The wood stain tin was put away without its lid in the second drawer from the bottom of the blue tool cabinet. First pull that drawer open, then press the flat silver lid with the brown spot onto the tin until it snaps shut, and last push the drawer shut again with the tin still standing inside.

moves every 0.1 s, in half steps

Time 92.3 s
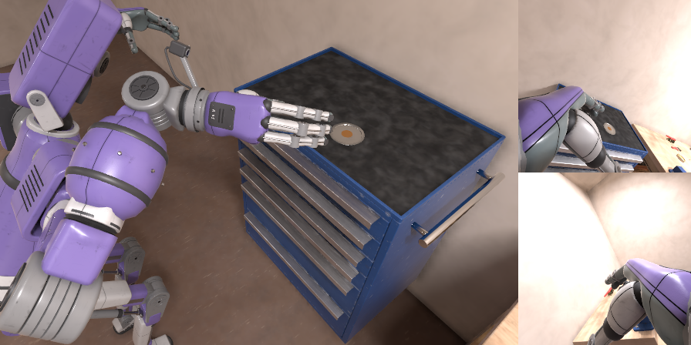C546 R516578362585536537549466420096t515488623i521606624m504606625r487607622e436601301 L435597463565535433426509433096t515512623i521394624m504394625r487393622e360640521

hold
R500504500e509512500 L500504500
R502516501e527536501 L502516501e502516501
R503530502e541560504 L502530501e503530502
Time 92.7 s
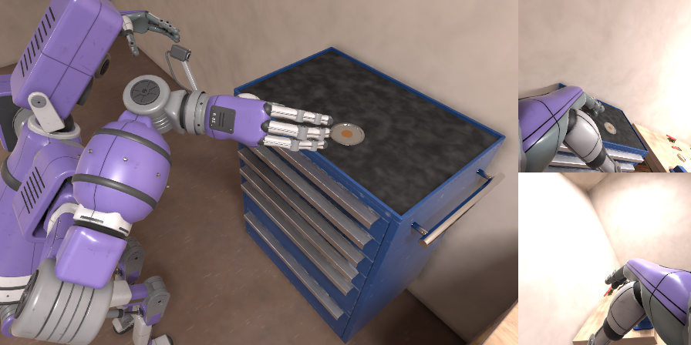C546 R516581362585536537550466420096t515488623i521606624m504606625r487607622e438605301 L435599464565535433426509433096t515512623i521394624m504394625r487393622e360642521

R503542502e544574506 L503542502e503540504
R502552501e546586507 L502552501499500502500e500548504
R500546500e538576510 L500548500e500542504
R502544501499500502500e534568512 L500544500e502540505
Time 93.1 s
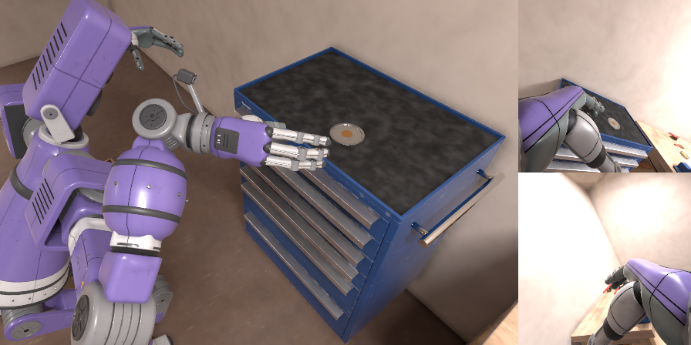C546 R516591362585536537550466420096t515488623i521606624m504606625r487607622e448622303 L436610464565535433426508433096t515512623i521394624m504394625r487393622e360651522

R502544501e532568513 L500542500e504540505
R500542500e530566512 L502540501e506540506
R500536500e525558512 L500536500e506536506
R500534500e524556514 L500534500e506534506
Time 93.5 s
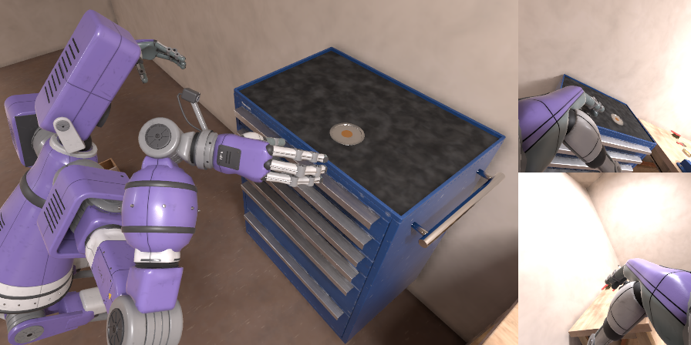C546 R516600363585537538550466420096t515488623i521606624m504606625r487607622e454636306 L436618464565535433426508433096t515512623i521394624m504394625r487393622e361660523

R500538500e528560516 L500536500e503534506
R500536500e524556514 L500536500e505534507
R501538498e522556514 L498536499e507534508
R499536497e515550510 L498534499e510532508
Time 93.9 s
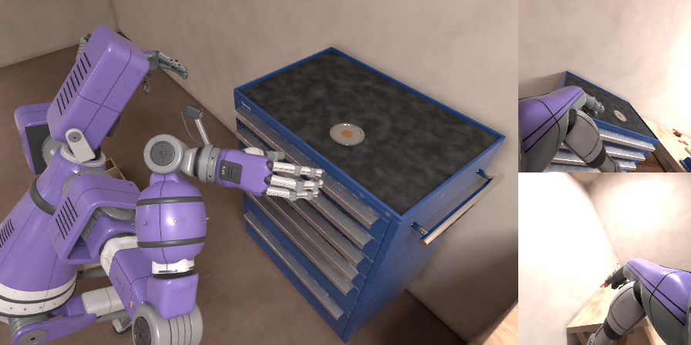C546 R516608362585537538550466420096t515488623i521606624m504606625r487607622e460649309 L435627464565535433426508433096t515512623i521394624m504394625r487393622e362667525

R497526498501500498500e504534505 L498526499e512524507
R497510498e501516503 L497512498501500498500e506512506
L497502498
hold
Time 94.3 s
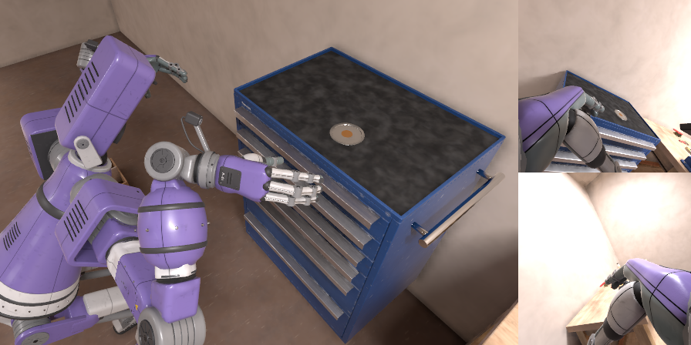C546 R516610362585536538550466420096t515488623i521606624m504606625r487607622e461654310 L435628463566535433427509433096t515512623i521394624m504394625r487393622e364670526

hold
R500502500
Rt500501500i500499500m500499500r500499500
R502512497498500499500t500506501i500494501m500493500r500493500
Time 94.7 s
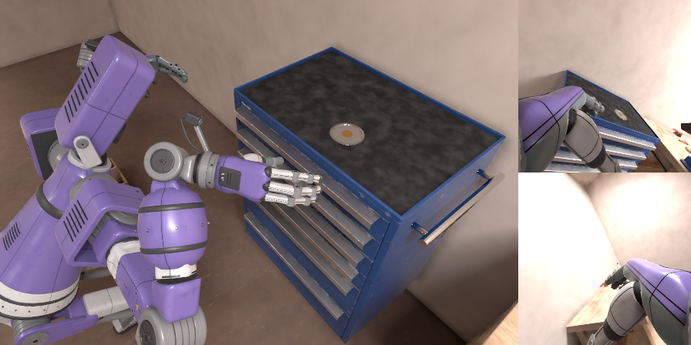C546 R515610362585536537550465420096t515489623i521604625m504606625r487606622e461654310 L435629463565535433426509433096t515512623i521394624m504394625r487393622e364670526

R506526494494498499500t500511501i500489501m500488500r500488500
R513548493488492498500t500515501i500486501m500488500r500488500e568616558
R518570487483490497500t500513500i500488500m500488500r500488500e561648575
R523592479481490497500t500511500i500490500m500488500r500489500e529664576
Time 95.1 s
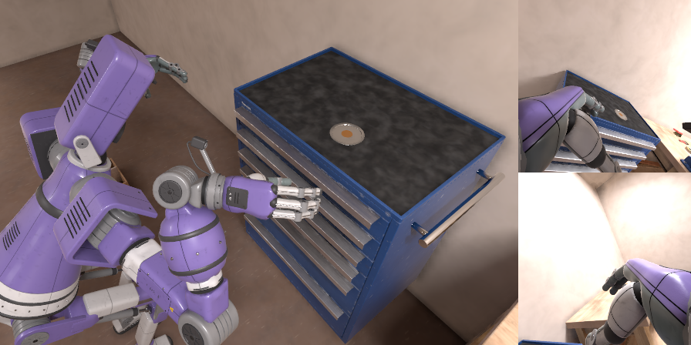C546 R518622360584538539554457427068t515505624i521588626m504590625r488590622e473677321 L435629464565535433426509433096t515512623i521394624m504394625r487393622e364670526

R524598477480490496500t500510500i500495500m500496500r500493500
R524604477478490495500t500503500i500499500m500499500r500499500
R523606479479490493500t500503500i500498500m500499500r500499500
R521610482482488492500t501514499i500491500m500494500
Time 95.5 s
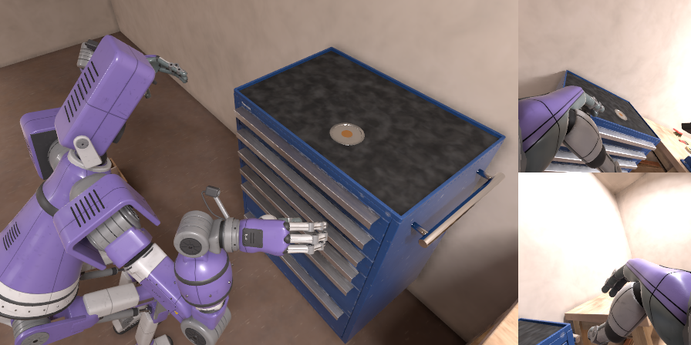C546 R523645355582540541557444440058t515512624i521584626m504585625r488585622e466710334 L435629463565535433426509433096t515512623i521394624m504394625r487393622e364670526

R518606485484488491500t500499500i500499500m500497500r500498500
R516608488485488490500
R516610493486488488500i500504500
R513608498487486486500
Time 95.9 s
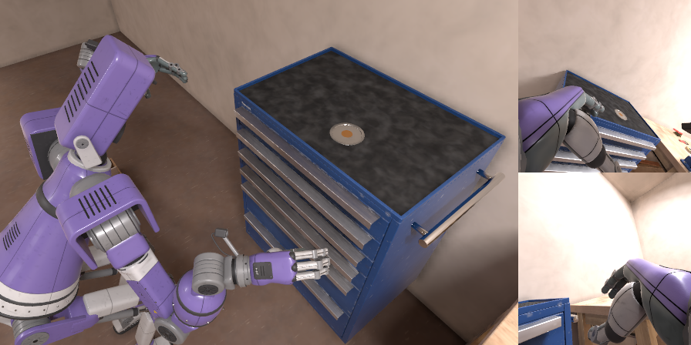C546 R527668353581538544557433452057t515511624i521583626m504583625r488584622e443732344 L435629463565535433426509433096t515512623i521394624m504394625r487393622e364670526

R511610504489486483500
R509608509492488482500
R506606515495488481500
R503604520496488479500
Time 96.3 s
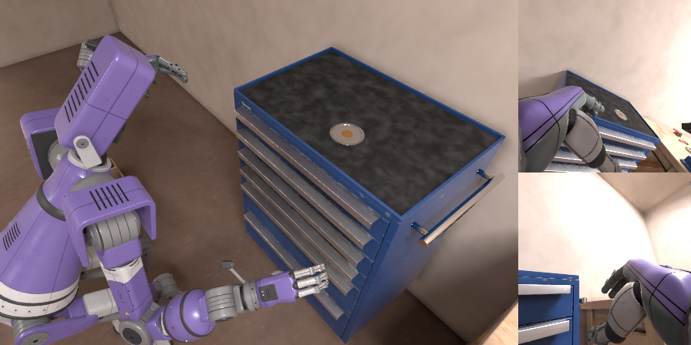C546 R528692356581530550551423462058t515510624i521583626m504583625r488584622e418738344 L435629464565535433426509433096t515512623i521394624m504394625r487393622e364670526

R501600523496490479500
R501596528496492479500e468418368
R499602534496492479500e506426394
R494600544494490478500e532460447
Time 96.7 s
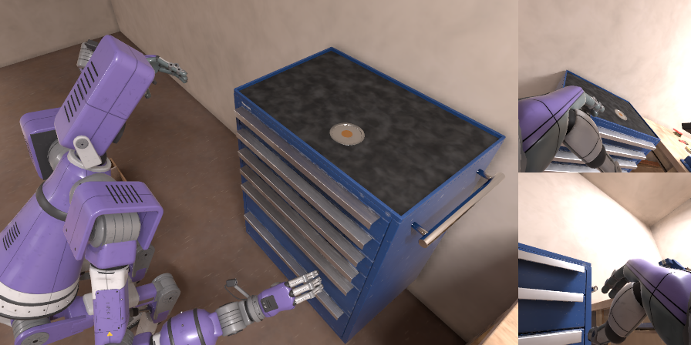C546 R528713363582519554541414468058t515510624i521583626m504583625r488584622e409724321 L435629463565535433426509433096t515512623i521394624m504394625r487393622e364670526

R491592552493490480500
R492590560490490481500
R493586562489490483500
R493582567488492484500
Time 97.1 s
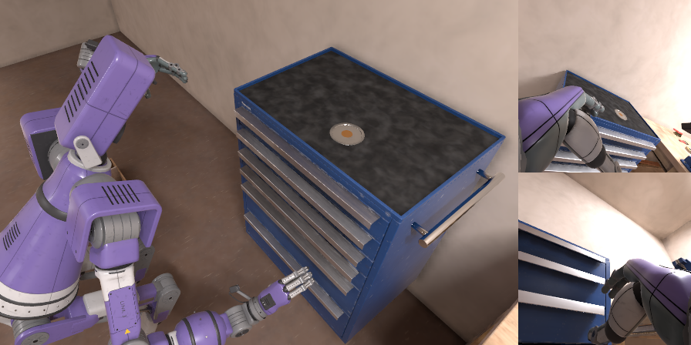C546 R526733376581511558529407477058t515510624i521583626m504583625r488584622e418726323 L435629463565535433426509433096t515512623i521394624m504394625r487393622e364670526

R492580571484494487500
R491578573481494489500
R490574575480494491500
R490572579480496491500
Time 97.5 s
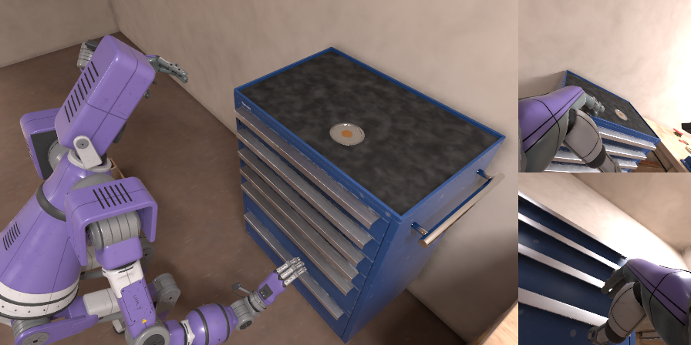C546 R523749392579512560521403491058t515510624i521583626m504583625r488584622e425732333 L435629463566535433426509433096t515512623i521394624m504394625r487393622e364670526

R491570582479496493500
R491566582477496496500
R492560576479496497500
R493552567480496498500
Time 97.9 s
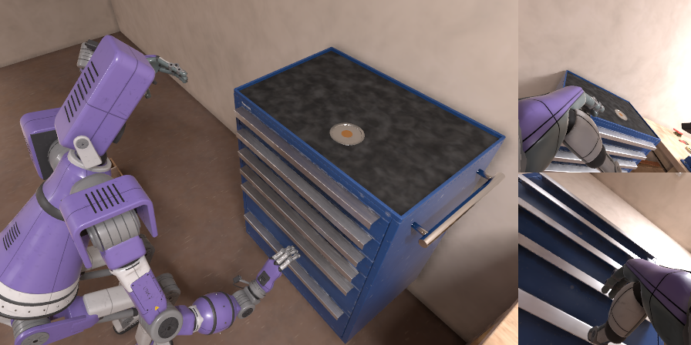C546 R521764409578517559517402507058t515510624i521583626m504583625r488584622e430737346 L435629463566535433426509433096t515512623i521394624m504394625r487393622e364670526

R495536545485496498500
R497520526491498500500
R498510512
hold
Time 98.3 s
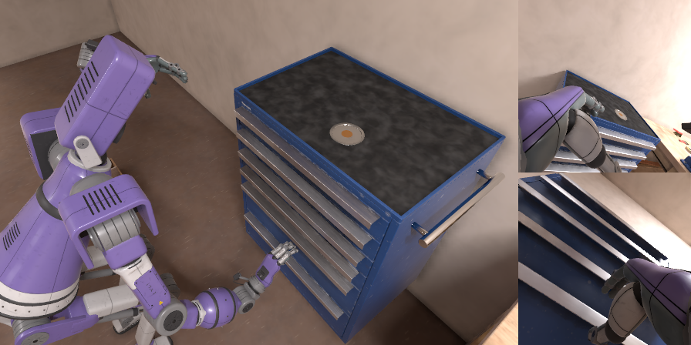C546 R521768415578520559516402512058t515510624i521583626m504583625r488584622e432738351 L435629463565535433426509433096t515512623i521394624m504394625r487393622e364670526

hold
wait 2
R510500503t500503500i500498500m500498500r500498500
R519502511t500504500i500499500m500499500r500496500
R531502517t501514499i500493500m500496500
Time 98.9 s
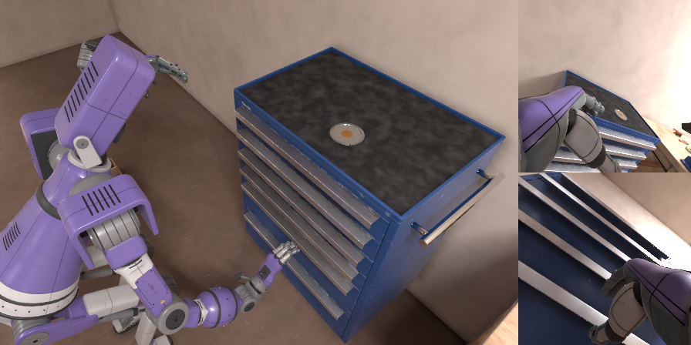C546 R523768416578520559516402512055t515512624i521582626m504582625r488582622e434738353 L435629463565535433426509433096t515512623i521394624m504394625r487393622e364670526

R538504521t500501500i500500499m500499500
R540504522t500509499i500494499m500495499
R537504523499500502500t499495500i500501500m500499500
R532502520
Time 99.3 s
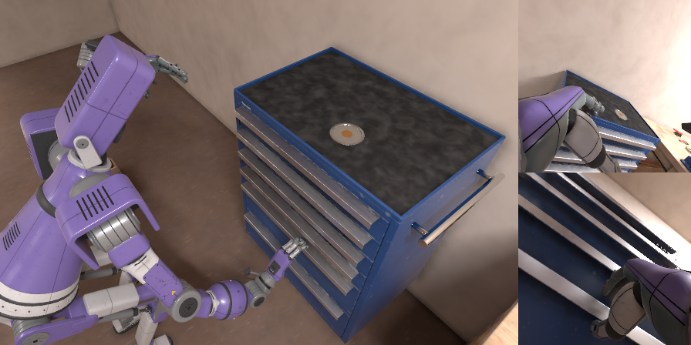C546 R531769420578521559516402512043t515520624i521578625m504578625r488580622e442737361 L435629463565535433426509433096t515512623i521394624m504394625r487393622e364670526

R524502514i500502500
R512502507
hold
hold
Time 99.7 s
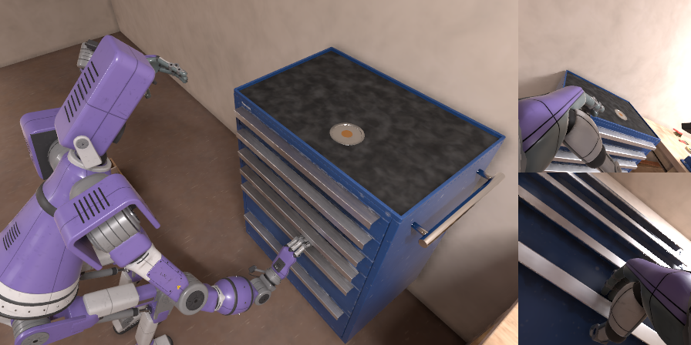C546 R534769422578521559517402513050t515514624i521580625m504579625r488580622e445736364 L435629463565535433426509433096t515512623i521394624m504394625r487393622e364670526

Rt500505500i500495500m500495500r500495500
hold
Rt500505500i500495500m500495500r500495500
Rt500504500i500496500m500495500r500495500
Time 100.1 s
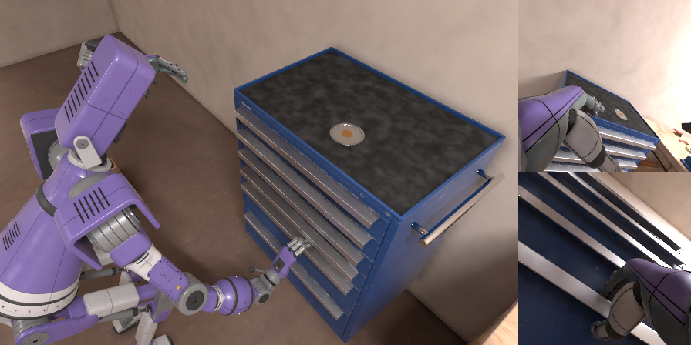C546 R534769422578521559517402513040t515519624i521574625m504574625r488575622e445736364 L435629463565535433426509433096t515512623i521394624m504394625r487393622e364670526

Rt500503500i500496500m500495500r500495500
Rt500503500i500496500m500495500r500495500
Rt500504500i500496500m500495500r500495500
Ri500496500m500495500r500495500
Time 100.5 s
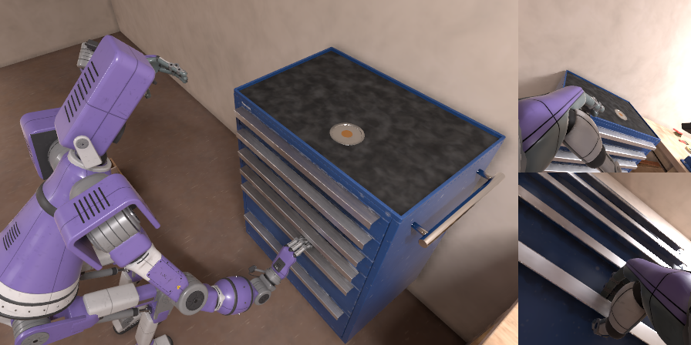C546 R534769422578521559517402513030t515524624i521569625m504567625r488568622e445736364 L435629463565535433426509433096t515512623i521394624m504394625r487393622e364670526

Rt500504500i500496500m500495500r500495500
Rt500504500i500496500m500495500r500495500
Rt500504500i500496500m500500499r500495500
Rt500504500i500496500m500500499r500494500
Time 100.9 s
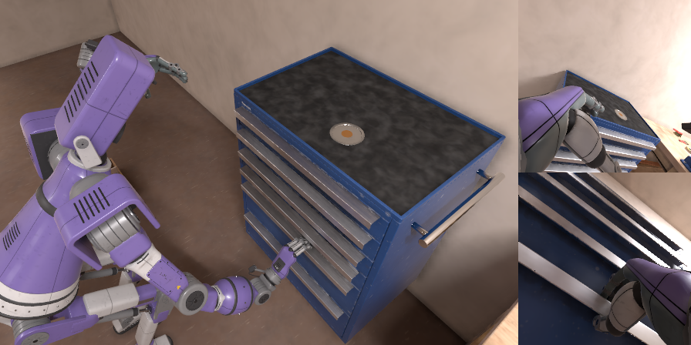C546 R534769422578521559517402513022t515528624i521564625m504565625r488563622e445736364 L435629463565535433426509433096t515512623i521394624m504394625r487393622e364670526

Rt500504500i500496500r500499500
Rt500505499i500498500m500498500r500497499
Rt502518494i500491497m500495498r500495498
Rt503530487i499483493m500491496r501493497
Rt504533485i499481492m500490496r501492497
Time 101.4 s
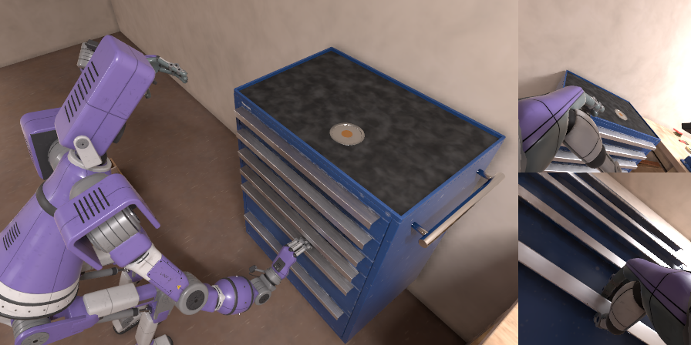C546 R534769423578521559516402513016t515532623i521562625m504563624r487562622e445736364 L435629464565535433426509433096t515512623i521394624m504394625r487393622e364670526

Ri499481493m501490497
Rr501494498
hold
Ri500481492m500490496
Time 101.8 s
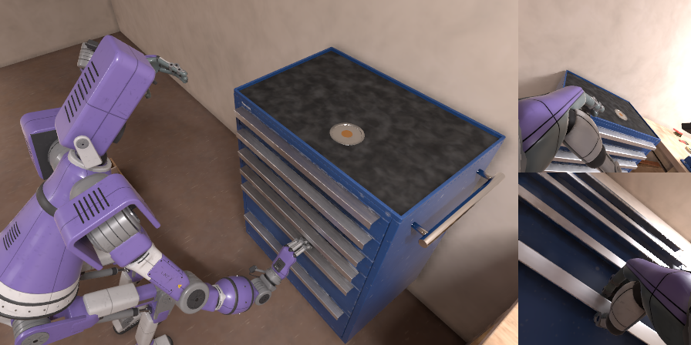C546 R534769422578520559516402512016t516532623i521563625m505563625r488562622e446736365 L435629464565535433426509433096t515512623i521394624m504394625r487393622e364670526

R494500494
R485500490
R469500478
R450500463
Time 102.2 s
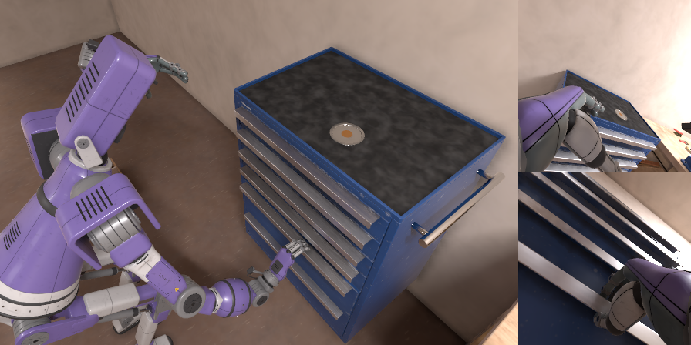C546 R531769420578520559516402512017t516531624i522562625m504563625r488562622e443737362 L435629464565535433426509433096t515512623i521394624m504394625r487393622e364670526

R432500449
R424500444
R425500445
R425500445
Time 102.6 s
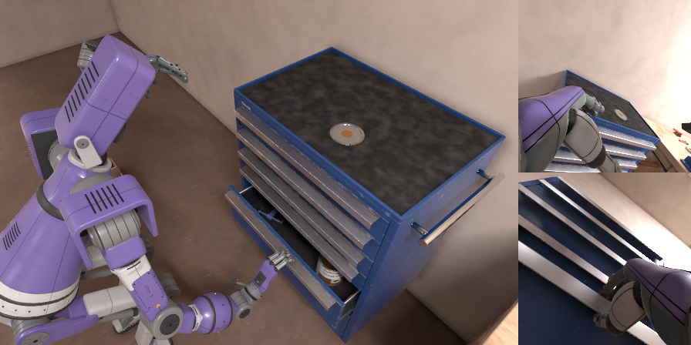C546 R517769409578520559516402512016t516531624i522562625m504563625r488562622e430738348 L435629464565535433426509433096t515512623i521394624m504394625r487393622e364670526

R425500445
R424500444t503533485i498482493m500491496r500495498
R425500445
R427500446
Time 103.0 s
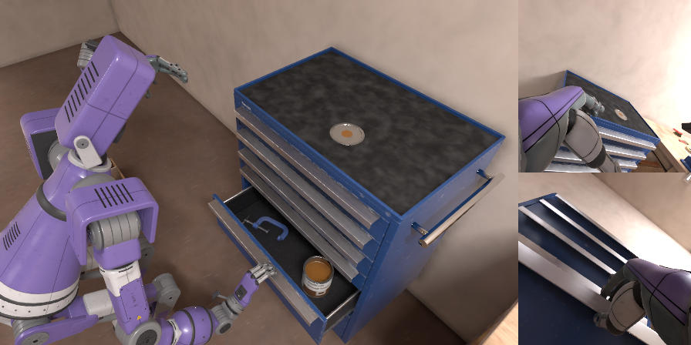C546 R501769397578520559516402512016t516531624i522562625m504563624r488562621e417735337 L435629464565535433426509433096t515512623i521394624m504394625r487393622e364670526

R427500446e451472448
R425500445e452468450
R425498445
R425498445
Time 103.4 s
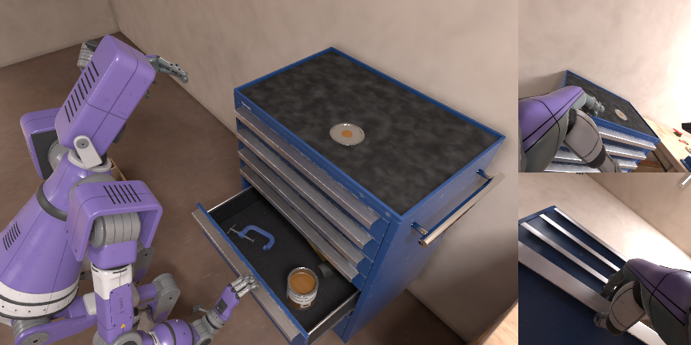C546 R487769386578520559516402512016t516531624i522562625m504563624r488562621e408730328 L435629464565535433426509433096t515512623i521394624m504394625r487393622e364670526

R425498445
R427498446
R438498452
R455498466
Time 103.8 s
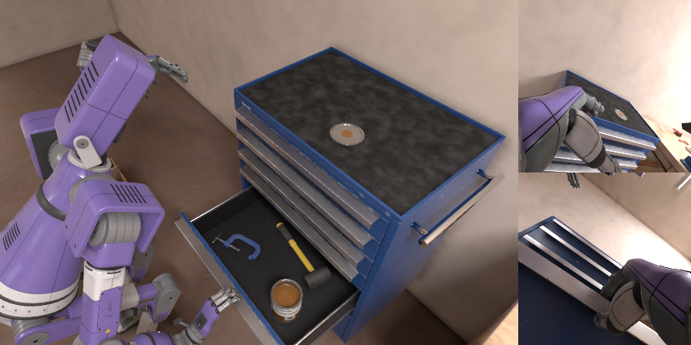C546 R473769375578520559516402512016t516531624i522562625m504562624r488562621e399724323 L435629463565535433426509433096t515512623i521394624m504394625r487393622e364670526

R474498481
R489500491
hold
hold
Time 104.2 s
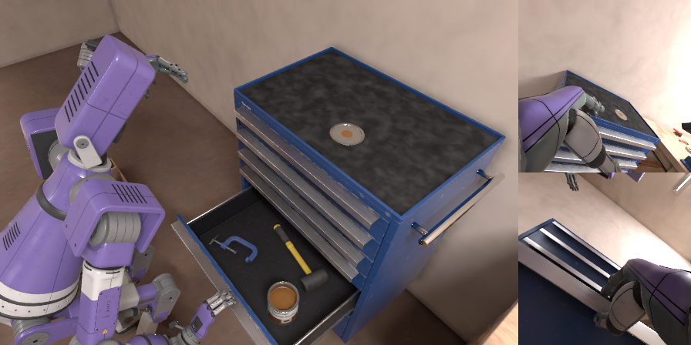C546 R471769374578520559515402512016t516531624i522562625m504562624r488562621e398723322 L435629464565535433426509433096t515512623i521394624m504394625r487393622e364670526

Rt502526490i498486495m500493498r500497499
Rt501509498i499495499m500498500r500499500
Rt500499500i501500500m500501500r500501500
R499498497t500499500i501501500r500501500
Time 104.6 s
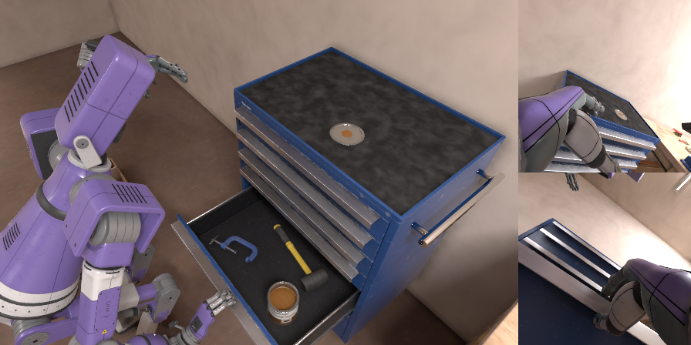C546 R471769374578520559516402512020t515529624i522563625m504564625r488563622e397723322 L435629463565535433426509433096t515512623i521394624m504394625r487393622e364670526

Rt500499499i501502499m500502499r500502500
Rt500499500i500502500m500502500r500503500
Rt500495500i500506500m500506500r500507500
Rt500489500i499510501m500510501r500511500
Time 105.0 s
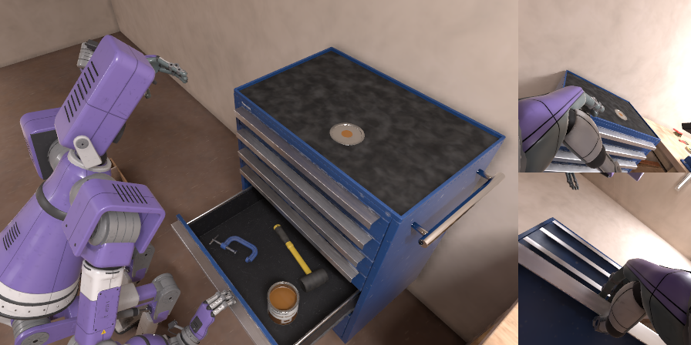C546 R471769374578521559517402513028t515525624i522568625m504568625r488568622e397722321 L435629463565535433426509433096t515512623i521394624m504394625r487393622e364670526

hold
Rt500495500
hold
Rt500501500
R498500499t500499500i500503500m500503500r500502500
R490500492t500493500i500508500m500508500r500508500
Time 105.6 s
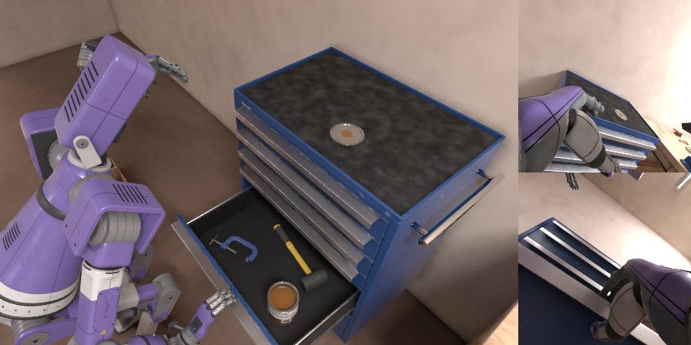C546 R471769374578521559517402513043t515518624i521575625m504576625r487576622e397722321 L435629463565535433426509433096t515512623i521394624m504394625r487393622e364670526

R482500488i500508500
R470500479
R464500473
R468500475
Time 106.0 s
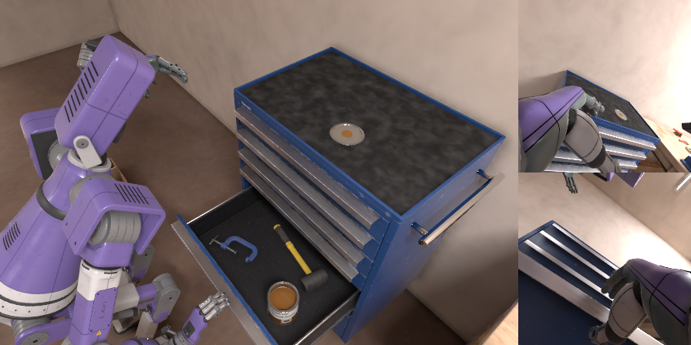C546 R465768369578521559517402513057t515511624i521583625m504583625r487583622e394720319 L435629463565535433426509433096t515512623i521394624m504394625r487393622e364670526

R477500483
R489500491
hold
hold
L500498500
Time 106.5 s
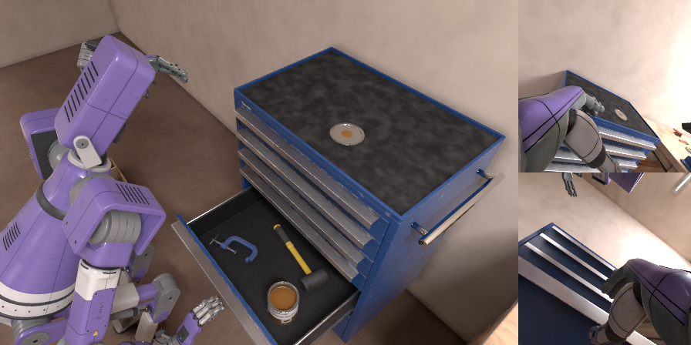C546 R462768367578521559517402513057t515511624i521583625m504583625r487583622e393719319 L435629463565535433426509433096t515512623i521394624m504394625r487393622e364670526

R500492500e499494502 L498490499e498490499
R500478500e494482503 L498478499e493478496
R500464500e491470504 L498464499e487464495
R502454501e488462500 L498452499501500498500e488454493
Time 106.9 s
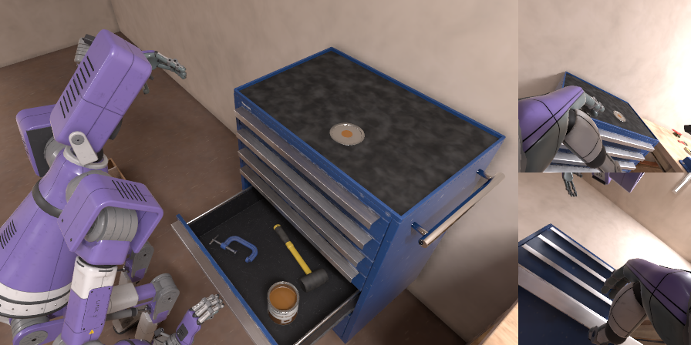C546 R462764367578521559517402513057t515511624i521583625m504583625r487583622e391715319 L435624463565535433426509433096t515512623i521394624m504394625r487393622e362665525

R502444501501500498500e486456497 L498442499e497448494
R500450500e488460498 L501450498e497454494
R500458500e491462500 L501458498e494460494
R500462500e493464501 L500462500e492464493
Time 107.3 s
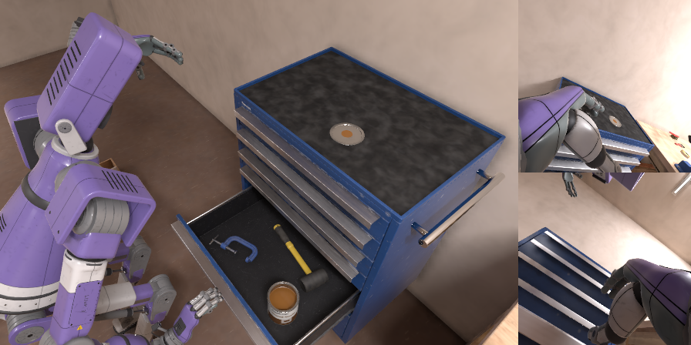C546 R462753367578520559516402512057t515511624i521583625m504583625r487583622e389706319 L435613463566535433426510433096t515512623i521394624m504394625r487393622e361655524

R500460500e492462498 L499460502e494462494
R500462500e492464498 L502462501e496464495
R500462500e491464500 L502462501e496464495
R498464499e493466501 L502464501e496466495
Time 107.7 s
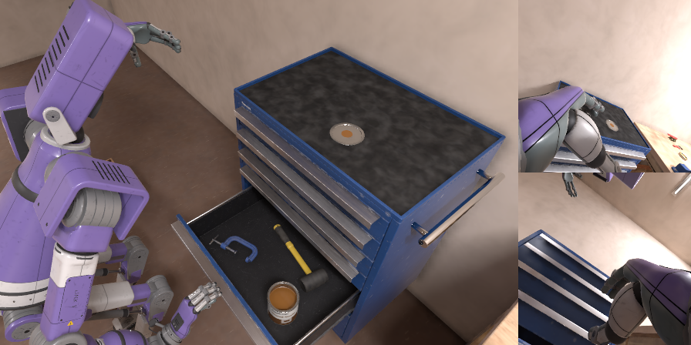C546 R462745367578520559516402512057t515511624i521583625m504583625r487583622e387698318 L435605463566535433426510433096t515512623i521394624m504394625r487393622e360647523

R498464499e493464501 L501464503499500502500e496466495
R500470500499500502500e495468504 L502472501e494472494
R500484500e497482505 L502488501e495486497
R498496499e498494503
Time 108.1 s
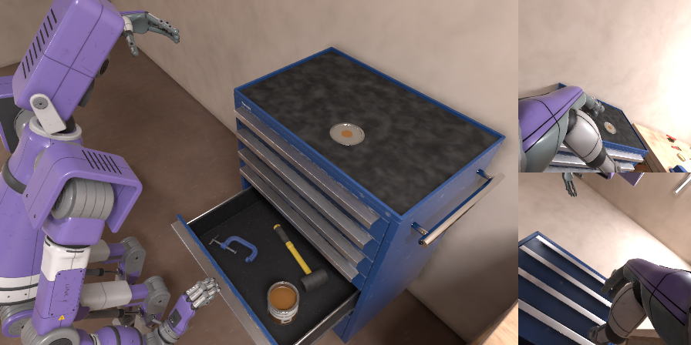C546 R462739367578521559517402513057t515511624i521583625m504583625r487583622e386692319 L435599463565535433426509433096t515512623i521394624m504394625r487393622e359641522

Re499500502
hold
L500498500
hold
Rt500498500i499502500m500499500
Rt500493501i498508501m501488495r500493498
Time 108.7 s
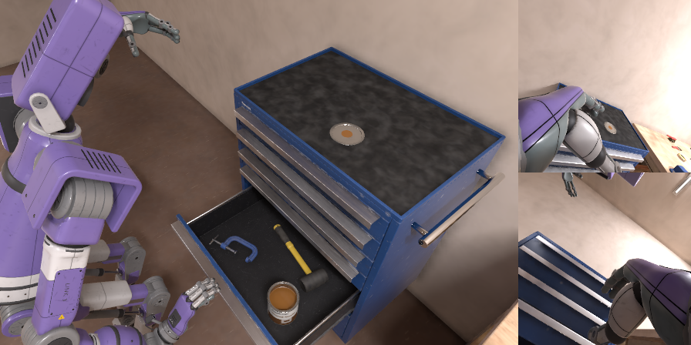C546 R462739367578521559517402513058t515510624i521584626m504582625r487583621e386692319 L435599463565535433426509433096t515512623i521394624m504394625r487393622e359641522

Rt500486501i496515500m501468477r500476488
Rt500481499i495518498m502464459r502460466
Rt500485498i496514497m503477458r503467453
Rt500491498i498507498r502484463
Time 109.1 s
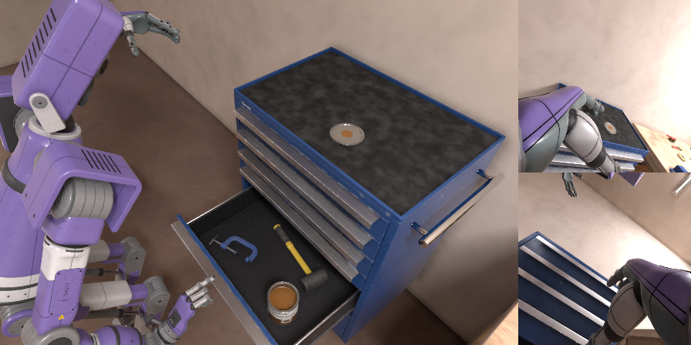C546 R462739367578521559517402513069t515490624i516604624m506544580r490541579e386692319 L435599463565535433426509433096t515512623i521394624m504394625r487393622e359641522

hold
Rm500500497r500499493
Rr500500496
hold
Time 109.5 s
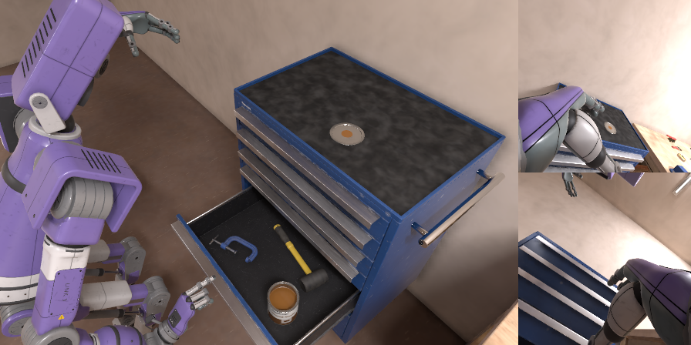C546 R462739367578521559517402513072t515488623i515605624m506544574r490540567e386692319 L435599463565535433426509433096t515512623i521394624m504394625r487393622e359641522

hold
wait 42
R503488502499500502500t500510502i500488502 L502502501504502500500t500495501i500505501m500506500r500506500
R509474505499504502500t500516501i500483498 L505506503512502500500t500489501i500511501m500511500r500511500
R516454509498508503500t500515499i500484495 L511512504521504500500t500489501i500512501m500512500r500512500
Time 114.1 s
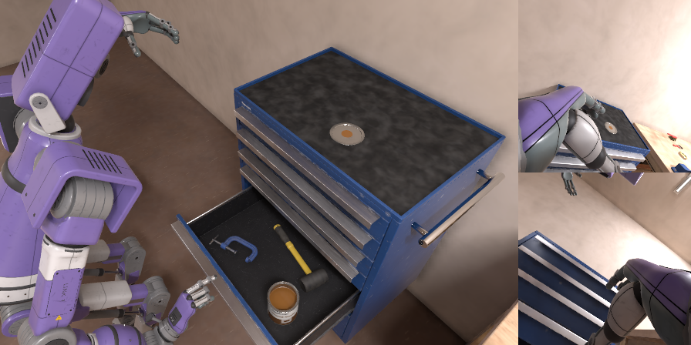C546 R463736367578522558518402513057t515497625i515593625m506544574r490540567e385690318 L436599464565538434426512434091t515506624i521401626m504400625r488399622e359641522

R521436512498510508500t500510494i500488487 L513516505528506499500t500488500i500512500m500512500r500512500
R525422512498512508500t500510487i501488485 L516518504534506501500t500488500i500511500m500512500r500512500
R527412513498514508500t501510485i501491490 L518520505537506500500t500488500i500511500m500512500r500512500
R532410513495514509500t501510488i500497495 L518520505537508500500t500488500i500511500m500512500r500512500
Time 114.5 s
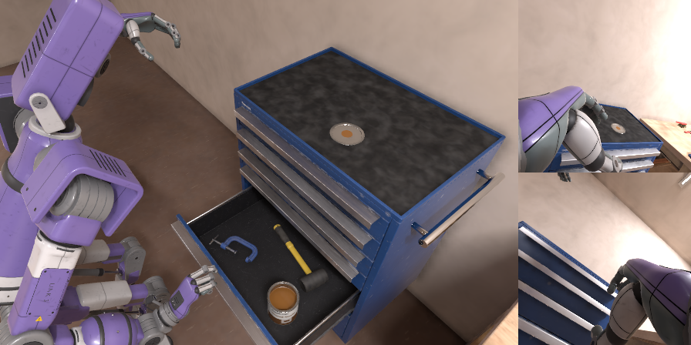C546 R468720370582528551525404513032t516513612i516576608m506544574r490540567e377683315 L439604465562553442423526442060t515491624i521416626m504416625r488415622e360641522

R538410514495512509500t500505494i500499499 L517522507537508500500t500489500i500511500m500512500r500512500
R546416512495512509500t500503498 L517522507537508500500t500490500i500511500m500511500r500511500
R555422508494512510500i501497500r500500499 L517520507537508500500t500492500i500506500m500505500r500505500
R567430503491510511500t500503500i501495499m500500497r500500497 L517520507537508500500t500498500i500504500m500504500r500504500
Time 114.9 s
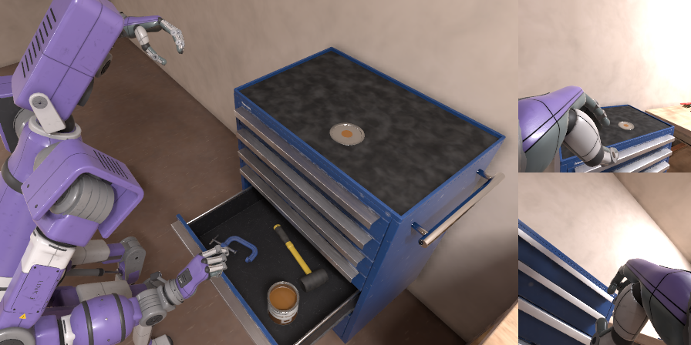C546 R478703372583536542533407515026t516518607i517575607m506544574r490540566e371680315 L442609467558567455419540457035t515479625i521429626m504429625r488428622e362640521

R574438498490510510500t500501500i499500500m499500500r500500499 L517522507537508500500t500497500
R579446498490508510500i499502500m500500501r500500501 L517522507536510502500t500496499i500504499m500502499
R580448501490506510500 L516520509536510502500t500498500i500501500m500501500
R582444504491504509500 L516522509536510502500
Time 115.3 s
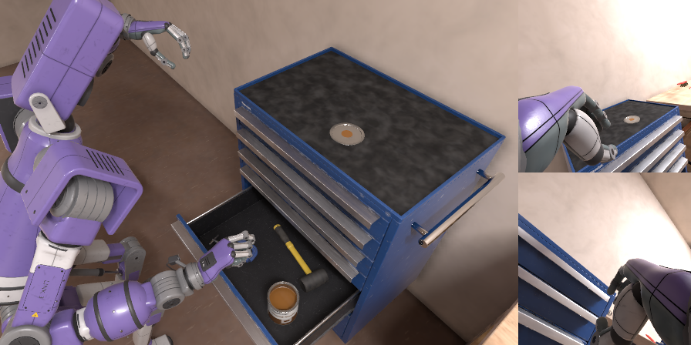C546 R495691372582546535542411520025t516519607i516575607m506544574r490540566e378689320 L446614470555578471417549475028t515475624i521432625m504431625r488430622e363640521

R578442507491504509500 L517522507536508502500
R575440514489502508500 L516520509536508502500
R572436519490500506500 L516520509536510502500
R571434521490498506500 L516522509536512502500
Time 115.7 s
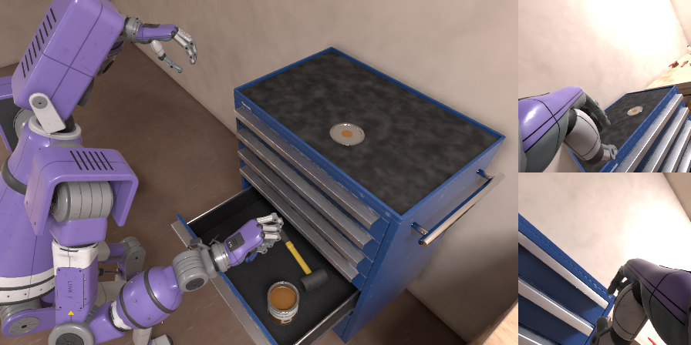C546 R511678375579553531547416527025t516519607i516575607m506544574r490540566e399701326 L449619472552585489415552495030t515476624i521431626m504431625r488430622e365639521

R570432523490498506500 L515522510536510502500
R568432526490498506500 L515522510537510503500
R564432529490496506500 L513522510537510503500
R559430533487496507500 L513520510536512502500
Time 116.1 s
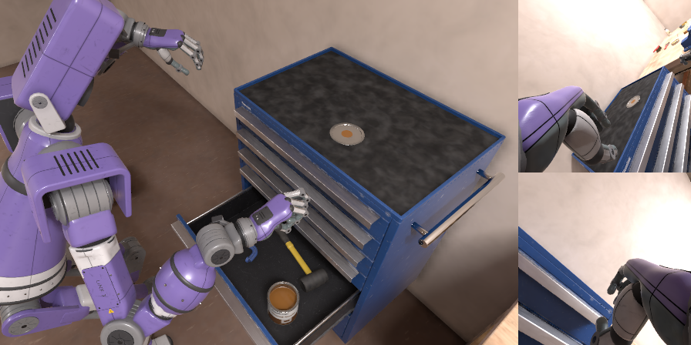C546 R525664381575559528550420534025t516519607i516575607m506544575r490540566e427699327 L452624475550586509414549516030t515476624i521431626m504431625r488430622e366638521

R550432542484496507500 L513520510535512503500
R541430555481494505500 L514522512535512503500
R530432562480492507500 L514522512535512503500
R520434571477492508500 L512522511535512503500
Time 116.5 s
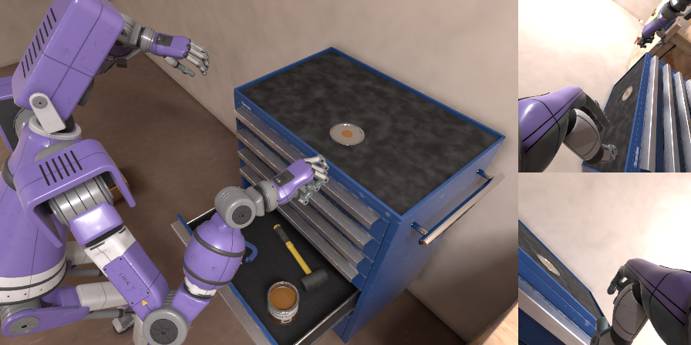C546 R534649392571567523552429547025t516519607i516575607m506544575r490540566e453686328 L455629478550582527415539536030t515476624i521431626m504431625r488430622e368638520

R516442575475492509500 L512520511535512503500
R522458576472492510500e590410532 L514520512537512504500
R530476569472494510500e575430555 L514520512535512503500
R537492566470498509500 L512520511534512505500
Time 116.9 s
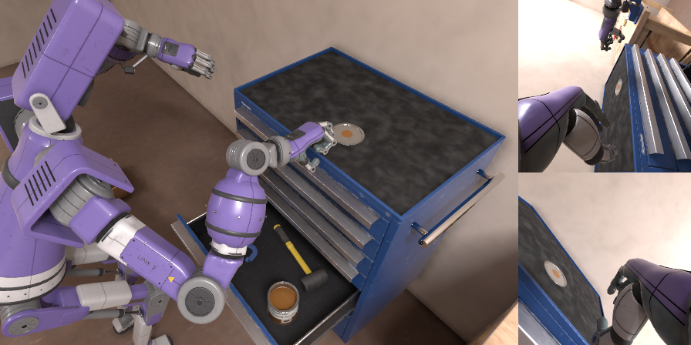C546 R539640407565575511554444562025t516519607i516575607m506544575r490540566e472667335 L458633482551574544418525552030t515476624i521431626m504431625r488430622e369637520

R542508565469498510500 L511520513534512505500
R550520562471500511500 L511520513534512505500
R556524563469502510500 L511520513536512506500
R561528564469502510500 L511520513534514505500
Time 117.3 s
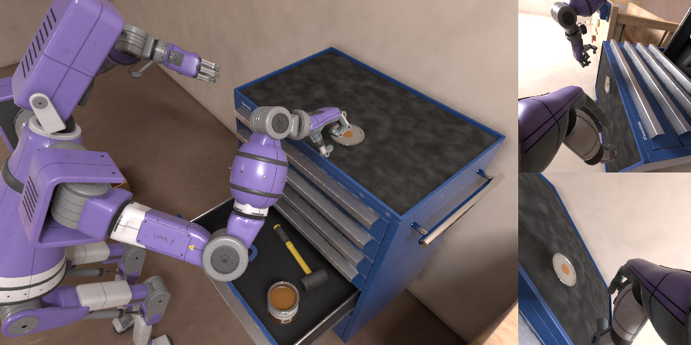C546 R549643419559581491559465572025t516519607i516575607m506544575r490540566e482659353 L461637485552563557423506564030t515476624i521431626m504431625r488430622e370637520

R567532565471504511500 L511520513534514505500
R571534562474506510500 L511518513533512507500e499492502
R573536561473506508500 L511518513535514508500
R569534557476506507500 L511518513535514508500
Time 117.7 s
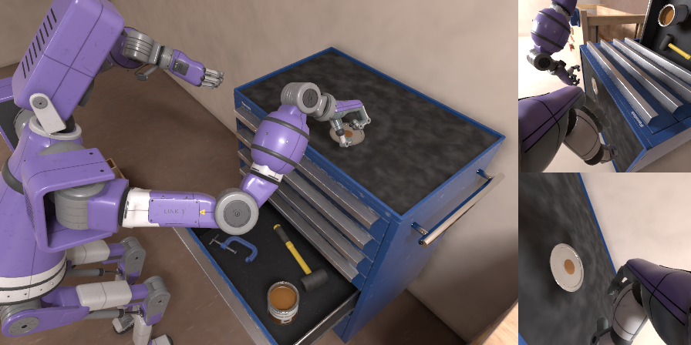C546 R564650430550581471565486575025t516519607i516575607m506544575r490540566e485650375 L463640488556550566430484570030t515476624i521431626m504431625r488430622e370636520

R560530552478504506500 L511520513535514508500
R542522539484502505500 L511518513533514507500
R526516528490502501500 L509518512533514507500
R512508516494500499500 L508518514533514507500
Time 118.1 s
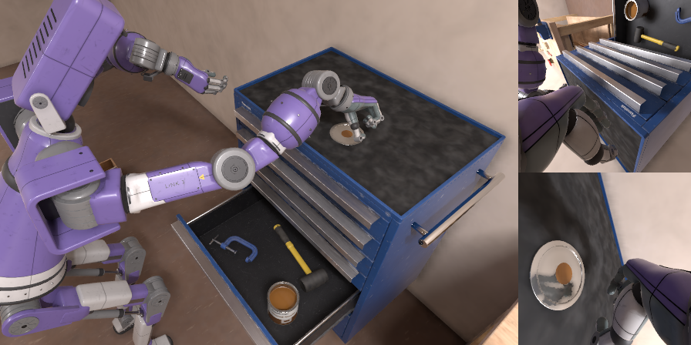C546 R573655437545579459569499573025t516519607i516575607m506544575r490540566e483638393 L466644491561536571440462570030t515476624i521431626m504431625r488430622e370636520

L510516515532514509500
L509516512532514509500
L509516509530512508500
L507512508520508504500
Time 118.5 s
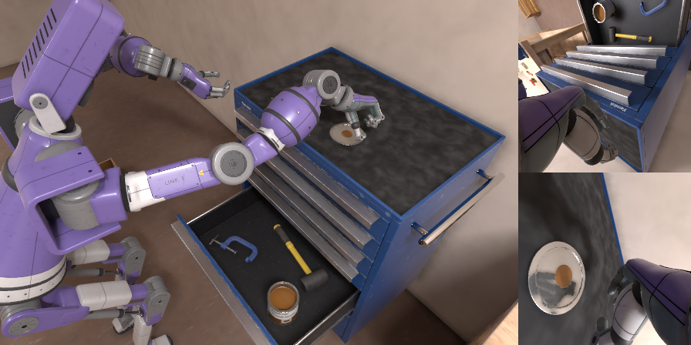C546 R574655438546579458568499573025t516519607i516575607m506544575r490540566e482637394 L468647494566522572449443565030t515476624i521431626m504431625r488430622e370635520

L505508507514506503500
hold
hold
hold
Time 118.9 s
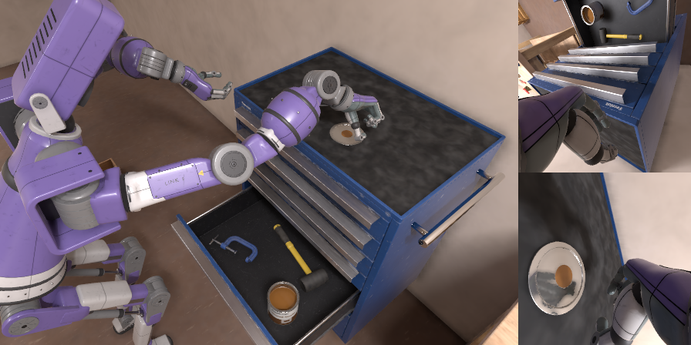C546 R574655438546579458568499573025t516519607i516575607m506544575r490540566e482637394 L469648495568519571452438562030t515476624i521431626m504431625r488430622e370635520

R499516502502500501500
R499534502
R499546502503502502500 L500500500
R498546503
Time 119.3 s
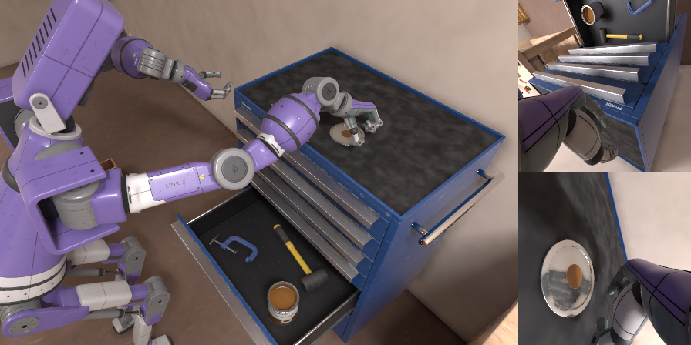C546 R574661439545580459568499573025t516519607i516575607m506544575r490540566e482641393 L469648495568519571452438562030t515476624i521431626m504431625r488430622e370635520

R491534509
R481520517503500504500
R466510532507502508500
R454508545511502513500t502499500
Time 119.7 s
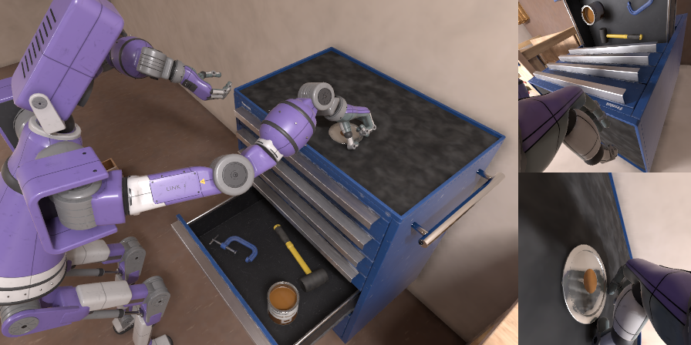C546 R570665442543582461569498572025t514520606i516575607m506544575r490540566e482645394 L468648495568519571452438562030t515476624i521431626m504431625r488430622e370635520

R449508551514502517500i500500501
R447508551515504518500t503499501
R446508552515504518500t503499501
R446508552514502517500
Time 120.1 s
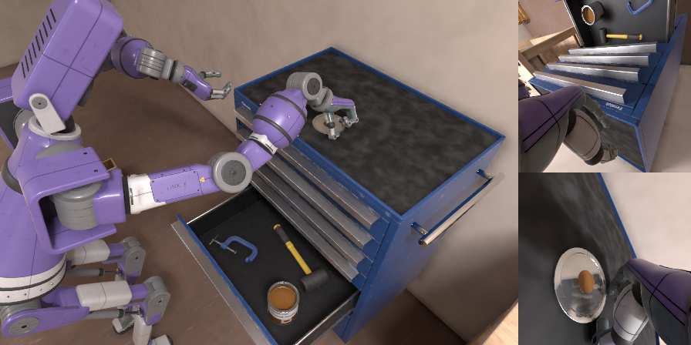C546 R558665453532590470571498570025t516519606i516575607m506544575r490540566e480646397 L468648495568519571452438562030t515476624i521431626m504431625r488430622e370635520

R446508552514502517500
R446508552516504516500
R444508551516502516500t502499501
R444508551515502518500e491506516
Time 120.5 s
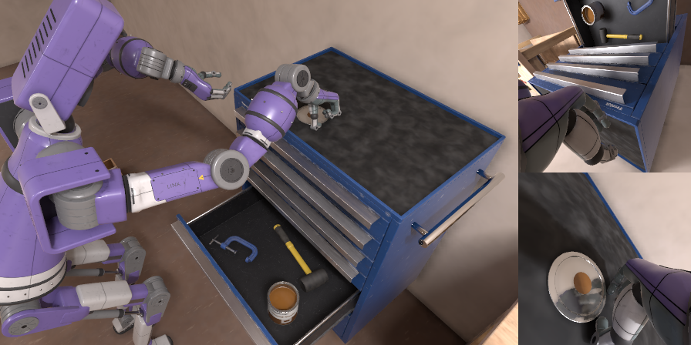C546 R546666464521596481573497569025t516519606i516575608m506544575r490540566e478648401 L468648495568519571452438562030t515476624i521431626m504431625r488430622e370635520

R445508554515502518500
R446508552515504515500
R443508553516504516500i500500501
R447508551516502516500
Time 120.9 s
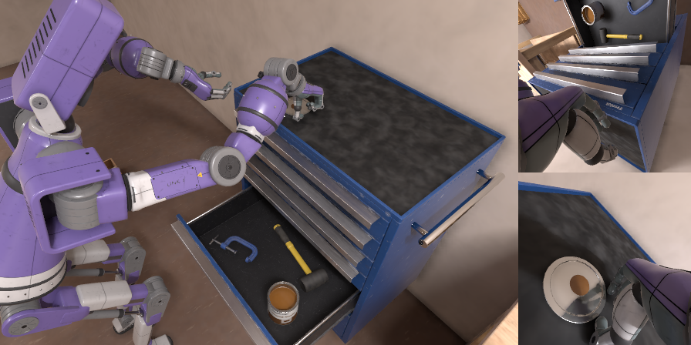C546 R534666476510599492575498567025t517519606i516575607m506544575r490540566e476650406 L468648495568519571452438562030t515476624i521431626m504431625r488430622e370635520

R446508552513502514500
R443508553512504511500t501499501
R442508550507506508500
R440508551504506505500
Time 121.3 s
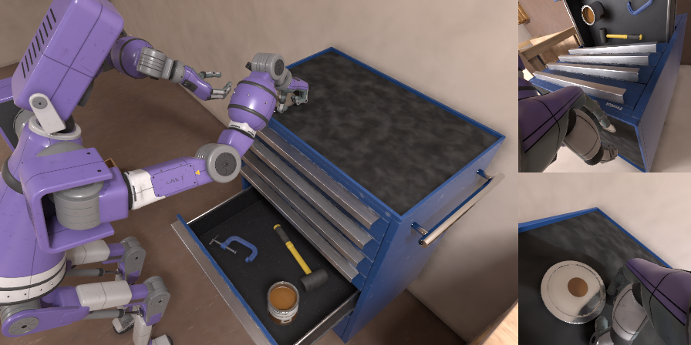C546 R522666486502600501577498564025t517519606i516575608m506544575r490540566e472652411 L468648495568519571452438562030t515476624i521431626m504431625r488430622e370635520

R442508550501506503500
R446508548499506502500t500499500
R458508538
R473506528498502499500
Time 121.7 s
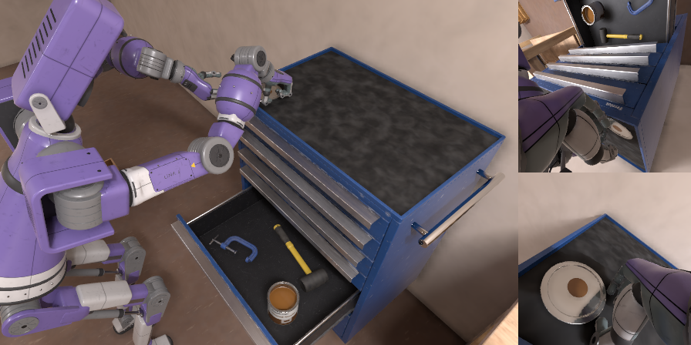C546 R511666496501600502579498561026t516518606i516575608m506544575r490540566e467652417 L468648495568519571452438562030t515476624i521431626m504431625r488430622e370635520

R482506520e494492510
R489506517e498492503
R492506510t501500501e499496502
Ri500501500
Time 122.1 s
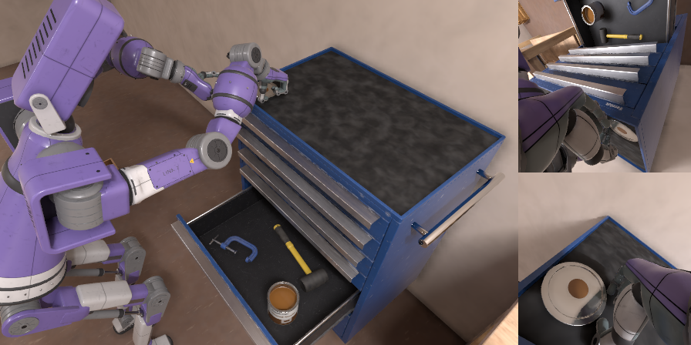C546 R509666498502600501580498560026t515518606i516575608m506544575r490540566e466650419 L469648495568519571452438562030t515476624i521431626m504431625r488430622e370635520

Rt503500501
hold
hold
R496500507t504500500 L503502502
R496490507i500499500 L508502502
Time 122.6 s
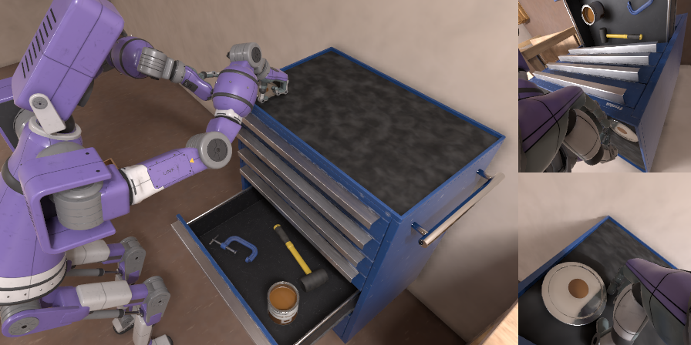C546 R509666498501600501580499560026t515519607i516575608m506544575r490540566e466650419 L469648495568519571452438562030t515476624i521431626m504431625r488430622e371636520

R493478508e503478502 L515504502
R492468510e506466501 L520504502
R490464513t505500500 L524506502
R487462516 L529508505
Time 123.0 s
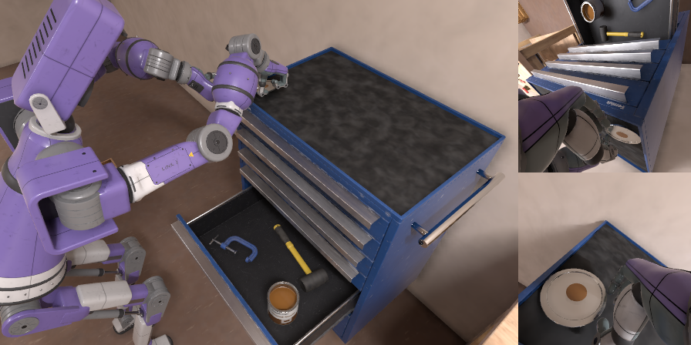C546 R508659499501600501580498560026t514519606i516575608m506544575r490540566e467644419 L474649495568519571452438562030t515476624i521431626m504431625r488430622e374636519

R483462518t506500500e497458510 L532510504
R482464520e498452508 L530508503
R480466523t506500500e491454511 L528506504
R478472527t506500500e486458517 L521506503
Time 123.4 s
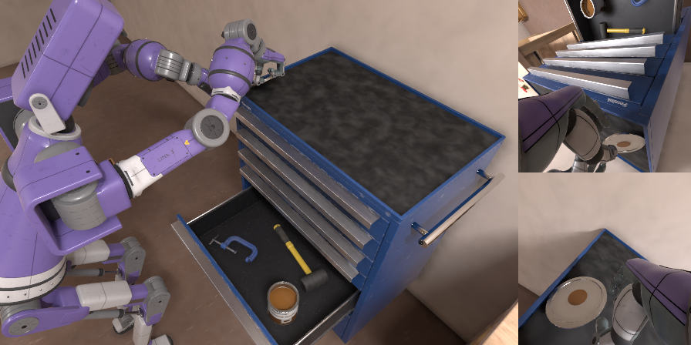C546 R506651502501600501579498561026t516519606i516575608m506544575r490540566e466635421 L480650496568519571452438562030t515476624i521431626m504431625r488430622e379637517

R481478526e484464516 L514504503
R486484522i500499500e484472516 L511504504
R491496516e490484510
hold
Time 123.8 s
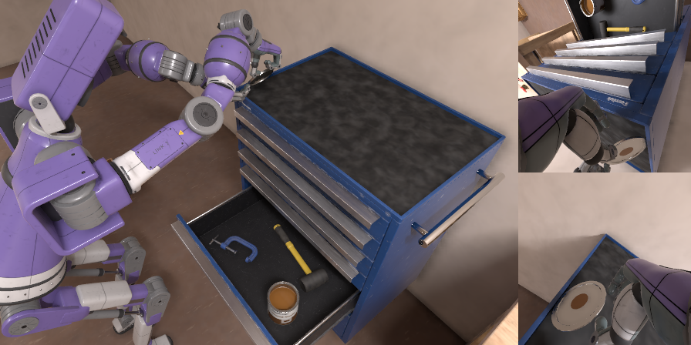C546 R503647505501600501579498561025t518519606i516575608m506544575r490540566e464629423 L482651496568519571452438562030t515476624i521431626m504431625r488430622e380637516

L502500501
hold
Rt503500501 L503502504t500497500i500503500m500502500r500503500
L508504511500502500500t500496499i500503499
L517506519t500498500i500502500m500502500r500502500
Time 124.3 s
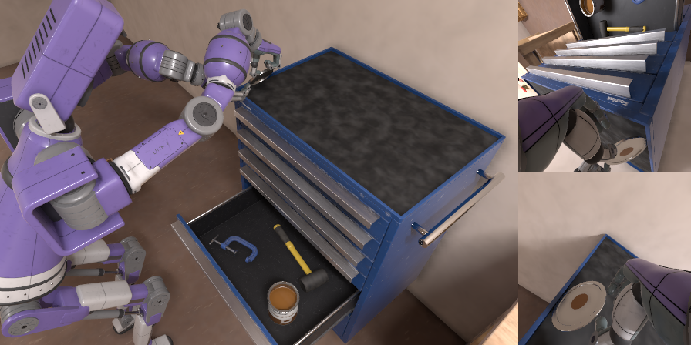C546 R503647505501600501579498561025t517519606i516575608m506544575r490540566e464629423 L483651497568519571452438562025t515474624i521433625m504433625r488433622e380637516

L524506527t500497499i500503499
L527508529t500493498i500505499m500502499
L524508527t500500501i500499500m500501500e509496496
L520508522t500502501
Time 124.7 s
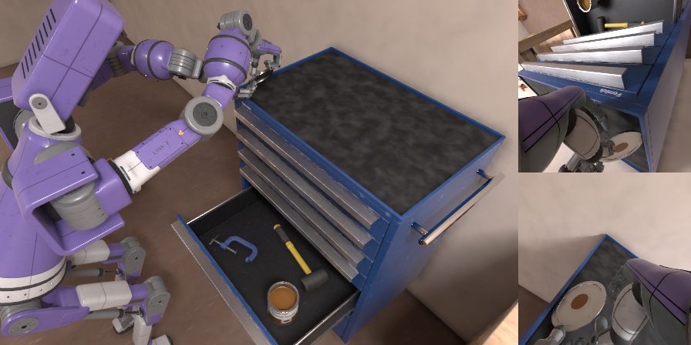C546 R503647505501600501579498561025t517519606i516575608m506544575r490540566e464629423 L488653502568519571453438562018t515469623i521437625m504434625r488433622e382638516

L513504514t500504501i500497501m500499500
R497506505500500500500
hold
Rt502500501 Lt500497500i500503500m500502500r500503500
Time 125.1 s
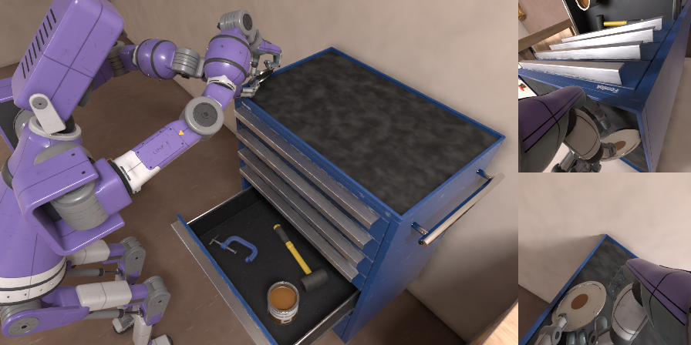C546 R503647505501600502579498561025t518519606i516575608m506544575r490540566e464629423 L490653504568519571453438562024t515473624i521434626m504434625r488433622e382638516

Lt500495500i500506500m500504500r500505500
Lt500495500m500504500r500505500
Lt500496500i500506500m500504500r500505500
Lt500496500i500506500m500504500r500505500
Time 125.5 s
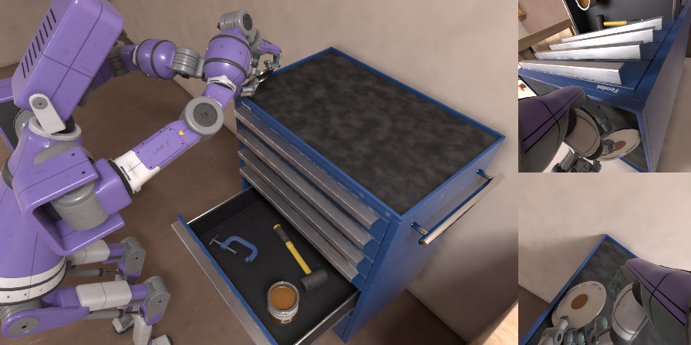C546 R503647505501600502579498561025t517519606i516575608m506544575r490540566e464629423 L490653504568519571453438562012t515467624i521441626m504439625r488440622e382638516

Lt500496500i500506500m500504500r500505500
Lt500496500i500506500m500504500r500505500
Rt502499501 Lt500496500i500506499m500504500r500505500
Lt500496500i500502499m500504500r500505500
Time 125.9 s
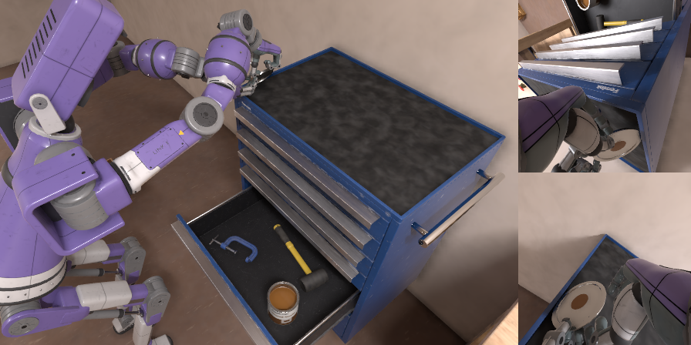C546 R503647505501600502579498561025t517519606i516575608m506544575r490540566e464629423 L490653504568519571453438562002t515463625i521446626m504444625r488446622e382638516

Lt500496500m500505500r500504500
Ri500500499 Lt500501499m500505500
Lt500497499i500503499m500500499
Lt500491497i499506498m500500499r500502499
R500508504 Lt501485495i499508497m500501498r500503499
Ri500500501 Lt501485495i499509497m500503499
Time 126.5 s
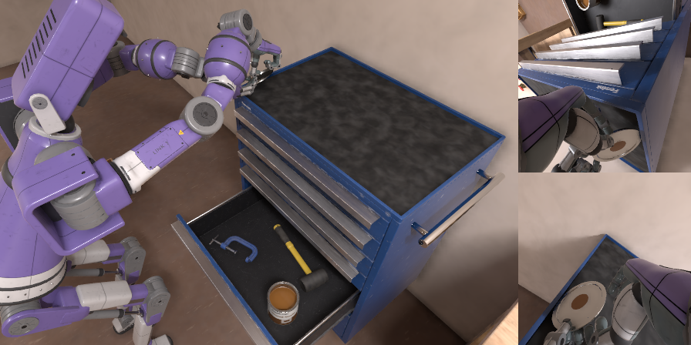C546 R503647505501600501579498561026t517519606i516575607m506544575r490540566e463628423 L490653504568519571453438562000t515461624i521447625m504446625r487448622e382638516

hold
Lm500503499r501504498
R504506497t502500501
R512500486e516498484
R522494464t501500501e532504463
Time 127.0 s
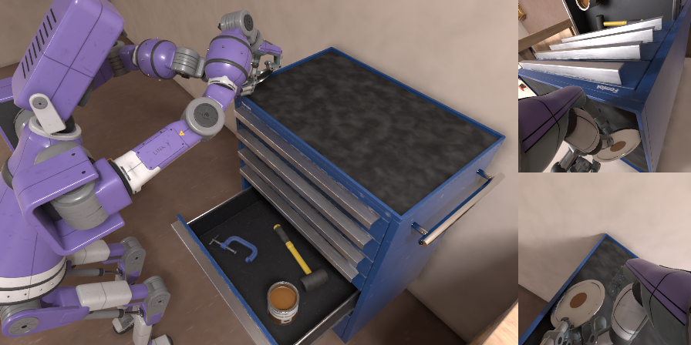C546 R504647504501600501579499561026t519519607i516575608m506544575r490540566e465629422 L490653504568519571453438562000t515461624i521447626m504447625r487449622e382638516

R532484438t498500500
R535484416 L498494499
R533488404 L493480496
R525498397 L490462485502504501500
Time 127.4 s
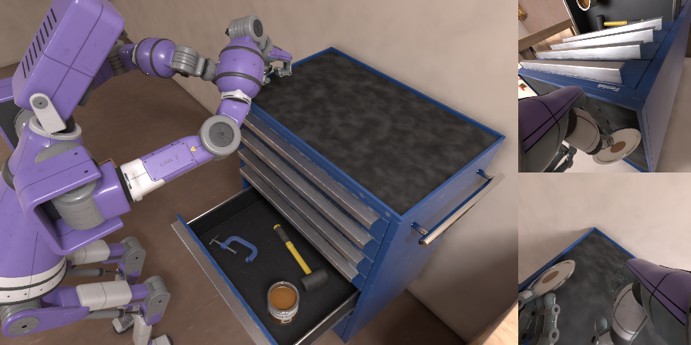C546 R511644488502600502579498561026t517519607i516575608m506544575r490540566e476633408 L489651504568519571453438562000t515461624i521447626m504447625r487450621e382636516

R515508394 L491448470505508503500r500501500
R510516391e537536404 L503446449511516501500
R507520392 L522460428514526503500
R507522392 L531474416518530505500r501502499
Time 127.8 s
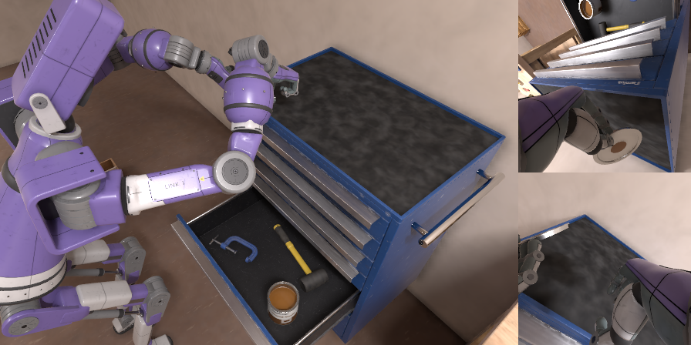C546 R514647465502600502579497561026t517519607i516575608m506544575r490540566e484642387 L490641493576516563462433563000t515461624i521447626m504447625r487449622e386630514

R508522395 L531482412519530503500
R507522396500500500500 L523486410519530503500
R506524394 L518488405519532503500e540472470
R506524394 L514494400519532503500
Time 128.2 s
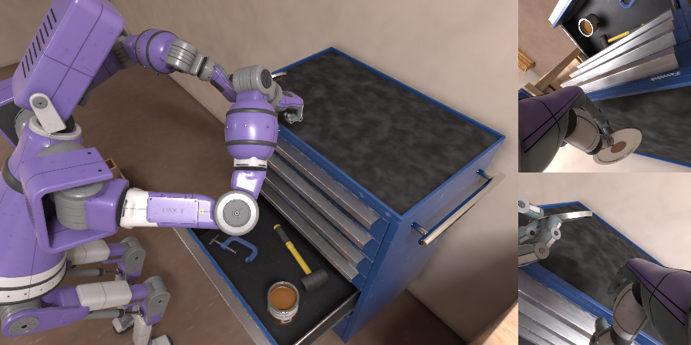C546 R516652442503600502579496561026t517519607i516575608m506544575r490540566e486649366 L496637472588510546478423560000t515461624i521447626m504447625r488449622e395625508

R508524395 L511502401518532505500
R508524395 L506510403518532505500
R509524397e469502391 L504516406519532503500
R508526395500500500500e460490386 L501526404519532503500
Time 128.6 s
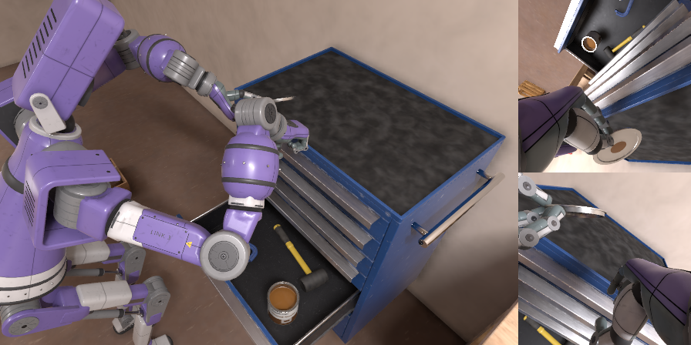C546 R518657419503600502579497561026t517519607i516575608m506544575r490540566e481652343 L499639450597509524495414551000t515461624i521447626m504447625r488449622e403623501

R510528396 L499534408518532505500
R512528397 L497544414518532505500
R513530395 L495552419519532503500
R511532398500500500500 L491558426519532503500
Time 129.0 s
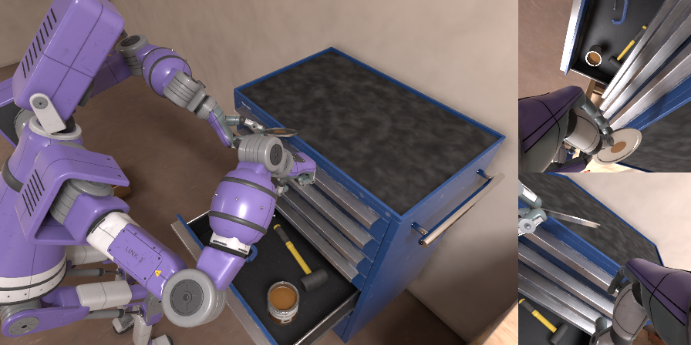C546 R520664396503600502579496561026t517519607i516575608m506544575r490540566e469644318 L499648430599510502509408539000t515461624i521447626m504447625r488449622e410624494

R511534401e411344414 L490564432518532505500
R514536405e421354449 L486570439518532505500
R518540405503500499500e438410472 L483574447519532503500
R526548404 L482578451519532503500
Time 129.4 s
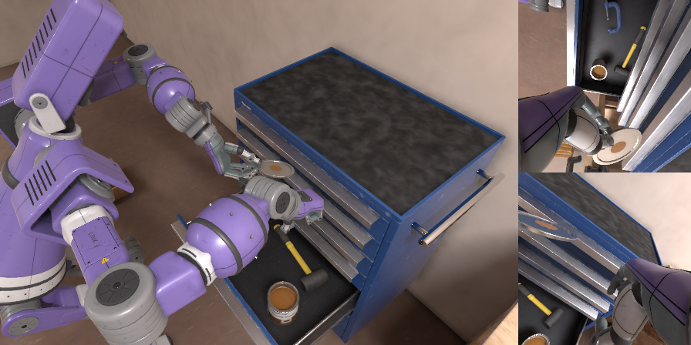C546 R524672375503600503579496561026t517519607i516575608m506544575r490540566e452617305 L496663416597515480519404522000t515461624i521447626m504447625r488449622e414629489

R530558414501500498500 L480578457518530505500
R533566429501502498500 L483580461518530505500
R536572447501502498500 L492584466518532505500e515536476
R534564468501500498500 L508584465518532505500e515564469
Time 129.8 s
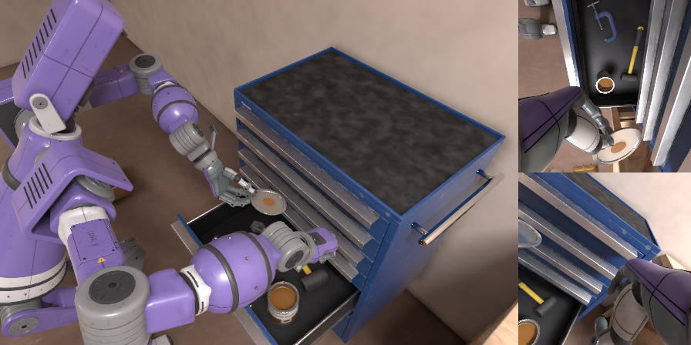C546 R531686360504600504580494560026t517519607i516575608m506544575r490540566e451618303 L492681406589522460525403504000t515461624i521447626m504447625r488449622e418635484

R526548482 L525586463519532503500e514588458
R516528493 L535584462519530503500e515592444
R505512498 L539578467516526504500e513572439
R500502500 L536564472512522502500
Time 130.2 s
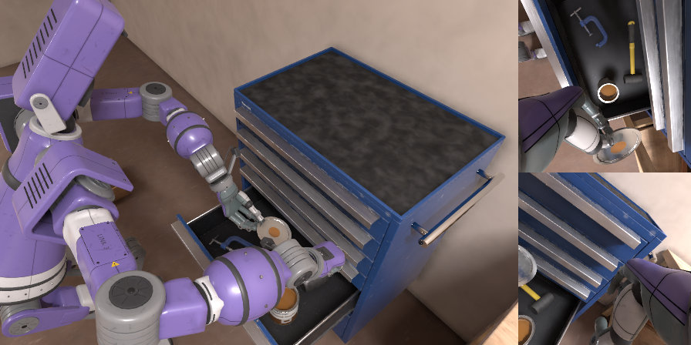C546 R535693358505600504579494561026t517519607i516575608m506544575r490540566e453623304 L499699398578531445527405485000t515461624i521447626m504447625r488449622e421653473

R500500500501500498500 L527544481509516500500
L515524490506508501500
hold
L500502500
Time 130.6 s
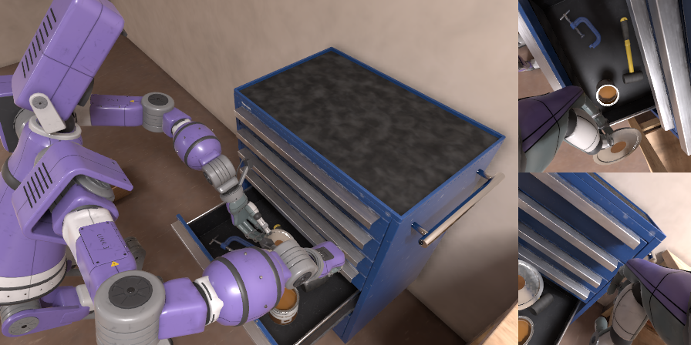C546 R535693358505600505579493561026t517519607i516575608m506544575r490540566e453622304 L502706394573534441527406478000t515461624i521447626m504447625r488449622e422655467

hold
hold
R500502500 L500502500
R500510500e502506501 L500510500e500520500
R500522500e503516504 L500522500e500538500
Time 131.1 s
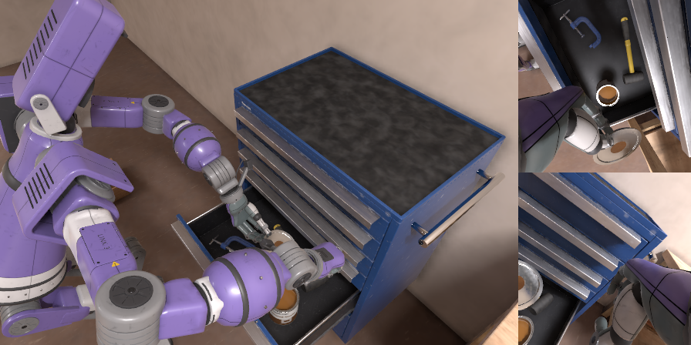C546 R535694358505600505579493561026t517519607i516575608m506544575r490540566e453623304 L502708394573534441527406479000t515461624i521447626m504447625r488449622e422657467

R499534502499500502500e503524504 L500534500e499548502
R500542500e504528505 L502540501t500487495i500510496m500501499r500501500e500552500
R500552500e506532506 L500552500e500558500
R500548500e504532505 L500550500e502554501
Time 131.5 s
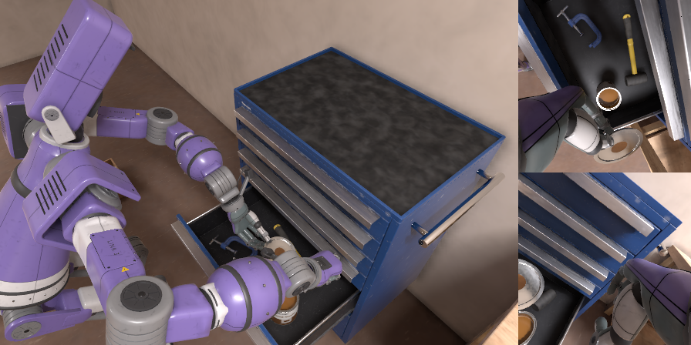C546 R535704358505600504579494561026t517519607i516575608m506544575r490540566e455629305 L502718394573535441527406479000t515461624i522447626m504446625r488449622e422668467

R500544500e503530504 L500542500e503550504
R500540500e503530504 L500538500e504548505
R500542500e503532504 L500542500i498509496r500503499e504548505
R500538500e503532504 L502538501e504546505
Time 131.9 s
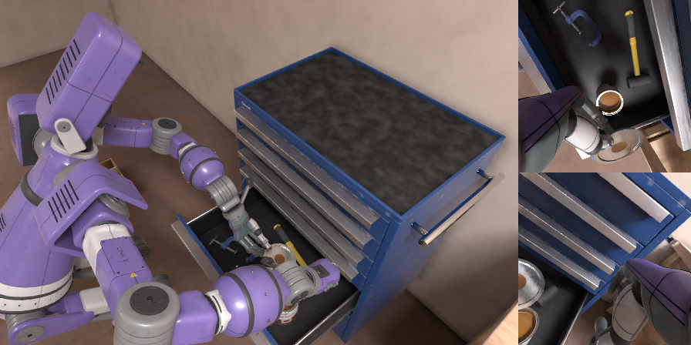C546 R535714358505600504579494560026t517519607i516575608m506544575r490540566e455636306 L502727394573534441527406478000t515461624i521447625m504446624r487449622e423679468

R500538500e503532504 L500538500499500502500e506546506
R500538500e502532505 L500538500e506546506
R500544500e504534505 L502542501e506550506
R500542500e502534505 L502542501e508548507
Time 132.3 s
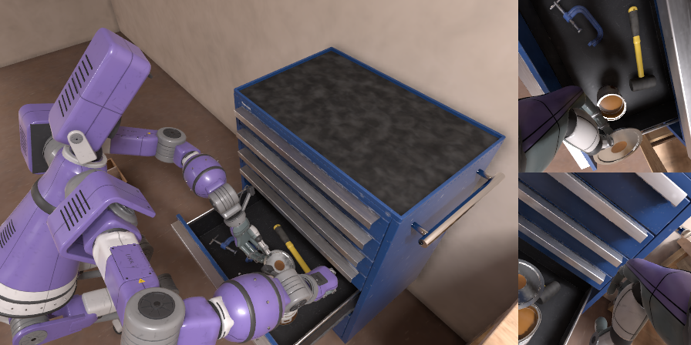C546 R535723358505600504579494561026t517519607i516575608m506544575r490540566e456643307 L502736395573535441528406479000t515461624i520447625m504446624r487450622e424690469

R502538501e500534504 L500538500e508548507
R500538500e502536505 L498540499e508548507
R500544500e502538505 L500544500e508550507
R500540500e500536504 L502540501e510550508
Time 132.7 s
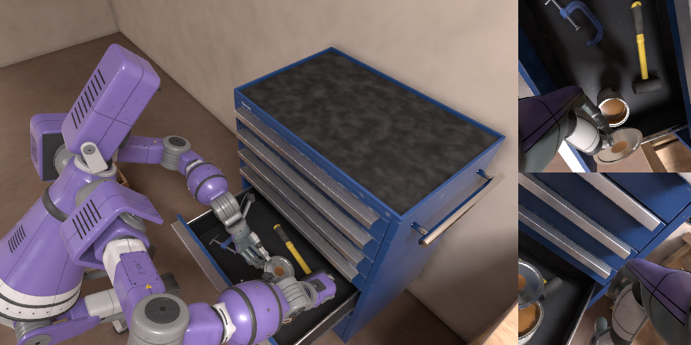C546 R535731358505600504579494560026t517519607i516575608m506544575r490540566e456651308 L502745395573535441528406479000t515461624i520447625m504446624r487450622e426700471

R500540500e500540504 L500540500e510552508
R500540500e498540503 L500540500e510552508
R500540500e498540503 L500540500501500498500e510550508
R500536500e496538503 L500536500e511546509
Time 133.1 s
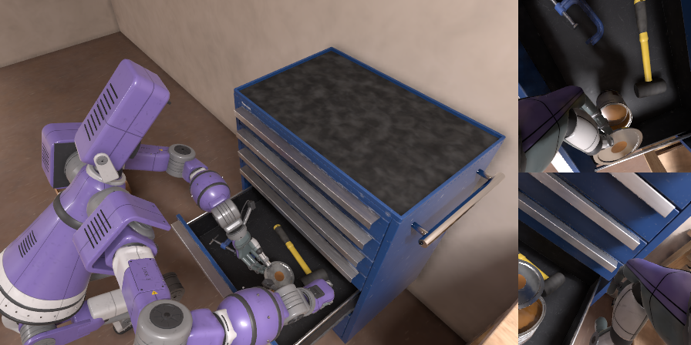C546 R535740358505600504579493560026t517519607i516575608m506544575r490540566e456659309 L502753395573534441527406479000t515461624i520447625m504446624r487450622e428711472

R500528500e493536501 L500528500e513542510
R500514500e493524501 L500514500e509526505
R498504499501500498500e495512497
Lt499487495i500510496r501503499
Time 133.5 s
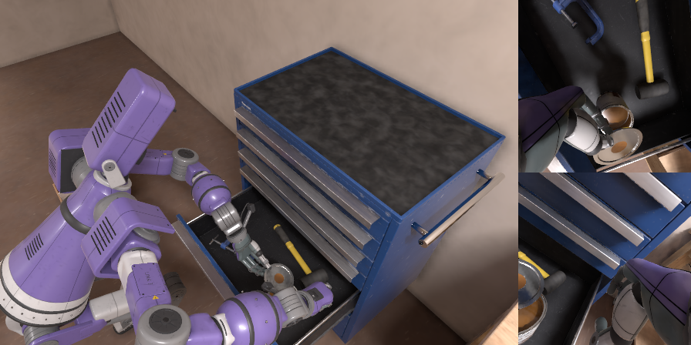C546 R535742357506600505579492560026t517519607i516575608m506544575r490540566e454665309 L502756395573534441527406479000t515461624i520447625m504446624r487450622e430717474

R500502500500500500500
L500502500
hold
L501504498
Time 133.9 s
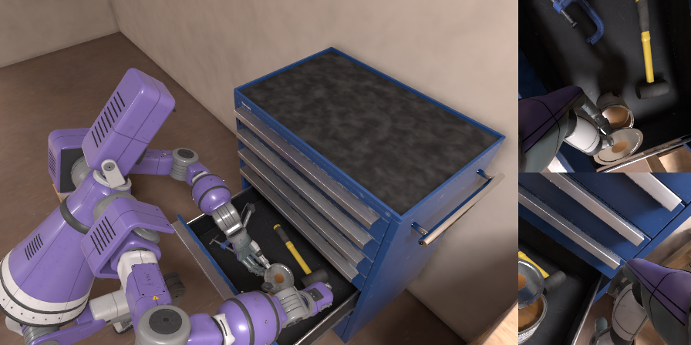C546 R535743358506600505579493560026t517519607i516575608m506544575r490540566e454665309 L502756394573534441527406479000t515461624i521447625m504446624r488450622e430717474

L501520498497500496500
L501540498495500493500
L502564497493498492500
L504580493491498491500
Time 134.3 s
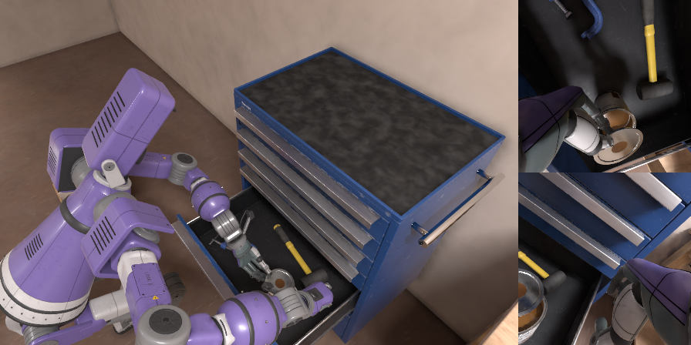C546 R535743358506600505579493560026t517519607i516575608m506544575r490540566e454665309 L503766394575528440522404482000t515461624i521447625m504446624r488450622e427722473

L503580495492500489500
L498568499493500492500
L496554503
L495540504
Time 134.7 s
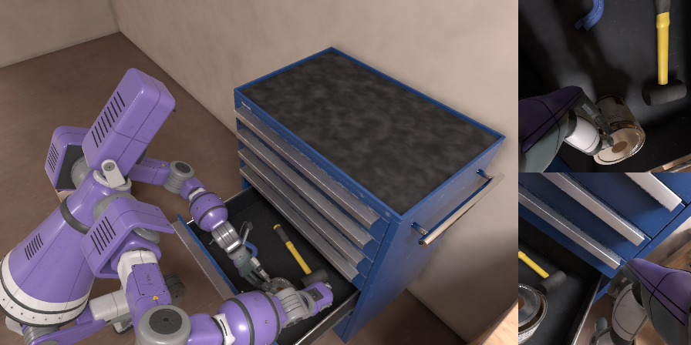C546 R535743358506600505579493560026t517519607i516575608m506544575r490540566e454665309 L503779393576522439518403486000t515461624i521447625m504446624r488450622e423731471

L495532504m501501500r500504498
L496526503t500491497i499507497r500503499
L499514502t500497499i500502499m500501500r500501500
L498504499t500501500i500499500m499500499r500498500
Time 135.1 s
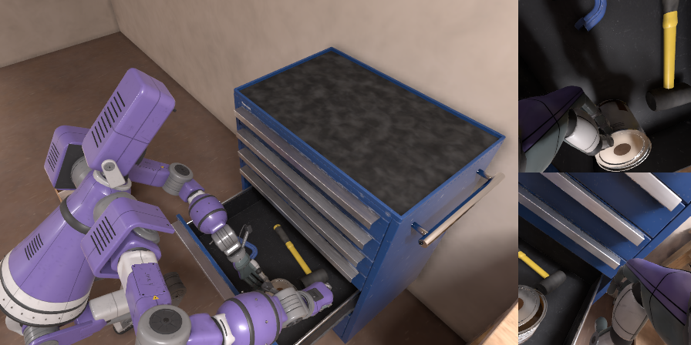C546 R535743358506600505579493560026t517519607i516575608m506544575r490540566e454665309 L502783394576522439518403486000t515461624i521446625m504446625r487451622e421733471

Lt500502500i500499500m499499499r500497500
Lt500502500i500498500m500498499r500496500
Lt500502500i500497500m500497500r501496500
L500500500t500506500i500493500m500494500r501492500
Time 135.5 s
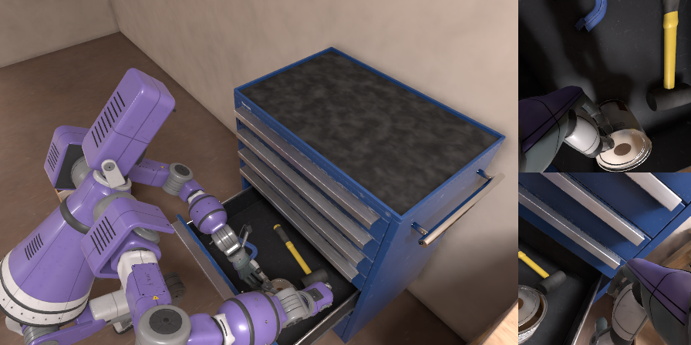C546 R535743358506600505579493560026t517519607i516575608m506544575r490540566e454665309 L502783394576523439518403486006t515464624i521443625m504443624r488446622e421733471

Lt500506500i500493500m500494501r500489500
Lm500495501
hold
Li500499500
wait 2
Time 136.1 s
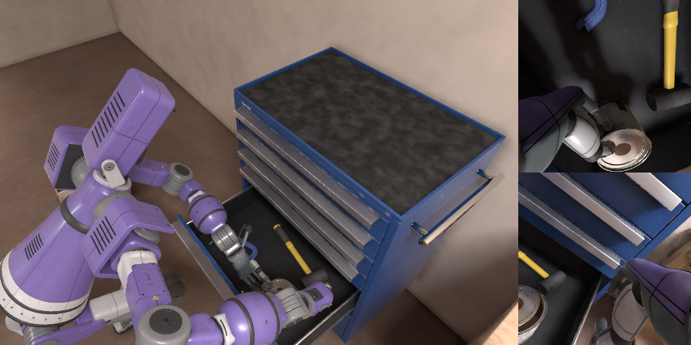C546 R535743358506600505579493560026t517519607i516575608m506544575r490540566e454665309 L502783394576523439518403486017t515469624i521437625m504437625r487436622e421733471

L501500503
L506500515
L510500526
L515498536
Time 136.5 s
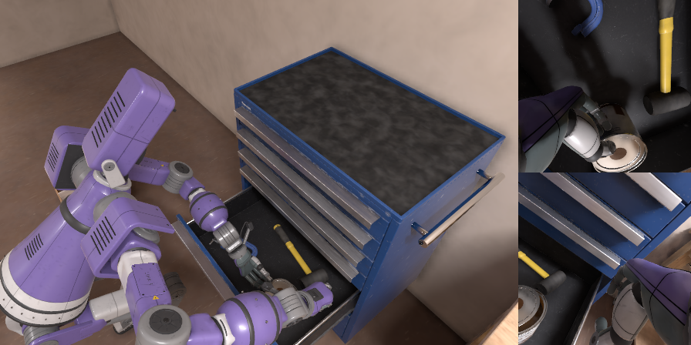C546 R535743358506600505579493560026t517519607i516575608m506544575r490540566e454665309 L503783397576523439518403486018t515469624i521437625m504437625r487436622e421732472

L515496538
L513490535
L513482526
L511480509
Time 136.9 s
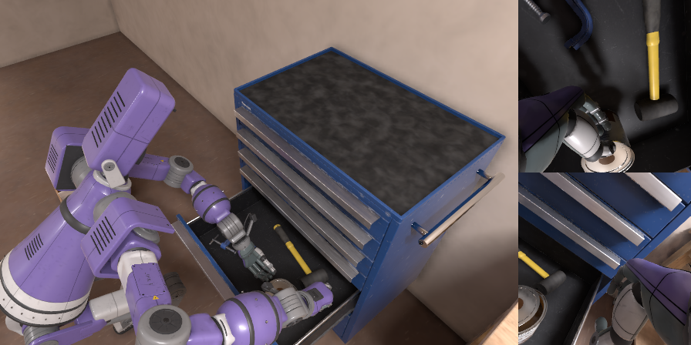C546 R535743358506600505579493560026t517519607i516575608m506544575r490540566e454665309 L506781404576523439518403486018t515469624i521437625m504437625r487436622e421729477

L510484494
L510492485
L513498484
L512500486
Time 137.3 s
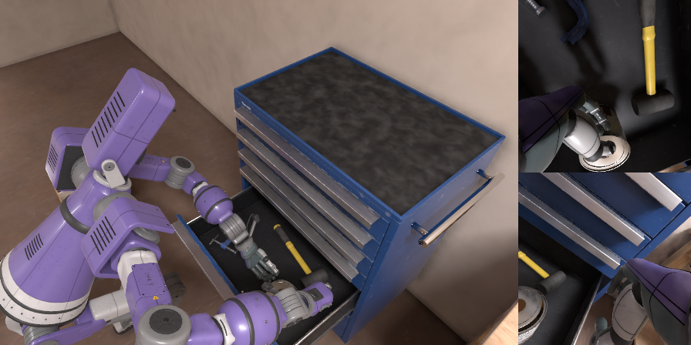C546 R535743358506600505579493560026t517519607i516575608m506544575r490540566e454665309 L509779401576523439518403486018t515469624i521437625m504437625r487436622e423728474

L509500489
L504500493
L502500497
hold
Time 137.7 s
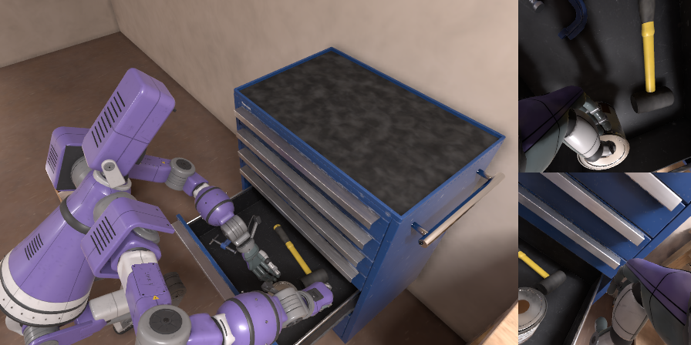C546 R535743358506600505579493560026t517519607i516575608m506544575r490540566e454665309 L510779400576523439518403486018t515469624i521437625m504437625r487436622e424728472

hold
L507500508
L514500517
L522500519
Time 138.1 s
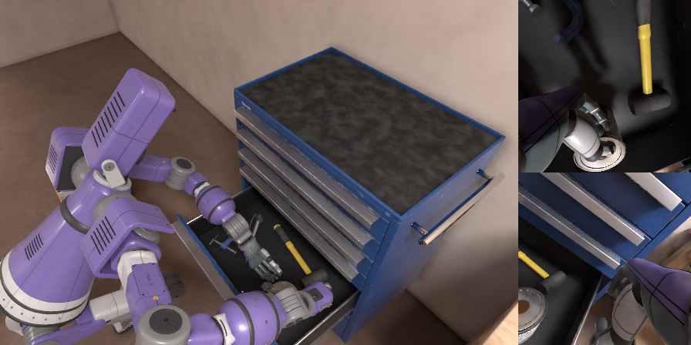C546 R535743358506600505579493560026t517519607i516575608m506544575r490540566e454665309 L512779402576523439518403486018t515469624i521437625m504437625r487436622e425727472

L528500516
L529500509
L527500506e517480486
L518500501e515478490
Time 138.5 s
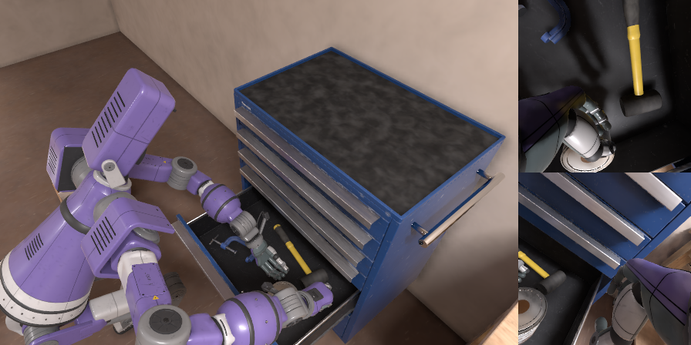C546 R535743358506600505579493560026t517519607i516575608m506544575r490540566e454665309 L518779404576522439518403486018t515469624i521437625m504437625r487436622e427724470

L509500496e509486491
L502498492
L502500492
hold
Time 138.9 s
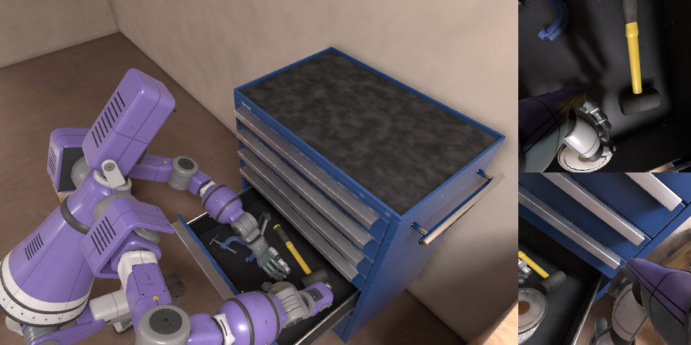C546 R535743358506600505579493560026t517519607i516575608m506544575r490540566e454665309 L518779403576523439518403486018t515469624i521437625m504437625r487436622e428723468

L499500497
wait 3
Rt500499504i500503506m500500504r500500501
Rt501491512i500513514m499505522r500498513
Rt500480516i502524516m498528543r499507537
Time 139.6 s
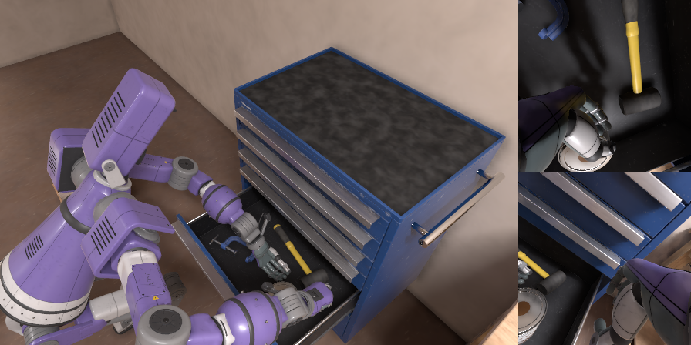C546 R535743358506600505579493560031t517516612i516580616m507543582r490539570e454665309 L518779403576523439518403486018t515469624i521437625m504437625r487436622e428723468

Rt499474511i504525509m497551543r498544552
Rt499480504i505515502m497551525r498561540
Rt499490500m501532508r499551516
Rt499496499i501501500m501517500r500529500
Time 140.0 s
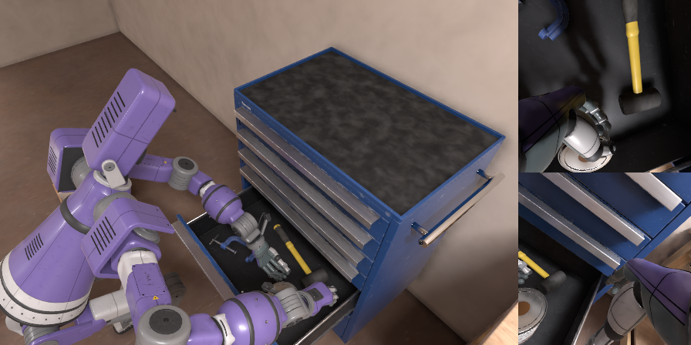C546 R535743358506600505579493561096t516489624i521605625m503598626r488594624e454665309 L518779403576523439518403486018t515469624i521437625m504437625r487436622e429723468

Rr500513498
hold
Rt499509501i500496501m500496500r500497499 L499498506
Rt499510501 L495494518
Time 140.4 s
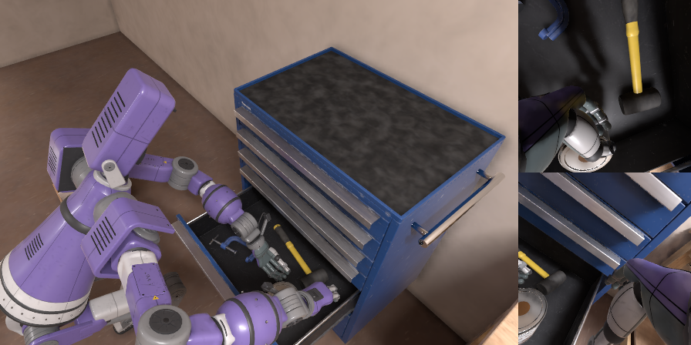C546 R535743358506600505579493561096t515491623i521604625m504605625r488605622e454665309 L518779403576523439518403486018t515469624i521437625m504437625r487436622e428723469

Rt500509501i500493501m500495500r500496500 L482486533
Rt500506500i500494500m500495500r500495500 L466472545502498501500
Rt500506500m500495500r500495500 L450460552503496502500
Rt500506500i500496500m500495500r500495500 L440454558503496504500
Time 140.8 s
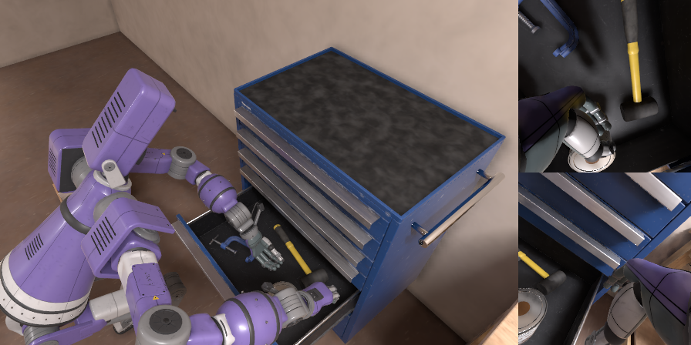C546 R535743358506600505579493560080t515502624i521596625m504598625r488598622e454665309 L511773412577524441519403485018t515469624i521437625m504437625r487436622e425720482

Rt500507500i500495500m500495500r500495500 L436452561503498504500
Rt500507500i500495500m500495500r500495500 L436452563503498504500
Rt500506500i500496500m500495500r500495500 L436452561503496504500
Rt500505500i500495500m500495500r500495500 L434450562503496504500
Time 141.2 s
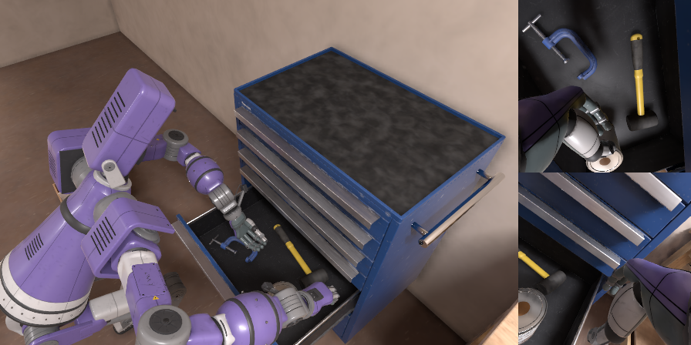C546 R535743358505600505579493561066t515510624i521590625m504592625r488592622e454665309 L497763425578527444522404484018t515469624i521437625m504437625r487436622e416715500

Rt500504500i500495500m500495500r500495500 L435452560503498504500
Rt500503500i500496500m500495500r500495500 L436452561503498504500
R497504505t500503500i500495500m500495500r500495500 L436452563502496505500
R490512513t500503500i500495500m500495500r500495500 L436452558502496505500
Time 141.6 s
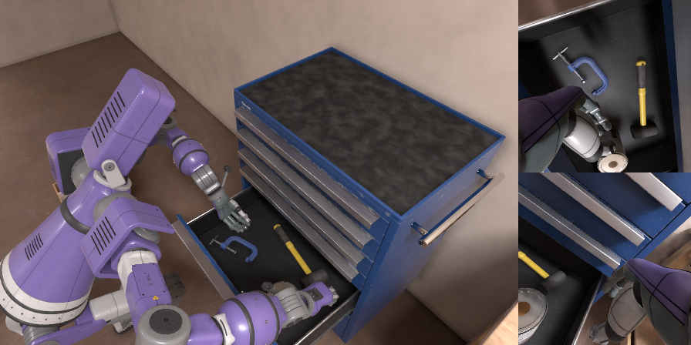C546 R534743358505600505579493560056t515514624i521584625m504585625r488586622e454665309 L483753438579530446525405483018t515469624i521437625m504437625r487436622e404707514

R485518519t500503500i500495500m500495500r500495500 L438454557503496504500
R480522523t500503500i500495500m500495500r500495500 L442458555503498504500
R479524525499500502500t500503500i500495500m500495500r500495500 L452464544503498504500
R479524525t500503500i500495500m500495500r500495500 L466474532
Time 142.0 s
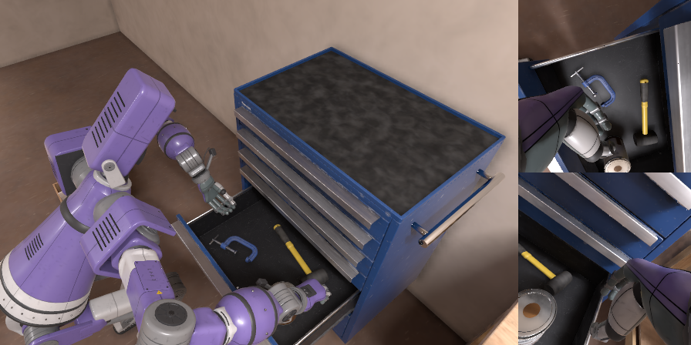C546 R531747363505600504579493560046t515517624i521578625m504579625r488579622e457662311 L470743450579533449528406482018t515469624i521437625m504437625r487436622e392700523

R481524526t500503500i500495500m500495500r500495500 L483486518
R481524526t500503500i500495500m500495500r500495500e518488517 L494496506
R479524525t500503500i500495500m500495500r499495500e509510500
R478524527499500502500t500503500i500495500m500495500r499495500e501532487 L500500500
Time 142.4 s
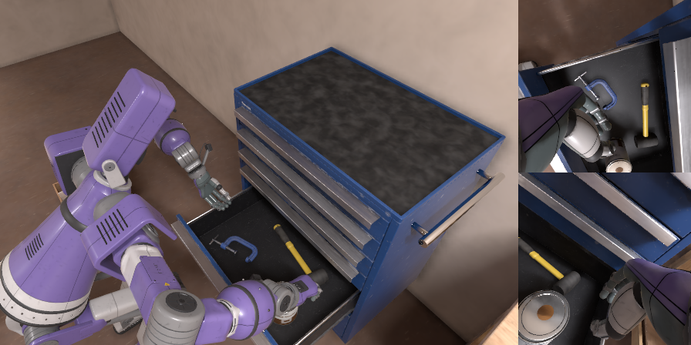C546 R526753368505600504579494561036t515521624i521571625m504572625r488573622e460660314 L468742452579534449528406481018t515469624i521437625m504437625r487436622e389699524

R479522525t500504500i500495500m500495500r500495500e498540483
R481524526t500504500i500495500m500495500r500495500e501540487
R482524524t500504500i500494500m500495500r500495500
R482526524t500504500i500494500m500495500r500495500
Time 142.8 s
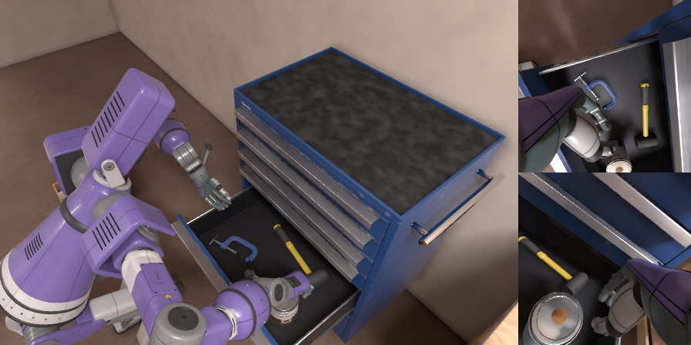C546 R522758374504600503579495561025t515525624i521565626m504566625r487567622e460669311 L468742452579534449528406481018t515469624i521437625m504437625r487436622e388699524

R482526524t500504500i500494500m500495500r500495500
R484526521t500504500i500494500m500495500r500495500
R485528519t500505500i500494500m500495500r500495500
R486530517t500505500i500494500m500495500r500495500
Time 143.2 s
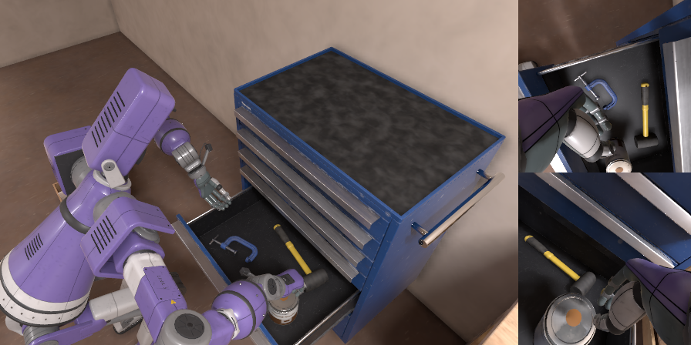C546 R518764378504600503579495561013t515530624i521557626m504560626r487560622e462675311 L468742452579534449528406481018t515469624i521437625m504437625r487436622e388699524

R486530517t500505500i500494500m500495500r500495500
R489530517t500505500i500495500m500494500r500495500
R490530515t500505500m500494500r500495500
R490526513t500505500r500495500
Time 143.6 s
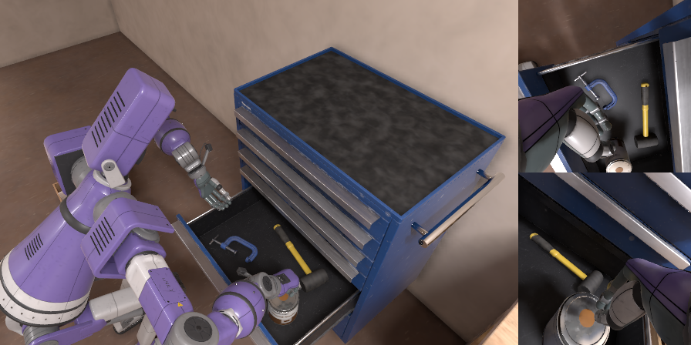C546 R515770382504600503579495561001t515536624i521551626m504553626r487554622e464680312 L468742452579534449528406481018t515469624i521437625m504437625r487436622e388699524

R492518510t500505500
R495508504t499505500
Rt500505498i500496498m500498499
R500500500t501513495i500492497m500496498
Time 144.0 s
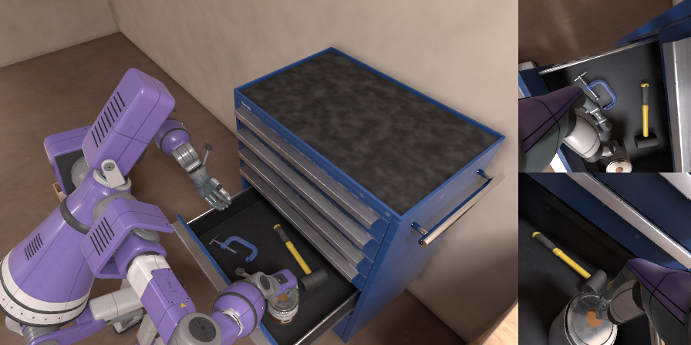C546 R514773383504600503579495561000t515541625i521551626m504550625r487551622e465682312 L468742452579534449528406481018t515469624i521437625m504437625r487436622e388699524

Rt503523489i499486493m500493496
R500502500t505534481i498479489m501490494
R500512500t505532482m501491495
R501524498t505530483
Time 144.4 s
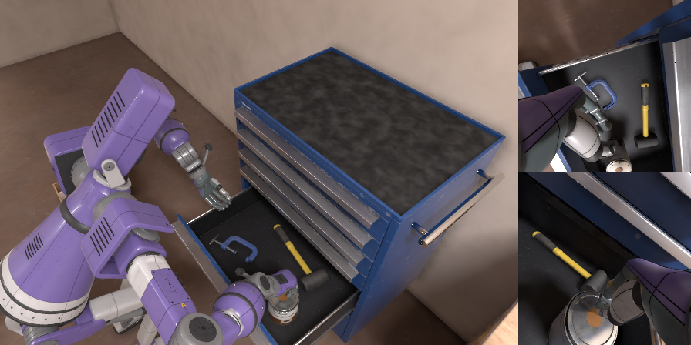C546 R514774383504600503579495561000t515545623i521551625m507549624r487551622e466683312 L468742452579534449528406481018t515469624i521437625m504437625r487436622e388699524

R501530498
R501532498
R501526498
R500520500
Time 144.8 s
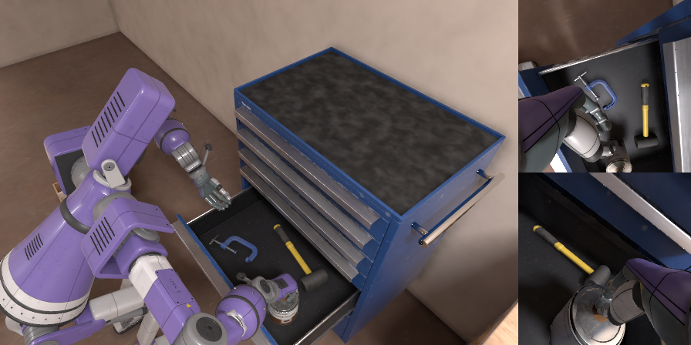C546 R515780383504600504579495561000t515545622i521550625m506549624r487551622e467686314 L468742452579534449528406481018t515469624i521437625m504437625r487436622e388698524

R498520499
R498524499
R498526499i498480490
hold
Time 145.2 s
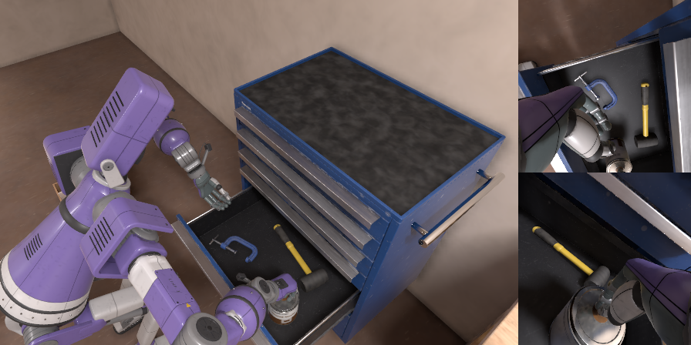C546 R515780383505600504579493561000t514545623i521549625m506548624r487551622e468686314 L468742452579534449528406481018t515469624i521437625m504437625r487436622e388699524

hold
R497516498
R497502498
R497480498
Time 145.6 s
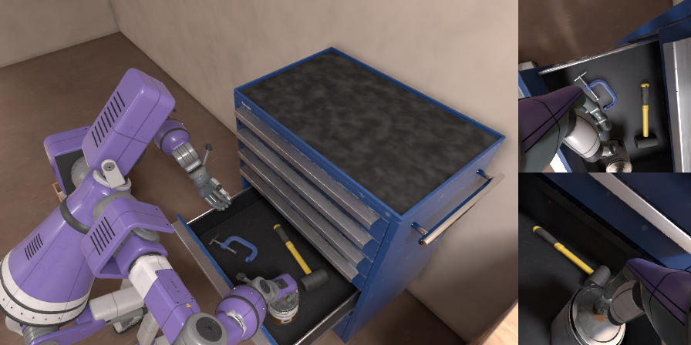C546 R514779383504600504579495561000t514546622i521551625m506548624r487551622e467686314 L468742452579534449528406481018t515469624i521437625m504437625r487436622e388699524

R497456498
R494442494
R490444494
R491454495
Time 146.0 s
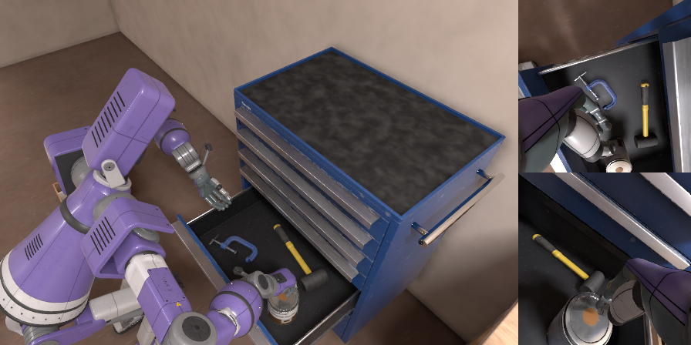C546 R513768382504600503579495561000t515546622i521551625m506548624r487551622e463679311 L468742452579534449528406481018t515469624i521437625m504437625r487436622e388698524

R495470497
hold
R498496499
R500500500
hold
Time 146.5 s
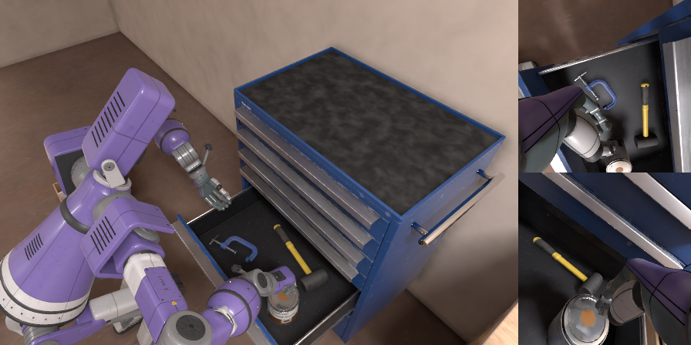C546 R512765381504600503579495561000t515546622i521551625m506548624r487551622e462675311 L468742452579534449528406481018t515469624i521437625m504437625r487436622e388699524

hold
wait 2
Re504492505
Re510482510
Re513478514
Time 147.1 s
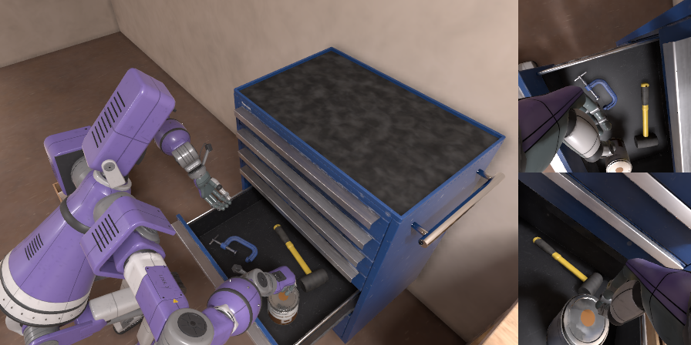C546 R513765381504600503579495561000t515546622i521551625m506548624r487551622e463674312 L468742452579534449528406481018t515469624i521437625m504437625r487436622e388699524

Re513478514
Re514476517
Re512476516
Re512478516
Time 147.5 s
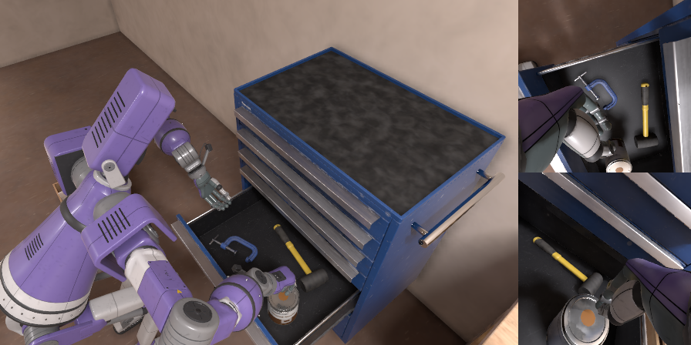C546 R513765381504600503579495561000t515546622i521551625m506548624r487551622e465669315 L468742452579534449528406481018t515469624i521437625m504437625r487436622e389699524

Re512476516
Re514476519
Re514476519
Re513478521
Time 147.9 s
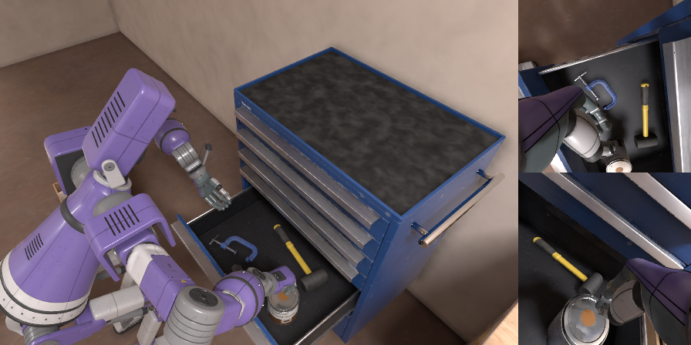C546 R513765381504600503579495561000t515546622i521551626m506548624r487551622e468664319 L468742452579534449528406481018t515469624i521437625m504437625r487436622e388699524

Re513478521
Re514480524
Re512478523
Re512480523
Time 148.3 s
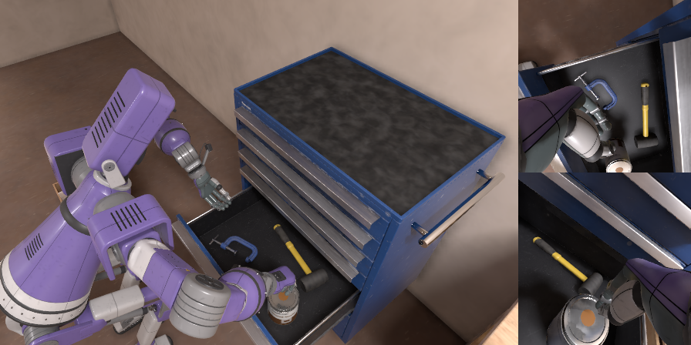C546 R513765381504600503579495561000t515546622i521551626m506548624r487551622e471659324 L468742452579534449528406481018t515469624i521437625m504437625r487436622e389699524

Re513480526
Re516480529
Re514480528
Re515480531
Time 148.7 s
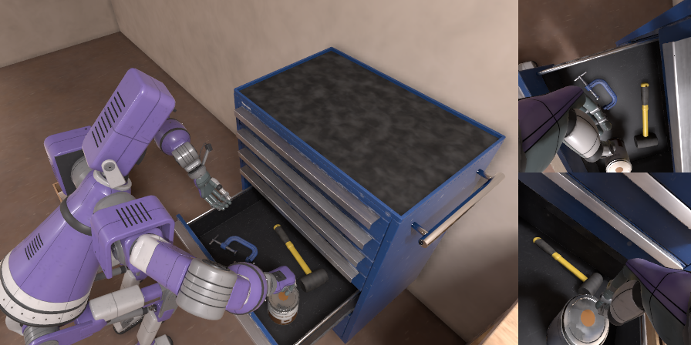C546 R513765381504600503579495561000t515546622i521551626m506548624r487551622e474655330 L468742452579534449528406481018t515469624i521437625m504437625r487436622e389699524

Re516484534
Re515482536
Re515482538
R491496495501498498500e507484524
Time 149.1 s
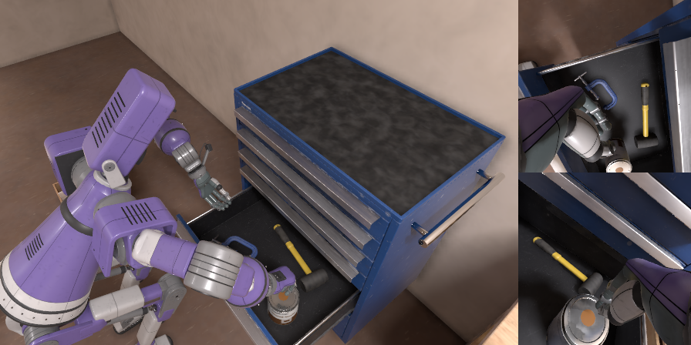C546 R513765381504600503579495561000t515546622i521551626m506548624r487551622e477651338 L468742452579534449528406481018t515469624i521437625m504437625r487436622e389699524

R481488489506498494500e490488494
R462476479513496489500e463492456
R439466466519494483500e439490432
R422458459522492480500e430484436
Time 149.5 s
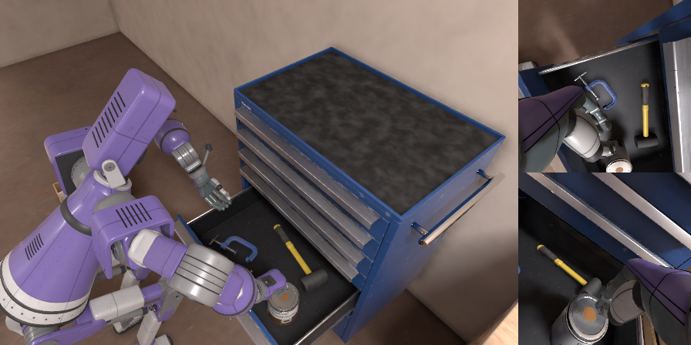C546 R505760377512599512577483562000t514546622i521551626m506548624r487551622e470648331 L468742452579534449528406481018t515469624i521437625m504437625r487436622e388699524

R415454455523492479500e437478456
R412456453521492479500e453476478
R407458449517494482500
R408464447512498482500
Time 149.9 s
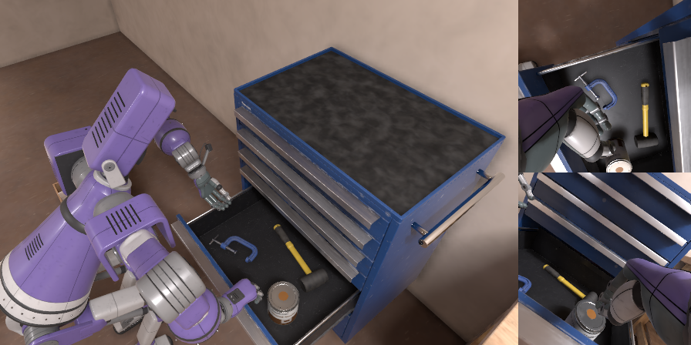C546 R486750367526592528569462562000t515546622i521551626m506548624r487551622e459643325 L468742452579534449528406481018t515469624i521437625m504437625r487436622e388699524

R411468446508500482500
R408480444505504478500
R406496443501508473500
R419528457502510471500
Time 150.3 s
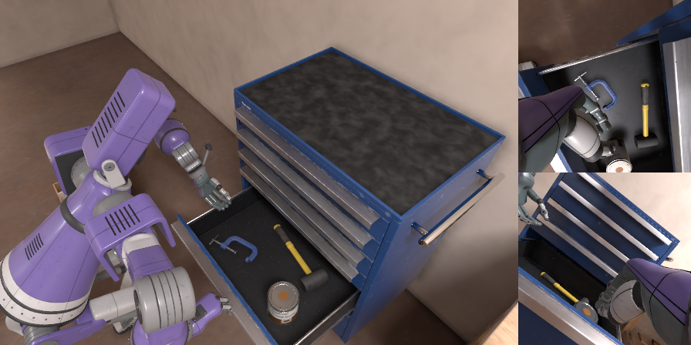C546 R467745355542585531563448558000t515546622i521551626m506548624r487551622e457649319 L468742452579534449528406481018t515469624i521437625m504437625r487436622e388699524

R436566478508510470500
R463592505515506476500
R490598531522502485500
R510586544523500492500
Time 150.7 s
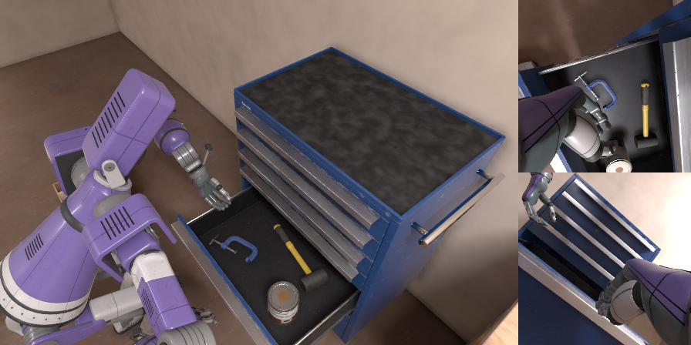C546 R459761356558572538555431547000t515546622i521551626m506548624r487551622e463687310 L468742452579534449528406481018t515469624i521437625m504437625r487436622e389699524

R525562546516498495500
R535536540510498499500
R537514532
R536504529
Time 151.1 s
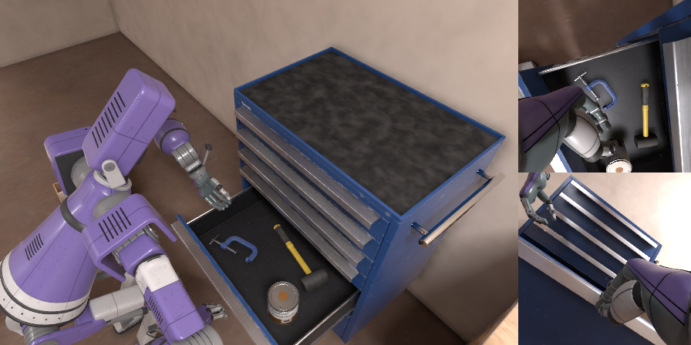C546 R466770365559567545553426541000t515546622i521551626m506548624r487551622e465698313 L468742452579534449528406481018t515469624i521437625m504437625r487436622e389699524

R537500528
R547500535
R563500547
R570500551
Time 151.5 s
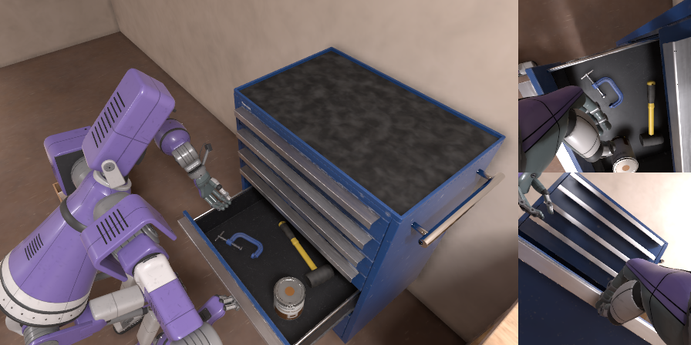C546 R475770372559567545553426541000t515545622i521550625m506547624r487551622e466695313 L468742452579534449528406481018t515469624i521437625m504437625r487436622e389699524

R569500550
R567500549
R568500551
R569500552
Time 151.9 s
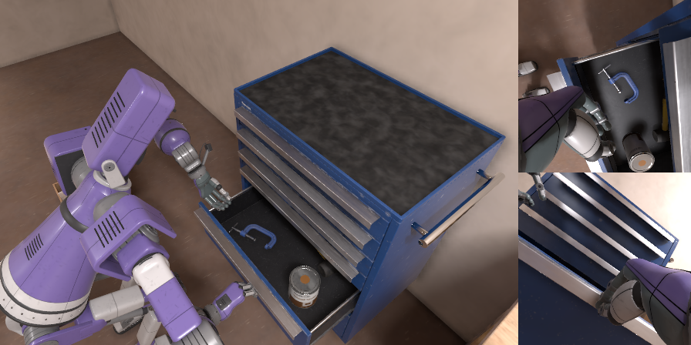C546 R489770383559567545553426541000t515546622i521550625m506547624r487551622e467694314 L468742452579534449528406481018t515469624i521437625m504437625r487436622e389699524

R569500552
R568500551
R568500551
R568500551
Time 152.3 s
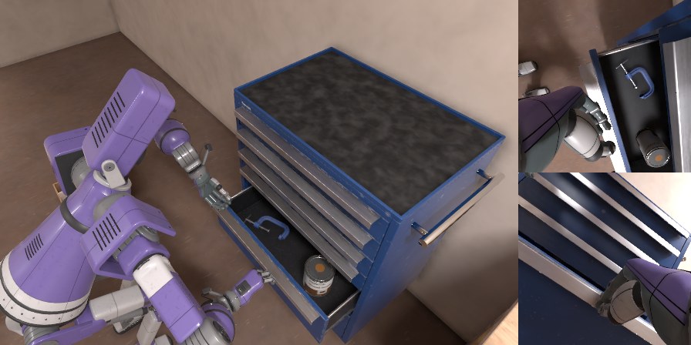C546 R503770394559567545554426541000t515546622i521551625m506547624r487551622e469697316 L468742452579534449528406481018t515469624i521437625m504437625r487436622e389699524

R567500549
R567500549
R568500551
R565502548
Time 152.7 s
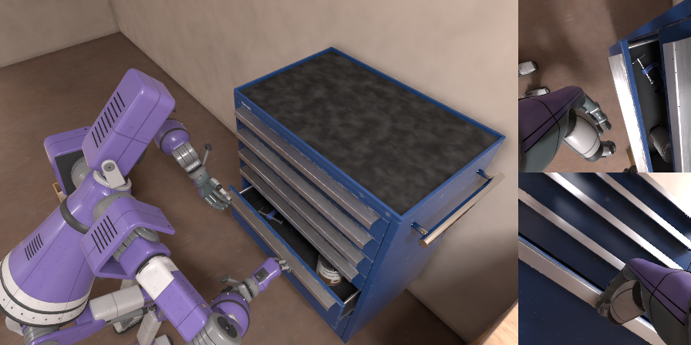C546 R517770404558567545554426541000t515546622i521550625m506547624r487551622e473702321 L468742452579534449528406481018t515469624i521437625m504437625r487436622e389699524

R556502543e521520528
R542500532e517514523
R530500524e513510518
R524502518
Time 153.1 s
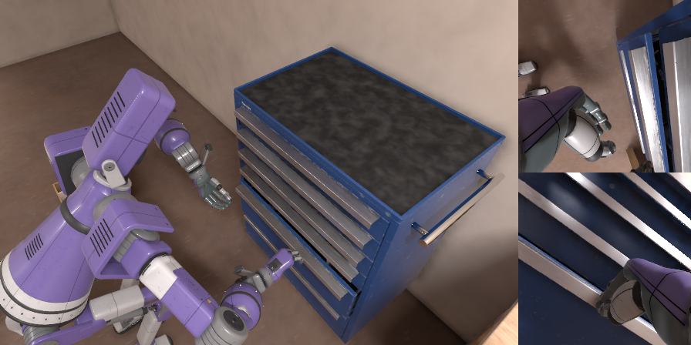C546 R526770411559567545553426541000t515546622i521551626m506547624r487551622e476705325 L468742452579534449528406481018t515469624i521437625m504437625r487436622e389699524

R523502517
R523502517
R522502514
R513500510
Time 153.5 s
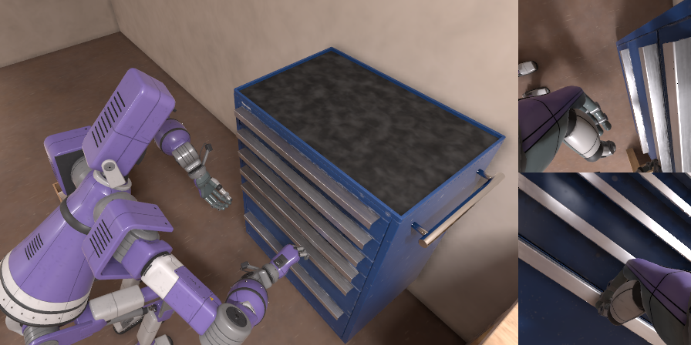C546 R531770415559567545553426541000t515546622i521551626m506547624r487551622e478707328 L468742452579534449528406481018t515469624i521437625m504437625r487436622e388699524

hold
hold
R502500501
R494500494
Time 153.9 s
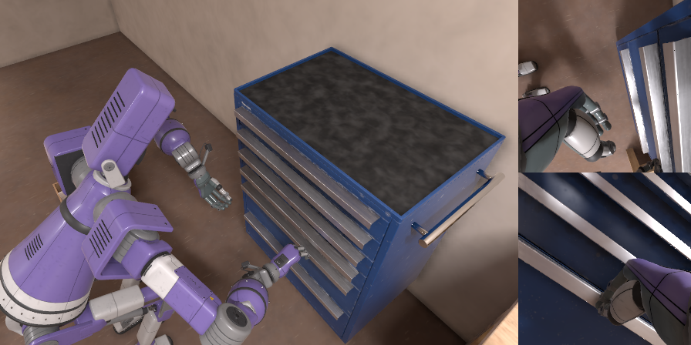C546 R531770415559567545554426541000t515546622i521551626m506547624r487551622e478707328 L468742452579534449528406481018t515469624i521437625m504437625r487436622e388699524

R479498484t505528485i498480490m499494496r500501500
R456494469t503514493i499493497m499502499r499509501
R440488455t501485502i501517502m499519502r499522502
R436482451t501465503i502532500m499535501r499530500
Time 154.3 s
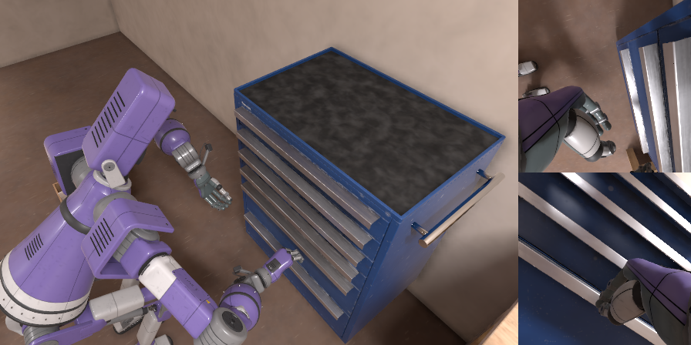C546 R523768409559567545553426541000t515546622i521555626m504553624r486561623e475703323 L468742452579534449528406481018t515469624i521437625m504437625r487436622e388699524

R435480452t501465504i501530500m500532502r501522499
R451484464t500474500i499519498m500517499
R470492476m500507499r501506499
R483498489
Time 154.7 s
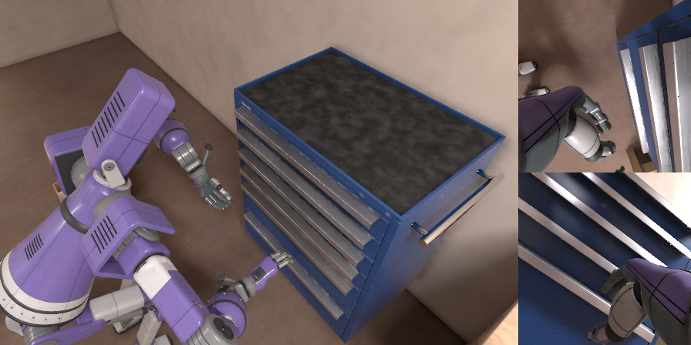C546 R512765401559567545553426541060t515510624i521585625m504584625r487583622e471697317 L468742452579534449528406481018t515469624i521437625m504437625r487436622e388699524

R495498497
Rr500501500
hold
hold
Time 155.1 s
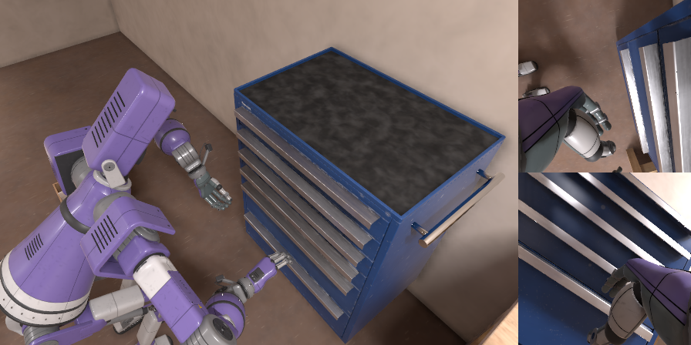C546 R512765400559567545553426541063t515508624i521585625m504586625r487586622e470696317 L468742452579534449528406481018t515469624i521437625m504437625r487436622e388699524

hold
hold
hold
hold
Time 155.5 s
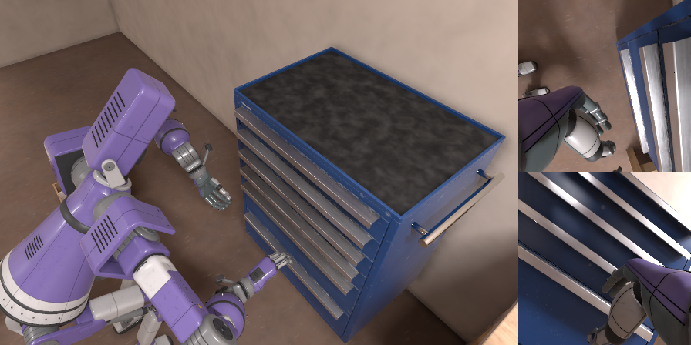C546 R512765400559567545553426541063t515508624i521585625m504586625r487586622e470696317 L468742452579534449528406481018t515469624i521437625m504437625r487436622e388699524

hold
hold
hold
hold
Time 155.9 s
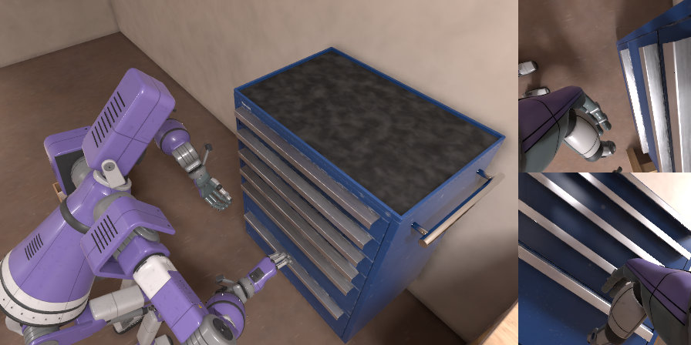C546 R512765400559567545553426541063t515508624i521585625m504586625r487586622e470696317 L468742452579534449528406481018t515469624i521437625m504437625r487436622e388699524

done
